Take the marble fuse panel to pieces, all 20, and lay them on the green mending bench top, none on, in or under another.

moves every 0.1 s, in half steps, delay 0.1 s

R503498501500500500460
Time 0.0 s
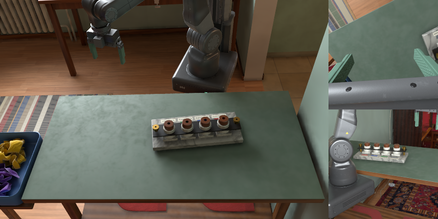C546 R433689500500600500593500463110e510601541

R518500490500510500460
R541500471500526500460
R566504452500536500500
R583510438500538500500
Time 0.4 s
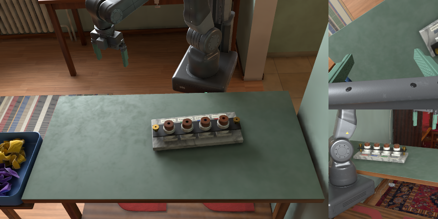C546 R442690493500600500584500446110e514600542

R590520434500538500500
R590528436498540501500
R590536440497540499460
R586544442497540499472
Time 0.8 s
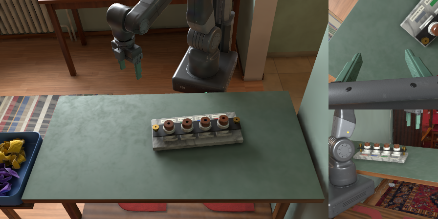C546 R459695481499600500568501426059e519600541

R581552441499538498500
R579558442499538498500
R577564440499540498500
R576568443498540501500
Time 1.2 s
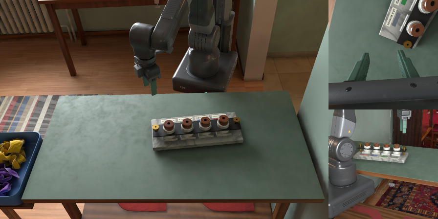C546 R476707469500600501544501410050e520601534

R564566451498540501500
R550554462497538499500
R530536477499528498500
R512516492499514498500
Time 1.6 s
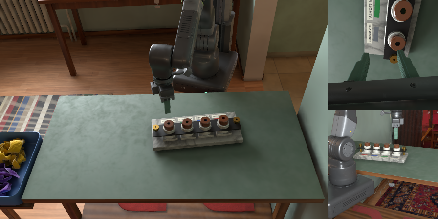C546 R487719460500600501519501402050e521603525

R502502499
hold
hold
hold
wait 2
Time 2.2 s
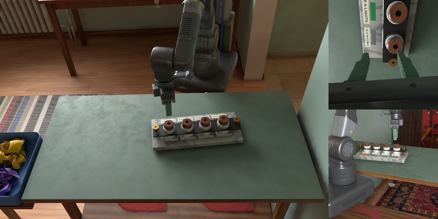C546 R487719460500600500517500401050e521603524

hold
R502516487500516500500
R504538473500532500500
R504558467500538500500
R503566472498536501500
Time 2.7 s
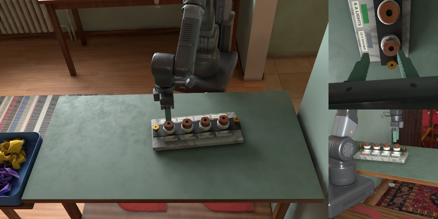C546 R487726455500600500499500400050e520606516

R503556484498524501500
R503538497
R501518502
hold
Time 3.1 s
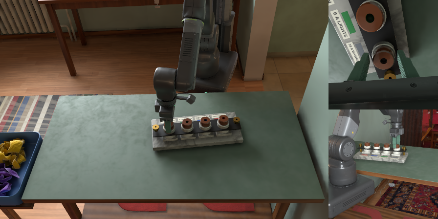C546 R488735453500600500488500401050e518610509

hold
R501498502500500500482
hold
hold
hold
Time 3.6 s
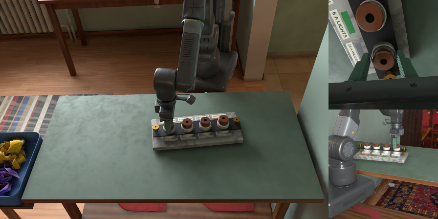C546 R488735453500600500488500401037e518610509

hold
hold
R501500504500456500500
R501498502500412500500
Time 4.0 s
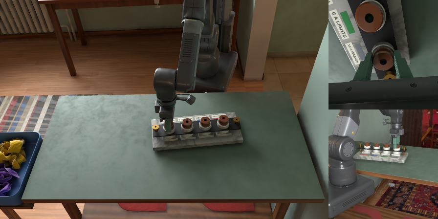C546 R488735453500600500499500400037e518610509

R499498503500392500500
R499498503500390500500
R499500503501392502500
R498500501500392500500
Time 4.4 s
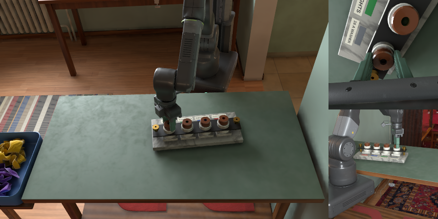C546 R488735453500600500571500430037e518610509

R500500500500392500500
R500500500500392500500
R500500500500392500500
R500500500498392501500
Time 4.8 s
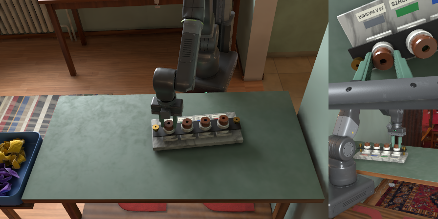C546 R487735453500600500600500501037e518610509

R502498499498394501500
R503498501500394500500
R503498501500392500500
R503498501500392500500
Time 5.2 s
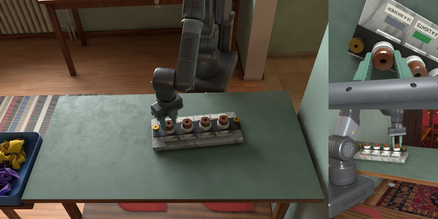C546 R487735453500600500569500572037e518610509

R503498501500392500500
R503498501500392500500
R503498503500392500500
R503498503500392500500
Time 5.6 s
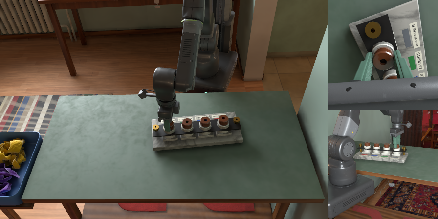C546 R487735453500600500497500600037e518610509

R503498503500392500500
R503498503500392500500
R503498503500392500500
R503498503500400500514
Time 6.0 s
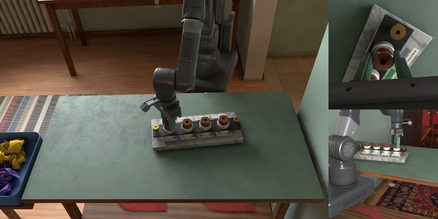C546 R487735452500600500421500561037e518610509

R504498505500438500510
R504498505500476500500
hold
R500500500500508500500
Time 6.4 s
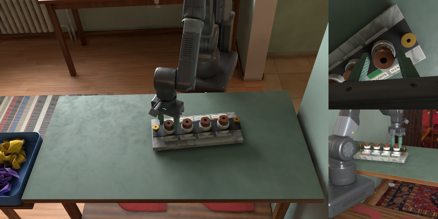C546 R488735453500600500410500544046e518609510

R500500500500548500500
R501500502500588500500
R501498502500608500500
R501498502500612500500
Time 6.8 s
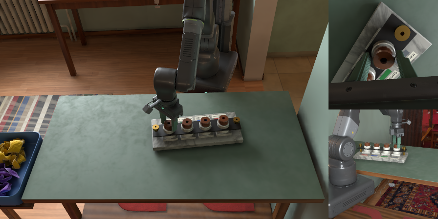C546 R488735453500600500446500584047e518610509

R501500502500614500500
R501500502500614500500
R501500502500614500500
R501498502500612500500
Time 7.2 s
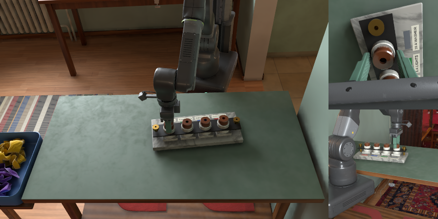C546 R488735453500600500526500596047e518610509

R501498502500612500500
R501498502500614500500
R499498503500614500500
R499500503500612500500
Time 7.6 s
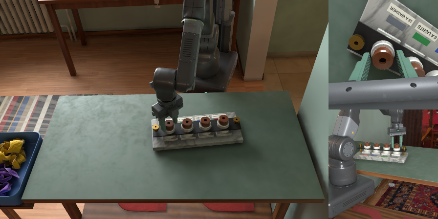C546 R487735453500600500589500545047e518610509

R501500502500612500500
R501498502500612500500
R501498502500612500500
R501498502500614500500
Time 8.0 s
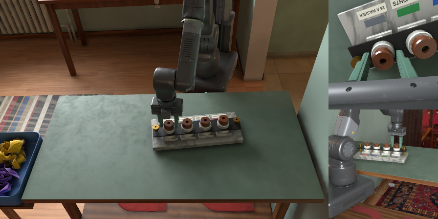C546 R487735453500600500594500465047e518610509

R501500502500614500500
R501500502500612500500
R501500502500612500500
R501498502500614500500
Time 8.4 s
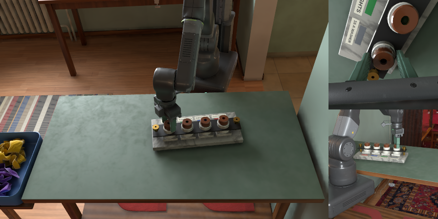C546 R487735453500600500527500404047e518610509

R503498501500614500500
R503498501500612500500
R501498502500612500500
R501498502500612500500
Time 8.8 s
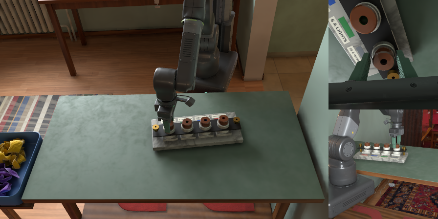C546 R488735453500600500456500410047e518610509

R501498502500614500500
R501498502501614502500
R499498503501612502500
R501500502498604501500
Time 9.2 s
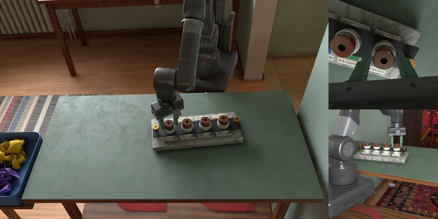C546 R488735453500600501404500473047e518610509

R501500502498566501500
R501498502500526500500
hold
R501498502500500500486
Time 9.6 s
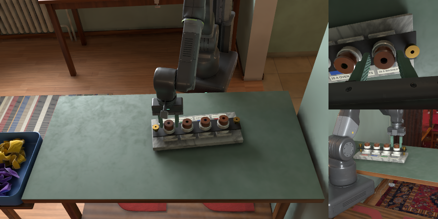C546 R488735453500600500400500503047e518610510

R501500502
hold
hold
hold
hold
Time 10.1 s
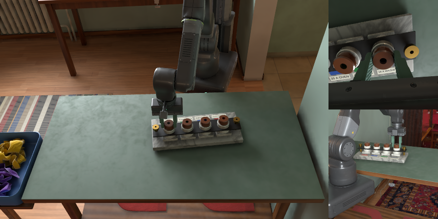C546 R487735453500600500400500503036e518610509

hold
R501498502500500500496
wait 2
R503498501500454500500
R503498501500406500500
R503498501500388500500
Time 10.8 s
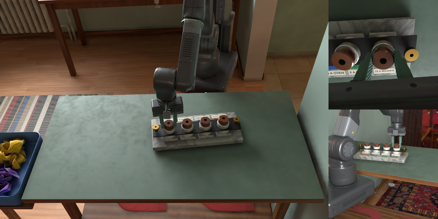C546 R487735453500600500405500470036e518610509

R503498501500386500500
R503498501500386500500
R503498501500386500500
R503498503500386500500
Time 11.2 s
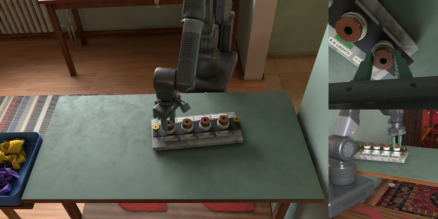C546 R487735453500600500458500409036e518610510

R503498503500386500500
R503498503500386500500
R503498503500386500500
R503498503500386500500
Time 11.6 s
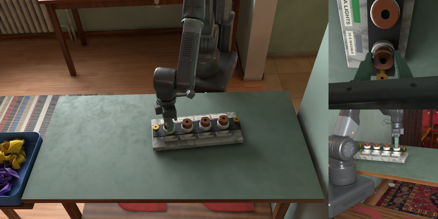C546 R487735453500600500539500408036e518609510

R503498503500386500500
R501498504500386500500
R501498504500386500500
R501498504500386500500
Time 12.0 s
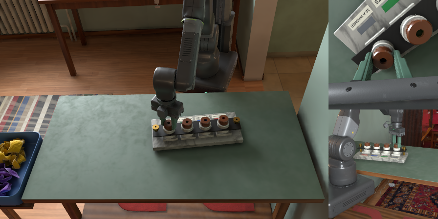C546 R487734453500600500597500477036e518609510

R501498502500386500500
R501498502500386500500
R501498502500388500500
R501498502501388502500
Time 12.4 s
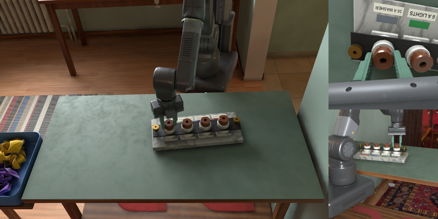C546 R487734453500600500588500548036e518609510

R501498502500386500500
R501498502500386500500
R501498504500388500500
R501498502500388500500
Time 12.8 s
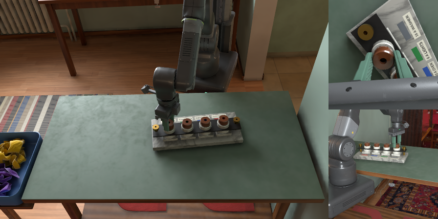C546 R487734453500600500524500597036e518609510

R501498502500386500500
R501498502500386500500
R501498502500388500500
R501498502500388500500
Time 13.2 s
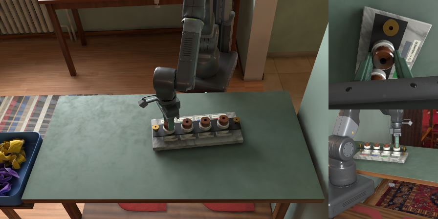C546 R487734453500600500444500583036e518609510

R501498502500394500514
R500498500500432500511
hold
R500498500500496500500
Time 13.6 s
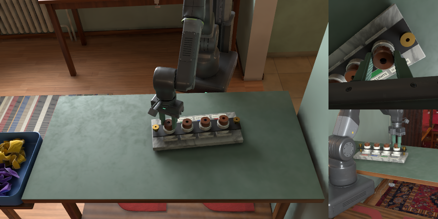C546 R487734453500600500411500545036e518609510

hold
hold
hold
hold
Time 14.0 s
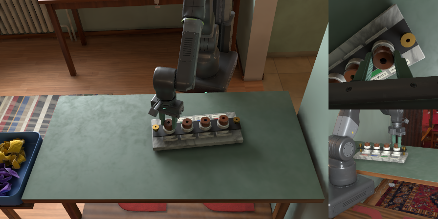C546 R487734453500600500410500544044e518609510

hold
hold
R501498502500508500500
R501500502500546500500
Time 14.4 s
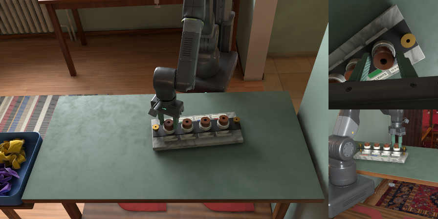C546 R487734453500600500411500546047e518609510

R501500504498586501500
R501498504498606501500
R501498502500610500500
R501498502500612500500
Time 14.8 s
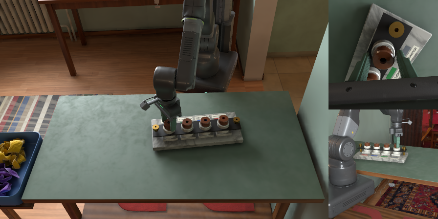C546 R487734453500600500463500593047e518609510

R501500502500612500500
R501498502500610500500
R500500500500610500500
R501498502500610500500
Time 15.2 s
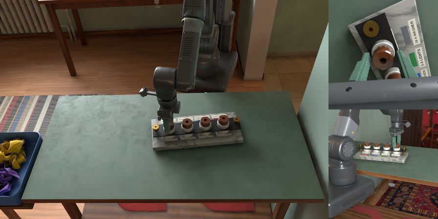C546 R487734453500600500552500586047e518609510

R501498502500610500500
R501498502500612500500
R501500502500612500500
R501498502500610500500
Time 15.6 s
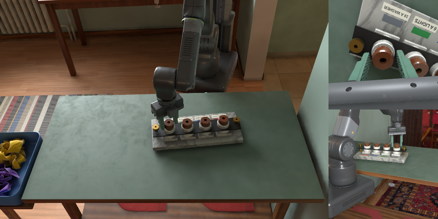C546 R487734453500600500595500530047e518609510

R501498502500602500500
R501498502500566500500
hold
hold
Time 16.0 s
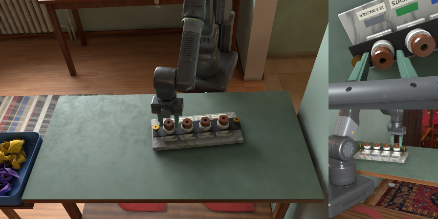C546 R487734453500600500598500481047e518609510

R501500502500500500485
hold
hold
R501498502
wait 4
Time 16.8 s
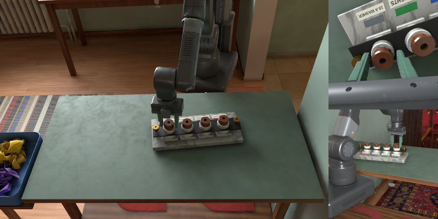C546 R487734453500600500598500481037e518609510

hold
hold
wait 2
R501498502500456500500
R501500502500414500500
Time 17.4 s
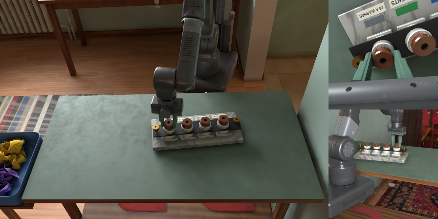C546 R487734453500600500600500493037e518609510

R501500502500396500500
R501500502500394500500
R501500502500394500500
R501498502500396500500
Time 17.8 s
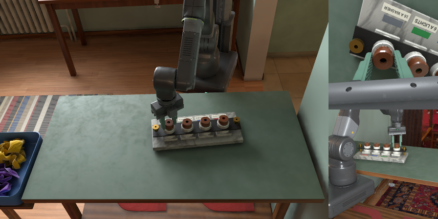C546 R487734453500600500576500565037e518609510

R501500502500396500500
R501500502500394500500
R501500502500394500500
R501500502500394500500
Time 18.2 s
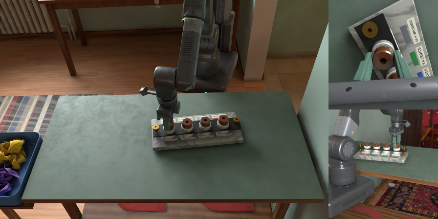C546 R487734453500600500509500600037e518609510

R501500502500394500500
R501498502500394500500
R501498502500396500500
R501498502500400500500
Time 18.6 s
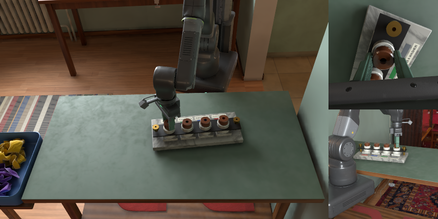C546 R487734453500600500437500577037e518609510

R501496502500422500500
R501492502500450500500
R501492502500476500500
R501496502500492500500
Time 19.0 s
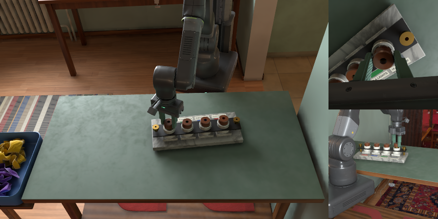C546 R487733453500600500411500545037e519609511

hold
hold
R501486502
R501474502
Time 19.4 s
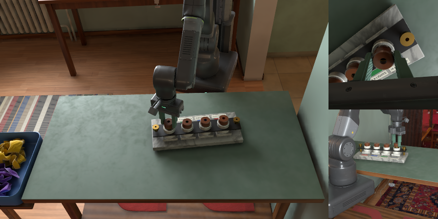C546 R487732453500600500411500545037e519609511

R503466501
R503466501
R501476502
hold
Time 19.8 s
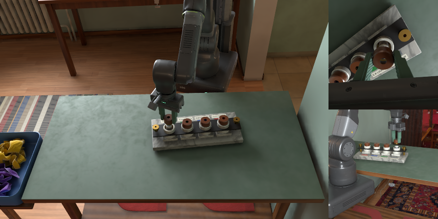C546 R488726453500600500411500545037e520607516

hold
hold
R482486504500516500500
R460476507500532500500
R432492512500540500500
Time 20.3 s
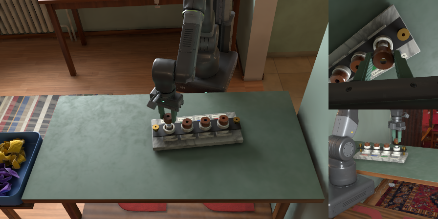C546 R484723453500600500416500555037e518606517

R410518515500540500500
R400536517500540500500
R401540514501538502500
R404544515501538502500
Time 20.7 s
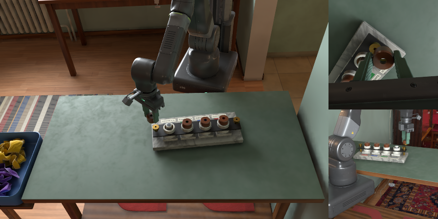C546 R466728456501600500433501575037e508611511

R406546515501538502500
R408550514499540503500
R416556514499536503500
R440564510500522500500
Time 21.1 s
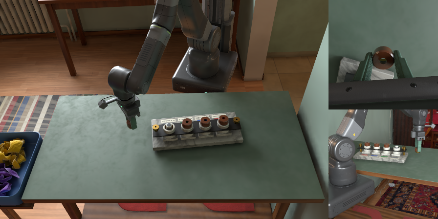C546 R446739459500600500457500590037e494618504

R465566503500508500500
R488550502
R498528501499500503514
R503510501499500503513
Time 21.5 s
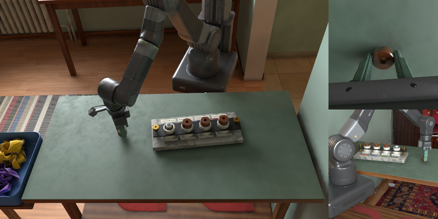C546 R439751460501600500463500593037e488625499

hold
hold
hold
hold
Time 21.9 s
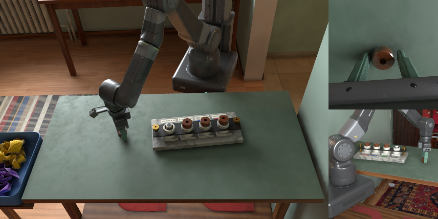C546 R439752460500600500463500593050e488625499

hold
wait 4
R502498499
hold
hold
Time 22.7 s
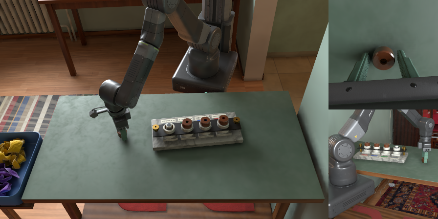C546 R439752459500600500463500593050e488625499

hold
R503476501
R505454503500502500500
R523434499500516500500
R544428494500532500484
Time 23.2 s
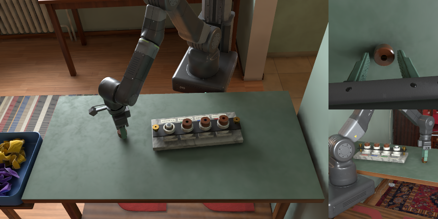C546 R440746459500600500465500594050e492621503

R566434490500538500500
R583448489500538500500
R590458486500540500500
R592462486500540500500
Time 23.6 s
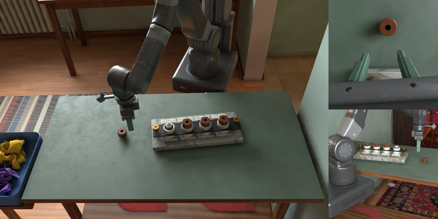C546 R455733457499600500492500600037e504613509

R594464490499538498500
R594466491499538498500
R594474491499540498500
R589486489500538500500
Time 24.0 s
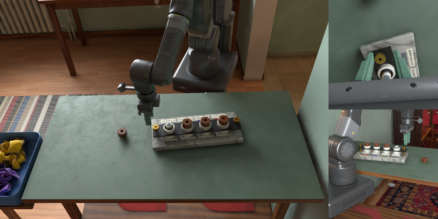C546 R475726454499600500521500598034e515608515

R567506492502524499500
R541520497
R518518498499500498500
R506506500
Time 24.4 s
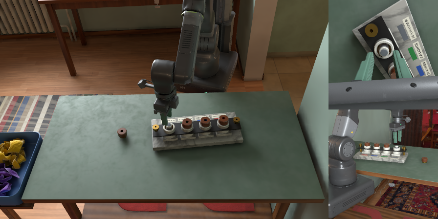C546 R487728452500600500535500594034e519608514

hold
hold
hold
hold
R501516504
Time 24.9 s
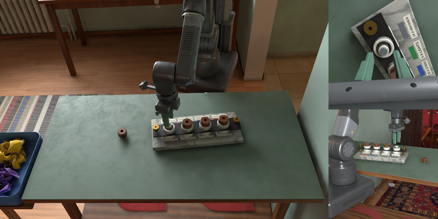C546 R487728453500600500535500594034e519608514

R501532504
R501536504
R501528504
R501514504
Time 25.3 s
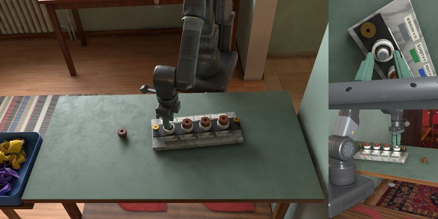C546 R487734453500600500535500594034e518609510

R501504502
hold
R501500502500500500483
hold
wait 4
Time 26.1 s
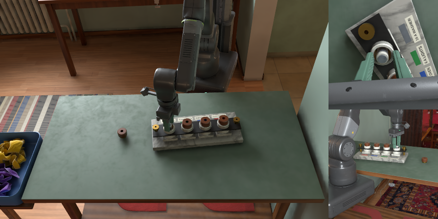C546 R487736453500600500535500594034e518610509

hold
hold
hold
hold
R501494502500500500496
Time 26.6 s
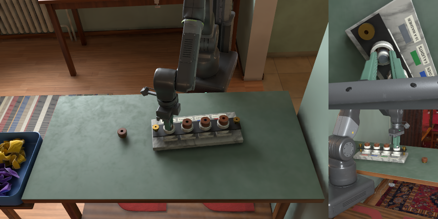C546 R488735453500600500535500594021e518610509

R501478502
R499458503
R499444503
R501440502
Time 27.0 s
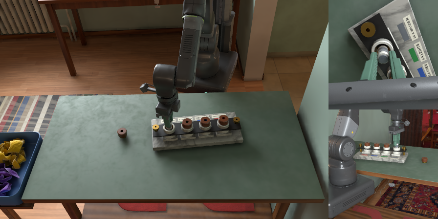C546 R487728453500600500535500594021e519607514

R500460500
hold
hold
hold
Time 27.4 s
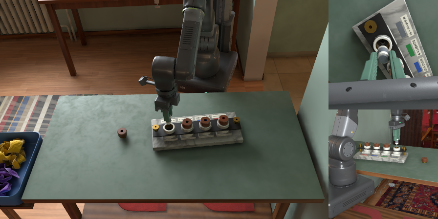C546 R487723453500600501535500594021e520606517

R486482509498516501500
R467470520498532501500
R438484536500540500500
R417510547502540499500
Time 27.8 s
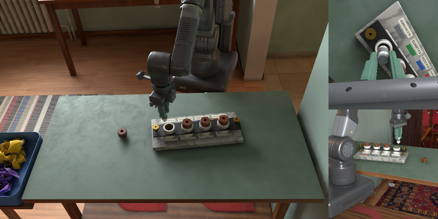C546 R480720457500600500552500586021e518605520

R407526550500540500500
R407528550500540500500
R405530549501538502500
R404532547501538502500
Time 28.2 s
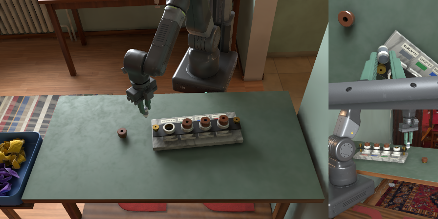C546 R460726467501600500574500567021e508607519

R408538546501538502500
R413542544501540502500
R429552539501540502500
R446560529501536502500
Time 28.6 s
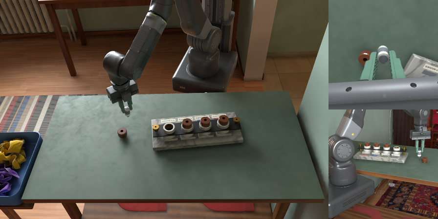C546 R440737477500600500592500539021e496612515

R473554515501522502500
R493538504
R503522501
R503512503500500500515
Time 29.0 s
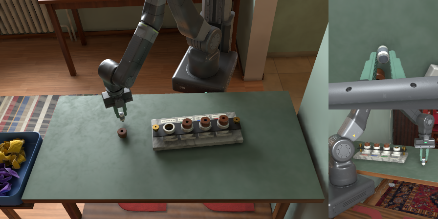C546 R438744478500600500594500533021e490616511

R503506503500500500513
hold
hold
hold
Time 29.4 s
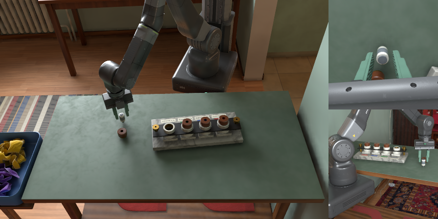C546 R438745478500600500594500533034e489617511

hold
hold
hold
R503472501
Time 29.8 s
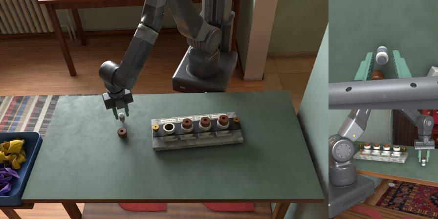C546 R438745478500600500594500533034e489617511

R510448499500502500516
R538438487500516500500
R569444474500532500500
R591454469500538500500
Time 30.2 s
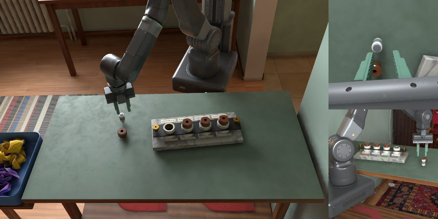C546 R445734475500600500598500522040e498611516

R599466469500540500500
R600474466500540500500
R602478464499538498500
R602478464499538498500
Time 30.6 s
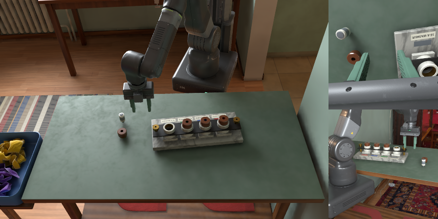C546 R466728468499600500600501493050e511606519

R602478466499540498500
R602480464499540498500
R601484462499540498500
R601490462500538500500
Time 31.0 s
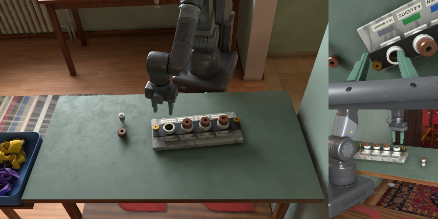C546 R488724460500600500593500465050e521604521

R597496467500536500500
R575514477499524498500
R547528484
R521524493
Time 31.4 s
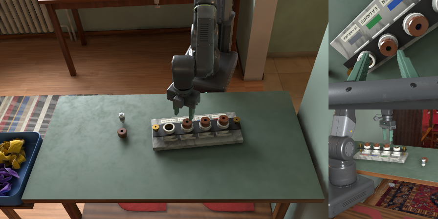C546 R504726454500600501586501449050e526605518

hold
R501500502
hold
R500502500498502501500
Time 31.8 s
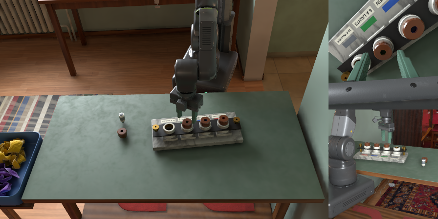C546 R505727454500600500586500449050e527605518

R500518500498516501500
R501532502500528500500
R501536502500522500500
R501528504
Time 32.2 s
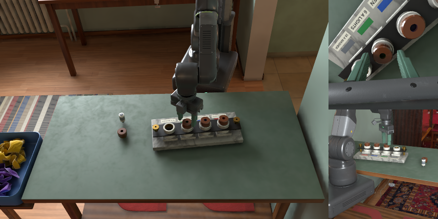C546 R505734454500600500578500437050e526607514

R499516504
hold
hold
R500498500500500500483
hold
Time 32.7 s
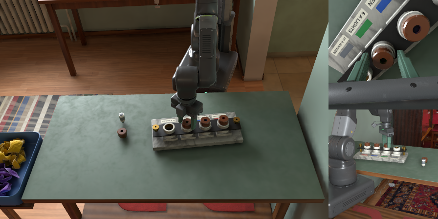C546 R505735454500600500578500437050e526608512

hold
R501498502
hold
hold
R501498502500500500495
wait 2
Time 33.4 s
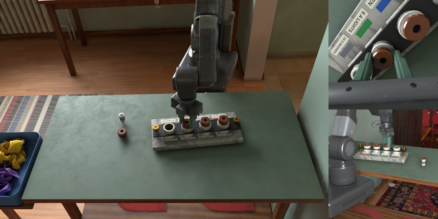C546 R505735454500600500578500437037e526608512

R503498501500456500500
R503498501500414500500
R503498501500394500500
R503500501500392500500
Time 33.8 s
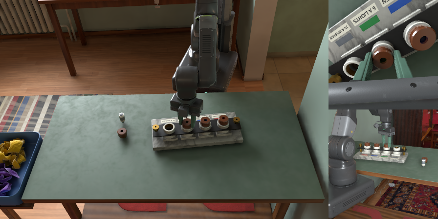C546 R505735454500600500598500481037e526608512

R501500502500392500500
R501498502500392500500
R501498502500394500500
R501498502500394500500
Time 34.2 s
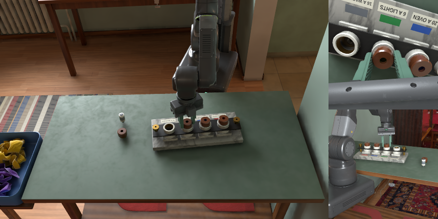C546 R505735454500600500582500557037e526608512

R501498502500394500500
R501498502500394500500
R501498502500394500500
R501500502500394500500
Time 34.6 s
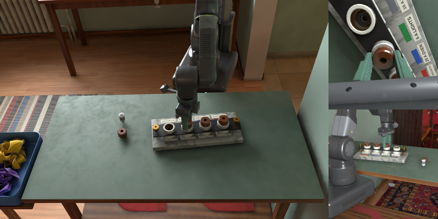C546 R505735454500600500519500598037e526608512

R501500502500394500500
R501500502500394500500
R501500502500394500500
R501500502500394500500
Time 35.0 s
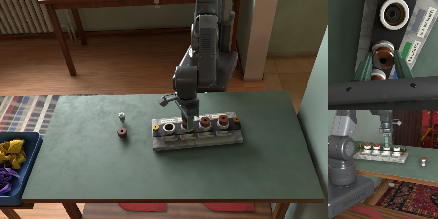C546 R505735454500600500444500583037e526608512

R501500502500394500500
R501500502500402500514
R501500502500438500510
R503500501500476500500
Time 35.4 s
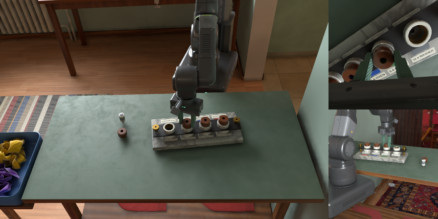C546 R505735454500600500405500532037e526608513

hold
hold
hold
R498498501500508500500
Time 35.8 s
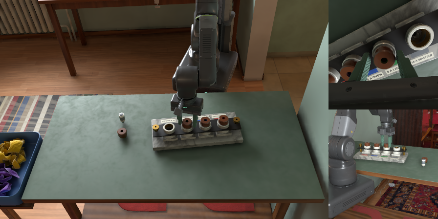C546 R505735454500600500405500530047e526608512

R498498501500546500500
R499498503500588500500
R501498504500610500500
R501498502500614500500
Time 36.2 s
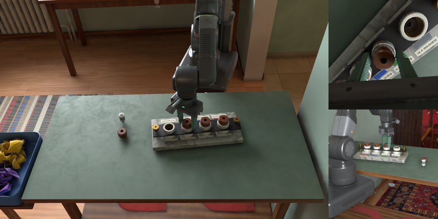C546 R505735454500600500433500575047e526608513

R501500502500612500500
R501500502500612500500
R501500502501614502500
R498500501501614502500
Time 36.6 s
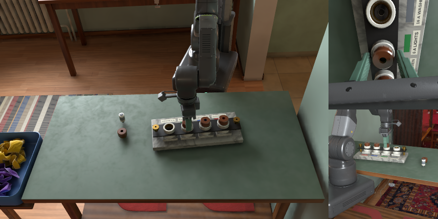C546 R505735454500600500511500599047e526608513

R498500501500612500500
R499498503500612500500
R501498502500614500500
R501498502500614500500
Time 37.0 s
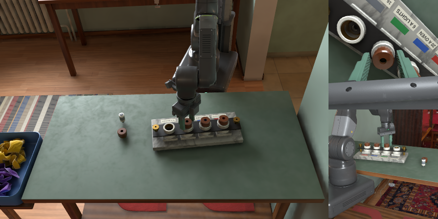C546 R505735454500600500581500559047e526608512

R501498502500612500500
R501498502500612500500
R501498502498612501500
R501500502498614501500
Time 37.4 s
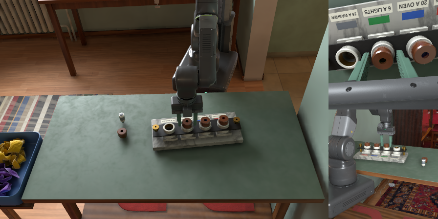C546 R505735454500600500598500480047e526607513

R501500502500614500500
R498500501500612500500
R498500501500612500500
R501500502500614500500
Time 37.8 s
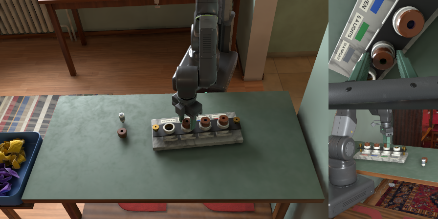C546 R505735454500600500551500414047e526608512

R501498502500614500500
R501498502498612501500
R499498503498612501500
R501500502500612500500
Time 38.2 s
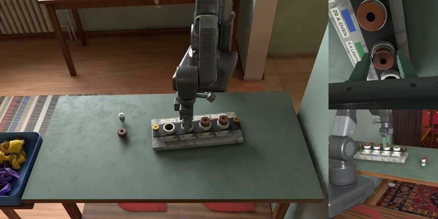C546 R505735454499600500470500405047e526608513

R501500502499614498500
R501498502498614501500
R499498503500612500500
R501498502500604500500
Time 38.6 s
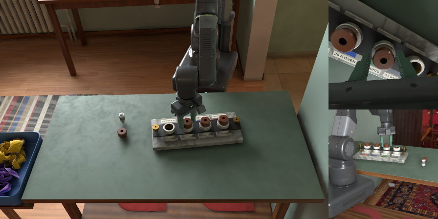C546 R505735454500600500409500458047e526608513

R501500502500566500500
R501498502500526500500
hold
R501498502498500501485
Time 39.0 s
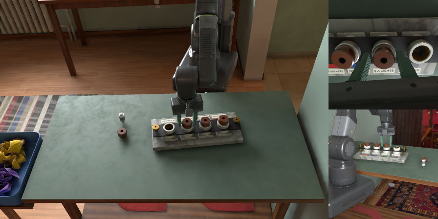C546 R505735454500600500401500487047e526608512

R501500502
R501500502500498500500
hold
hold
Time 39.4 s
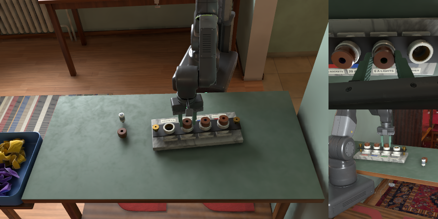C546 R505735454500600500401500486036e526608513

hold
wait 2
R503498501500454500500
R503498501500408500500
R503498501500388500500
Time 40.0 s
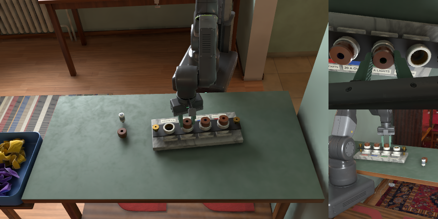C546 R505735454500600500410500456036e526607513

R503498501500386500500
R503498501500386500500
R503498503500386500500
R503498503500386500500
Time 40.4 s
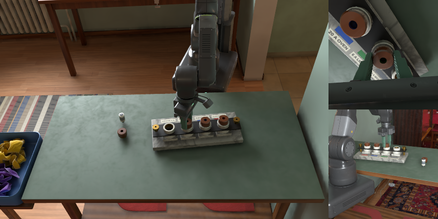C546 R505735454500600500472500404036e526607513

R503498503500384500500
R503498503500384500500
R503498503500386500500
R505498503500386500500
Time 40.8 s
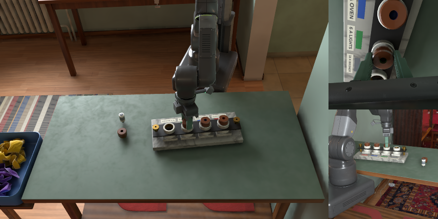C546 R505735454500600500561500421036e526607513

R506498504500386500500
R504498505500386500500
R504498505500386500500
R502498506502384499500
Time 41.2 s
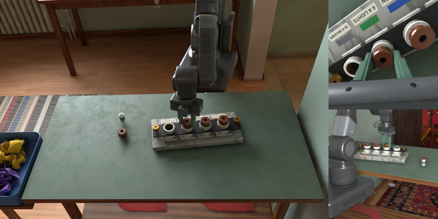C546 R505734454500600499598500482036e526607513

R502498506502384499500
R502498506500386500500
R502498506500386500500
R502498506501386502500
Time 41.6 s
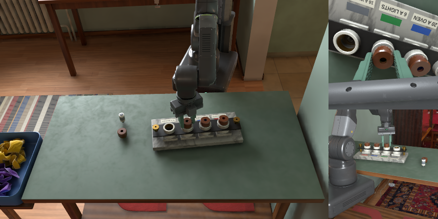C546 R505734454500600499579500561036e526607513

R501498504501386502500
R501498504501386502500
R501498504501386502500
R499498504500384500500
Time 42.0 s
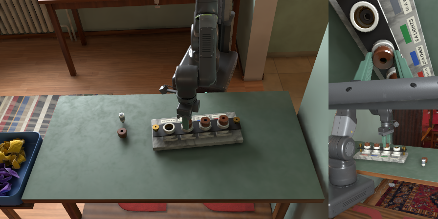C546 R505734454500600500509500600036e526607513

R499498503500384500500
R499498503500386500500
R499498503500386500500
R501498502500388500500
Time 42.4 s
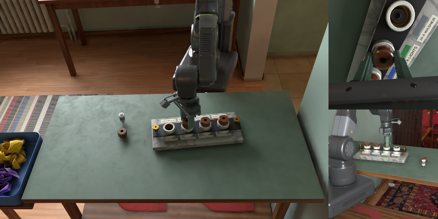C546 R505734454500600500424500565036e526607513

R501498502500396500514
R501498502500432500511
hold
hold
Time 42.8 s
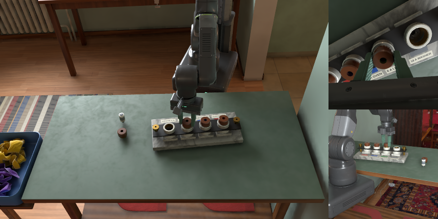C546 R505734454500600500405500530036e526607513

hold
hold
hold
hold
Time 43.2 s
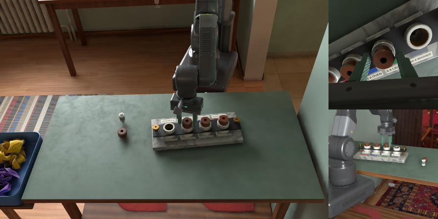C546 R505734454500600500405500530047e526607513

R499500503500508500500
R499500503500546500500
R501498502500586500500
R500498500500606500500
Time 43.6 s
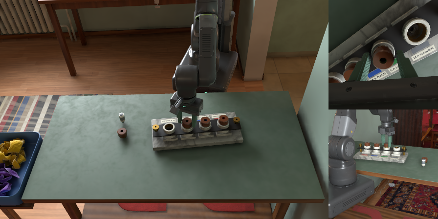C546 R505734454500600500419500559047e526607513

R500498500500612500500
R501500502500612500500
R501498502500612500500
R501498502500612500500
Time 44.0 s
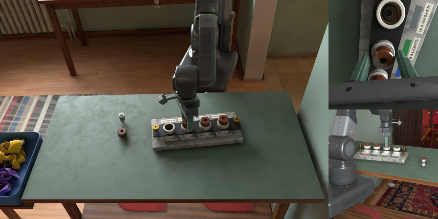C546 R505734454500600500499500600047e526607513

R498498501500612500500
R499500503501610502500
R501500502501610502500
R501500502500612500500
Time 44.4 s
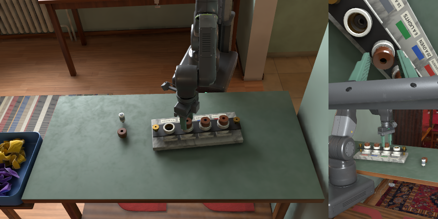C546 R505734454500600500565500576047e526607513

R501498502500612500500
R501498502500612500500
R501500502498612501500
R499500503498612501500
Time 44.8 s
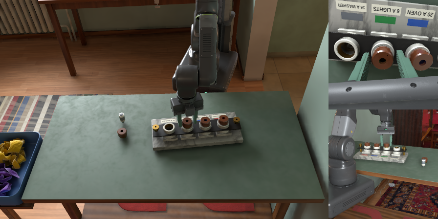C546 R505734454500600500600500504047e526607513

R501498502500612500500
R501498502499612498500
R500500500499604498500
R501500502500566500500
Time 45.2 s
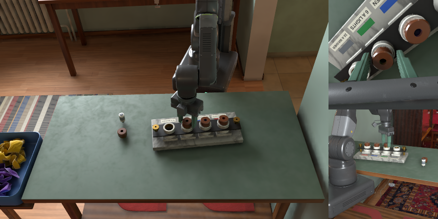C546 R505734454500600500572500430047e526607513

R501498502
R501498502
R500498500500500500485
hold
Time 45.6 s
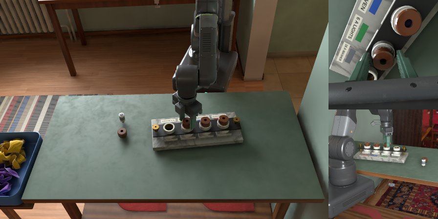C546 R505734454500600500564500423047e526607513

hold
hold
hold
R501500502
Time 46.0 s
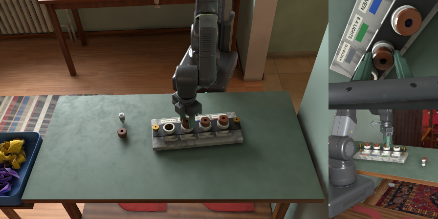C546 R505734454500600500564500423037e526607513

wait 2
R501500502500456500500
R501498502500412500500
R501498502499394498500
R501498502499392498500
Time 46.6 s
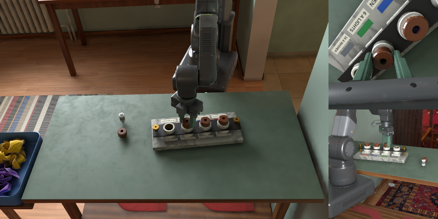C546 R505734454500600500593500464037e526607513

R503498501500392500500
R503500501500392500500
R503500501499392498500
R503500501499392498500
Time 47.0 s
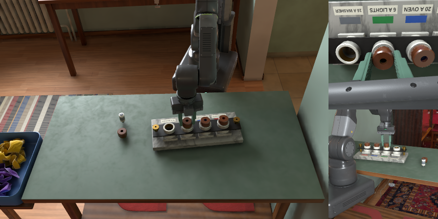C546 R505734454500600500591500542037e526607513

R503500501500394500500
R503498501500394500500
R503498501500392500500
R505498503500392500500
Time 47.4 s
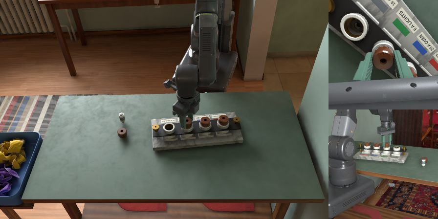C546 R505734454500600500544500590037e526607514

R505498503502392499500
R505498503502392499500
R505498503502392499500
R506498504502394499500
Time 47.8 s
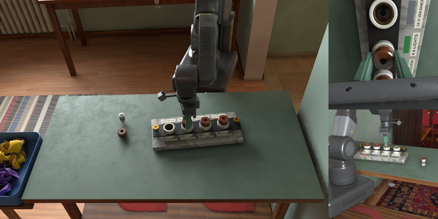C546 R505733454500600500466500594037e526607514

R503498503502394499500
R503498503502398499500
R503496503500420500500
R503492503500448500500
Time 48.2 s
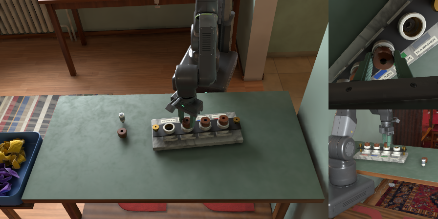C546 R505733454500600500411500545037e526607514

R503492503500476500500
hold
hold
R499500503500500500500
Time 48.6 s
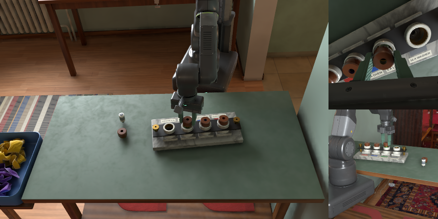C546 R505732454500600500405500530037e527607514

hold
hold
R501488502
R503476501
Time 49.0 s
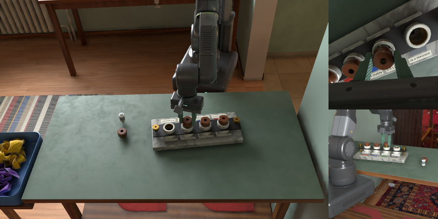C546 R505732454500600500405500530037e527607515

R501466502
R499464503
R498476501
hold
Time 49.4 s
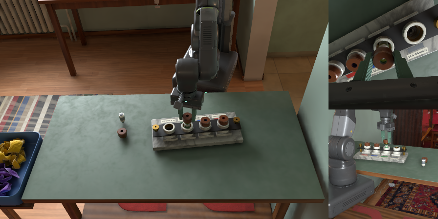C546 R505726454499600500405500530037e527605519

hold
hold
R501498502
hold
R494492494500508500500
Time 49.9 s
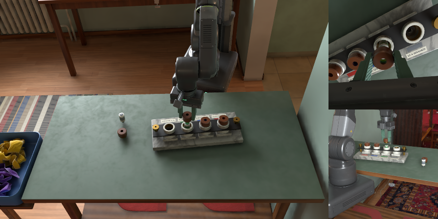C546 R505725454499600500405500530037e527605519

R479482475499524498500
R460492456499536498500
R445520438500538500500
R438542428501538502500
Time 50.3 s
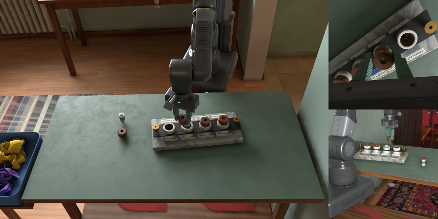C546 R498725445500600500414500551037e523608512

R435550427500540500500
R436554429498540501500
R437560431498540501500
R449566443499530503500
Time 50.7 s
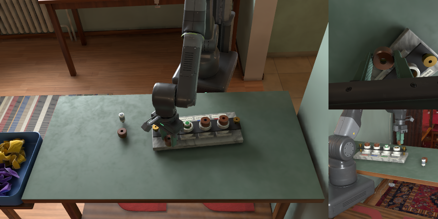C546 R484737429500600500432500574037e515620493

R466572463498514501500
R482562483498504501500
R494542496
R501520502498500501514
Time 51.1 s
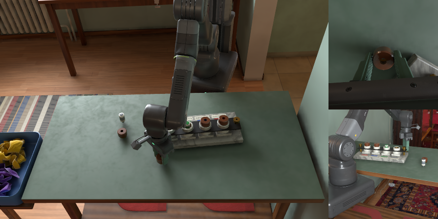C546 R479750424500600500437500578037e511628484

R501506502500500500513
R501500502
hold
hold
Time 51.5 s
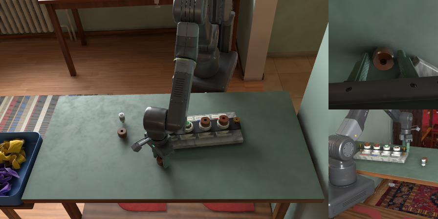C546 R479751424500600500438500578050e511629483

hold
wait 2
R501476502
R502452506500502500500
R513430519498516501500
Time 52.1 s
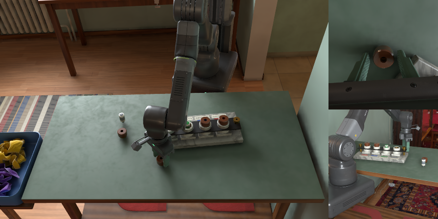C546 R479747424500600500438500578050e512626486

R529424535500530500484
R544430550500538500500
R553444562500540500500
R557452569500540500500
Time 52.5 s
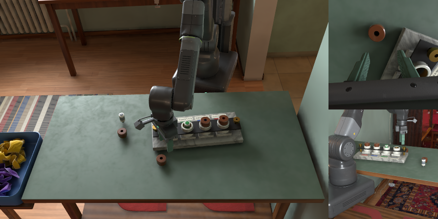C546 R487732434500600499460500592044e518615500

R560458573502538499500
R565466573502538499500
R564476571502536499500
R549498557500522500500
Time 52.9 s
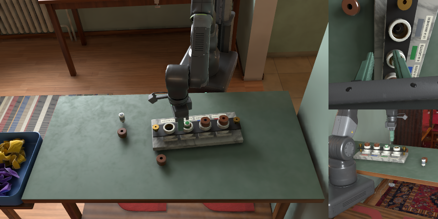C546 R501725449500600500487500599034e525606515

R530518538500508500500
R513518519
R504508507
hold
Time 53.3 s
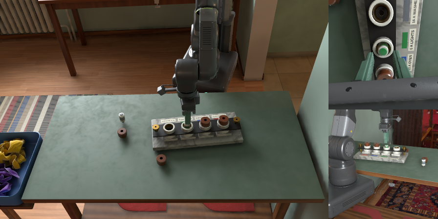C546 R505728454499600500490500600034e527605518

hold
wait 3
R498500501
hold
hold
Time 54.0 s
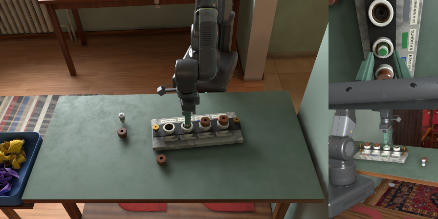C546 R505728454500600500490500600034e526606517

hold
R501516502
R501534502
R501536502
R501528502
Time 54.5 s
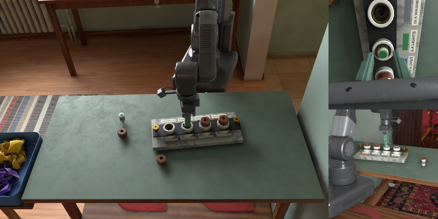C546 R505733454500600500490500600034e526607513

R501514502
R501504502
hold
R501498502500500500483
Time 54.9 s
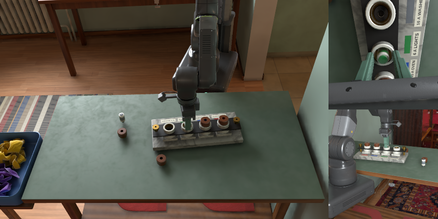C546 R505736454500600500490500600034e526608512

hold
hold
hold
hold
hold
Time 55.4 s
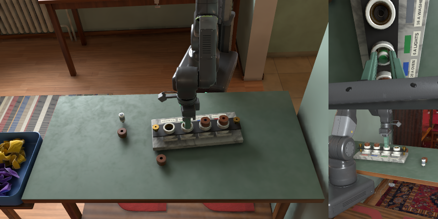C546 R505736454500600500490500600021e526608512

R501488502500500500496
R501470502
R502452499
R500442500
R500452500
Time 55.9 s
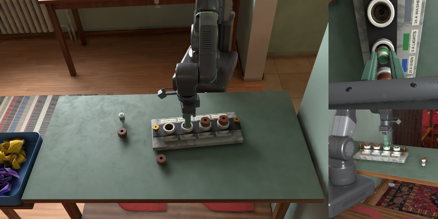C546 R505729454500600500490500600021e527605518

R499474503
R501494502
hold
hold
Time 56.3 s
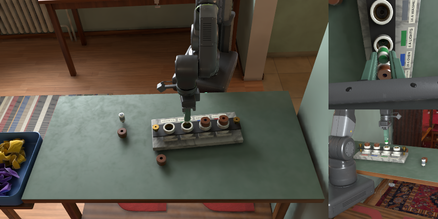C546 R505724454500600500490500600021e527604520

hold
R495484485499516498500
R490476465499532498500
R484500440500540500500
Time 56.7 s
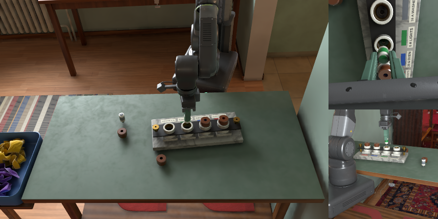C546 R504722451500600500498500600021e526605519

R481532420500540500500
R478550410500540500500
R479554412498538501500
R481564430498538501500
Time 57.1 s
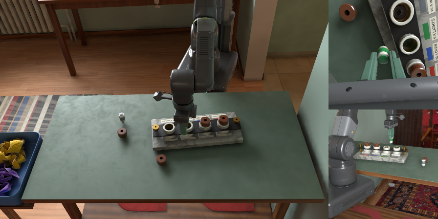C546 R500729434500600501527499596021e524614500

R486570452498536501500
R492558477498524501500
R498540494
R499524504
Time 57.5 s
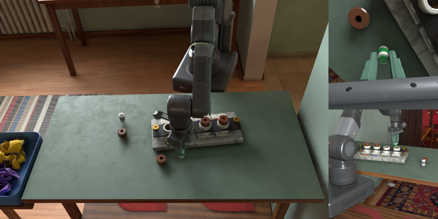C546 R498742425500600500547500588021e522622490

R501514502500500500514
R501506502
hold
hold
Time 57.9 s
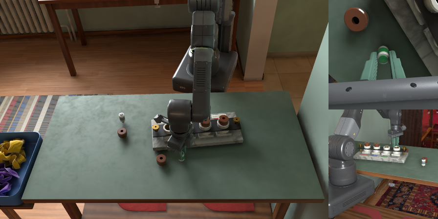C546 R498745425500600500547500588021e522623488

hold
hold
hold
hold
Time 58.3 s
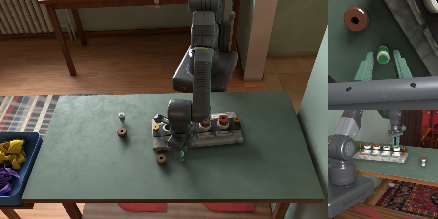C546 R498745425500600500547500588035e522623488

R501472504
R508448510500502500515
R528432533498516501500
R549434557500530500500
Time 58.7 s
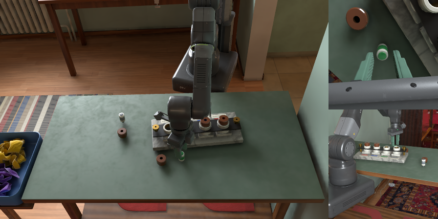C546 R499738427500600500549500587035e524617495

R562442576500538500500
R567454581500540500500
R569464585500540500500
R568474583502536499500
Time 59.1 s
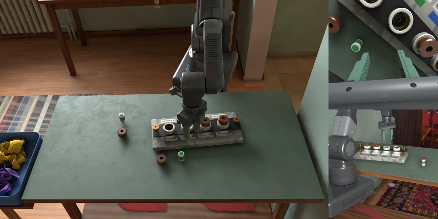C546 R512727442500600499571501571050e530607514

R553498569502522499500
R533520548
R514520523
R504508507
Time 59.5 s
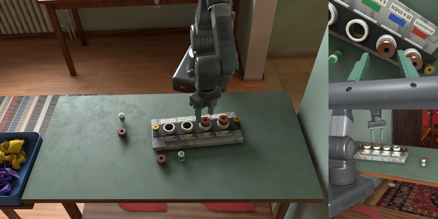C546 R522727455499600500580501560050e533604521

R501502502499500498500
hold
hold
R500516500500516500500
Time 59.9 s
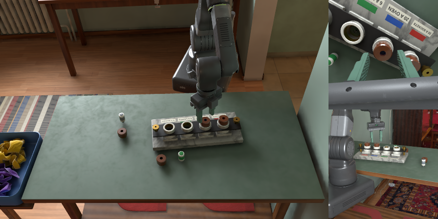C546 R522728455500600500580500560050e533604521

R500532500500530500500
R500536500500524500500
R501526502
R499514503
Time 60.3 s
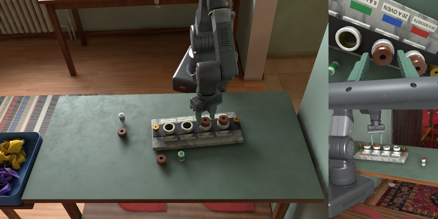C546 R522734455500600500588500548050e533606515

R499504503
hold
R501500502500500500483
hold
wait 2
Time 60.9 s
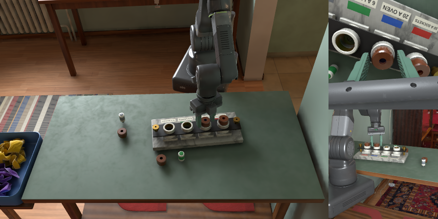C546 R522735455500600500588500548050e533607515

hold
R501498502
hold
R501498502500500500495
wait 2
R501498502500460500500
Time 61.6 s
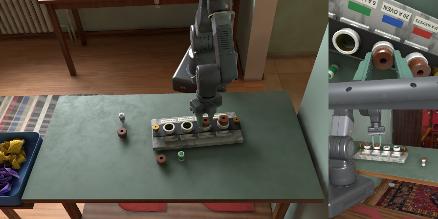C546 R522735455500600500587500550037e533607515

R501498502500420500500
R501498502500402500500
R501498502500402500500
R501498502500402500500
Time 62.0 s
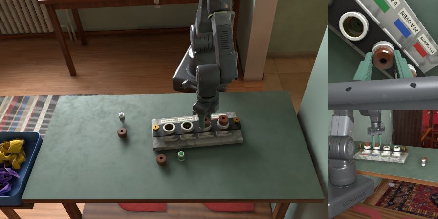C546 R522735455500600500534500594037e533607515

R501498502500404500500
R501498502500404500500
R501498502500402500500
R501498504500402500500
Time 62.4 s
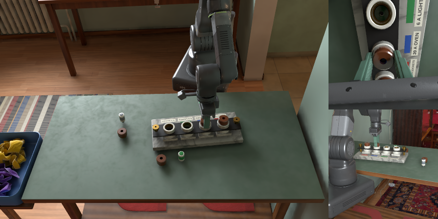C546 R522735455500600500472500596037e533607515

R501498504500404500500
R501498504500404500500
R501498504500402500500
R501498502500402500500
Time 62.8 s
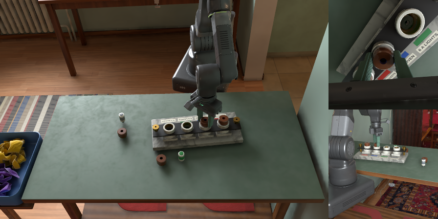C546 R522735455500600500416500554037e533607515

R501498502500410500515
R499498503500444500510
R499498503500480500500
R501498502500496500500
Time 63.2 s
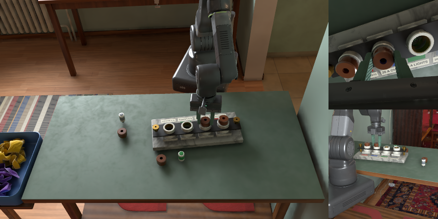C546 R522735455500600500401500514047e533607515

hold
hold
R499500503500508500500
R499500503500548500500
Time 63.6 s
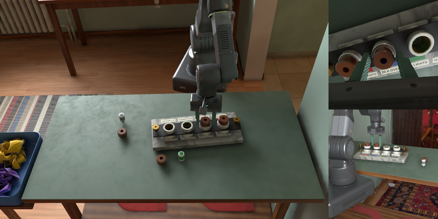C546 R522735455500600500402500519047e533607515

R499498503500588500500
R499498503500608500500
R501498502500612500500
R501498502500614500500
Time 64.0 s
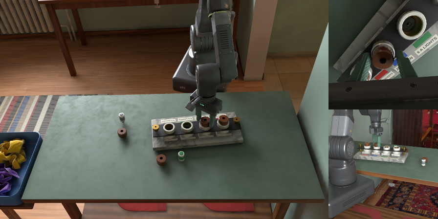C546 R522735455500600500436500577047e533606515

R501498502500614500500
R499500503500614500500
R500500500500612500500
R500500500500612500500
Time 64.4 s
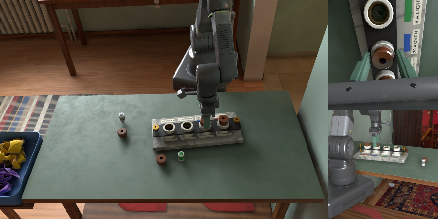C546 R522735455500600500515500599047e533606515

R501498502500612500500
R499498503500614500500
R499500503500614500500
R498500501500612500500
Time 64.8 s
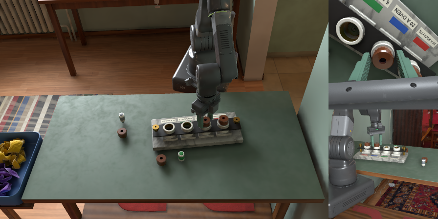C546 R522735455500600500583500555047e533606515

R500498500500612500500
R500498500500614500500
R501500502500614500500
R499500503500612500500
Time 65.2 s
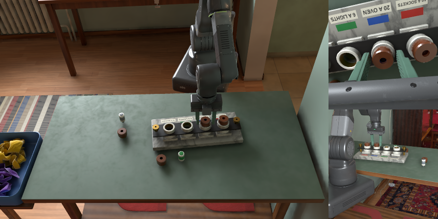C546 R522735455500600500597500475047e533607515

R499498503499612498500
R498498501499612498500
R499498503500612500500
R501500502500614500500
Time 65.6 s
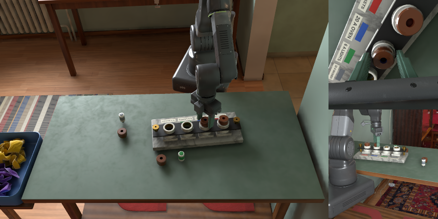C546 R522735455500600500538500408047e533606515

R501498502500614500500
R501498502500612500500
R501500502500612500500
R501500502500614500500
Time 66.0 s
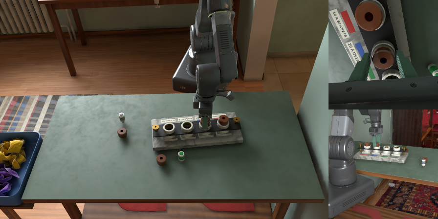C546 R522735455500600500467500406047e533606515

R498500501500614500500
R498498501500612500500
R501500502500604500500
R501500502498566501500
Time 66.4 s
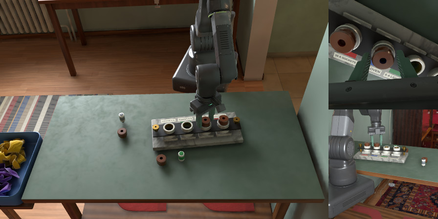C546 R522735455500600500409500460047e533607515

R501500502498526501500
R499498503500504500500
R499498503500500500485
hold
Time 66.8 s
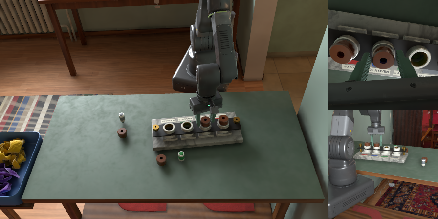C546 R522735455500600500404500470047e533606515

hold
hold
hold
hold
R500498500500452500500
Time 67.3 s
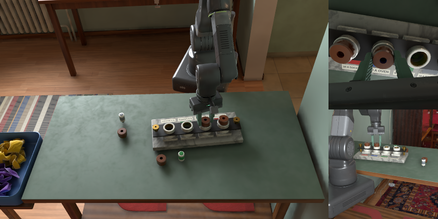C546 R522735455500600500404500470037e533606515

R500498500500406500500
R500498500500388500500
R500498500500388500500
R500498500500388500500
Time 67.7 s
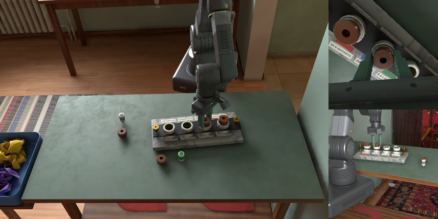C546 R522735455500600500450500413037e533606515

R501498502500388500500
R501498502500386500500
R501498502500386500500
R501498504500386500500
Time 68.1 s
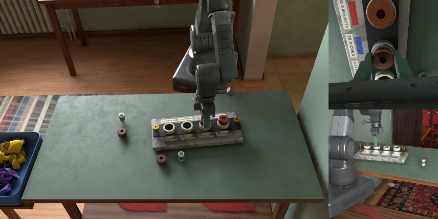C546 R522735455500600500531500405037e533606515

R501498504500388500500
R501498504500388500500
R499498504500386500500
R499498504500386500500
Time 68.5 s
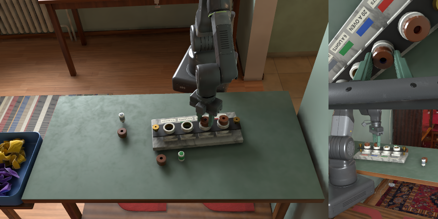C546 R522734455500600500591500459037e533606515

R499498504500388500500
R497498505500388500500
R497498505500386500500
R497498505500386500500
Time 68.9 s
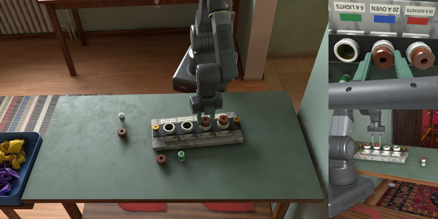C546 R522734455500600500587500549037e533606515

R497498505500386500500
R497498503500388500500
R497498503500388500500
R497498503500386500500
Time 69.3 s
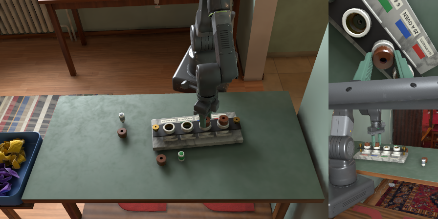C546 R522734455500600500532500595037e533606515

R497498503500386500500
R497498503500388500500
R497498503500388500500
R499498503500386500500
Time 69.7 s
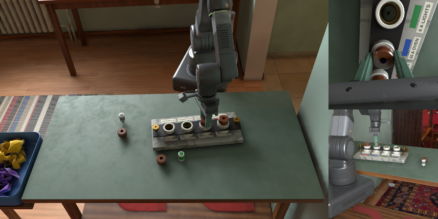C546 R522734455500600500452500587037e533606516

R499498503500386500500
R499498503500386500500
R499498503500394500514
R499500503500434500510
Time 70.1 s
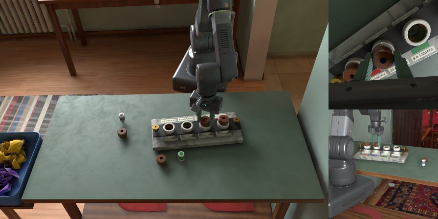C546 R522734455500600500403500524037e533606516

R499500503500476500500
hold
R498498501500508500500
R500498500500544500500
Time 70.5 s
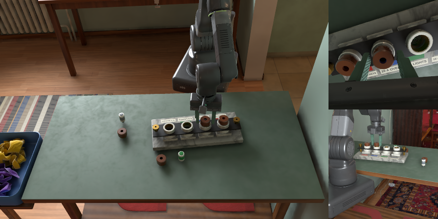C546 R522734455500600500401500516047e533606516

R500500500500584500500
R501500502500602500500
R501500502500606500500
R501498502500606500500
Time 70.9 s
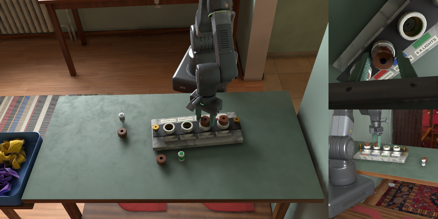C546 R522734455500600500433500574047e533606515

R501498502500606500500
R499498503500606500500
R499500503500606500500
R498500501500608500500
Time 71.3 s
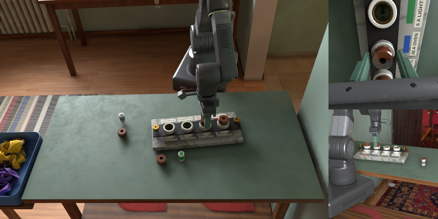C546 R522734455500600500505500600047e533606516

R498500501500608500500
R499498503500606500500
R501498502500606500500
R501498502500606500500
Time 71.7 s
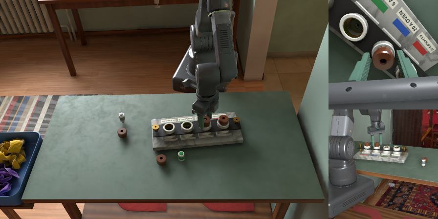C546 R522734455500600500575500566047e533606516

R501500502500606500500
R499500503500606500500
R500500500500606500500
R500498500500606500500
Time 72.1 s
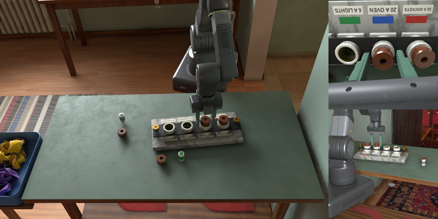C546 R522734455500600500600500494047e533606515

R501498502500606500500
R499498503500606500500
R499500503500606500500
R501500502499608498500
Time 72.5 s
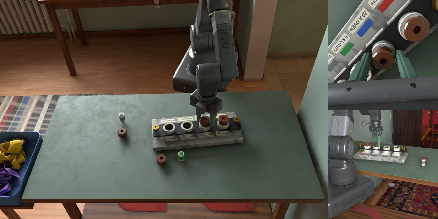C546 R522734455500600500567500425047e533606515

R501500502499608498500
R499498503500606500500
R498498501500598500500
R500498500500562500500
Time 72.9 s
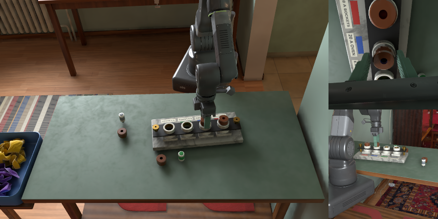C546 R522734455500600500496500400047e533606515

R501500502500524500500
hold
R499498503498500501485
hold
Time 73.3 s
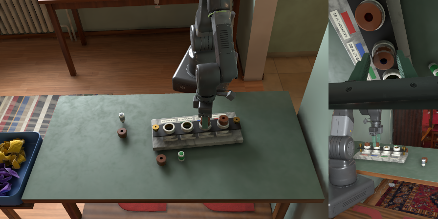C546 R522734455500600500485500401043e533606516

hold
hold
hold
hold
R499500503502454499500
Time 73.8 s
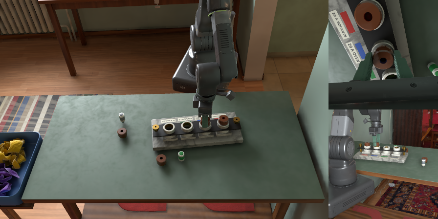C546 R522734455500600499485499401037e533606516

R499498503502406499500
R499498503500388500500
R499498503500388500500
R499498503501388502500
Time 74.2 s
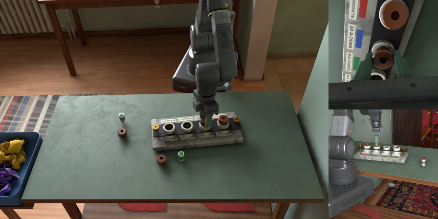C546 R522734455500600500556499417037e533606516

R499500503501386502500
R499500503500386500500
R499500503501388502500
R499500503501388502500
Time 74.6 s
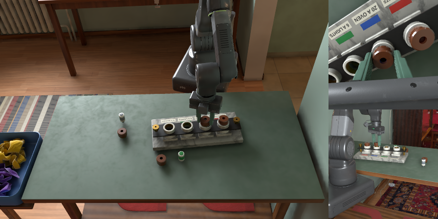C546 R522734455500600500599500486037e533606516

R499500504500386500500
R499498503500386500500
R499498503501388502500
R499498503501388502500
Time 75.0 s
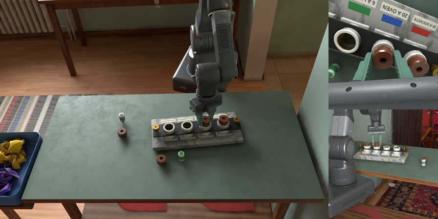C546 R522734455500600500577500564037e533606516

R499500503500386500500
R499500503498386501500
R499500503498386501500
R499500503500388500500
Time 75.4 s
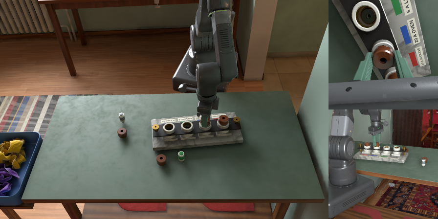C546 R522734455500600500504500600037e533606516

R499500503500388500500
R499500503498386501500
R499500503500386500500
R499500503500388500500
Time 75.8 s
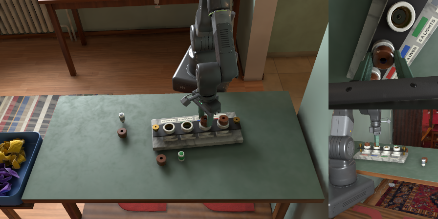C546 R522733455500600500429500571037e533606516

R499500503500392500500
R499496503500418500500
R499494503499448498500
R499494503499474498500
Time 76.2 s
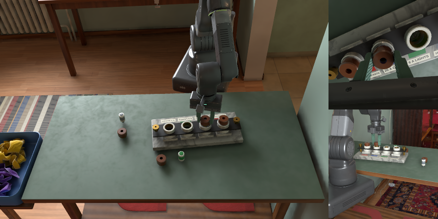C546 R522733455500600500402500517037e533606517

R501496502500492500500
hold
hold
R499488503
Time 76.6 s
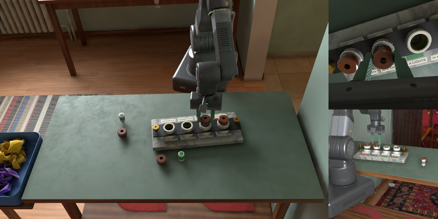C546 R522733455500600500401500514037e533606517

R499476503
R499466503
R500466500
R500476500
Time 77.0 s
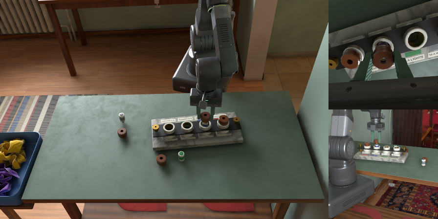C546 R522727455500600500401500514037e533604521

hold
hold
hold
R498488488500516500500
R494480470500532500500
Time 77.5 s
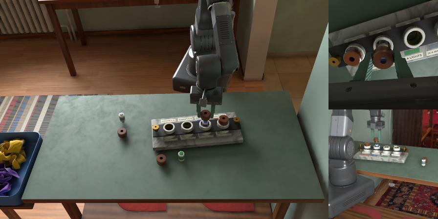C546 R522725455500600500401500515037e533604522

R490502446500538500500
R486534429500540500500
R484554421500540500500
R482558422498538501500
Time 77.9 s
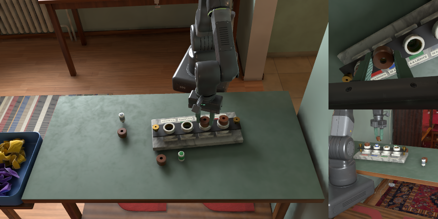C546 R520728442500600501409500543037e532610508

R485564429498538501500
R488570439498536501500
R493570460498524501500
R496562482
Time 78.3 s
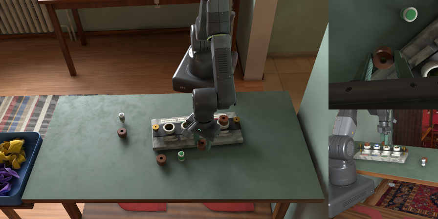C546 R517743428500600501424500565037e532620491

R499542496
R499526503498500501514
R499512503500500500513
hold
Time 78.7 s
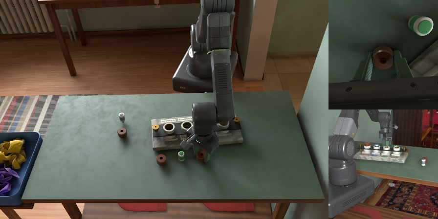C546 R517751426500600500425500566037e532624487

hold
hold
hold
hold
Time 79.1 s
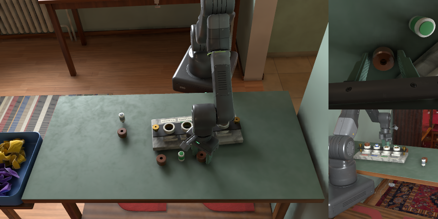C546 R517752426500600500425500566050e532624486

hold
R501472502
R501444508500502500484
R505420528498516501500
R510414554500530500500
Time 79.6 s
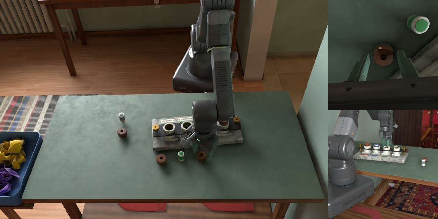C546 R517744427500600500426500568050e532618494

R515420575500538500500
R517432587500540500500
R517442594502540499500
R516452592502536499500
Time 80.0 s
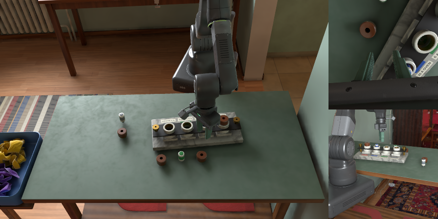C546 R520728443500600499448500585034e533607514

R512490568502522499500
R506524538
R503528514
R499510504500500500500
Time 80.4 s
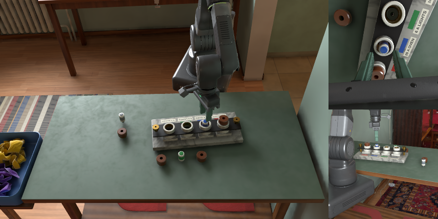C546 R522728455500600500460500592034e533604520

hold
R499500503
R501502502
R500518500
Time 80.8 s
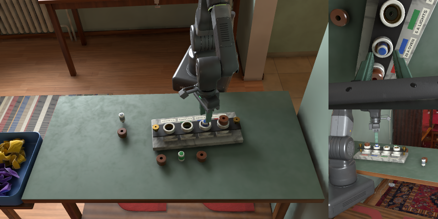C546 R522728455500600500460500592034e533604520

R500534500
R500536500
R500526500
R501512502
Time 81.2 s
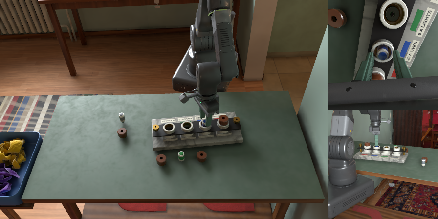C546 R522735455500600500460500592034e534607515

hold
hold
R498500501500500500483
hold
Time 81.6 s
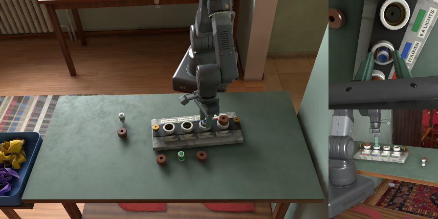C546 R522736455500600500460500592034e534607514

hold
R501498502
hold
hold
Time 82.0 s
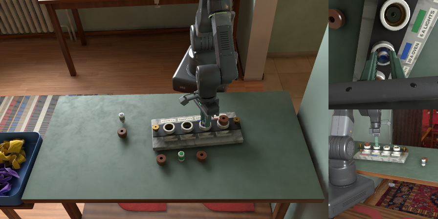C546 R522736455500600500460500592021e534607514

R499496503
R501480502500500500496
R501460502
R501444502
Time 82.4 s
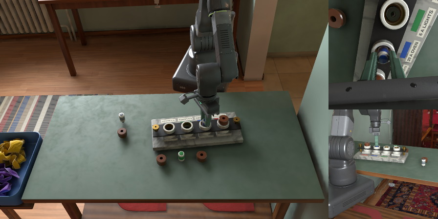C546 R523730455500600500460500592021e533605518

R500442500
R500462500
hold
hold
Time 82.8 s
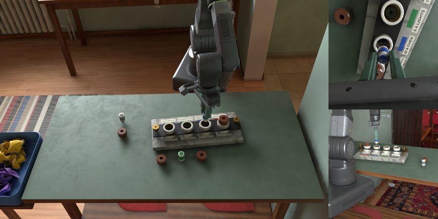C546 R523724455500600500460500592021e533603523

hold
R499472503500516500500
R504450499500532500500
R535456484500540500500
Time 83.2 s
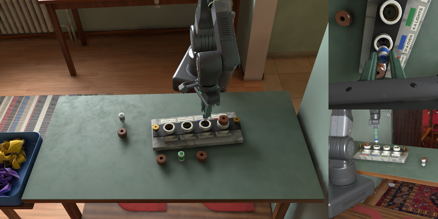C546 R523719455500600500471500596021e533602527

R568482469500540500500
R584510461500538500500
R586526461499538498500
R587536458499540498500
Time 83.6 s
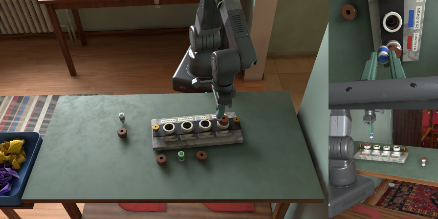C546 R539719447500600500499500600021e538605521

R589538457499540498500
R589536457499540498500
R587536458499540498500
R585540459498538501500
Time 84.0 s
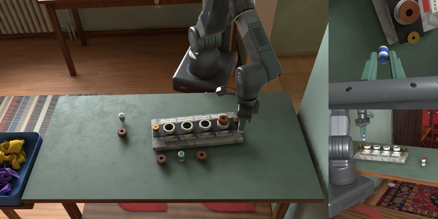C546 R558727438500600501529499596021e548611509

R580546461498538501500
R563554468499540498500
R545562476499536498500
R521552489499522498500
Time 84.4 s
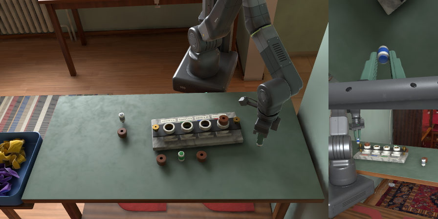C546 R572739430500600501554500584021e558619499

R506534498
R497518503
R496512501498500501515
R498506501500500500513
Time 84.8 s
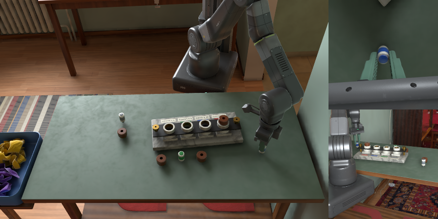C546 R573745430500600500557500582021e559622495

R499500503500500500500
R499498503
hold
hold
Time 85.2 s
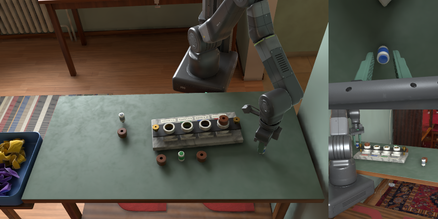C546 R573745430500600500557500582034e559622495

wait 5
R499498503
hold
hold
R497476503
R492452507500504500516
R474436522500516500500
R451436537500530500500
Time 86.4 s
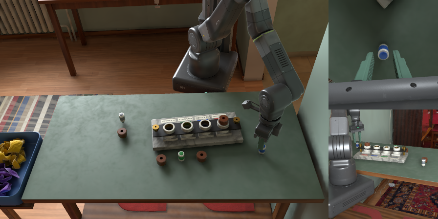C546 R571737432500600500561500579034e556618500

R434446550500538500500
R427458558500540500500
R426466563500540500500
R426470563500540500500
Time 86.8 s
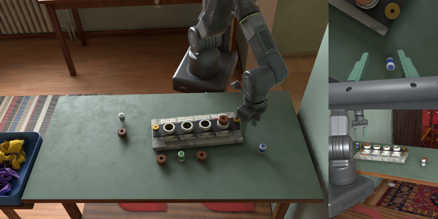C546 R556727443500600500581500558050e546609513

R424476563500538500500
R427484560500536500500
R444506546501524502500
R465524529
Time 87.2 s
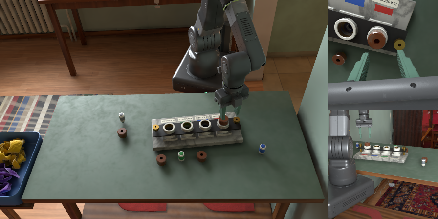C546 R542725455500600499593500537050e539604523

R485520513
hold
hold
hold
hold
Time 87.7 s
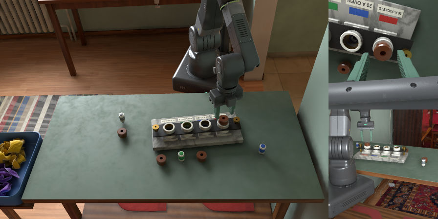C546 R540727456500600500593500537050e539604523

hold
R500500500
hold
R500500500
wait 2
R498516501500516500500
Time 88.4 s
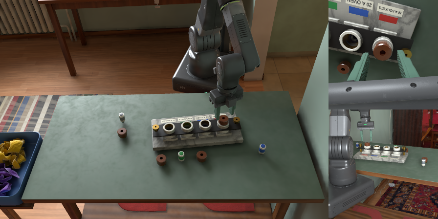C546 R540728456500600500593500537050e539604522

R498534501500530500500
R498538501500522500500
R498528501499508498500
R498514501
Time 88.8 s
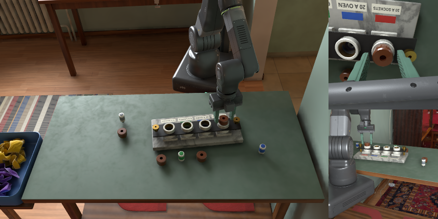C546 R540734456500600500597500523050e540606517

R499504503500500500500
hold
R501498502500500500483
hold
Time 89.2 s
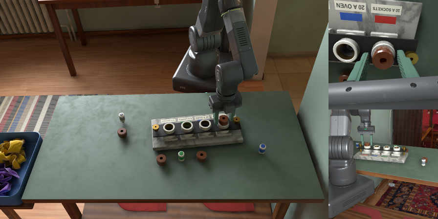C546 R540735456500600500597500523050e540606517

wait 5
R498500501500500500495
hold
hold
R498500501500460500500
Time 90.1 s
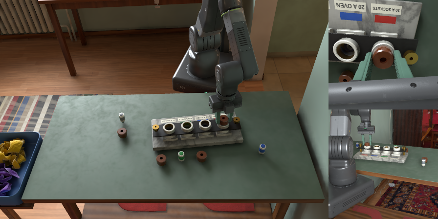C546 R540735456500600500597500523037e540606516

R498498501500418500500
R499498503500400500500
R498498501500398500500
R498500501500398500500
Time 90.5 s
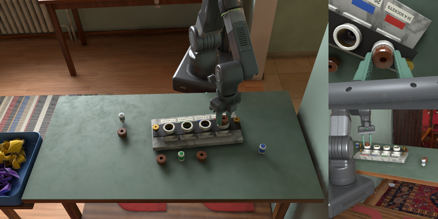C546 R540735456500600500570500571036e540606516

R498500501500400500500
R498500501500400500500
R496500501500400500500
R496500501500400500500
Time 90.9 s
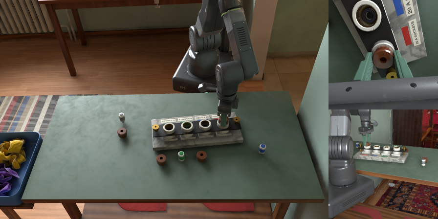C546 R540735456500600500504500600036e540606517

R496500501500400500500
R496500501500400500500
R496500501500402500500
R498500501500402500500
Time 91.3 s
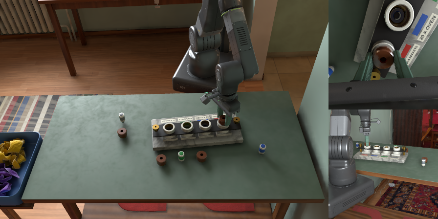C546 R540735456500600500436500577036e540606517

R498500501500400500500
R498500501500400500500
R498500501500406500515
R498500501500440500511
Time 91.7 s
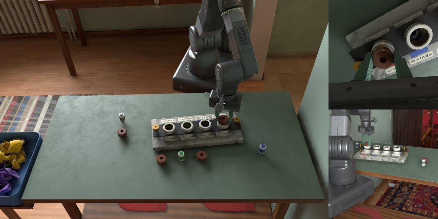C546 R540735456500600500401500514036e540606517

hold
hold
hold
hold
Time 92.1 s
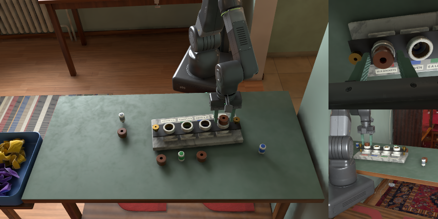C546 R540735456500600500400500497047e540606517

R498498501500508500500
R498498501500546500500
R501500502500588500500
R501500502500608500500
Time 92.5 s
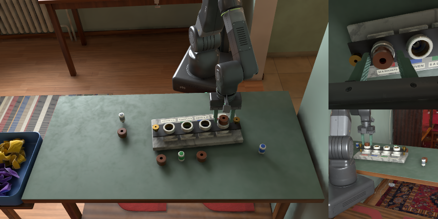C546 R539735456500600500402500519047e540606517

R499498503500612500500
R499498503500614500500
R499498503500614500500
R500500500500612500500
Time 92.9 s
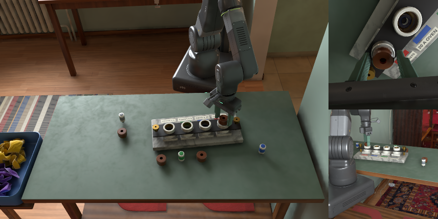C546 R540735456500600500457500591047e540606517

R500500500500612500500
R500500500500612500500
R499498503500614500500
R499498503500614500500
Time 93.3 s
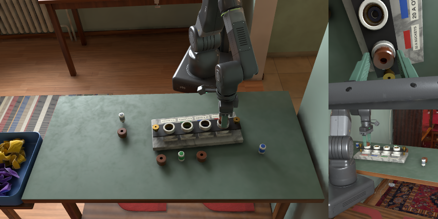C546 R540735456500600500538500592047e540606517

R499500503500612500500
R498500501500612500500
R499500503500612500500
R501498502500614500500
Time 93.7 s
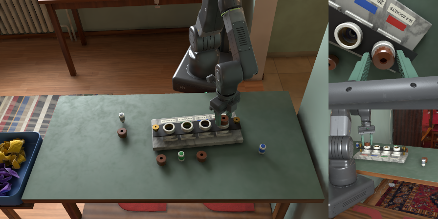C546 R539735456500600500594500534047e540606517

R501498502500614500500
R500500500500612500500
R498500501500612500500
R498500501500614500500
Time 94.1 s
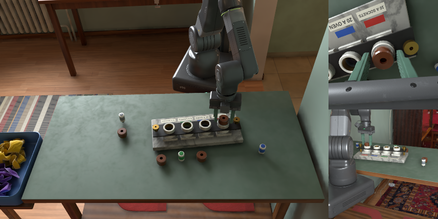C546 R540735456500600500593500463047e540606517

R499498503500614500500
R499498503500612500500
R499498503500612500500
R501500502500612500500
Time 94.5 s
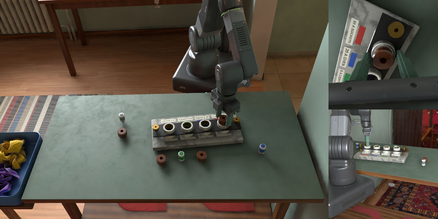C546 R540735456500600500524500403047e540606517

R501500502498614501500
R500498500498614501500
R498498501500612500500
R498498501499612498500
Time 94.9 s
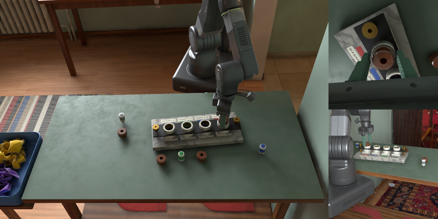C546 R540735456500600500453500412047e540606517

R499498503500606500500
R499498503500566500500
R501500502500524500500
hold
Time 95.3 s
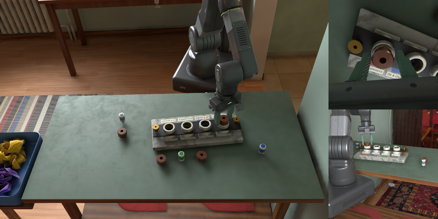C546 R540735456500600500411500454047e540606517

R499500503500500500485
R498498501
hold
hold
hold
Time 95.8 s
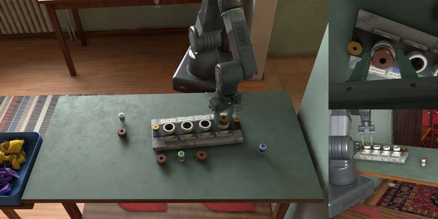C546 R540735456500600501411500454037e540606517

hold
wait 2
R498500501498454501500
R499500503498408501500
R499500503498388501500
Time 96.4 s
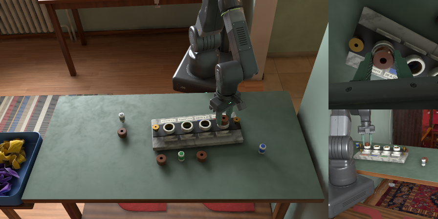C546 R540735456500600500430500428037e540606517

R499498503498386501500
R499500503500386500500
R498500501500388500500
R498498501498388501500
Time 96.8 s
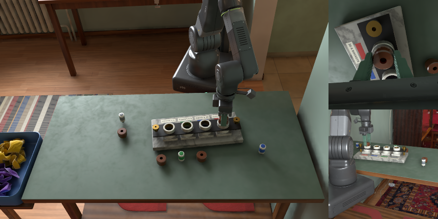C546 R540734456500600500517500401037e540606517

R498498501498386501500
R498500501500386500500
R498500501500388500500
R498500501499388498500
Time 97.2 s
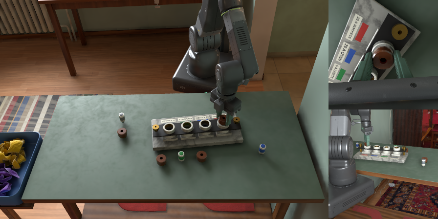C546 R540734456500600500584500446037e540606517

R498500501500386500500
R498500501500386500500
R498500501499386498500
R498500501500388500500
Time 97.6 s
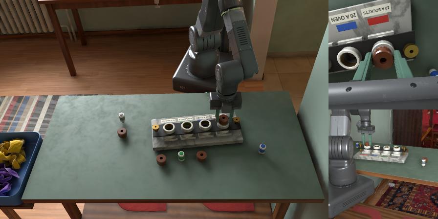C546 R540734456500600500599500517037e540606517

R500500500500388500500
R500500500500386500500
R500500500500386500500
R498500501499388498500
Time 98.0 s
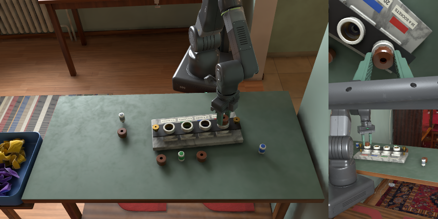C546 R540734456500600500554500584037e540606517

R498500501500388500500
R498500501500386500500
R498500501500386500500
R498500501500386500500
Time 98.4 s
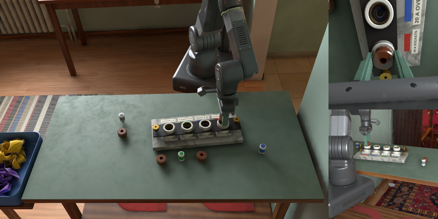C546 R540734456500600500474500597037e540606517

R498500501500388500500
R498500501500388500500
R498500501500386500500
R498500501500386500500
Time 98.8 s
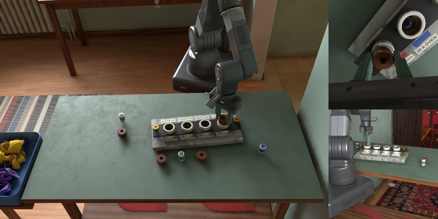C546 R540734456500600500411500546037e540606517

R498500501500394500514
R498500501500434500510
R498500501500476500500
R498500501500496500500
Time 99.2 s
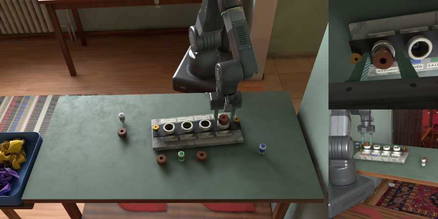C546 R539734456500600500400500497047e540606517

hold
hold
R499498503500508500500
R499498503500544500500
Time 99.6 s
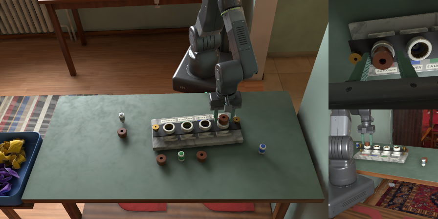C546 R539734456500600500400500499047e540606517

R499498503500582500500
R501500502500600500500
R501500502500604500500
R501498502500606500500
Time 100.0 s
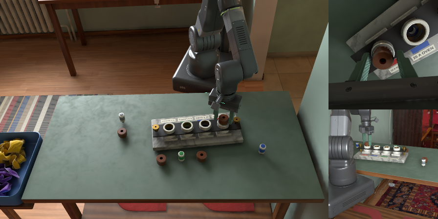C546 R540734456500600500421500561047e540606517

R499498503500606500500
R499498503500606500500
R500500500500606500500
R500500500500604500500
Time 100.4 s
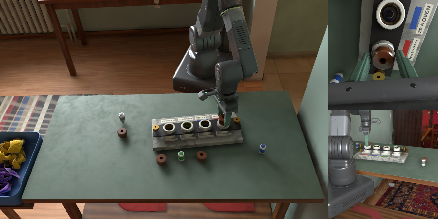C546 R540734456500600500487500599047e540606518

R498500501500604500500
R499498503500606500500
R499498503500606500500
R501500502500606500500
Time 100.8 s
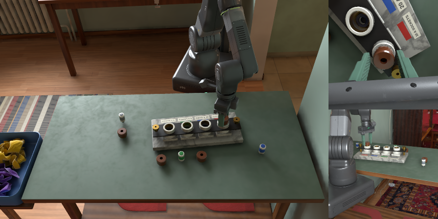C546 R540734456500600500560500580047e540606518

R500500500500606500500
R498500501500604500500
R499498503500604500500
R499498503500606500500
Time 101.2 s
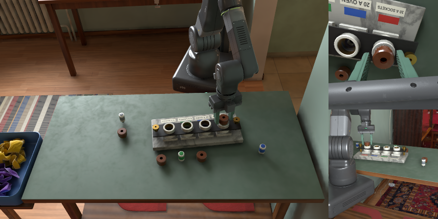C546 R540734456500600500599500515047e540606517

R501500502500606500500
R498500501499604498500
R498500501499604498500
R498498501500606500500
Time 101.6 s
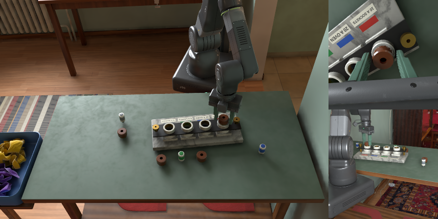C546 R539734456500600500581500441047e540606517

R501500502500598500500
R501500502500562500500
R499498503500524500500
hold
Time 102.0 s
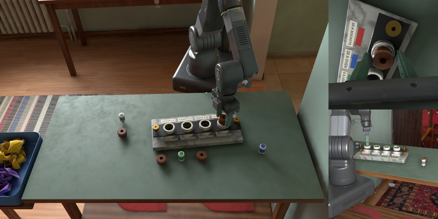C546 R540734456500600500544500410047e540606517

R499498503500500500485
hold
R500500500
hold
hold
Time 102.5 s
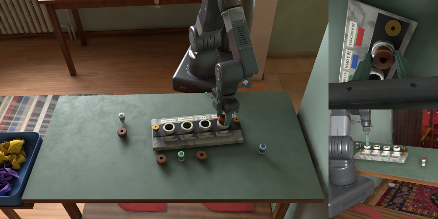C546 R540734456500600500544500410037e540606517

hold
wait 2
R498500501500454500500
R499500503500408500500
R499498503500388500500
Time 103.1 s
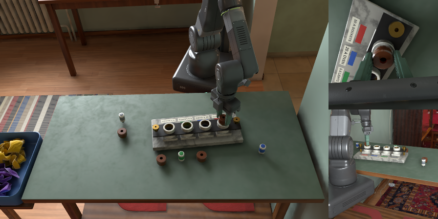C546 R540734456500600500571500429037e540606517

R499498503500388500500
R499498503500388500500
R499498503500388500500
R499498503500388500500
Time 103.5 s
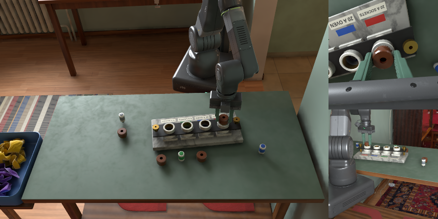C546 R540734456500600500599500515037e540606518

R499498503500388500500
R499498503500388500500
R499498503500388500500
R497498503500388500500
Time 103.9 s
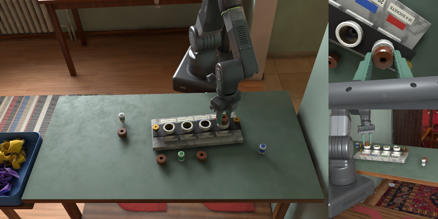C546 R540734456500600500564500576037e540606518

R497498503500386500500
R497498503500386500500
R497498503500388500500
R497498503500388500500
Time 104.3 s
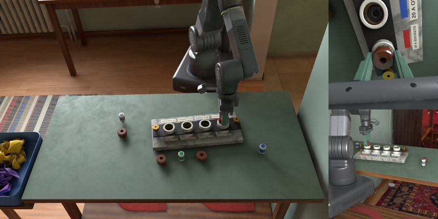C546 R540733456500600500487500599037e540606518

R497498503500388500500
R499498503501388502500
R499498503501388502500
R498498501500388500500
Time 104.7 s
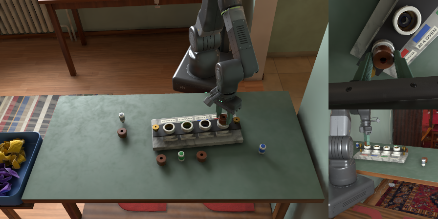C546 R540733456500600500418500557037e540606518

R498498501500392500500
R498494501500418500500
R498492501500448500500
R498494501500476500500
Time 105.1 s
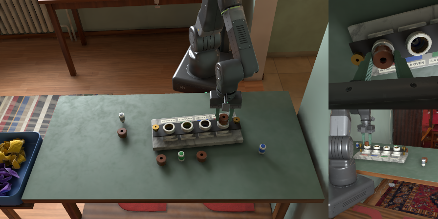C546 R540733456500600500400500500037e540606519

hold
hold
R501486502
R501474502
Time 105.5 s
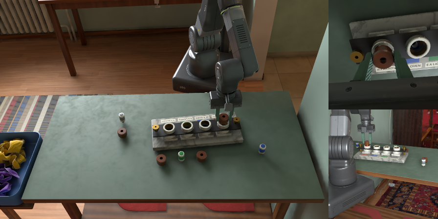C546 R540732456500600500400500497037e540605519

R501466502
R500466500
R498478501
hold
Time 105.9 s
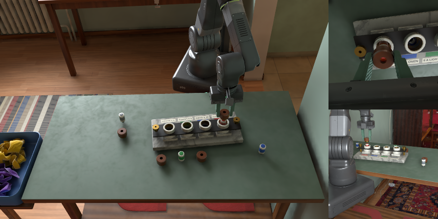C546 R540725456500600500400500497037e539604524

hold
hold
R511478501500516500500
R528462495500532500500
R557484487500538500500
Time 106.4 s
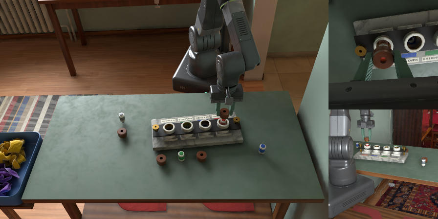C546 R541723456500600500400500505037e539603526

R584522480500538500500
R597546474500538500500
R594556472499540498500
R585568476499540498500
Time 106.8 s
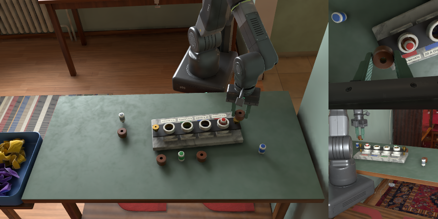C546 R559728451499600501406499533037e548608516

R570580483499536498500
R541584490497522499500
R512580498
R497558503499502498500
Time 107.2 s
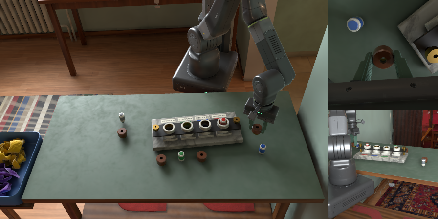C546 R571745447500600500415499552037e558616504

R497534505500500500514
R499514504
hold
hold
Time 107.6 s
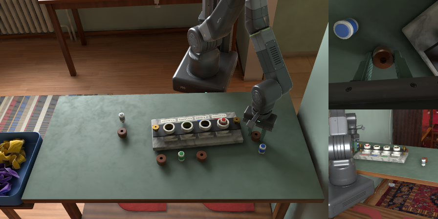C546 R571751448500600500415500552043e560618502

hold
hold
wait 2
R501476502
R501450502499504498500
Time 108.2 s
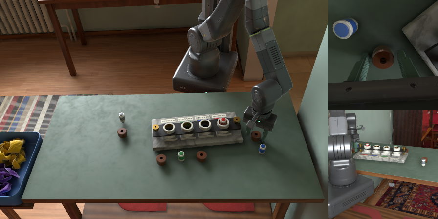C546 R571750448500600500415499552051e560617503

R496422501499518498500
R488410502500532500483
R463416510500538500500
R437434519500538500500
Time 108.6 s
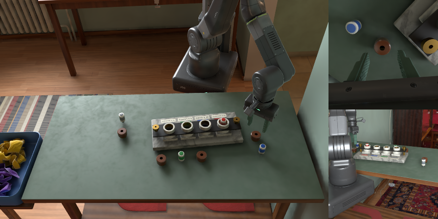C546 R566731449500600500429501570051e552610514

R415452524500538500500
R406466523501540502500
R402482522501540502500
R408494521500536500500
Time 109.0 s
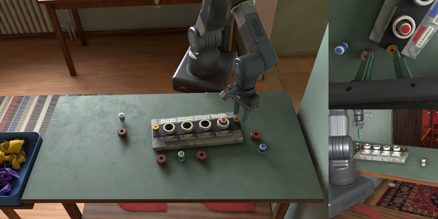C546 R549725453500600500449500586034e542605522

R434516516500522500500
R465532510
R487526504
R497510503501500502500
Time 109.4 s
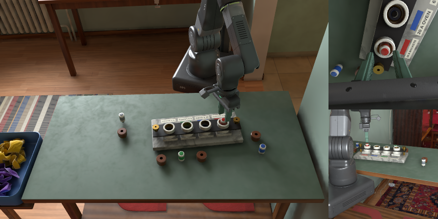C546 R540730455501600500458500591034e539605520

hold
R500498500
R498500501
R499512503
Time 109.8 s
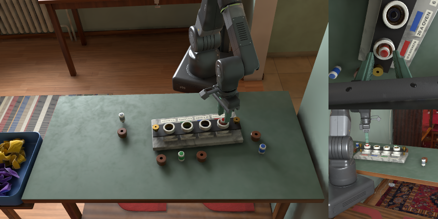C546 R539730456500600500458500591034e539605520

R499524504
R501526502
R500522500
R499512503
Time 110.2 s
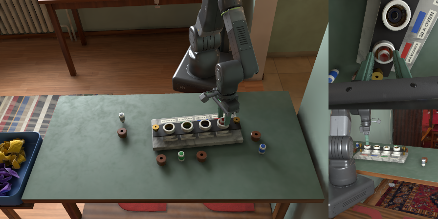C546 R540735456500600500458500591034e540606516

R499504503
hold
R500498500500500500483
hold
hold
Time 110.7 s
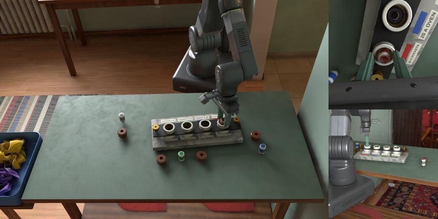C546 R540735456500600500458500591033e541607516

R499500503
R499496503
R499480503
R501460502
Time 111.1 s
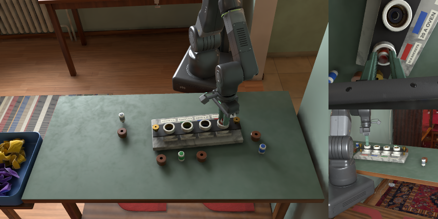C546 R540735456500600500458500591021e540606517

R501444502
R501442502
R501460502
hold
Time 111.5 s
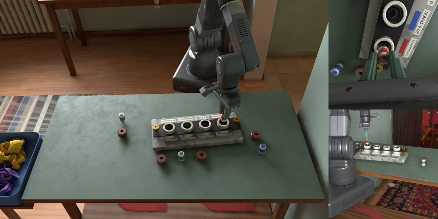C546 R540724456500600500458500591021e538603525

hold
hold
R503474501500516500500
R510454505500532500500
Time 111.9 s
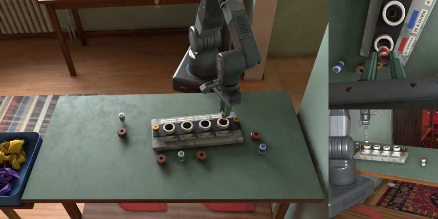C546 R540723456500600500459500591021e538603526

R542466518500538500500
R575498529500540500500
R592524536500540500500
R595538538499538498500
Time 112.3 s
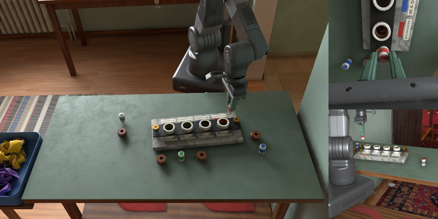C546 R551719460499600500487500599021e541602531

R587552534499538498500
R575564528499540498500
R549578519501540497500
R523584511501536497500
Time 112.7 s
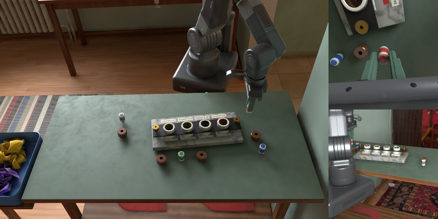C546 R569731466499600500516500599021e551605525

R504568505499522498500
R499544503
R499524503500502500500
R499514503500500500515
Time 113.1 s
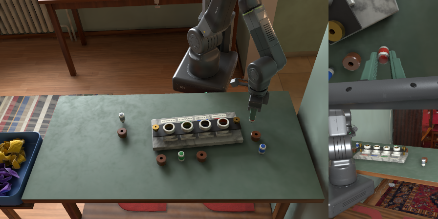C546 R570744467500600500529500596021e556609517

R499506503500500500513
hold
hold
hold
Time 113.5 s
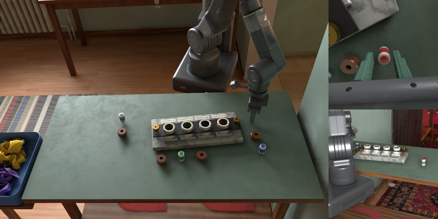C546 R570745467500600500529500596036e556609517

hold
hold
hold
R498476501
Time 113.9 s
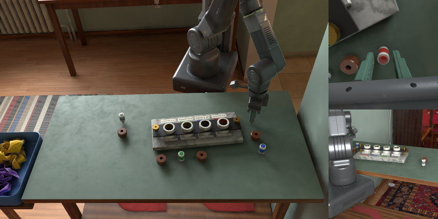C546 R570745467500600500529500596034e556609517

R491452499500502500497
R471436489500516500507
R451432474500532500500
R432442462500538500500
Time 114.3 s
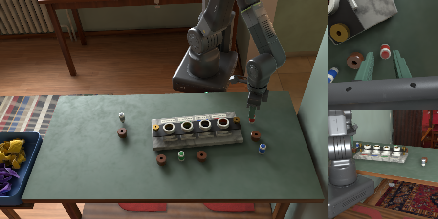C546 R567735466500600500537500593034e549605524

R425460458500536500500
R440492465500524500500
R461520479501516502500
R482522491499546503500
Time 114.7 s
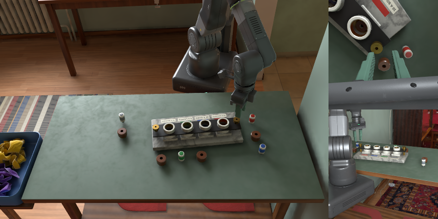C546 R553729458501600500556499583031e544605521

R493508498499580503500
R499498503500562500500
R501498502500524500500
hold
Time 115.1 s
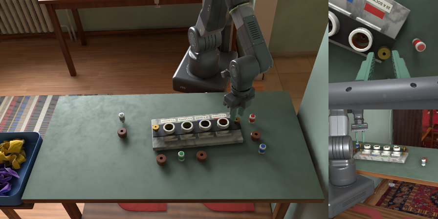C546 R552731457500600500584500554031e544605520

hold
R499514503500516500500
R499528503500530500500
R500530500500522500500
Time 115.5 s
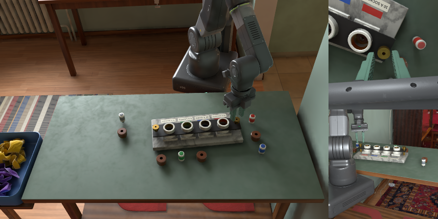C546 R552733457500600500588500547031e545606518

R500522500
R499514503
hold
hold
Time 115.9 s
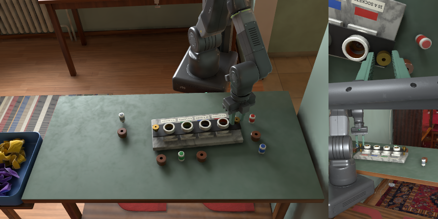C546 R552738457500600500591500541031e546608515

R500498500499500498489
hold
R499498503
hold
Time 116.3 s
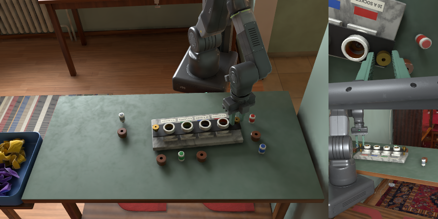C546 R552738457501600500591500541031e546607516

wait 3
R498498501500500500496
hold
hold
R498498501500456500500
R498498501500410500500
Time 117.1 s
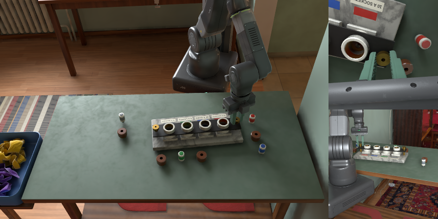C546 R552737457501600500590499544022e546608516

R499498503498390501500
R499498503498388501500
R499500503500388500500
R499500503500390500500
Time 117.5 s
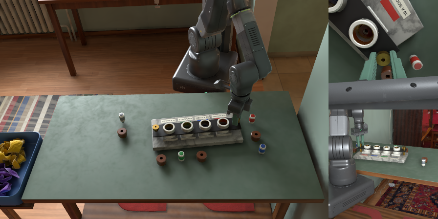C546 R552737457501600500531500595022e546607516

R499500503500390500500
R499500503500388500500
R499500503498388501500
R497500503498388501500
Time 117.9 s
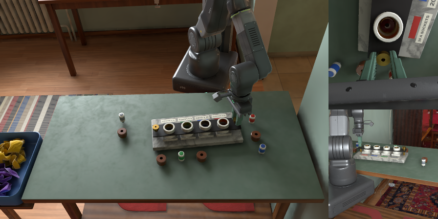C546 R552737457500600500451500587022e546607516

R497500503500388500500
R497500503500390500500
R497500503500390500500
R497500503500396500515
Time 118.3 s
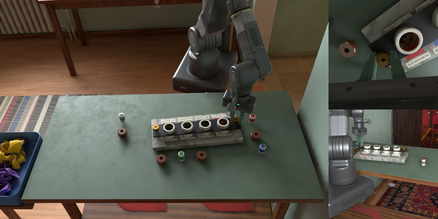C546 R552737457500600500403500524022e546607516

R497500503500434500509
R499500503500476500500
R499500503500496500500
hold
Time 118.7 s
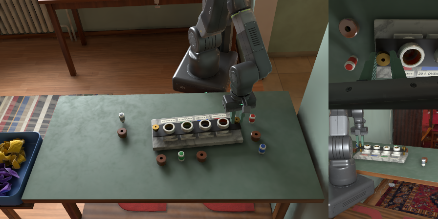C546 R552737457500600500401500484031e546607516

hold
R498496501500504500500
R499490503500516500500
R499486503500536500500
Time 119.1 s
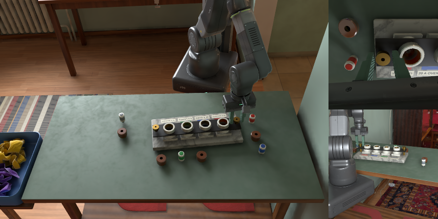C546 R552737457500600500401500489031e546607516

R501490502500566500500
R500496500500592500500
R500500500500604500500
R498498501500608500500
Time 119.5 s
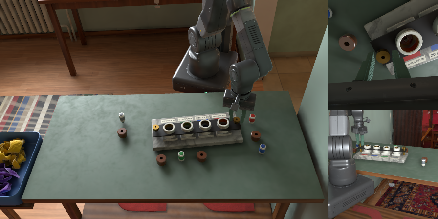C546 R552736457500600500412500548031e546607517

R499498503500608500500
R499498503500608500500
R501500502500606500500
R498500501500606500500
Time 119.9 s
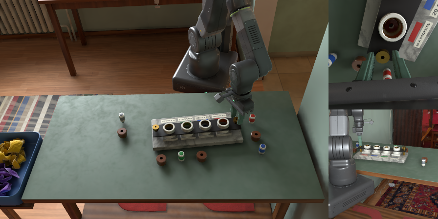C546 R552735457500600500473500596031e546607517

R498500501500608500500
R498498501500608500500
R501498502500606500500
R501498502500606500500
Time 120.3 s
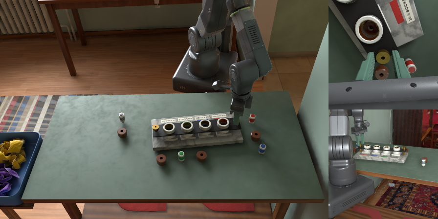C546 R552735457500600500549500587031e546607517

R499500503500608500500
R499500503500608500500
R498498501500608500500
R498498501500606500500
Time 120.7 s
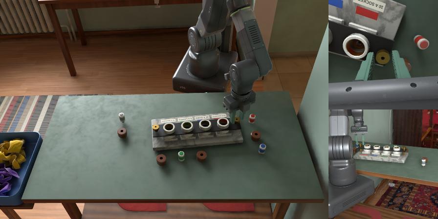C546 R553735457500600500597500526031e546607517

R498500501500606500500
R499500503500608500500
R499498503500608500500
R499498503499608498500
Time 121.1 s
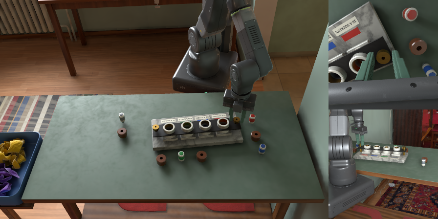C546 R552735457500600500586500449031e546607517

R498500501499608498500
R499500503500606500500
R499498503500606500500
R499498503500608500500
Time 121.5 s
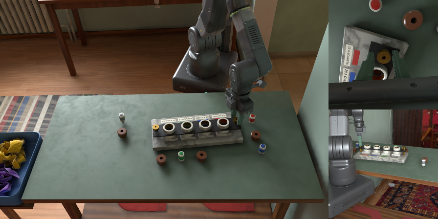C546 R552735457500600500525500403031e546607517

R498498501500608500500
R500500500500606500500
R500500500500606500500
R501500502500602500500
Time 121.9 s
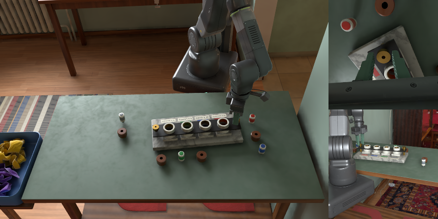C546 R552736457500600500441500420031e546607517

R499504503500580500500
R499510503498552501500
R499510503498526501500
hold
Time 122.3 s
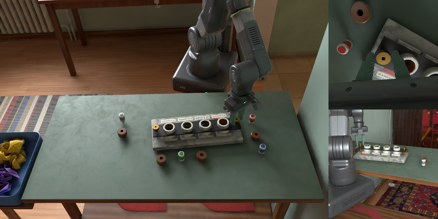C546 R552737457500600500418500443031e546607516

hold
R498498501500500500488
hold
hold
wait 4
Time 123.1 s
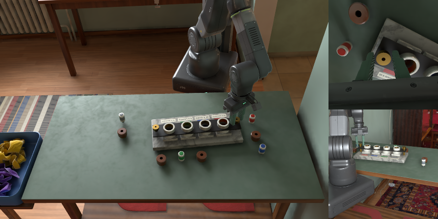C546 R552737457500600500417500444024e546607516

hold
hold
R501498502500500500495
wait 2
R501498502500454500500
R501498502500406500500
R501498502500388500500
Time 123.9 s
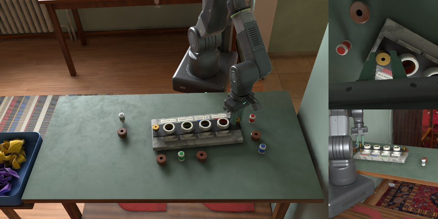C546 R552737457500600500432500427024e546607516

R501498502500386500500
R501498502500386500500
R501498502502386499500
R501498504502386499500
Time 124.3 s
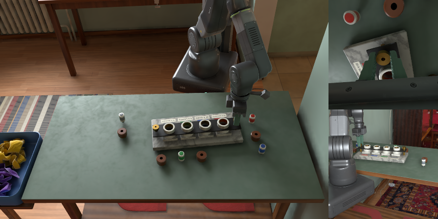C546 R552737457500600500508500400024e546607516

R501498504500384500500
R501498504500384500500
R501498504500386500500
R501498504502386499500
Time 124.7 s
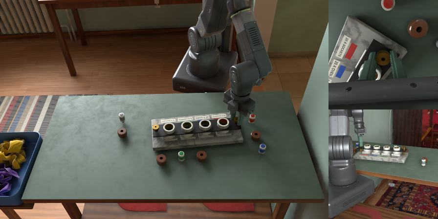C546 R552737457500600499579500439024e546607516

R499498504502386499500
R499498504500386500500
R499498504500386500500
R499498504500386500500
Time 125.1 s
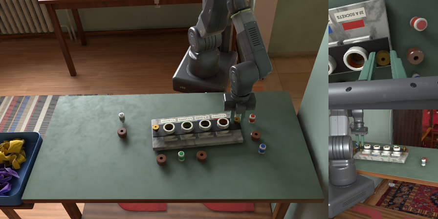C546 R552737457500600500598500518024e546607516

R499500504500386500500
R497500505500386500500
R497500503500386500500
R497500503501386502500
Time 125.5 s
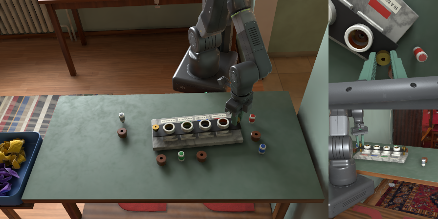C546 R553737457501600500553500585024e546607516

R497500503501386502500
R497500503500384500500
R497500503500386500500
R497500503500386500500
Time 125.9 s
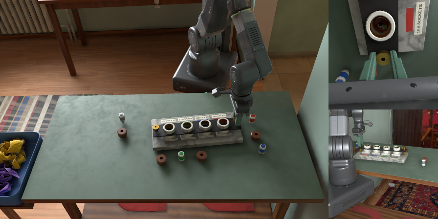C546 R553737457500600500472500596024e546607516

R497500503500386500500
R498500501500386500500
R498500501500386500500
R498500501500388500500
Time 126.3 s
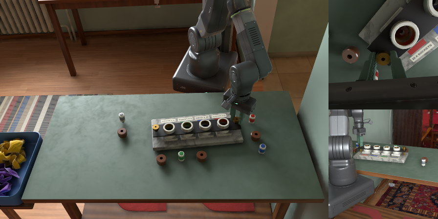C546 R553737457500600500410500544024e546607516

R498498501498396501514
R498498501500432500507
R498500501500474500500
hold
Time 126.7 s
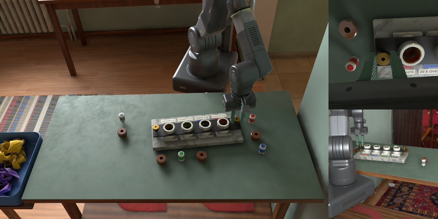C546 R552737457500600500401500485025e546607516

hold
R501498502
R501496502500504500500
R499492503500516500500
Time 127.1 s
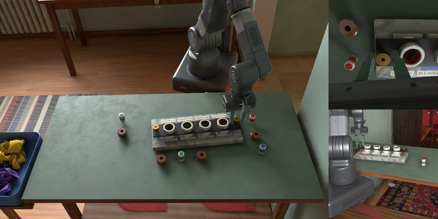C546 R553737457500600500401500485031e546607516

R498488501500536500500
R498490501500566500500
R499496503500592500500
R499498503500604500500
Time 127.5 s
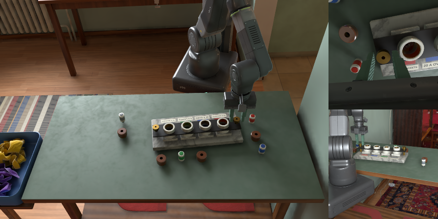C546 R552735457500600500402500521031e546607517

R499498503500606500500
R498500501500608500500
R498500501500608500500
R498500501500608500500
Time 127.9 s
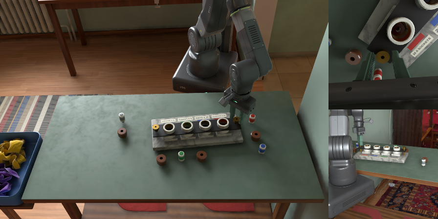C546 R552735457500600500446500584031e546607517

R499498503500606500500
R499498503500606500500
R499500503500608500500
R500500500500608500500
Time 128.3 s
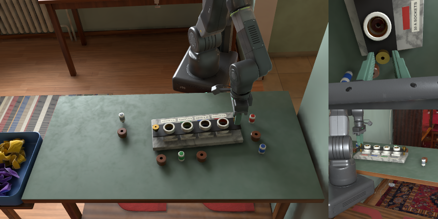C546 R552735457500600500531500595031e545607517

R501500502500608500500
R501498502500606500500
R499498503500606500500
R498498501500608500500
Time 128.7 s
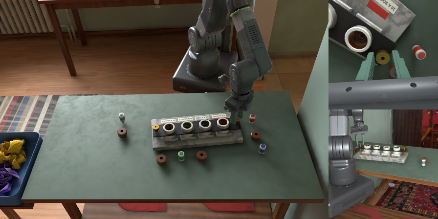C546 R553735457500600500585500553031e546607517

R498500501500608500500
R498500501500608500500
R499500503500606500500
R499498503500606500500
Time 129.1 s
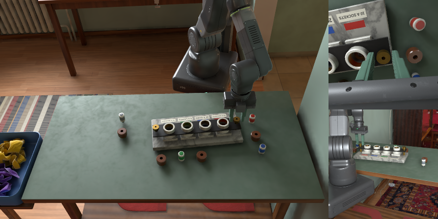C546 R552735457500600500597500477031e546607517

R498498501500608500500
R498498501500608500500
R498500501500608500500
R501500502499606498500
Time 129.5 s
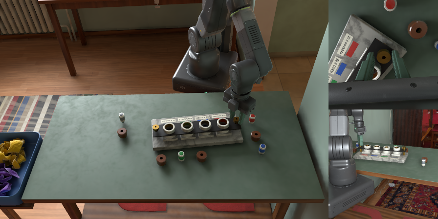C546 R552735457500600500552500414031e546607517

R501500502499606498500
R499498503500608500500
R498498501500608500500
R498498501500606500500
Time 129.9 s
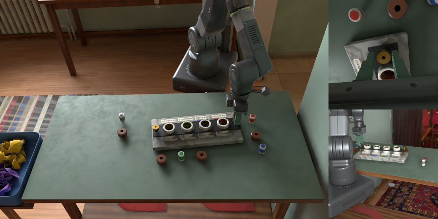C546 R552735457500600500475500403031e545607517

R499500503500602500500
R499506503500580500500
R501510502500552500500
R500508500500526500500
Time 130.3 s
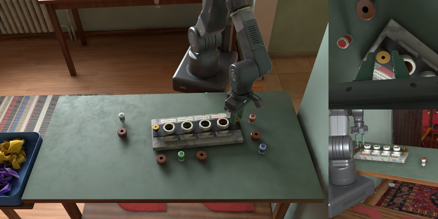C546 R552736457500600500421501438031e546607516

hold
hold
R499498503498498501488
hold
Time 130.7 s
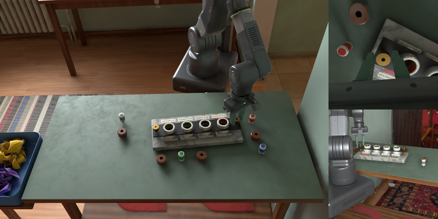C546 R552737457500600500417500444031e546607516

R499498503500500500500
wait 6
R499498503
hold
hold
R499498503500454500500
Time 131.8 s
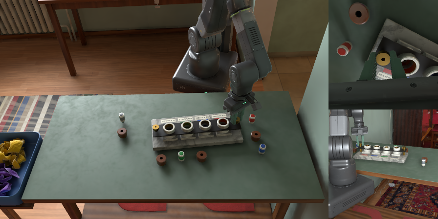C546 R552737457500600500417500444022e546607516

R499498503500408500500
R499498503500388500500
R499500503500388500500
R499500504500388500500
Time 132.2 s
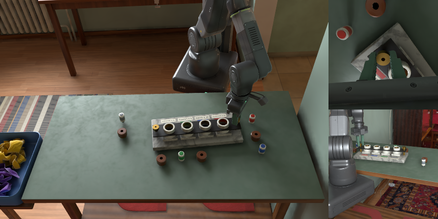C546 R552737457500600500467500405022e546607516

R499500504500386500500
R499500504500386500500
R499500504500386500500
R499500504500388500500
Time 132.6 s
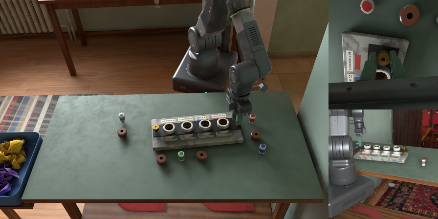C546 R552737457500600500548500412022e546607516

R499500504500388500500
R499500504500386500500
R499500504500386500500
R499500504500388500500
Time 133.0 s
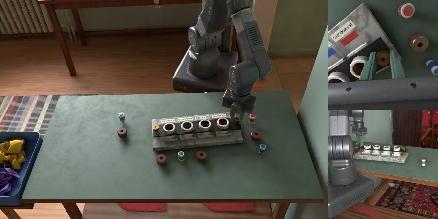C546 R552737457500600500597500477022e546607516

R497500505500388500500
R497500505500386500500
R497500505500386500500
R497500505500386500500
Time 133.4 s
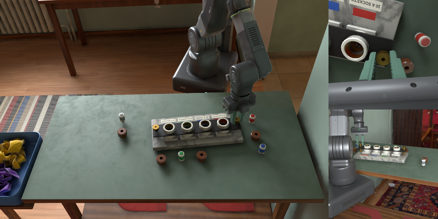C546 R553737457500600500583500557022e546607516

R497500505500388500500
R497500505500388500500
R497500505500386500500
R497500505500386500500
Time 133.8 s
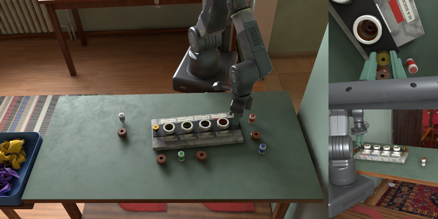C546 R553737457500600500514500599022e546607516

R497500505498386501500
R497500505498388501500
R497498505500388500500
R497498505500386500500
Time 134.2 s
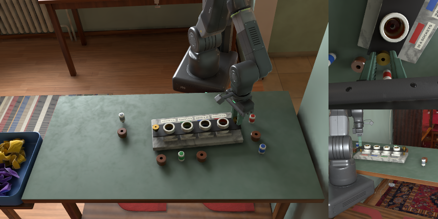C546 R553737457500600500436500577022e546607516

R497498505500386500500
R497498505500388500500
R497498503500396500515
R499498503500432500509
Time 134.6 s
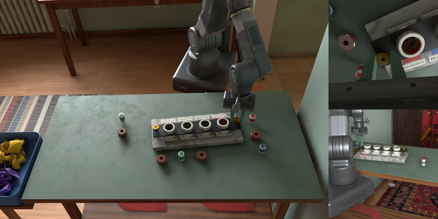C546 R552737457500600500400500505022e546607516

hold
hold
hold
R499498503500500500500
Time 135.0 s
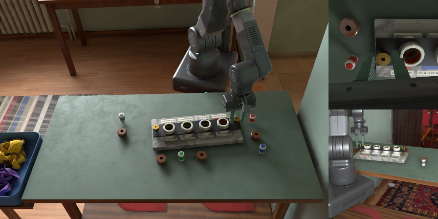C546 R552737457500600500401500485031e546607516

R499498503500502500500
R498494501500516500500
R498490501500536500500
R498492501500566500500
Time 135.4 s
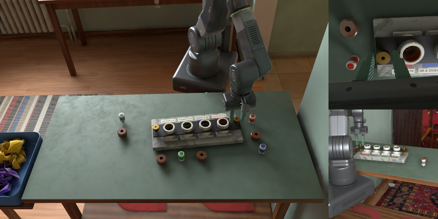C546 R552736457500600500400500497031e546607517

R499496503500592500500
R499500503500604500500
R499500503500608500500
R500498500500608500500
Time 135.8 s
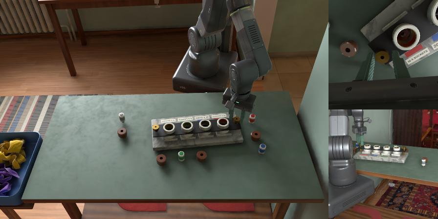C546 R552735457500600500423500564031e545607517

R500498500500608500500
R498500501500606500500
R499500503500606500500
R499500503500608500500
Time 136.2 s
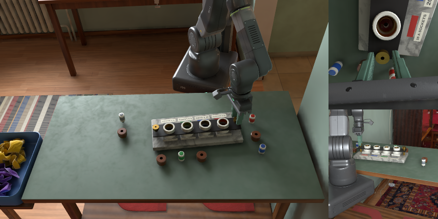C546 R552735457500600500492500600031e546607517

R501498502500608500500
R499498503500608500500
R499500503500606500500
R498500501500606500500
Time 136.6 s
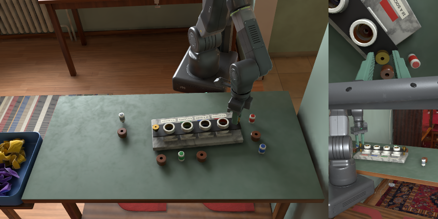C546 R552735457500600500565500576031e546607518

R500498500500608500500
R498498501500608500500
R499500503500606500500
R499500503499606498500
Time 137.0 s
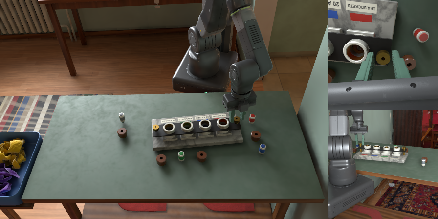C546 R552735457500600500600500507031e546607517

R499498503499608498500
R498498501500608500500
R498500501500608500500
R501500502500606500500
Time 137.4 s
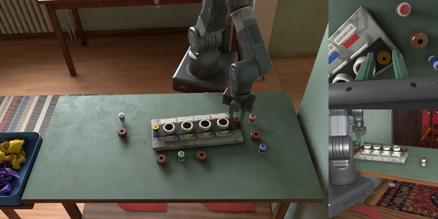C546 R552736457500600500568500426031e546607517

R499498503500606500500
R498498501500608500500
R498498501500608500500
R501500502500608500500
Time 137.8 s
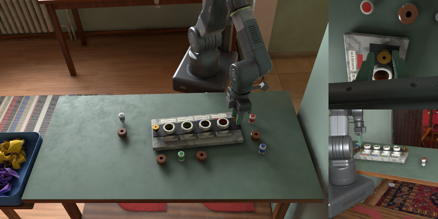C546 R552735457500600500505500400031e546607517

R501500502500606500500
R499500503500606500500
R498498501498602501500
R498504501498580501500
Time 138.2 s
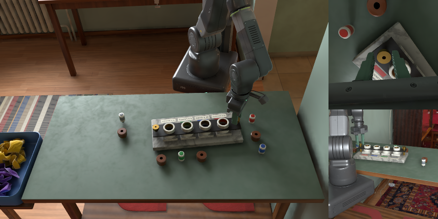C546 R552735457500600500434500425031e546607517

R498508501500552500500
R498508501500526500500
hold
hold
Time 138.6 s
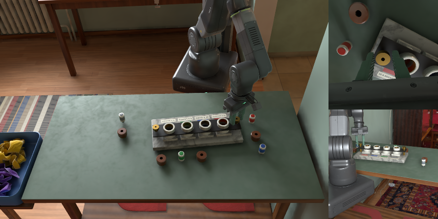C546 R552737457500600500417500444031e546607516

R499498503499500498488
hold
R498498501500500500500
hold
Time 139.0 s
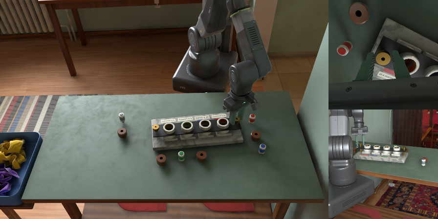C546 R552737457500600500417500444030e546607516

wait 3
R499500503500500500495
hold
hold
R501498502500454500500
R501498502500406500500
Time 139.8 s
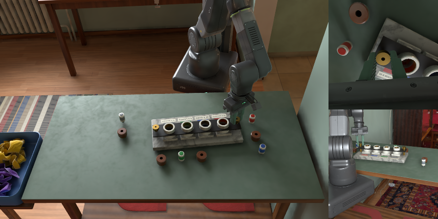C546 R552737457500600500432500427024e546607516

R501498502500388500500
R501498502500386500500
R501498502500386500500
R501498504500386500500
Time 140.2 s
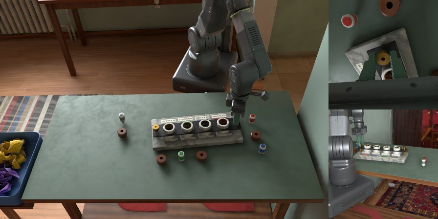C546 R552737457500600500498500400024e546607516

R501498504500386500500
R501498504500386500500
R501498504500386500500
R501500504502388499500
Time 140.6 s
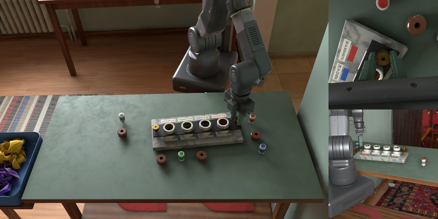C546 R552737457500600499573500431024e546607516

R500500506502388499500
R500500506500386500500
R500500506500386500500
R500500506502386499500
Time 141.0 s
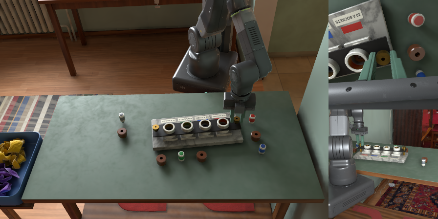C546 R552737457500600499600500508024e546607516

R500500506502386499500
R498500507500386500500
R498500507500386500500
R497500505501386502500
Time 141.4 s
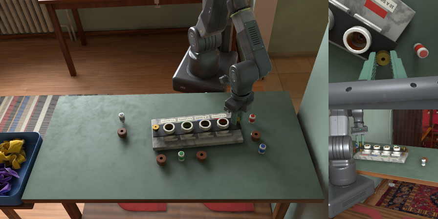C546 R553737457501600499561500579024e546607517

R497500505501386502500
R497500505501386502500
R497500505500388500500
R497500505500388500500
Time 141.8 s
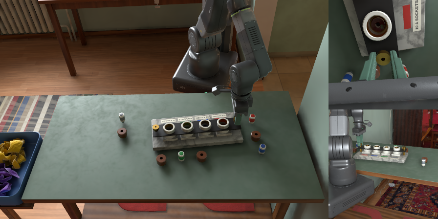C546 R553737457501600500473500596024e546607517

R497500505500386500500
R497500505501386502500
R497498505501386502500
R497498503500386500500
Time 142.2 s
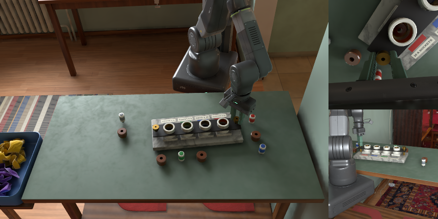C546 R553737457500600500415500553024e546607517

R497498503500386500500
R499500503500394500515
R499500503500434500508
R499500503500476500500
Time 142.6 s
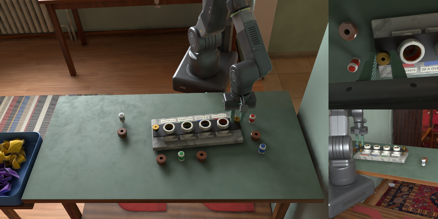C546 R552737457500600500401500485038e546607517

hold
hold
hold
R499498503500502500500
R499494503500516500500
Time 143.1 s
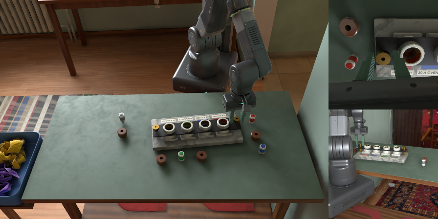C546 R552737457500600500401500486032e546607517

R501490502500536500500
R500492500500568500500
R498496501500596500500
R498500501500608500500
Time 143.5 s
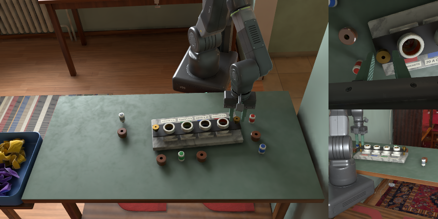C546 R552735457500600500405500531032e546607517

R499500503500610500500
R499500503500612500500
R499498503500612500500
R498498501500612500500
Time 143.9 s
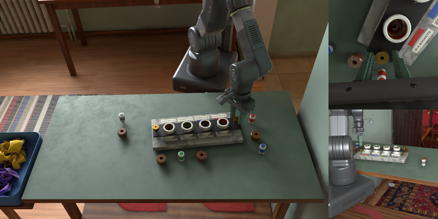C546 R552735457500600500458500591032e546607517

R498498501500610500500
R498500501500610500500
R498500501500612500500
R499498503500612500500
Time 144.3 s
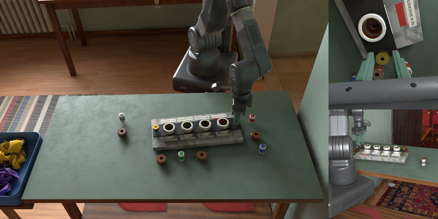C546 R552735457500600500538500593032e546607517

R499498503500612500500
R499498503500610500500
R499500503500610500500
R499500503500612500500
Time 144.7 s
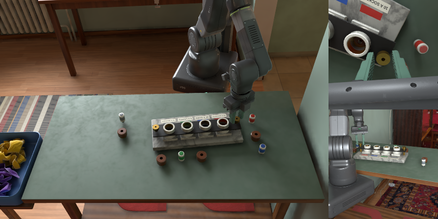C546 R552735457500600500593500536032e545607518

R500498500500612500500
R500498500500612500500
R498500501500610500500
R498500501500610500500
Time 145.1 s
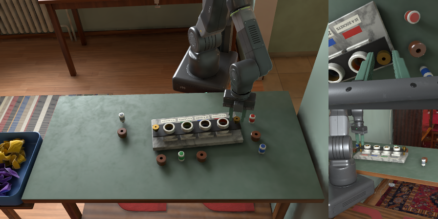C546 R552735457500600500590500456032e546607517

R500498500500612500500
R501498502500612500500
R499498503500612500500
R499500503498612501500
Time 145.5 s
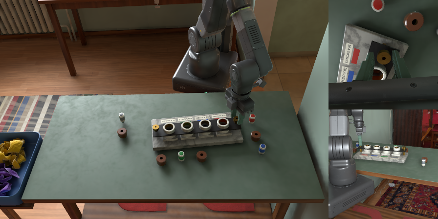C546 R552735457500600500518501402032e546607517

R499500503498610501500
R499500503499610498500
R498500501499606498500
R498502501500582500500
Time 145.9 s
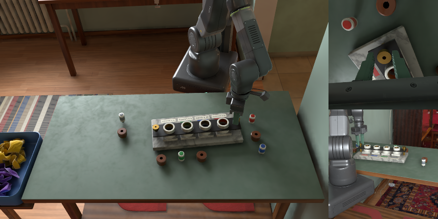C546 R552736457500600500444500417032e545607517

R501506502500552500500
R501504502500526500500
hold
hold
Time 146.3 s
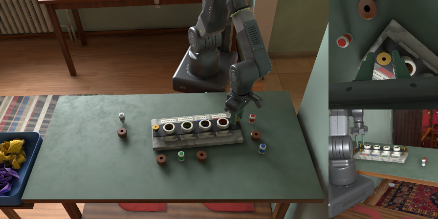C546 R552736457500600500430500428032e546607517

R498500501500500500487
hold
hold
R499498503
hold
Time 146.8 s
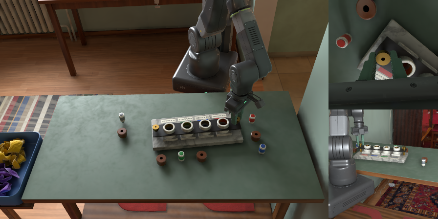C546 R552737457500600500430500428024e546607516

hold
R499498503500456500500
R501498502500412500500
R501498504500394500500
R499498504500394500500
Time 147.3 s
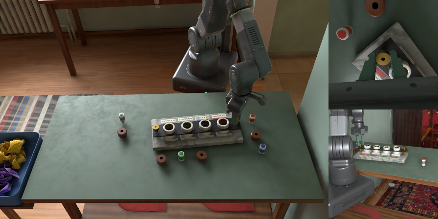C546 R552737457500600500465500406024e546607516

R499498504499394498500
R499498504499394498500
R499500504500394500500
R500500506500392500500
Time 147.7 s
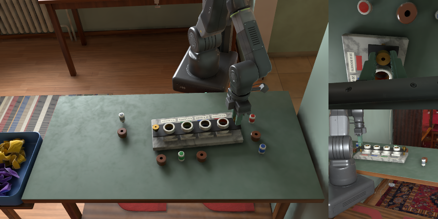C546 R552737457500600500541500409024e546607516

R500500506500392500500
R500498506500394500500
R500498506500394500500
R498498507500394500500
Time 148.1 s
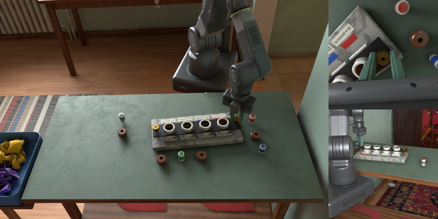C546 R552736457500600499593500464024e546607517

R498498507503394501500
R498500507503394501500
R498498507501392502500
R500498506500392500500
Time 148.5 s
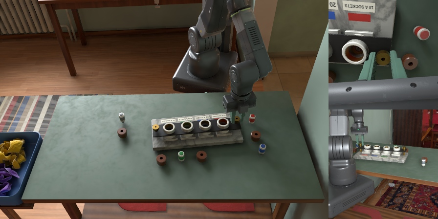C546 R553736457500600500591500541024e546607517

R498498507500394500500
R498498507501394502500
R497498505501394502500
R497498505500394500500
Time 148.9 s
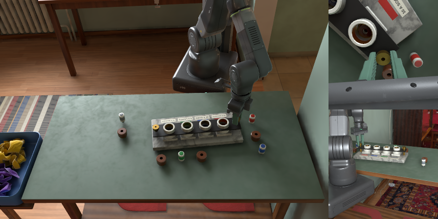C546 R553736457500600500536500593024e546607517

R497498505500394500500
R497498503500392500500
R497498503501392502500
R497500503501394502500
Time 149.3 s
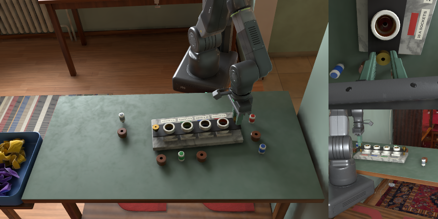C546 R553736457501600500459500591024e546607517

R497500503500394500500
R497500503500394500500
R497500503500394500500
R499498503500398500500
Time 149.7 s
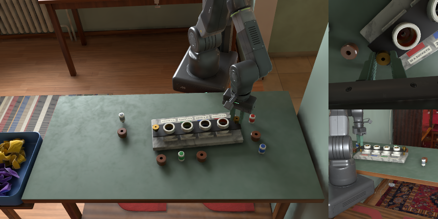C546 R552736457500600500404500526024e546607517

R499496503500422500500
R499492503500450500500
R499494503500476500500
R499496503500492500500
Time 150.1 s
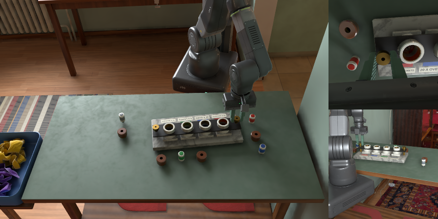C546 R552736457500600500401500486024e546607517

hold
hold
R501490502
R500480500
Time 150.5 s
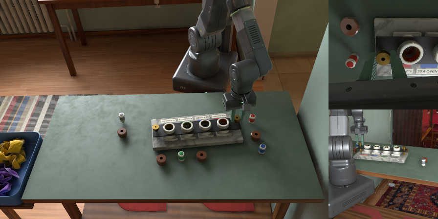C546 R552735457500600500401500485024e546606518

R498472501
R498472501
R498480501
hold
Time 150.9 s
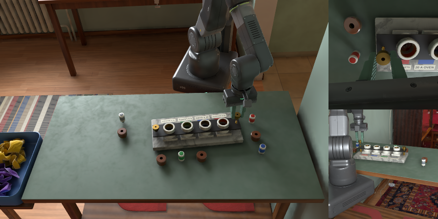C546 R552730457500600500401500485024e544605521

hold
hold
R484480508500516500500
R464466512500532500500
R434470522500538500500
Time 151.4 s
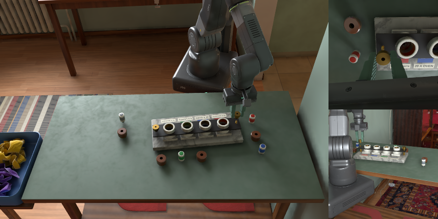C546 R550727458500600500400500493024e542604525

R410488528500540500500
R400504536500540500500
R399512538500540500500
R401516538501538502500
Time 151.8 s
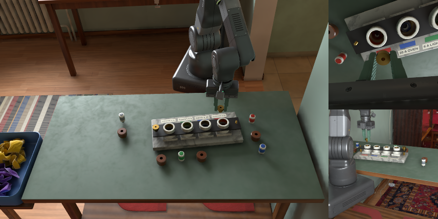C546 R532726464501600500402501522024e534602530

R401516538501538502500
R399516538501540502500
R397514539501540502500
R397514539501538502500
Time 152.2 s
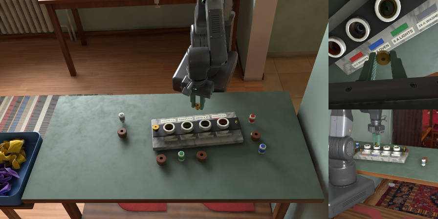C546 R511729472501600500413501549024e528601530

R396514537501538502500
R394516536501540502500
R394518536501540502500
R396518537501538502500
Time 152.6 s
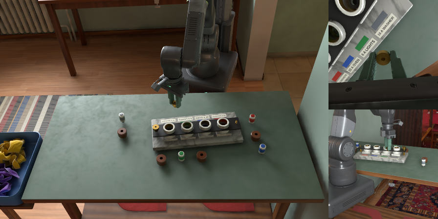C546 R489732480501600500431501572024e519602528

R396516537501538502500
R396514537501538504500
R397512539501540504500
R397514539501540502500
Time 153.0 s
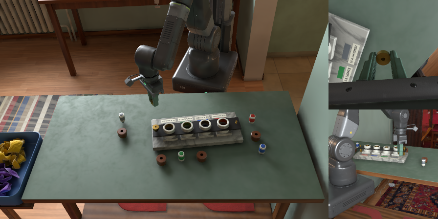C546 R467736487501600500454500589024e508605525

R396518535501540502500
R397526533501538502500
R405536530501536502500
R430550524501522502500
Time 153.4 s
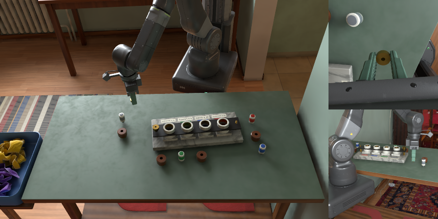C546 R445740495501600500481500598024e494610522

R458560514501508502500
R483550506
R496530501500500500514
R500512500500500500513
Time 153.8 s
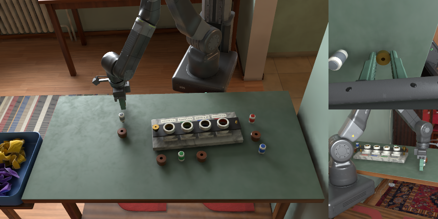C546 R437751497500600500488500599024e485616517

hold
hold
hold
hold
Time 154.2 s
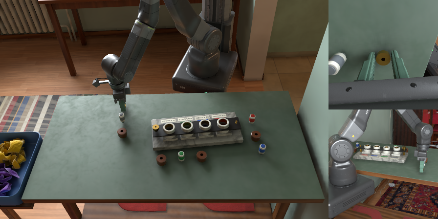C546 R437752497501600500488500599037e484617517

hold
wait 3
R506498500
hold
hold
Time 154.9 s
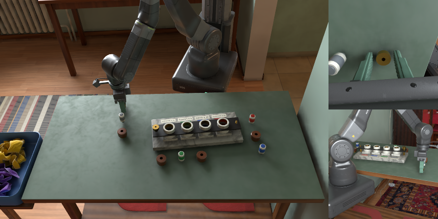C546 R437752497501600500488500599037e484616517

hold
R502474499
R504448494498502501494
R523432473498516501500
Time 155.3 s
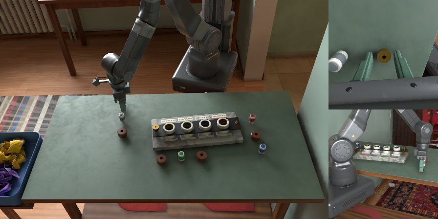C546 R438745496500600500490500600037e488614519

R542434448500530500500
R559444430502538499504
R569458422500540500500
R572468419500540500500
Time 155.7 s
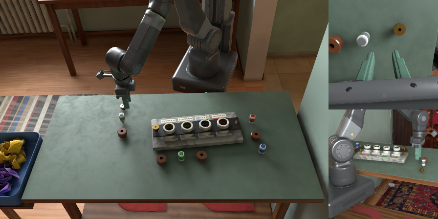C546 R448735483500600500514500599031e500609520

R572470419500540500500
R569470418499538498500
R569470418499538498500
R570476419499540498500
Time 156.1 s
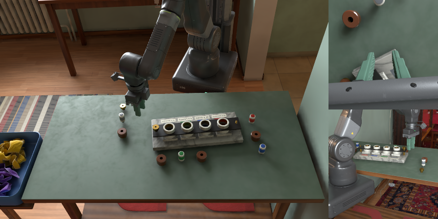C546 R463729465500600501542499591031e509608516

R569486424498538501500
R552508440498524501500
R533524461499516498500
R513522483499546498500
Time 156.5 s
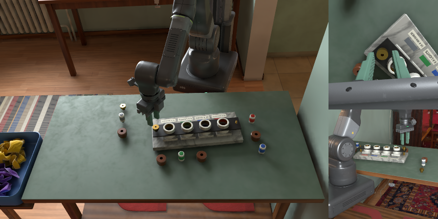C546 R474730452500600501559500580031e513610510

R504508499497586499500
R501500504498608501500
R501498504500614500500
R501500502500614500500
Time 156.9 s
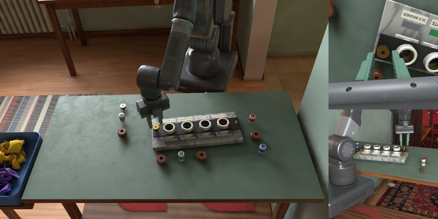C546 R475731452500600500598500521031e513611509

R499498503500606500500
R501498504500566500500
R501498502500524500500
hold
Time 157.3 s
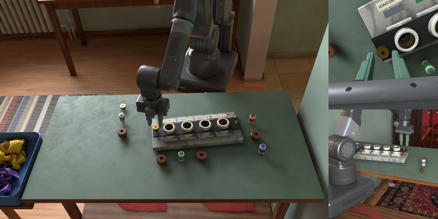C546 R475731452500600500596500471031e513610509

hold
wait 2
R501498504
hold
hold
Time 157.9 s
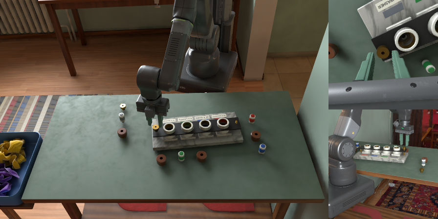C546 R475731452500600500596500472031e513610509

R501500502
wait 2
R499514503500516500500
R499528503500530500500
R501530502500524500500
R501522502
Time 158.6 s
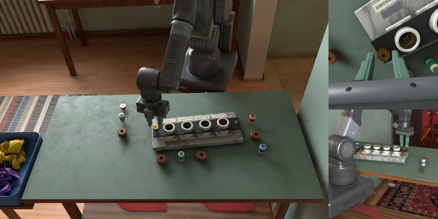C546 R474735452500600501591500459031e512612506

R501512502
hold
hold
R503498501498500501488
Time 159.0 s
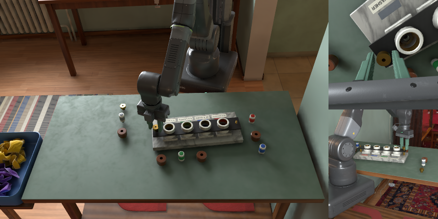C546 R474738452500600500591500458031e511613505

hold
R501498502
hold
hold
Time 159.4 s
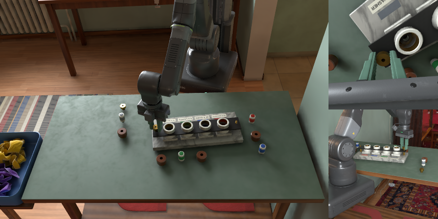C546 R475737452500600500591500458023e511613506

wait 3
R501500502500458500500
R499500503500416500500
R499500503500400500500
R499500503500400500500
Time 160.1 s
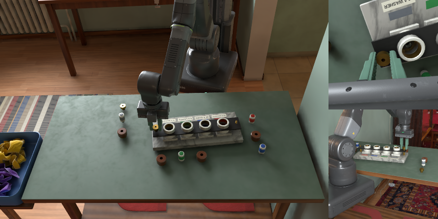C546 R475737452500600500600500505022e511613506

R499500503500398500500
R499500503500398500500
R499500503500398500500
R501500502500398500500
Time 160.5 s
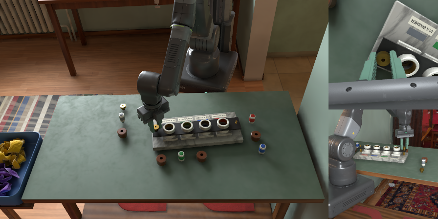C546 R475737452500600500570500572022e511613506

R501500504500398500500
R501498504500398500500
R499498504500398500500
R499500504500398500500
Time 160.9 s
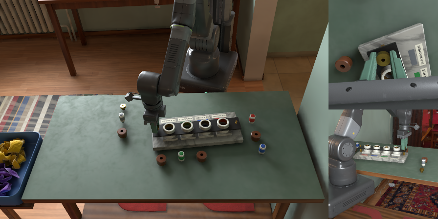C546 R475737452500600500502500600022e511613506

R499500504500398500500
R499500504500398500500
R499500504500398500500
R501500504500406500514
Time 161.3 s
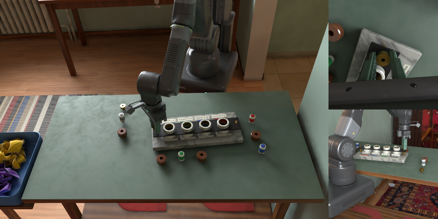C546 R475737452500600500427500568022e511613506

R501500504500440500509
hold
hold
hold
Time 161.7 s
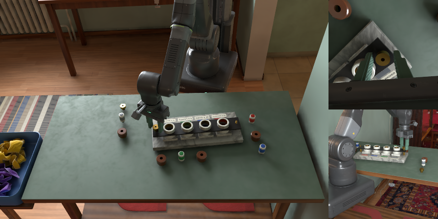C546 R475738452500600500416500554036e511613506

hold
R501498502498502501500
R501492502498516501500
R501486502500536500500
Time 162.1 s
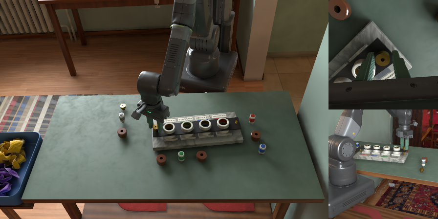C546 R475737452500600500419500558031e511612506

R501488502500566500500
R501494502500592500500
R501498502500604500500
R500498500500606500500
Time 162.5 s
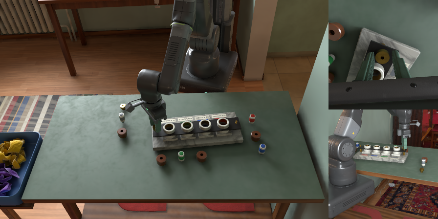C546 R474736452500600500466500594031e512612507

R501498502500608500500
R501498502500608500500
R501498502500608500500
R501498502500606500500
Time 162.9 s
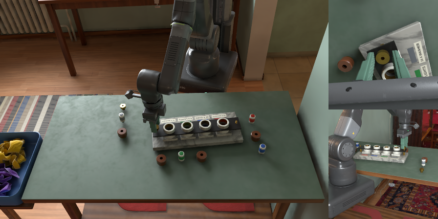C546 R474736452500600500544500590031e512612507

R501498502500606500500
R501498502500608500500
R501498502500608500500
R503500501500608500500
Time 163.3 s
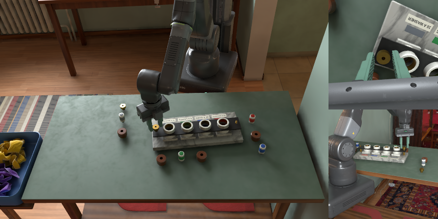C546 R474736452500600500597500523031e512612507

R503500501500606500500
R500498500500606500500
R501498502500608500500
R501498502500608500500
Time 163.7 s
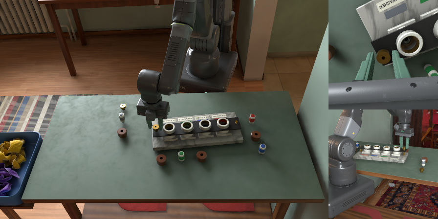C546 R474736452500600500589500455031e512612507

R501498502500606500500
R501498502500606500500
R501500502500608500500
R501500502498608501500
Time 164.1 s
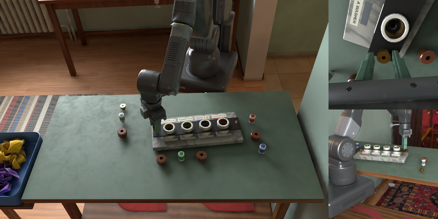C546 R474736452500600500521500402031e512612507

R501498502498608501500
R501498502500608500500
R501498502500606500500
R501498502500606500500
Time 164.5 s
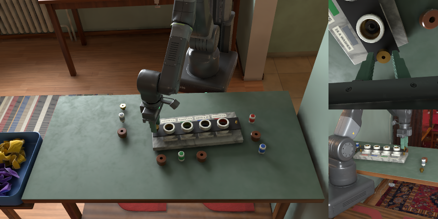C546 R474736452500600500454500411031e512612507

R501498502500608500500
R501498502500608500500
R501498502498606501500
R503500501498602501500
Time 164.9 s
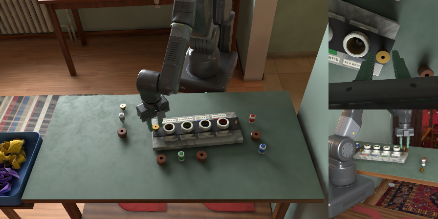C546 R474736452500600500404500470031e512612507

R503506501500580500500
R503512501500552500500
R501510502500526500500
hold
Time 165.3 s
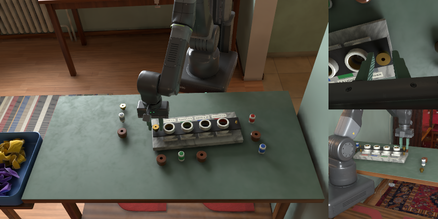C546 R475738452500600500401500513031e511613506

hold
R501498502500498500488
hold
hold
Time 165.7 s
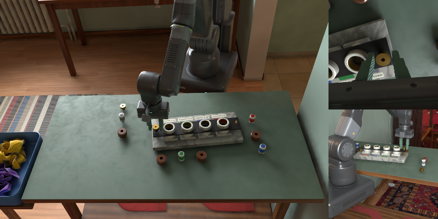C546 R475737452500600500401500513031e511613506

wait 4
R501498502500500500495
hold
hold
R501498502500454500500
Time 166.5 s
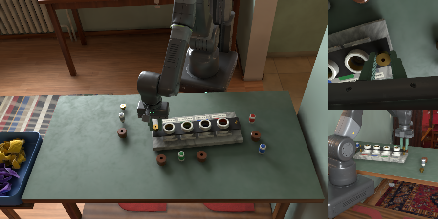C546 R475738452500600500400500509024e511613506

R501498502500408500500
R501498502500390500500
R501498504500388500500
R501498504498386501500
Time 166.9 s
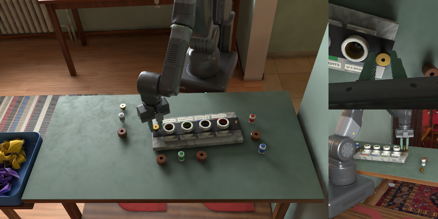C546 R475737452500600500418500442024e511613505

R501498504500386500500
R501498504500388500500
R501498504500388500500
R501500504500386500500
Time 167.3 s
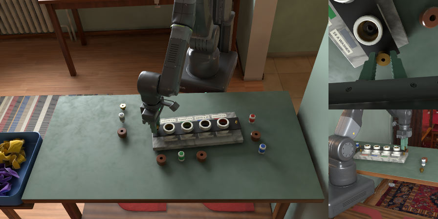C546 R475737452500600500488500401024e511613506

R501500504500386500500
R501500504500388500500
R501500504500388500500
R501500504500386500500
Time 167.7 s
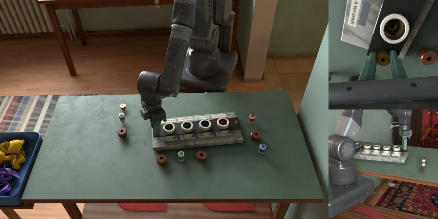C546 R475737452500600500565500424024e511613506

R501500504500386500500
R501500504500388500500
R501500504500388500500
R501498504500388500500
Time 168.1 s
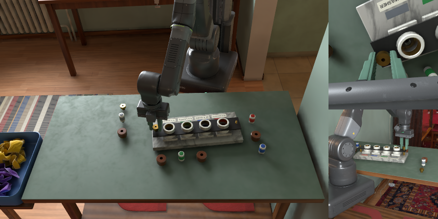C546 R475737452500600500600500498024e511613506

R501498504500386500500
R501498504500386500500
R499498504500388500500
R499498504500388500500
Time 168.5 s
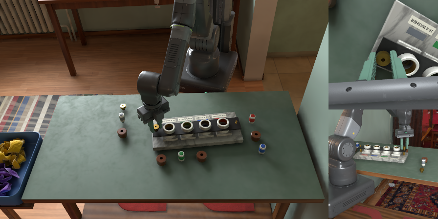C546 R475737452500600500569500572024e511613506

R499498504500386500500
R499498504500386500500
R499498503500388500500
R499498503498388501500
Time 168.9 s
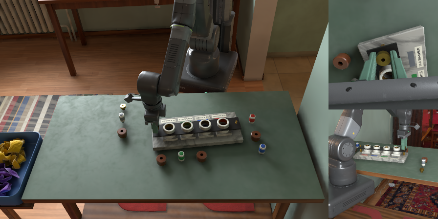C546 R475737452501600500483500598024e511613506

R499498503498386501500
R499498503500386500500
R499498503500394500515
R499498503498434501507
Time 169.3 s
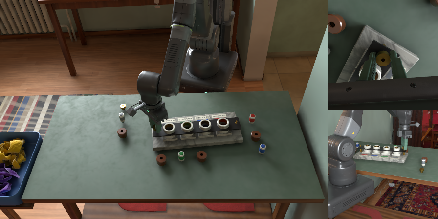C546 R475737452501600500422500563024e511613506

R499498503498476501500
R499498503500496500500
R501498502
hold
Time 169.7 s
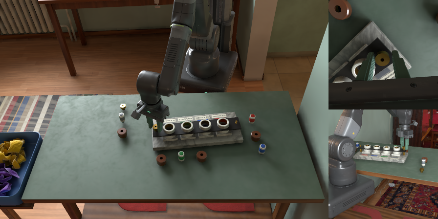C546 R474737452500600500416500554031e511613506

R501498502500504500500
R501492502500516500500
R501488504500536500500
R501490504500566500500
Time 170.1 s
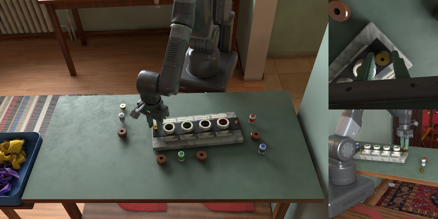C546 R474736452501600500423500564031e511612507

R501496502500592500500
R500498500501604502500
R502498499501608502500
R503498501500608500500
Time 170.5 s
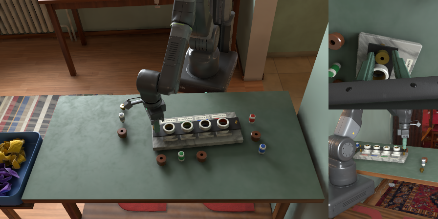C546 R474736452500600500486500599031e512612507

R501498502500608500500
R501498502500606500500
R501500502500606500500
R501500502500608500500
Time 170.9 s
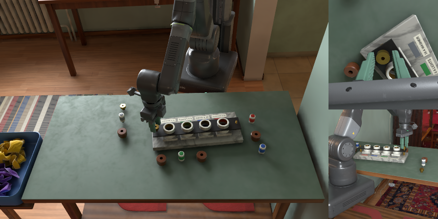C546 R474736452500600500560500580031e512612507

R501498502500608500500
R501498502500606500500
R501498502500606500500
R501498502500608500500
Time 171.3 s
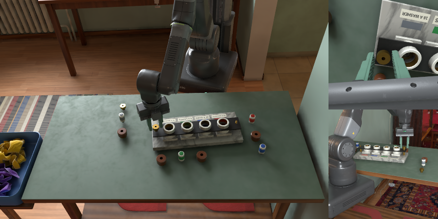C546 R474736452500600500600500503031e512612507

R503498501500608500500
R503498501500608500500
R501498502500608500500
R501498502500606500500
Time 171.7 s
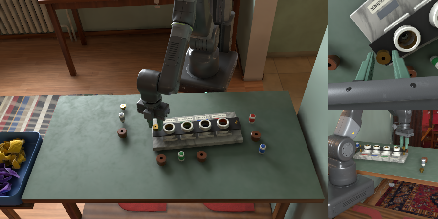C546 R475735452500600500579500438031e512612507

R501498502500606500500
R501500502500608500500
R499500503500608500500
R501498502500606500500
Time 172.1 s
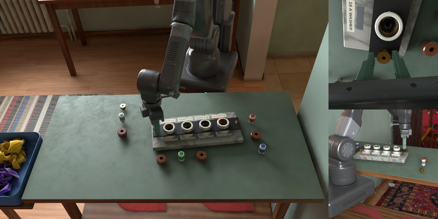C546 R474736452500600500511500401031e512612507

R501498502500606500500
R501498502500608500500
R501500502500608500500
R501498502500608500500
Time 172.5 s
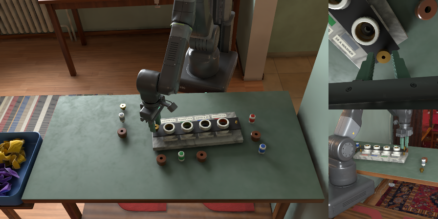C546 R474736452500600500437500422031e512612507

R501498502500606500500
R503498501500606500500
R503500501501602502500
R501506502501580502500
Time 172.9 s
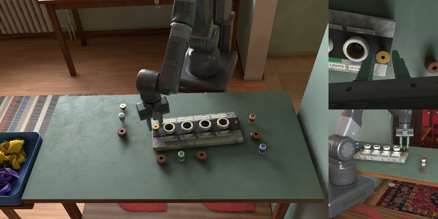C546 R475736452500600500401500488031e512612507

R501510504498552501500
R501508504498526501500
hold
hold
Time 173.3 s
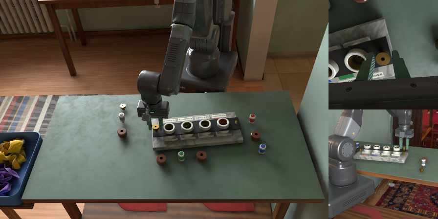C546 R475737452500600500401500513031e511612506

R501500502500500500488
hold
hold
hold
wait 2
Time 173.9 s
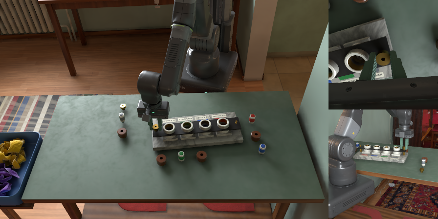C546 R475737452500600500401500513023e511613506

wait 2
R500498500500454500500
R500498500500406500500
R500496500500388500500
R500496500500388500500
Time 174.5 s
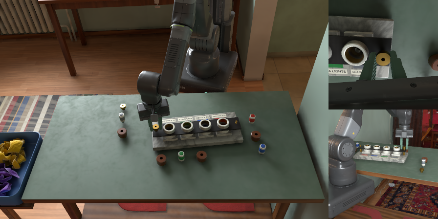C546 R474737452500600500408500460023e511613506

R501498502500386500500
R501498502500386500500
R501498502500388500500
R501496504500388500500
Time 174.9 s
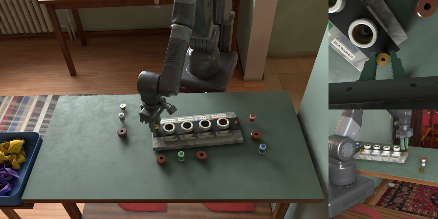C546 R474737452500600500477500403022e511613506

R501496504500386500500
R501496504500386500500
R501496504500388500500
R501496504500388500500
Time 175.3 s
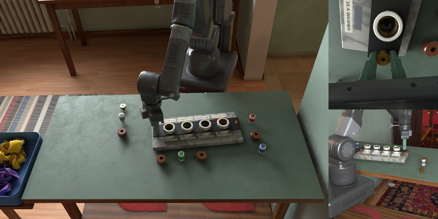C546 R474737452500600500548500412022e511613506

R501496504500386500500
R501496504500386500500
R501496504500388500500
R501496504500388500500
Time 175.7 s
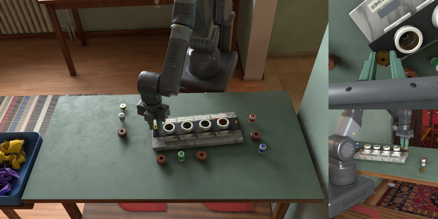C546 R475737452500600499599500487022e511613506

R501498504500386500500
R499498504500386500500
R499498504500388500500
R499498504501388502500
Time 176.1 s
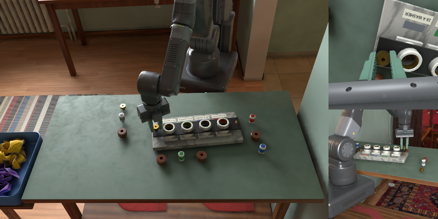C546 R475737452501600499583500557022e511613506

R499498504501386502500
R497498505501386502500
R497496505500388500500
R497496503500388500500
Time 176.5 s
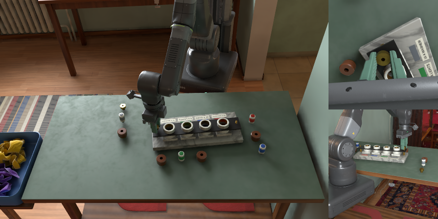C546 R475737452501600500514500599022e511613506

R497496503500386500500
R497496503499386503500
R497496503498386501500
R497496503500394500515
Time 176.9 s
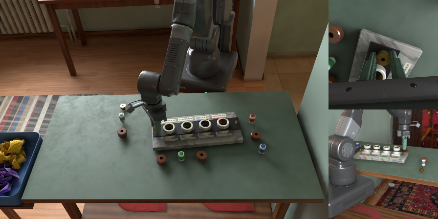C546 R475737452500600500435500576022e511613506

R497496503500434500509
hold
R498496501498496501500
hold
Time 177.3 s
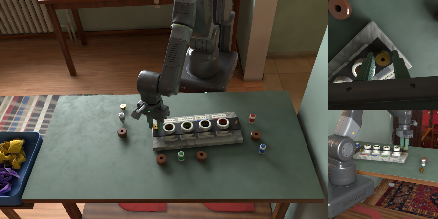C546 R474737452500600500416501554031e511612506

R501500502
R501500502501504502500
R501494502500518500500
R501488502500536500500
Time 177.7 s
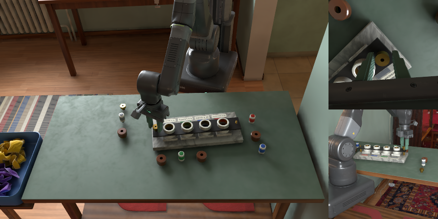C546 R474737452500600500419500558031e511612506

R501490502500566500500
R501496502500592500500
R501498502500604500500
R501498504500606500500
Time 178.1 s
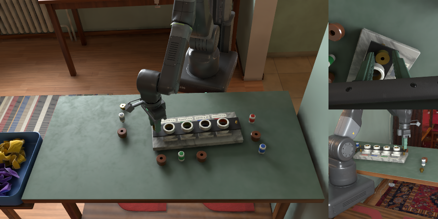C546 R474736452500600500466500594031e512612507

R503498501500608500500
R503498501500608500500
R501500502500606500500
R501498502500606500500
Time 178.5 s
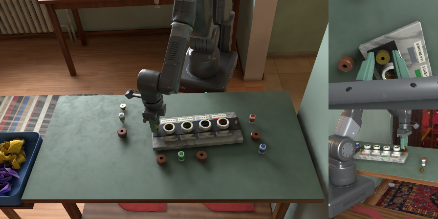C546 R475736452500600500543500590031e512612507

R501498502500608500500
R501498502500608500500
R501498502500608500500
R501498502500608500500
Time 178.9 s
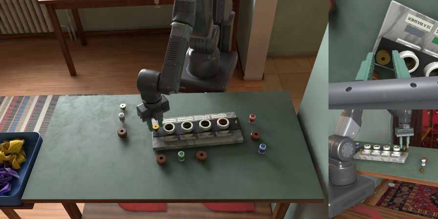C546 R474735452500600500595500532031e512612507

R501498502500606500500
R501500502500606500500
R501500502500608500500
R501498502500608500500
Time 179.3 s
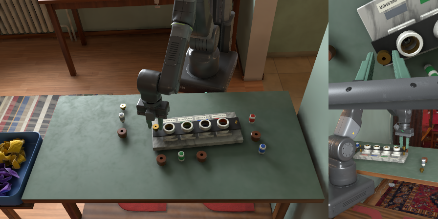C546 R474736452500600500584500446031e512612507

R501498502500606500500
R501498502500606500500
R501500502498608501500
R503498501498608501500
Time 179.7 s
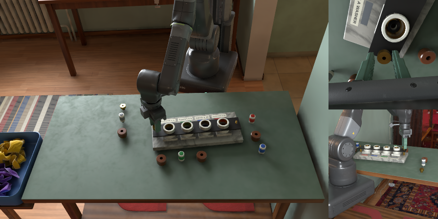C546 R474736452500600500531500405031e512612507

R503498501500608500500
R501498502500606500500
R501498502500606500500
R501498502500608500500
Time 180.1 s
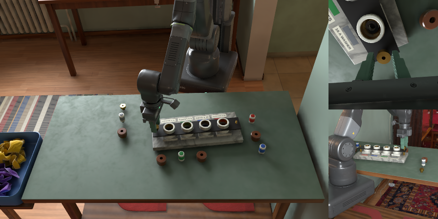C546 R475735452500600500454500411031e512612507

R500498500500608500500
R500498500498608501500
R501498502498606501500
R501500504500602500500
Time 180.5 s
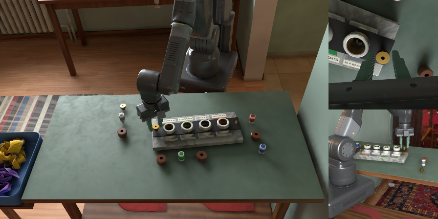C546 R474735452500600500404500470031e512612507

R501504502500580500500
R503508501500552500500
R503506501500526500500
hold
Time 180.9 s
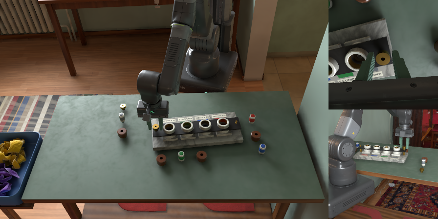C546 R475737452500600500401500513031e511612506

hold
R501498502500498500488
hold
hold
hold
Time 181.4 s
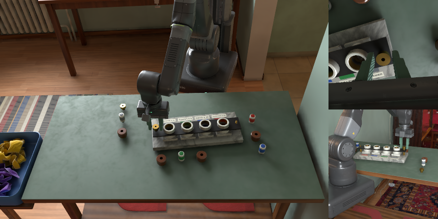C546 R475737452500600500401500513024e511612506

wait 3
R501500502500500500495
hold
hold
R501500502500454500500
R499500503500408500500
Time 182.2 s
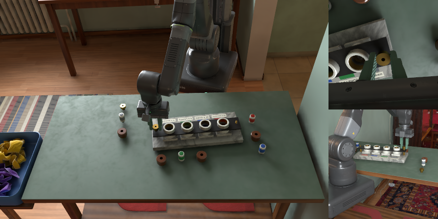C546 R475737452500600500400500500024e511612506

R499500503500388500500
R499500503498388501500
R499500503498388501500
R499500504500388500500
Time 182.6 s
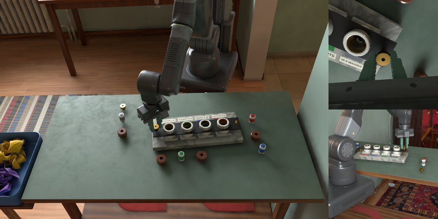C546 R475737452500600500440500420024e511612506

R499500504500386500500
R499500504500386500500
R501500504501388502500
R501500504501388502500
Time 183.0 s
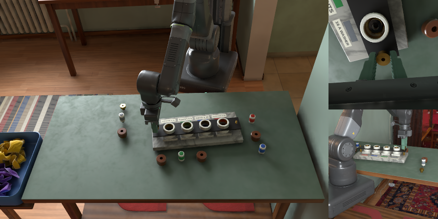C546 R475737452500600500519500402024e511612506

R501500504500386500500
R499500503500386500500
R499500504500388500500
R501500504500388500500
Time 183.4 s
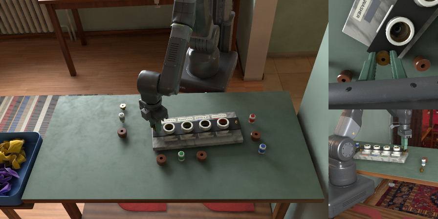C546 R475737452500600500580500439024e511612506

R501500504500386500500
R501500504500386500500
R499500504500388500500
R499500504500388500500
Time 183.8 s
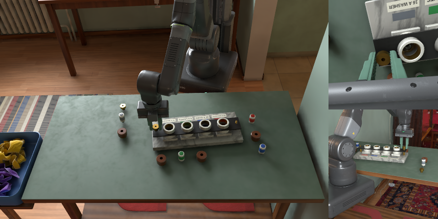C546 R475737452501600500598500518024e511612506

R499500504501386502500
R499500504501386502500
R501500504500386500500
R501500504500388500500
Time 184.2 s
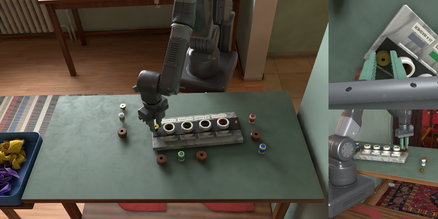C546 R475737452500600500552500585024e511612506

R501500504500388500500
R501500504500386500500
R501500504500386500500
R501500504500388500500
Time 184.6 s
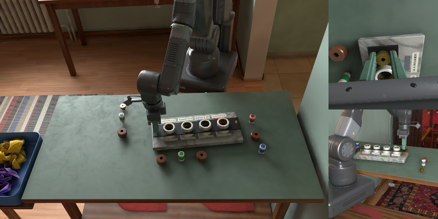C546 R475737452500600500472500596024e511612506

R501500504500388500500
R501500504500394500515
R501500504500432500508
hold
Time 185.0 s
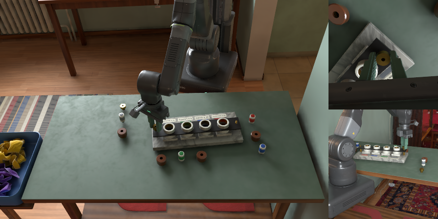C546 R475737452500600500416500554024e512612506

R501500504500496500500
hold
hold
R500498500500504500500
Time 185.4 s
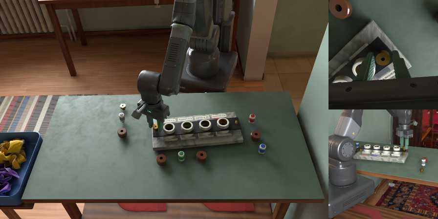C546 R475737452500600500416500554032e512612506

R501496502500518500500
R501492502500536500500
R501492502498566501500
R500496500498594501500
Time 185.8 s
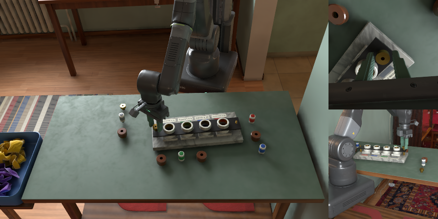C546 R475736452500600500434500575032e512612507

R501498502500606500500
R501498502500608500500
R501498502500608500500
R501498502500608500500
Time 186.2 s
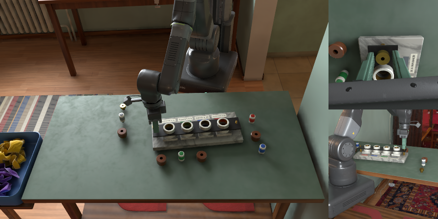C546 R475736452500600500506500600032e512612507

R501498502500608500500
R501498502500608500500
R501498502500608500500
R501498502500610500500
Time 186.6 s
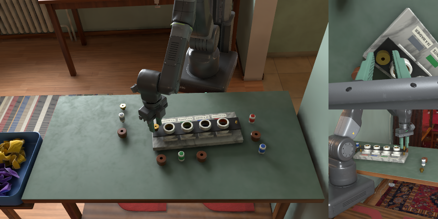C546 R474736452500600500576500565032e512612507

R501500502500610500500
R501500502500608500500
R501498502500608500500
R503498501500608500500
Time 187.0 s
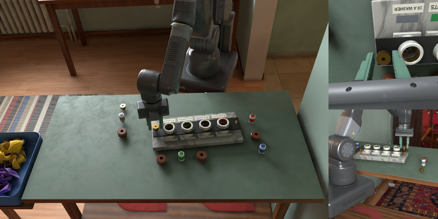C546 R474736452500600500600500490032e512612507

R503498501500608500500
R501498502500608500500
R501498502500608500500
R501500502500610500500
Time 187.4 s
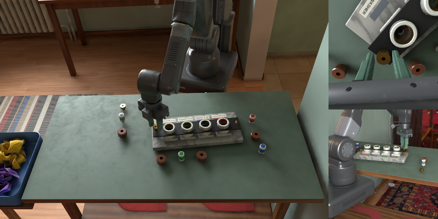C546 R475736452500600500554500416032e512612507

R501500502498610501500
R501498502498608501500
R501498502500608500500
R501498502500608500500
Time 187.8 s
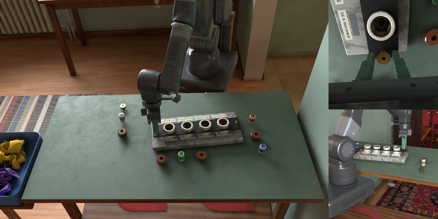C546 R475736452500600500487500401032e512612507

R501500502500608500500
R501498502500608500500
R501498502500608500500
R501500502498604501500
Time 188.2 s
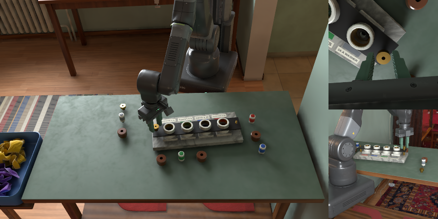C546 R475736452500600501420501440032e512612507

R501504502498580501500
R501506502500552500500
R501504502500526500500
hold
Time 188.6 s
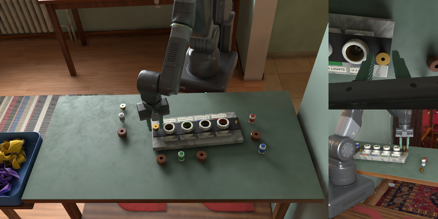C546 R474737452500600500402500479032e511612506

hold
R501498502500500500487
hold
hold
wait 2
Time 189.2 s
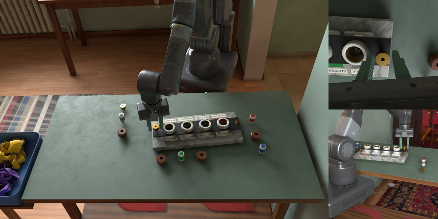C546 R475737452500600500402500480024e511612506

hold
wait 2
R501500502500454500500
R501498502500408500500
R501498502500390500500
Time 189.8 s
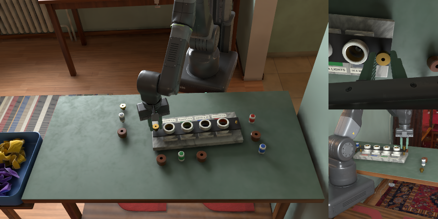C546 R475737452500600500409500458024e511612506

R501498502500388500500
R501498502500388500500
R501500502500388500500
R501500502500388500500
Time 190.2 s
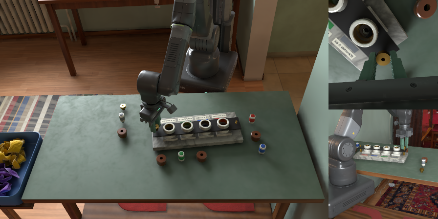C546 R474737452500600500469500405024e511612506

R501500502500388500500
R501498504500388500500
R501498504500388500500
R501498504500388500500
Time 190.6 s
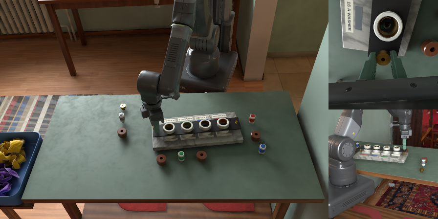C546 R474737452500600500557500418024e512612506

R501498504500388500500
R501498504500388500500
R502498506500388500500
R499498504500388500500
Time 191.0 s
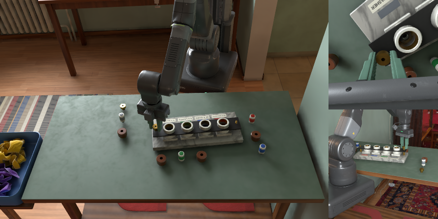C546 R475737452500600500597500477024e512612506

R499498504500388500500
R499498504500390500500
R499498504500390500500
R499498504500388500500
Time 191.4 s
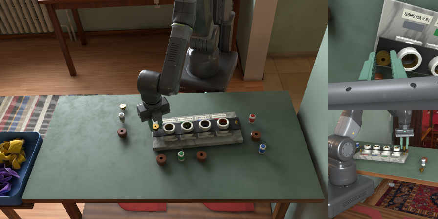C546 R475736452500600499577500563024e511612506

R499498504501388502500
R499498504501388502500
R499500504500388500500
R499500504500388500500
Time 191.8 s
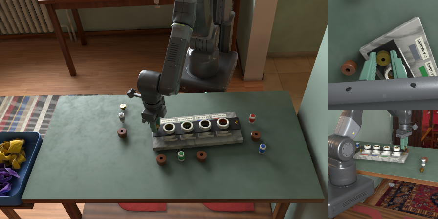C546 R475736452500600500516500599024e511612506

R499500503500388500500
R499500503501388502500
R499498503500394500500
R499496503500418500500
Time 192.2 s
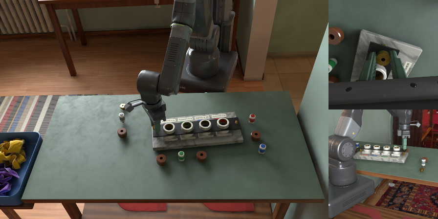C546 R475736452500600500438500579024e511612506

R499494503498448501500
R499494503498476501500
R499494503500492500500
hold
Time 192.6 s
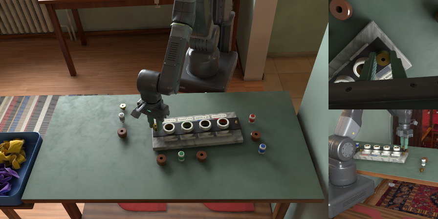C546 R475736452501600500416501554024e511612507

hold
R501488502
R500480500
R501472502
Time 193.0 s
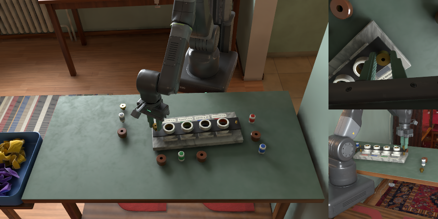C546 R474734452501600500416500554024e512611508

R501472502
R501482502
hold
hold
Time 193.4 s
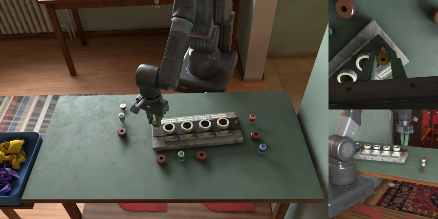C546 R474730452500600500416500554024e513610510

R484484497500516500500
R465476491500532500500
R437492483500540500500
R418520477501540502500
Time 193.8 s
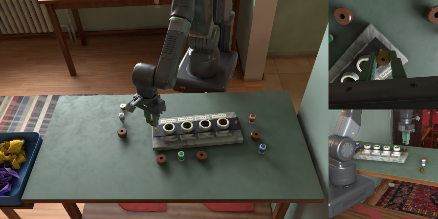C546 R469727451501600500425500566024e509611509

R408538472501540502500
R408546472498538501500
R415554474498538501500
R426560474498536501500
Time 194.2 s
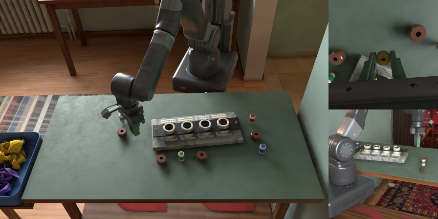C546 R450736444501600500447500585024e497622498

R449564481501524502500
R474562492
R493546498
R500528500498500501514
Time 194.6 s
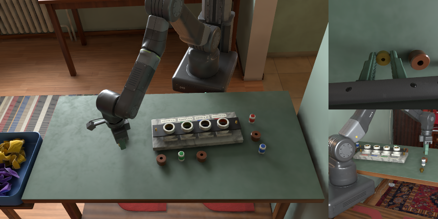C546 R440749441500600501460500592024e490631490

R500512500498500501513
hold
hold
hold
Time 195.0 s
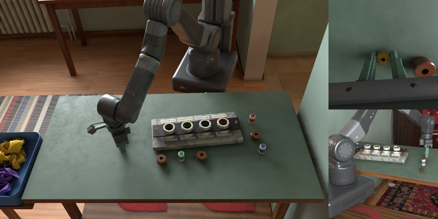C546 R440752441500600500460500592034e489631490

hold
R503498501
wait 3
R501476502
R503450503
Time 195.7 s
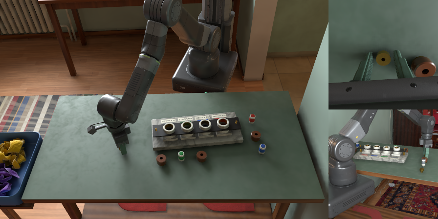C546 R440751441500600500460500592037e490631490

R519430506500506500500
R539424510500510500535
R568436513500512500500
R590456516500514500500
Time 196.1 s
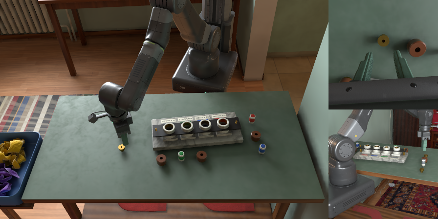C546 R448736443500600500465500594037e497621498

R601472519500514500500
R604478522500514500500
R604482522502514499500
R603484522502514499500
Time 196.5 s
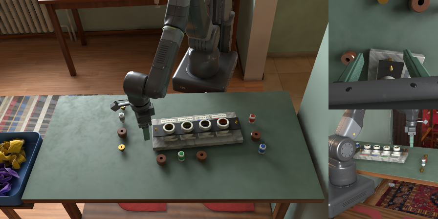C546 R470731447500600500476500597072e510613505

R601484519499512498500
R601484517499512498500
R604486520499514498500
R605488524500514500500
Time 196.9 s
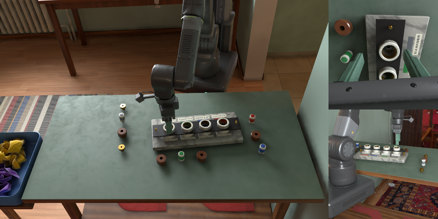C546 R492728450500600500485500599072e521608513

R605494524500514500500
R598506522501512497500
R570522514
R541534507499502498500
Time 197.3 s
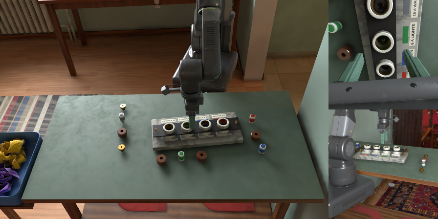C546 R511730455500600500494500600072e529605517

R516526503
hold
R500498500500500500500
hold
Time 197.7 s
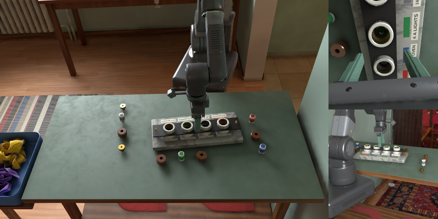C546 R513733455500600500494500600072e530606515

hold
R499500503
hold
R499500503
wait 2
R498518501
R498536501
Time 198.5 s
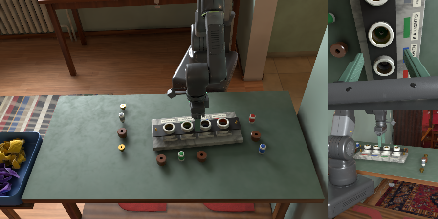C546 R513734455500600500494500600072e530607514

R499538503
R501528502
R501516502
hold
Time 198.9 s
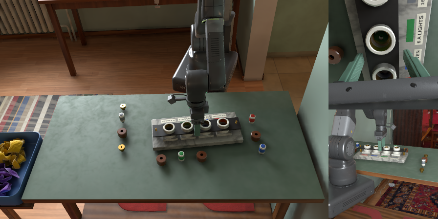C546 R513741455500600500494500600072e530609509

hold
R501498502500500500480
hold
hold
hold
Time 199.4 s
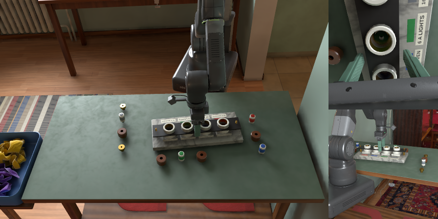C546 R513741455500600500494500600058e530609509

R499498503
R499488503
R501478502
R501474502
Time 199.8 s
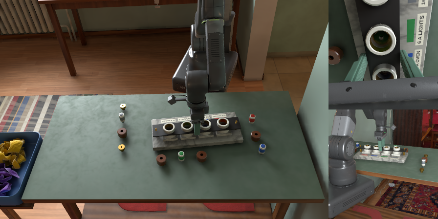C546 R513740455500600500494500600058e530608511

R501474502
R499470503
R498468501
R498478501
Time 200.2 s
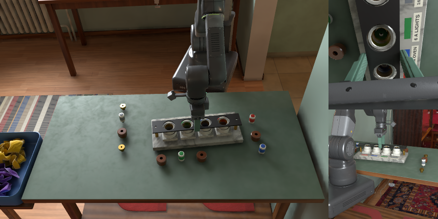C546 R513734455500600500494500600058e530606515

hold
R501498502
hold
hold
hold
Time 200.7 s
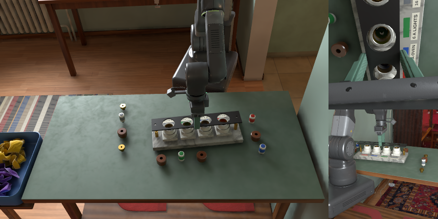C546 R513732455500600500494500600058e530606516

hold
R501498502
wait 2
R506476492
R514456478
R530460450
R545478426
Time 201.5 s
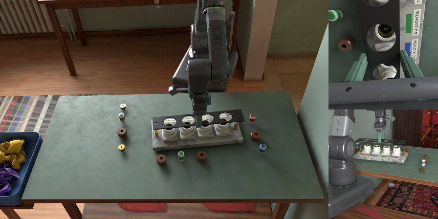C546 R518725447500600500494500600058e531606517

R553492413
R553500413
R551504413
R550506411
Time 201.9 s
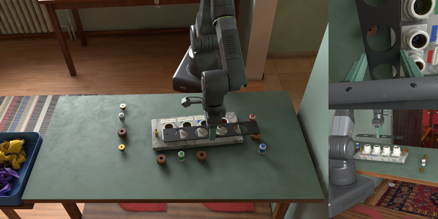C546 R528725430500600501494499600058e536612504

R550508411
R551512413
R548526418
R542544429
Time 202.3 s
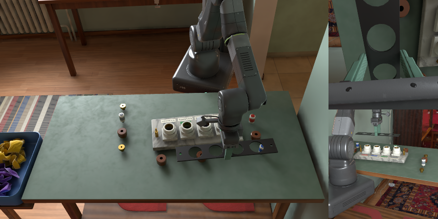C546 R538729411500600501494499600058e541622490

R526570458
R510590486
R499590504
R496576508
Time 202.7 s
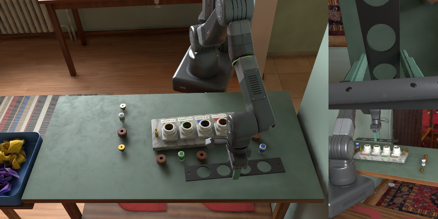C546 R542746405500600501494499600058e544632479

R496550506
R495528504500500500514
R497510503500500500513
hold
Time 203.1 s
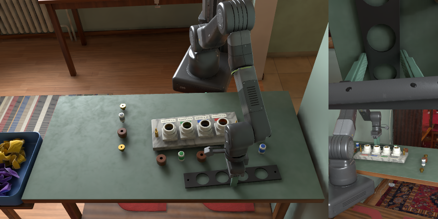C546 R541754406500600500494500600058e545635476

hold
hold
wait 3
R493476504
R485454511500500500486
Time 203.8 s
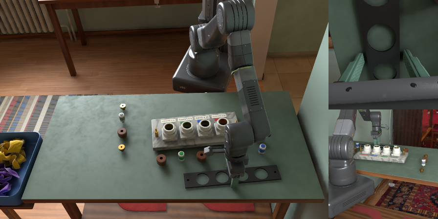C546 R541754406500600500494500600071e544634477

R461440534
R439444556
R424450568
R420460569
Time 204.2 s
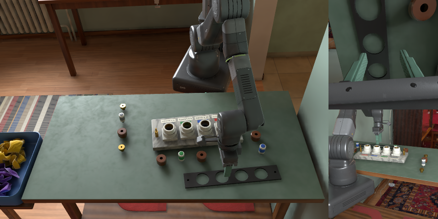C546 R532742414500600500494500600057e538624487

R419464572
R417466574
R417466574
R417468574
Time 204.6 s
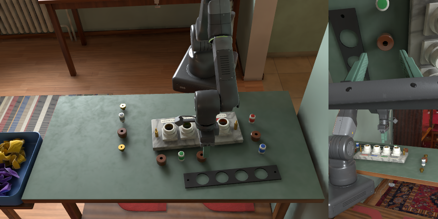C546 R514735429500600500494500600057e529615499

R419468572
R418470570
R418478570
R422490569
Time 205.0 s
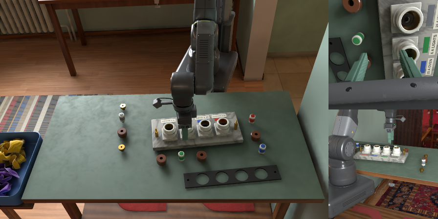C546 R495728446500600500494500600057e522609510

R445514550
R471534527
R491530510
hold
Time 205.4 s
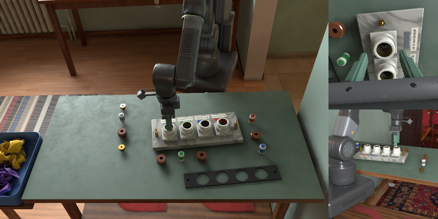C546 R487733453500600500494500600057e518609510

hold
hold
hold
R501514502
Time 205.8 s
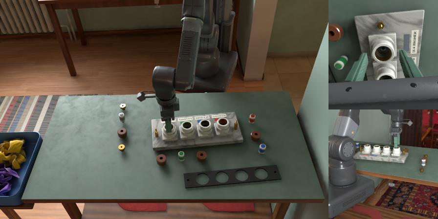C546 R487733453500600500494500600057e518609510

R501528502
R501530502
R501524504
R501512504
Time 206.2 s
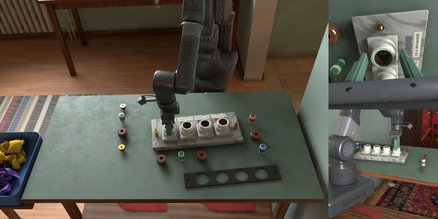C546 R487739453500600500494500600057e517611507

hold
hold
R501500502500500500483
hold
hold
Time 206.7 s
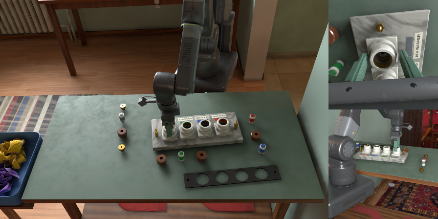C546 R487740453500600500494500600048e517611506

hold
R501498502
hold
R501492502498500501494
R501480502
R501468502
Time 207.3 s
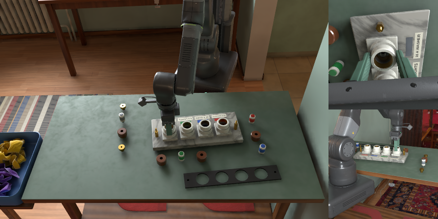C546 R487739453500600500494500600045e518611508

R501460502
R501466502
R501482502
hold
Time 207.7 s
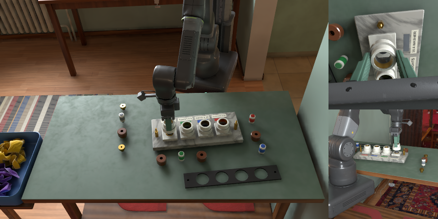C546 R487732453500600500494500600045e519608512

hold
hold
R500476500
R496458495
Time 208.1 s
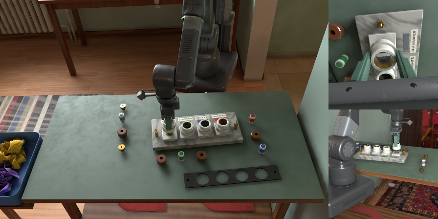C546 R487730453500600500494500600045e519608513

R474462473
R450484447
R437510433
R435526433
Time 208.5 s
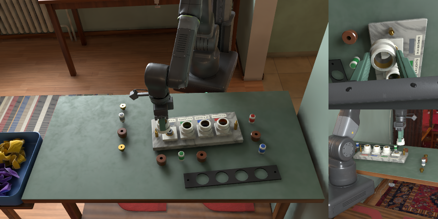C546 R478727443500600500494500600045e515611507

R438534434
R439538432
R442548435
R447556444500500500500
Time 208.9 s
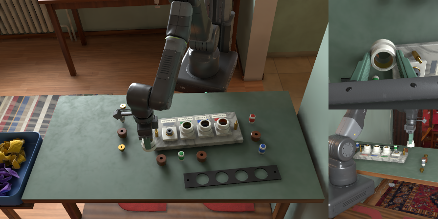C546 R465735429500600500494500600045e506623492

R466560461
R485556480
R498540494
R501524502498500501514
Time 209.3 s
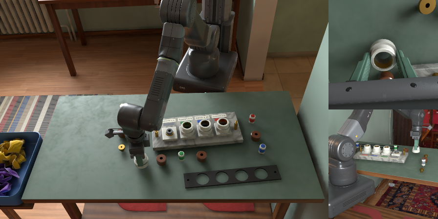C546 R460747423500600501494499600045e501632484

R501510502498500501512
hold
hold
hold
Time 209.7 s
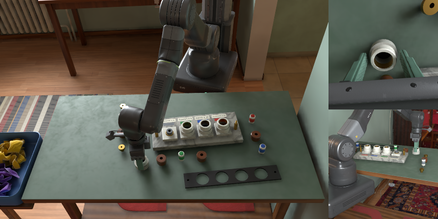C546 R460748423500600500494500600059e501632483

hold
hold
hold
R503476503
R506454506
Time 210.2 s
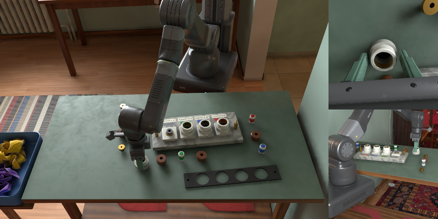C546 R460747423500600500494500600057e501631484

R529440522
R551442540
R570452550
R577466554
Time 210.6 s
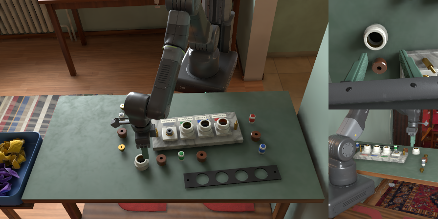C546 R470735430500600499494501600057e508621494

R580476555
R581480557
R579480560
R580478562
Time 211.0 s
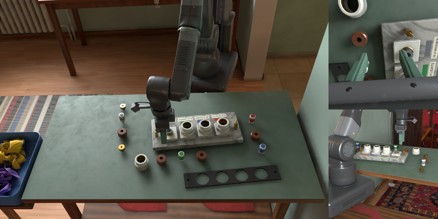C546 R487731442500600499494500600057e518612505

R582484561
R579496558
R558514542
R536528526
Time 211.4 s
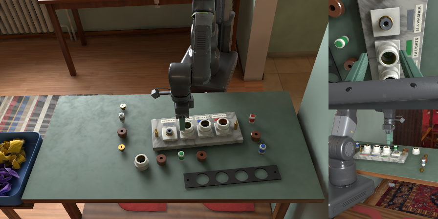C546 R502730453500600499494501600057e525606515

R516522511
R506508504
hold
hold
R500514500
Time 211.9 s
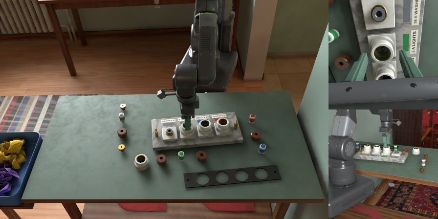C546 R504733454500600500494500600057e526607514

R500528500
R500530500
R502524499
hold
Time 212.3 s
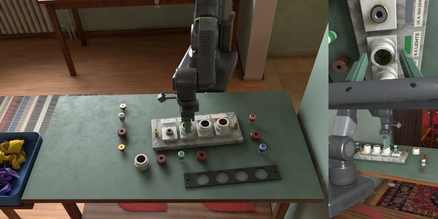C546 R504739454500600500494500600057e526609509

R501504502
hold
R499498503500500500483
hold
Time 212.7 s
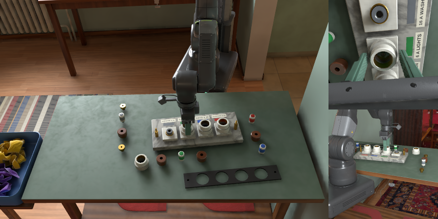C546 R505740454500600500494500600057e526609509

hold
R501500502
hold
hold
R501492502500500500494
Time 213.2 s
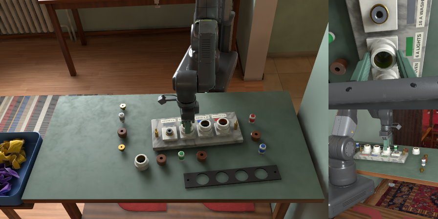C546 R504740454500600500494500600045e526609509

R501480502
R501468502
R501462502
R501468502
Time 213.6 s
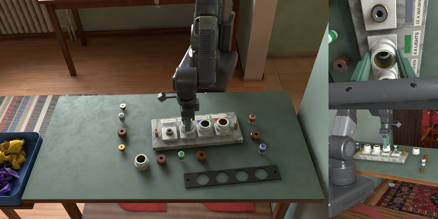C546 R505734454500600500494500600045e526607513

R500482500
hold
hold
hold
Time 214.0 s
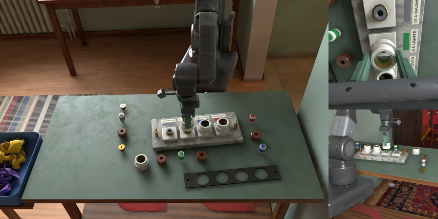C546 R505732454500600500494500600045e526607514

R490480489
R473466471
R450474447
R433494427
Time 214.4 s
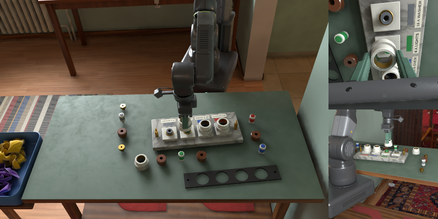C546 R499728448500600500494500600045e524608512

R428506417
R427508415
R426510417
R426514417
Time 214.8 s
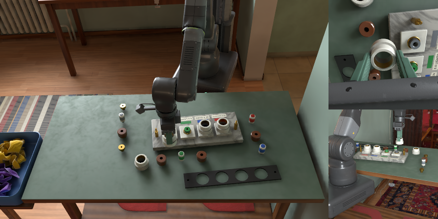C546 R483729429500600501494499600045e516617497

R424516418
R424518420
R429524421
R437536426
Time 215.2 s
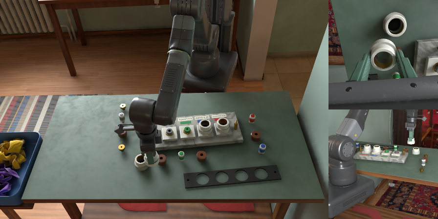C546 R467734412500600501494499600045e507631483

R457556449
R482570477
R496556495
R500532500498500501515
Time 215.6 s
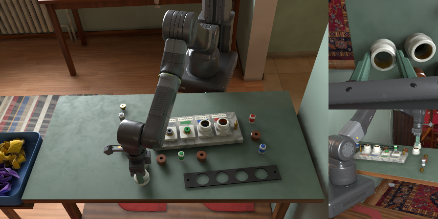C546 R461747404500600500494500600045e502642474

R501512502500500500512
hold
hold
R501498502
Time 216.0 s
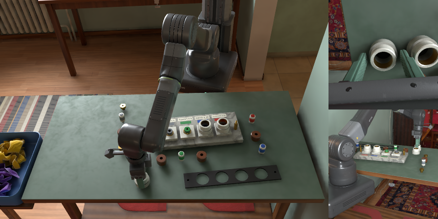C546 R461749404500600500494500600058e502643473

hold
hold
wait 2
R503474501
R508452506
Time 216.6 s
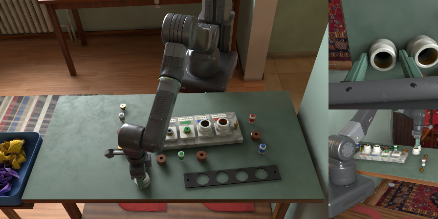C546 R461747404500600500494500600057e502642474

R530440526
R554444547
R570456559
R576472563
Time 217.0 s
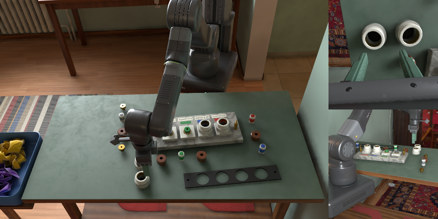C546 R473735414500600500494500600057e509630483

R579482564
R578484569
R579484571
R581484570
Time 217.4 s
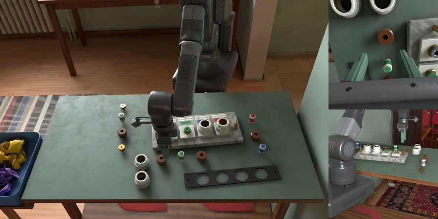C546 R488732427500600500494500600057e518618495

R582486567
R582488567
R582486567
R581486570
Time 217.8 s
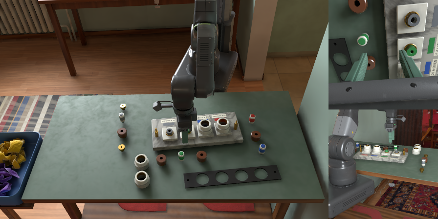C546 R506730441500600500494500600057e527610507

R580490568
R576500563
R558516548
R534528531
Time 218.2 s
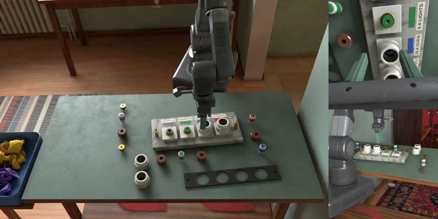C546 R522731454500600500494500600057e533605517

R513522515
hold
R500500500
hold
hold
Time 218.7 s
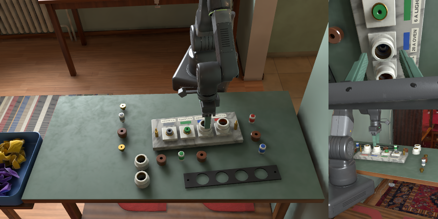C546 R523733455500600500494500600057e533606516

hold
R499514503
R499528503
R499530503
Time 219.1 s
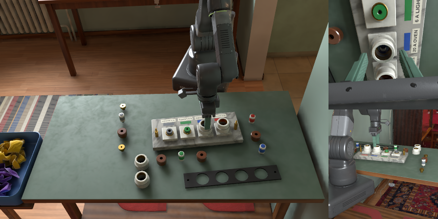C546 R523736455500600500494500600057e534607514

R496522501
R497512503
hold
hold
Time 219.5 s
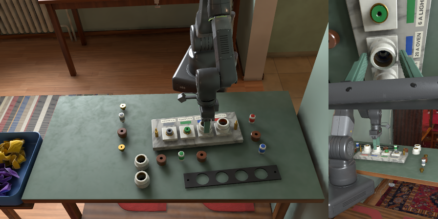C546 R522739455500600500494500600057e534608511

R500498500498500501483
hold
hold
hold
hold
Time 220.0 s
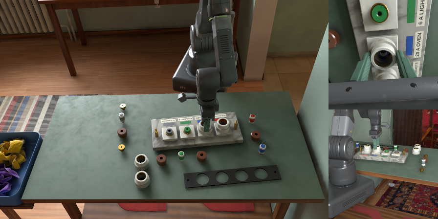C546 R522739455500600500494500600045e534608512

hold
R499498503500500500494
R499488503
R499474503
R498464501
R498462501
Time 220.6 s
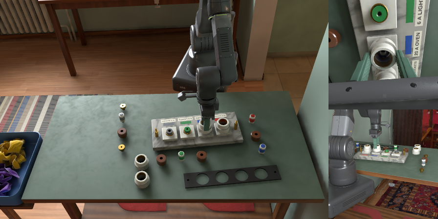C546 R522736455500600500494500600045e533606515

R499476503
R501490502
hold
hold
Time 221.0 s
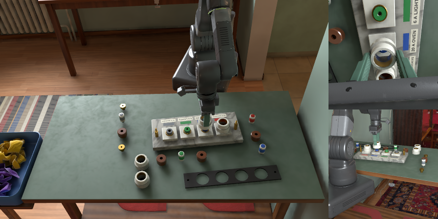C546 R522732455500600500494500600045e533605517

R501474497
R509452490
R538456470
R565476449
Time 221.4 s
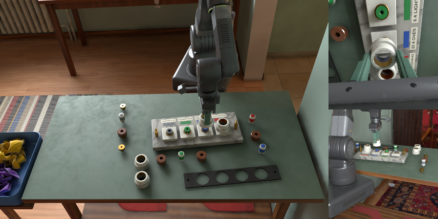C546 R524726453500600500494500600045e534604520

R578500436
R577518434
R574528437
R573534442
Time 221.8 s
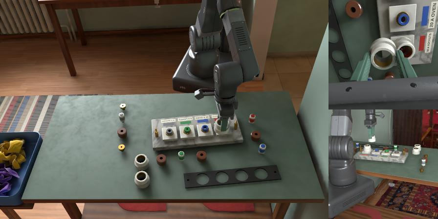C546 R542728438499600500494500600045e541610509

R565546449
R555560456
R532570475499500498500
R510568492
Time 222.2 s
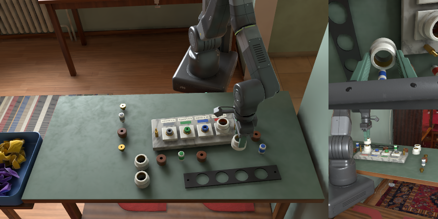C546 R554740429500600500494500600045e549618496

R499550503
R499528503498500501514
R499512503500500500512
hold
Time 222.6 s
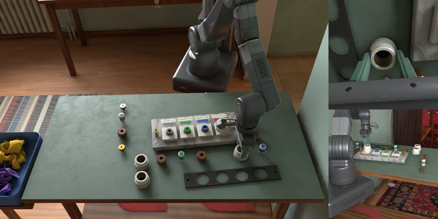C546 R554748429500600500494500600045e550622492

hold
hold
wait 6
R499496503
hold
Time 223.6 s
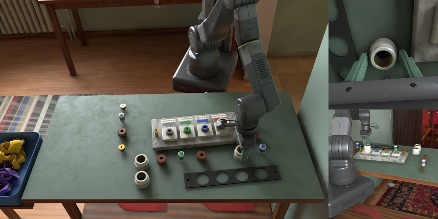C546 R554748429500600500494500600057e550622492

hold
hold
R498476501
R496454506
R486436526
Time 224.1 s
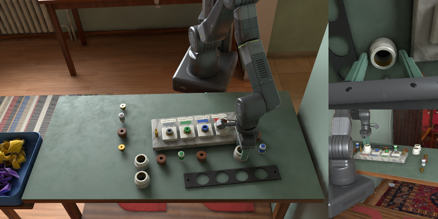C546 R553743429500600500494500600057e549620495

R476434548
R466442568
R460458581
R455474587
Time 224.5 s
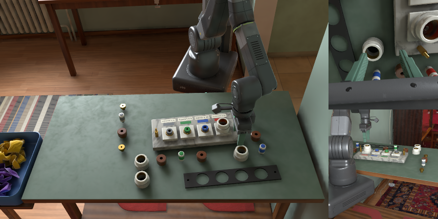C546 R548732439500600500494500600057e544610510

R459484584500500500500
R467506566
R479524543
R489522518
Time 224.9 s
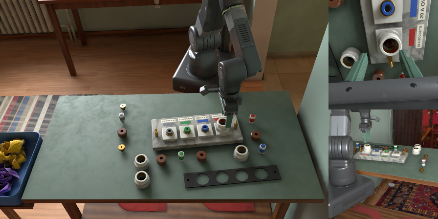C546 R540732456500600500494500600057e540606518

hold
R499500503
hold
R501500502
R501512502
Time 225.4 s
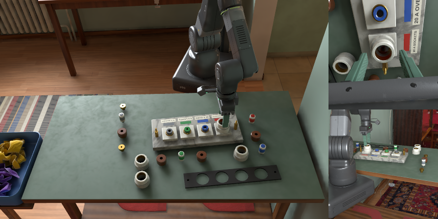C546 R540733456500600500494500600057e540606518

R499526503
R499528503
R500522500
R501512502
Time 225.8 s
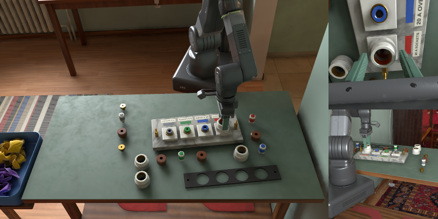C546 R540739456500600500494500600057e541608514

hold
hold
R498498501500500500483
hold
hold
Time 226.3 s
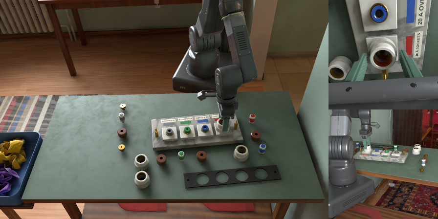C546 R540739456500600500494500600057e541608513

hold
hold
hold
R499498503500500500494
R498486501
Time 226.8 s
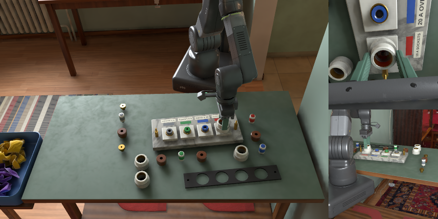C546 R540739456500600500494500600045e541608513

R498474501
R499464503
R499464503
R499476503
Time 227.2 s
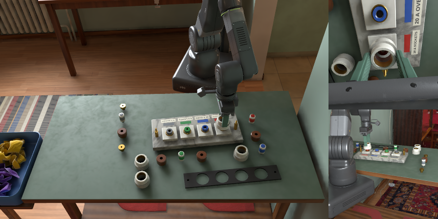C546 R539733456500600500494500600045e540606518

hold
hold
R500500500
R496496501
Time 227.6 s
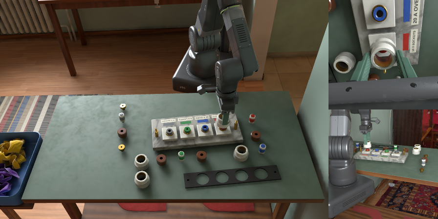C546 R539732456500600500494500600045e540605519

R482480510
R462466519
R434472535
R410488547
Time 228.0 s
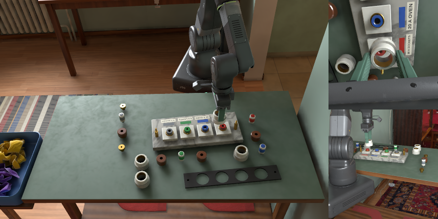C546 R532727460500600500494500600045e536603525

R400502553
R399510551
R398514549
R397512552
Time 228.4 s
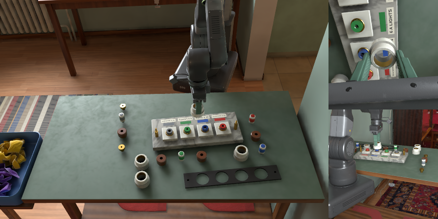C546 R510729471501600500494500600045e529602530

R397512552
R398514549
R398514549
R400514553
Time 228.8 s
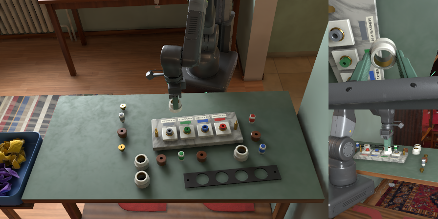C546 R489732481501600500494500600045e521602530

R398514553
R397514552
R397520552
R403528550
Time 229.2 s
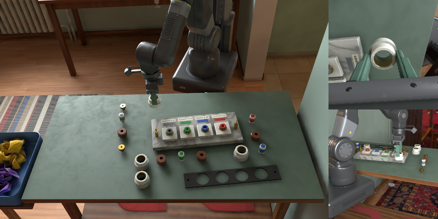C546 R467735492501600500494500600045e511604528

R426546538
R453558522
R478550510
R493534504501500502514
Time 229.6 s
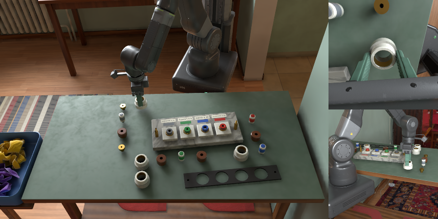C546 R456746498501600500494500600045e499609522

R501516502498500501512
R501504502
hold
hold
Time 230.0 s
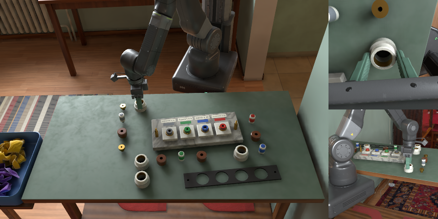C546 R456748498500600499494501600057e497610520

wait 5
R504500499
hold
hold
hold
R504478499
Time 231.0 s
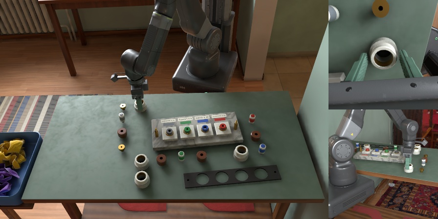C546 R456748498500600500494501600057e497610520

R508456493500500500478
R522442471
R538444449
R551454432
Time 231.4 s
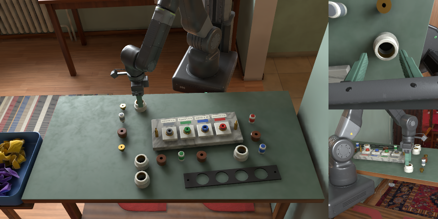C546 R459739493500600499494501600040e506606525

R557468426
R559476419
R559480417500500500500
R559480417
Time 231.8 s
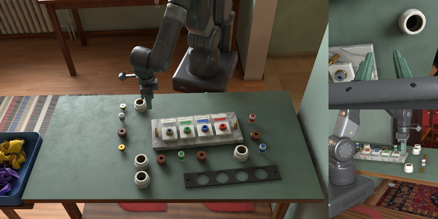C546 R471732477500600500494500600035e513605522

R557478419
R558486421
R555500426
R542518444
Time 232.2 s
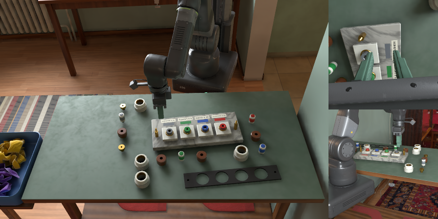C546 R484729458500600500494500600035e518607516

R524528465
R509522484
R503508497
hold
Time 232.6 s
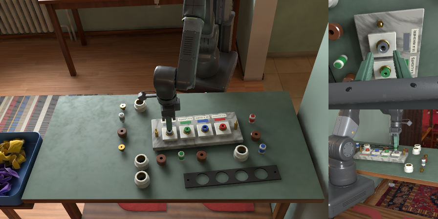C546 R488734453500600500494500600035e519609510

hold
hold
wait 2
R499498504
hold
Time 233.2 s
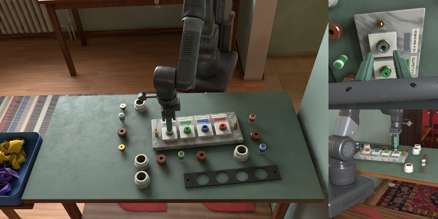C546 R488733453500600500494500600035e518609511

hold
hold
R500524500
R501548497
R499554498
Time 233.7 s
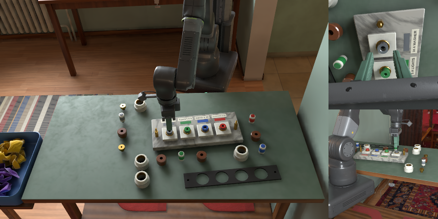C546 R487737453500600500494500600035e518611507

R499540498
R498522501
R501506502
hold
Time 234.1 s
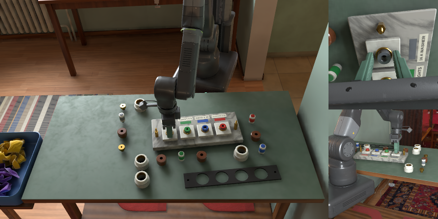C546 R487744452500600500494500600035e516613503

R501498502500500500483
hold
hold
hold
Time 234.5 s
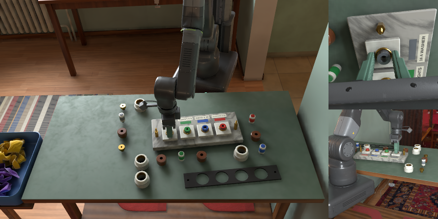C546 R487744453500600500494500600022e516613503

R501498502
R501490502
R501480502
R500470500
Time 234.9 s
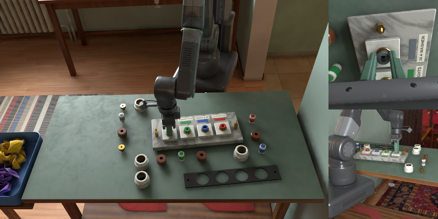C546 R487742453500600500494500600022e517613504

R498468501
R499478503
hold
hold
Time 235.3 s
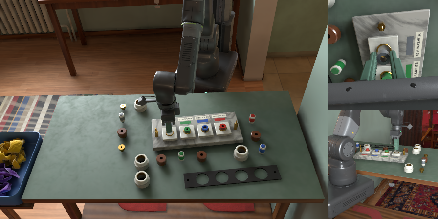C546 R487738453500600500494500600022e517611507

hold
R495478497
R485458492
R459464474
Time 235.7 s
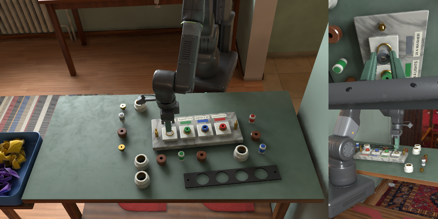C546 R486734452500600500494500600022e517610509

R434486455
R418506445
R416514446
R417518448
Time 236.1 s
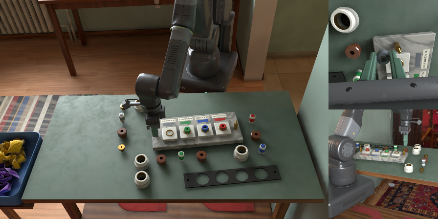C546 R470734441501600501494499600022e509616500

R417520448
R418522450
R420524449
R424532450
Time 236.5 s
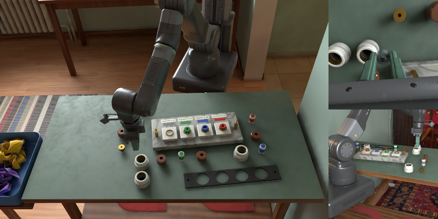C546 R452739429500600500494500600022e498627490

R432540455
R454552471
R478556486
R496544495
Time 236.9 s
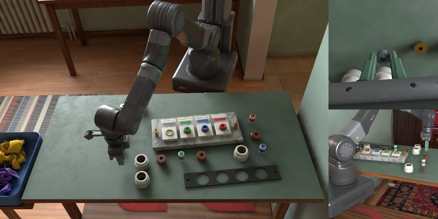C546 R441751422500600500494500600022e491639482

R501526497498500501514
R503512501500500500513
hold
hold
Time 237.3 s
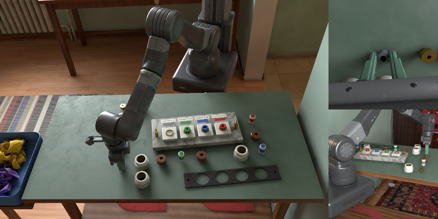C546 R442753422500600500494500600028e490641480

hold
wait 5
R502496499
hold
hold
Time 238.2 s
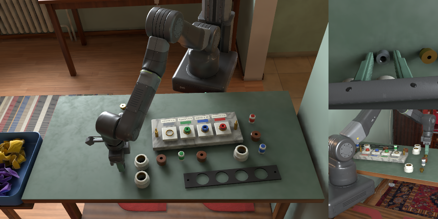C546 R442753422500600500494500600035e490641480

hold
R503474501
R505446503
R521422512
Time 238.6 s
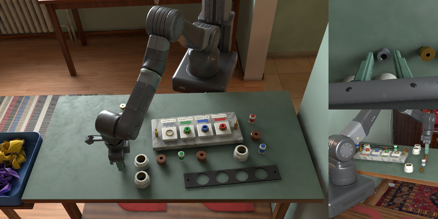C546 R442748422500600500494500600035e491638482

R542420524
R569436536
R591460545
R601474550
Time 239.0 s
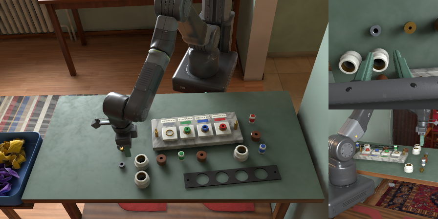C546 R455735429500600500494500600035e501625491

R602478552
R602482552
R602484552
R601482550
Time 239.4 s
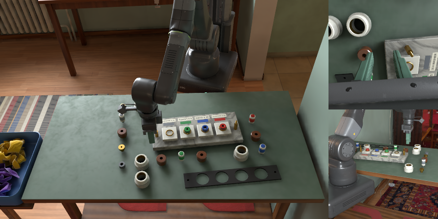C546 R477731440500600500494500600035e513614502

R601482550
R602488552
R598498552
R577516540
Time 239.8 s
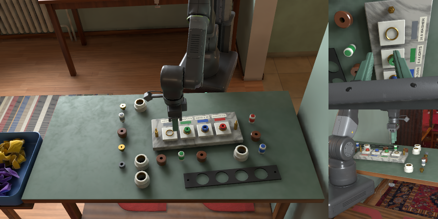C546 R498729450500600500494500600035e524607513

R549530526
R523524513
hold
hold
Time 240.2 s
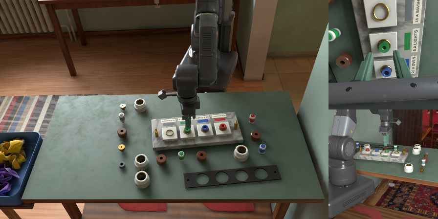C546 R505733454500600500494500600035e526607514

hold
hold
hold
R499500503
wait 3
R501526502
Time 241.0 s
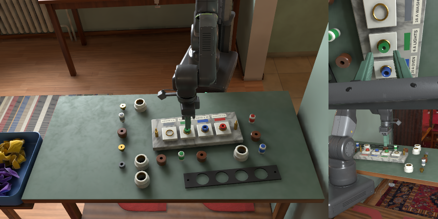C546 R505733454500600500494500600035e526607513

R501552502
R498556501
R498542501
R499522503
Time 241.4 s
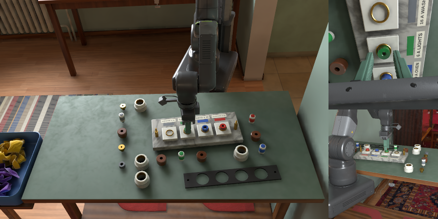C546 R505743453500600501494499600035e525611505

hold
hold
R501498502498500501483
hold
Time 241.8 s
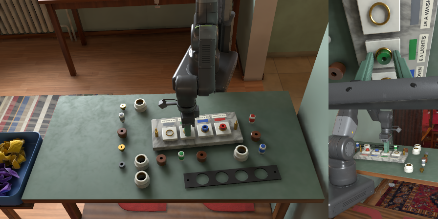C546 R505744454500600500494500600035e525611505

hold
hold
hold
hold
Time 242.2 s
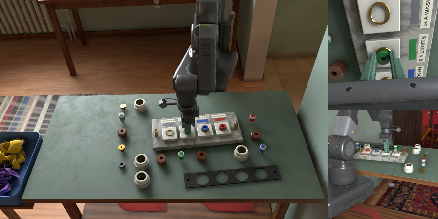C546 R505744454500600500494500600022e525611505

hold
R499490503
R499478503
R499470503
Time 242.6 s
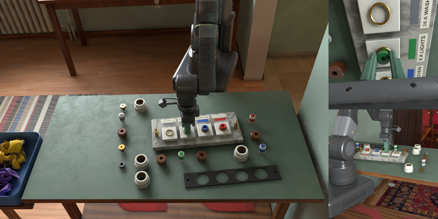C546 R505742454500600500494500600022e526610507

R501470502
R501480502
hold
hold
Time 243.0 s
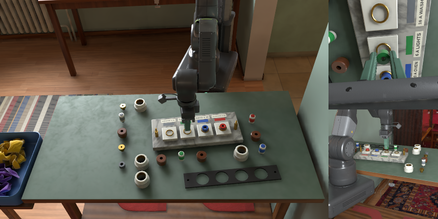C546 R505738454500600500494500600022e526609510

hold
R491482486
R480468465
R466476437
R457496415
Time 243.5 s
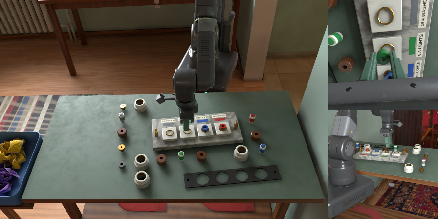C546 R502734449500600500494500600022e524610508

R453512404
R453520404
R451520405
R449520405
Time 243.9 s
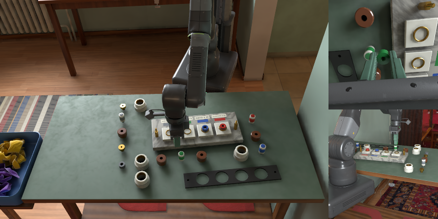C546 R492737428500600500494500600022e518620492

R450526409
R455534416
R466548437
R477560463
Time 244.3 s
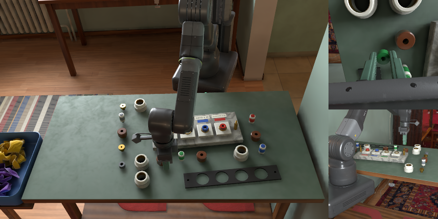C546 R482744409500600500494500600022e513634478

R490550484
R499530496500500500515
R502512499500500500513
hold
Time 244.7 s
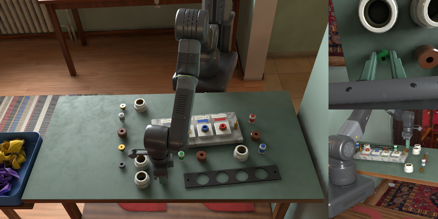C546 R480753406500600500494500600022e511640473

hold
hold
hold
hold
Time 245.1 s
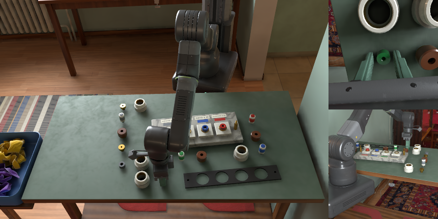C546 R480753405500600500494500600035e511640473

hold
R501476502
R504452507
R519436525
R537436547
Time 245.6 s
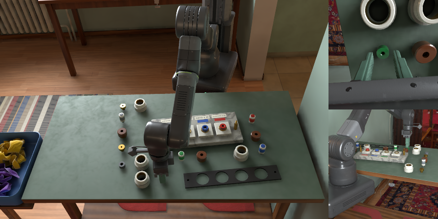C546 R481745407500600500494500600035e513634478

R551448563
R560464573
R563474576500500500500
R564474578
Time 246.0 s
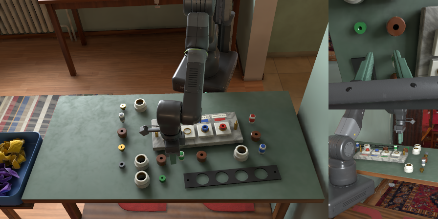C546 R494737422500600500494500600035e520621490

R567474579
R567474581
R565474581
R563474580
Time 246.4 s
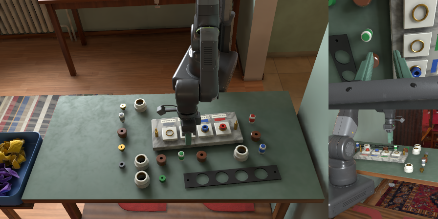C546 R508731439500600500494500600035e527611505

R563482580
R562494576
R547512558
R529526535
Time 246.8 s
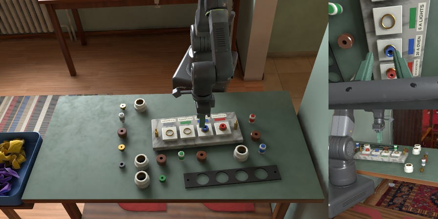C546 R520730454500600500494500600035e532605517

R513522515
hold
hold
hold
R500526500
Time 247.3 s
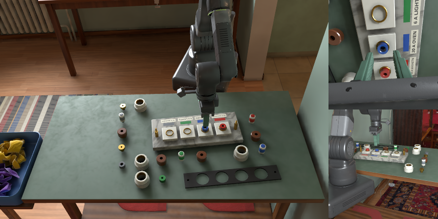C546 R522733455500600500494500600035e533606517

R502552499
R502554499
R500540500
R501522502
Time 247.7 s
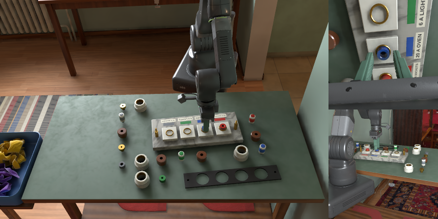C546 R522742455500600500494500600035e534610508

hold
hold
R498498501500500500483
hold
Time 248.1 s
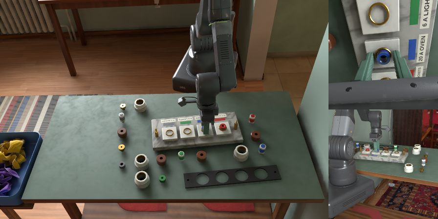C546 R522744455500600500494500600035e534610507

hold
R501498502
hold
hold
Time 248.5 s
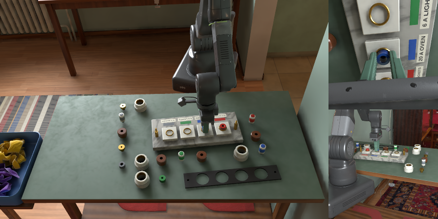C546 R522744455500600500494500600022e534610507

hold
R500488500500500500496
R500478500
R499472503
R499472503
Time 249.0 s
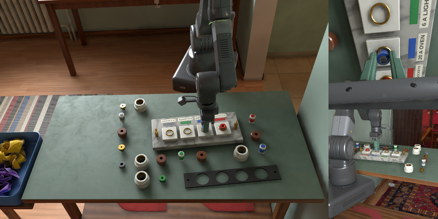C546 R522741455500600500494500600022e534609510

R499480503
R501492502
hold
hold
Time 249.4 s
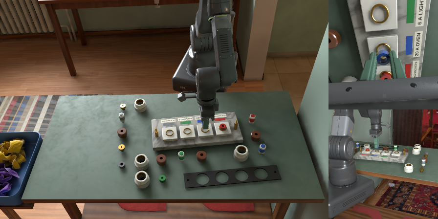C546 R522738455500600500494500600022e534608512

hold
hold
R508482485
R515468463
R529484435
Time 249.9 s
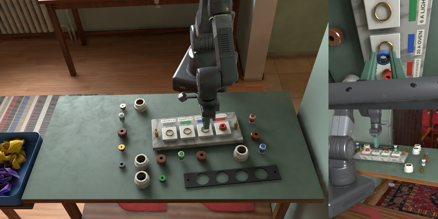C546 R524735451500600500494500600022e534608512

R541512414
R546534406
R542544412
R531560437
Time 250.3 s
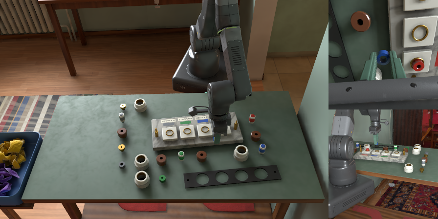C546 R533741432500600501494499600022e539616497

R519568462
R508556485
R499532498497500499515
R499514503497500499513
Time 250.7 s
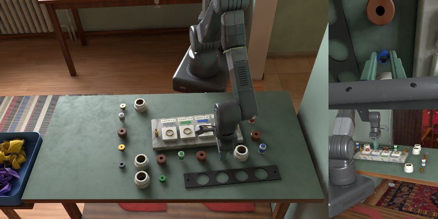C546 R535752427500600500494500600022e541624488

hold
hold
hold
hold
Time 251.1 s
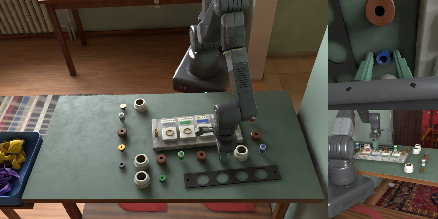C546 R535753427500600500494500600035e541624487

hold
R499498503
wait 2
R499476504
R501454508
R504434530
R508428554
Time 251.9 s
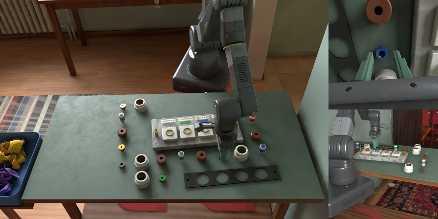C546 R536745429500600500494500600035e541619494

R510432575
R509444583
R511454589
R513464589
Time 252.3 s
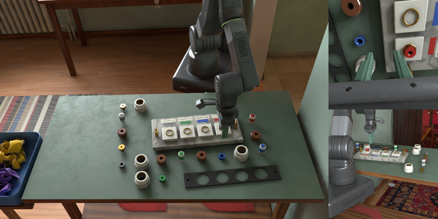C546 R538732446500600499494501600035e540608512

R510492568
R506516542
R504518518
R502506506
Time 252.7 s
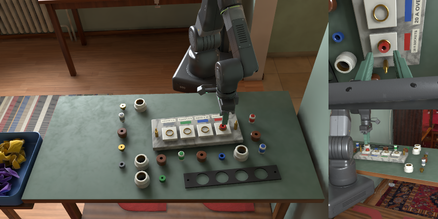C546 R540733456500600500494500600035e540606518

R499500503
hold
R499504503
R498526501
R496548501
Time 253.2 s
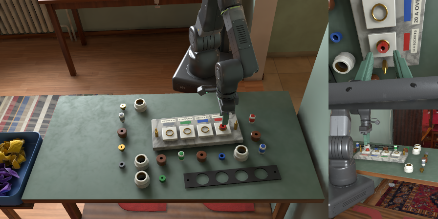C546 R540734456500600500494500600035e540606516

R496552499
R498540501
R501522502
hold
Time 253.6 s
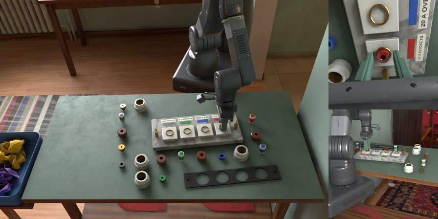C546 R539744456500600500494500600035e542610509

hold
R499498503500500500483
hold
hold
hold
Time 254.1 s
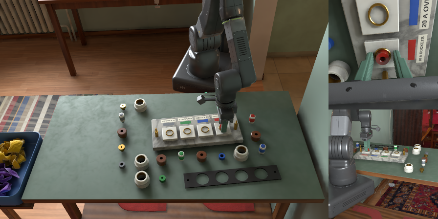C546 R539744456500600500494500600029e542610509

hold
hold
R498498501
R498488501500500500496
R500478500
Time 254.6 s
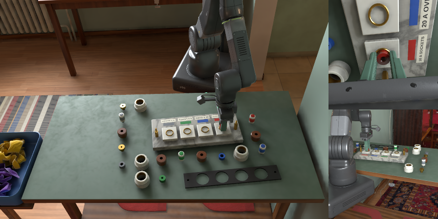C546 R539743456500600500494500600022e542609510

R501472502
R501472502
R500482500
R498492501
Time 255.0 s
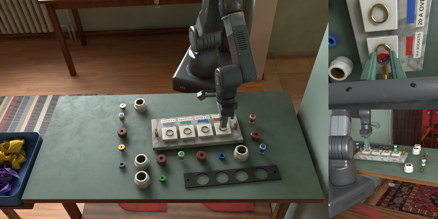C546 R540738456500600500494500600022e541608514

hold
hold
R504476505
R515456512
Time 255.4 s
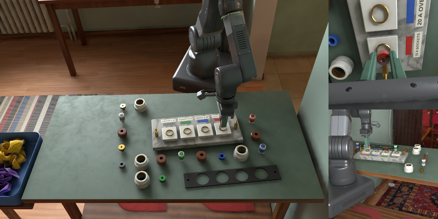C546 R540737456500600500494500600022e541607516

R542462530
R570484546
R586504555
R587516557
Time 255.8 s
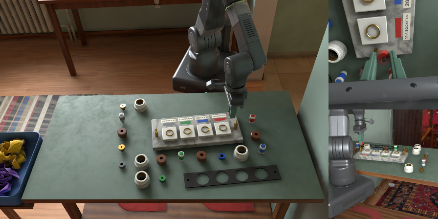C546 R553732464500600500494500600022e544604525

R584520556
R582518557
R582520557
R582526555
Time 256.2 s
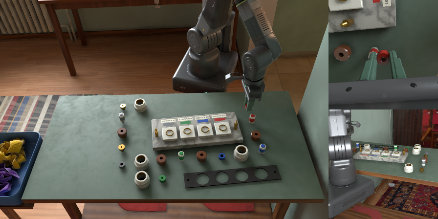C546 R571736476500600500494500600022e551604529

R579536552
R574544549
R555552537
R533558523
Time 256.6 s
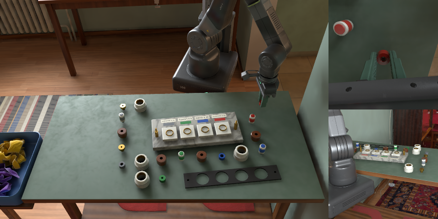C546 R586745486500600500494500600022e563607528

R512548511
R501530504500500500514
R498512501500500500513
hold
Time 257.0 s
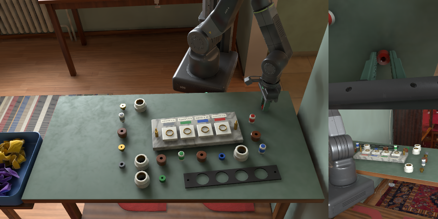C546 R588753487500600500494500600028e569611524

hold
hold
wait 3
R498476501
R500450500
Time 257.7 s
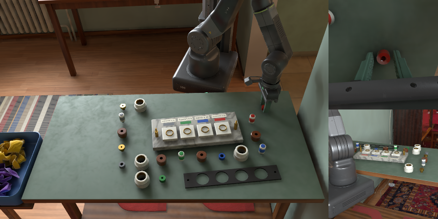C546 R588752487500600500494500600035e568610525

R500424500
R501408502500500500540
R500396500500500500540
R500396500500500500540
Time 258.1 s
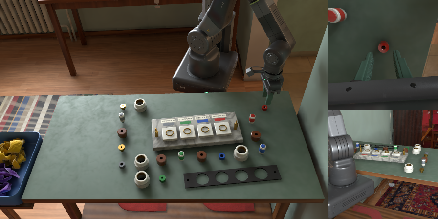C546 R588735487500600500494500600035e554603536

R498412501500500500540
R498434501500500500540
R498464501500500500540
R498490501500500500535
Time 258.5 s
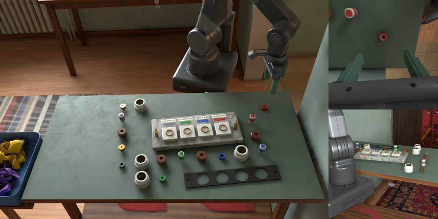C546 R588718487500600500494500600075e545600544

hold
hold
hold
hold
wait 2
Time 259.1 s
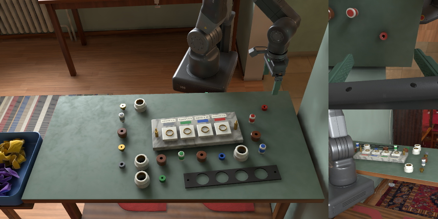C546 R588718487500600500494500600110e545600544

R497498499
hold
R497500499
hold
hold
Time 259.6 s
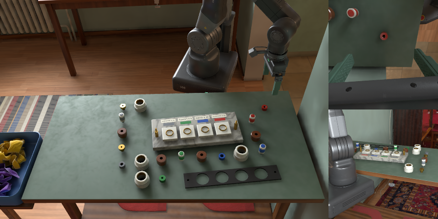C546 R588718487500600500494500600110e545600544

hold
hold
hold
hold
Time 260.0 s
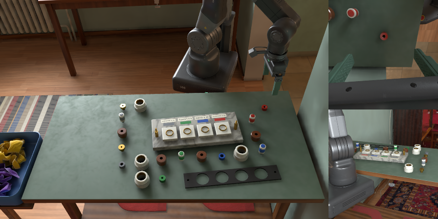C546 R588718487500600500494500600110e545600544

hold
hold
hold
hold
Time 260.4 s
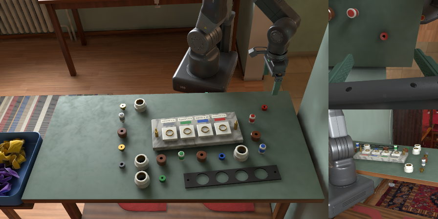C546 R588718487500600500494500600110e545600544

done
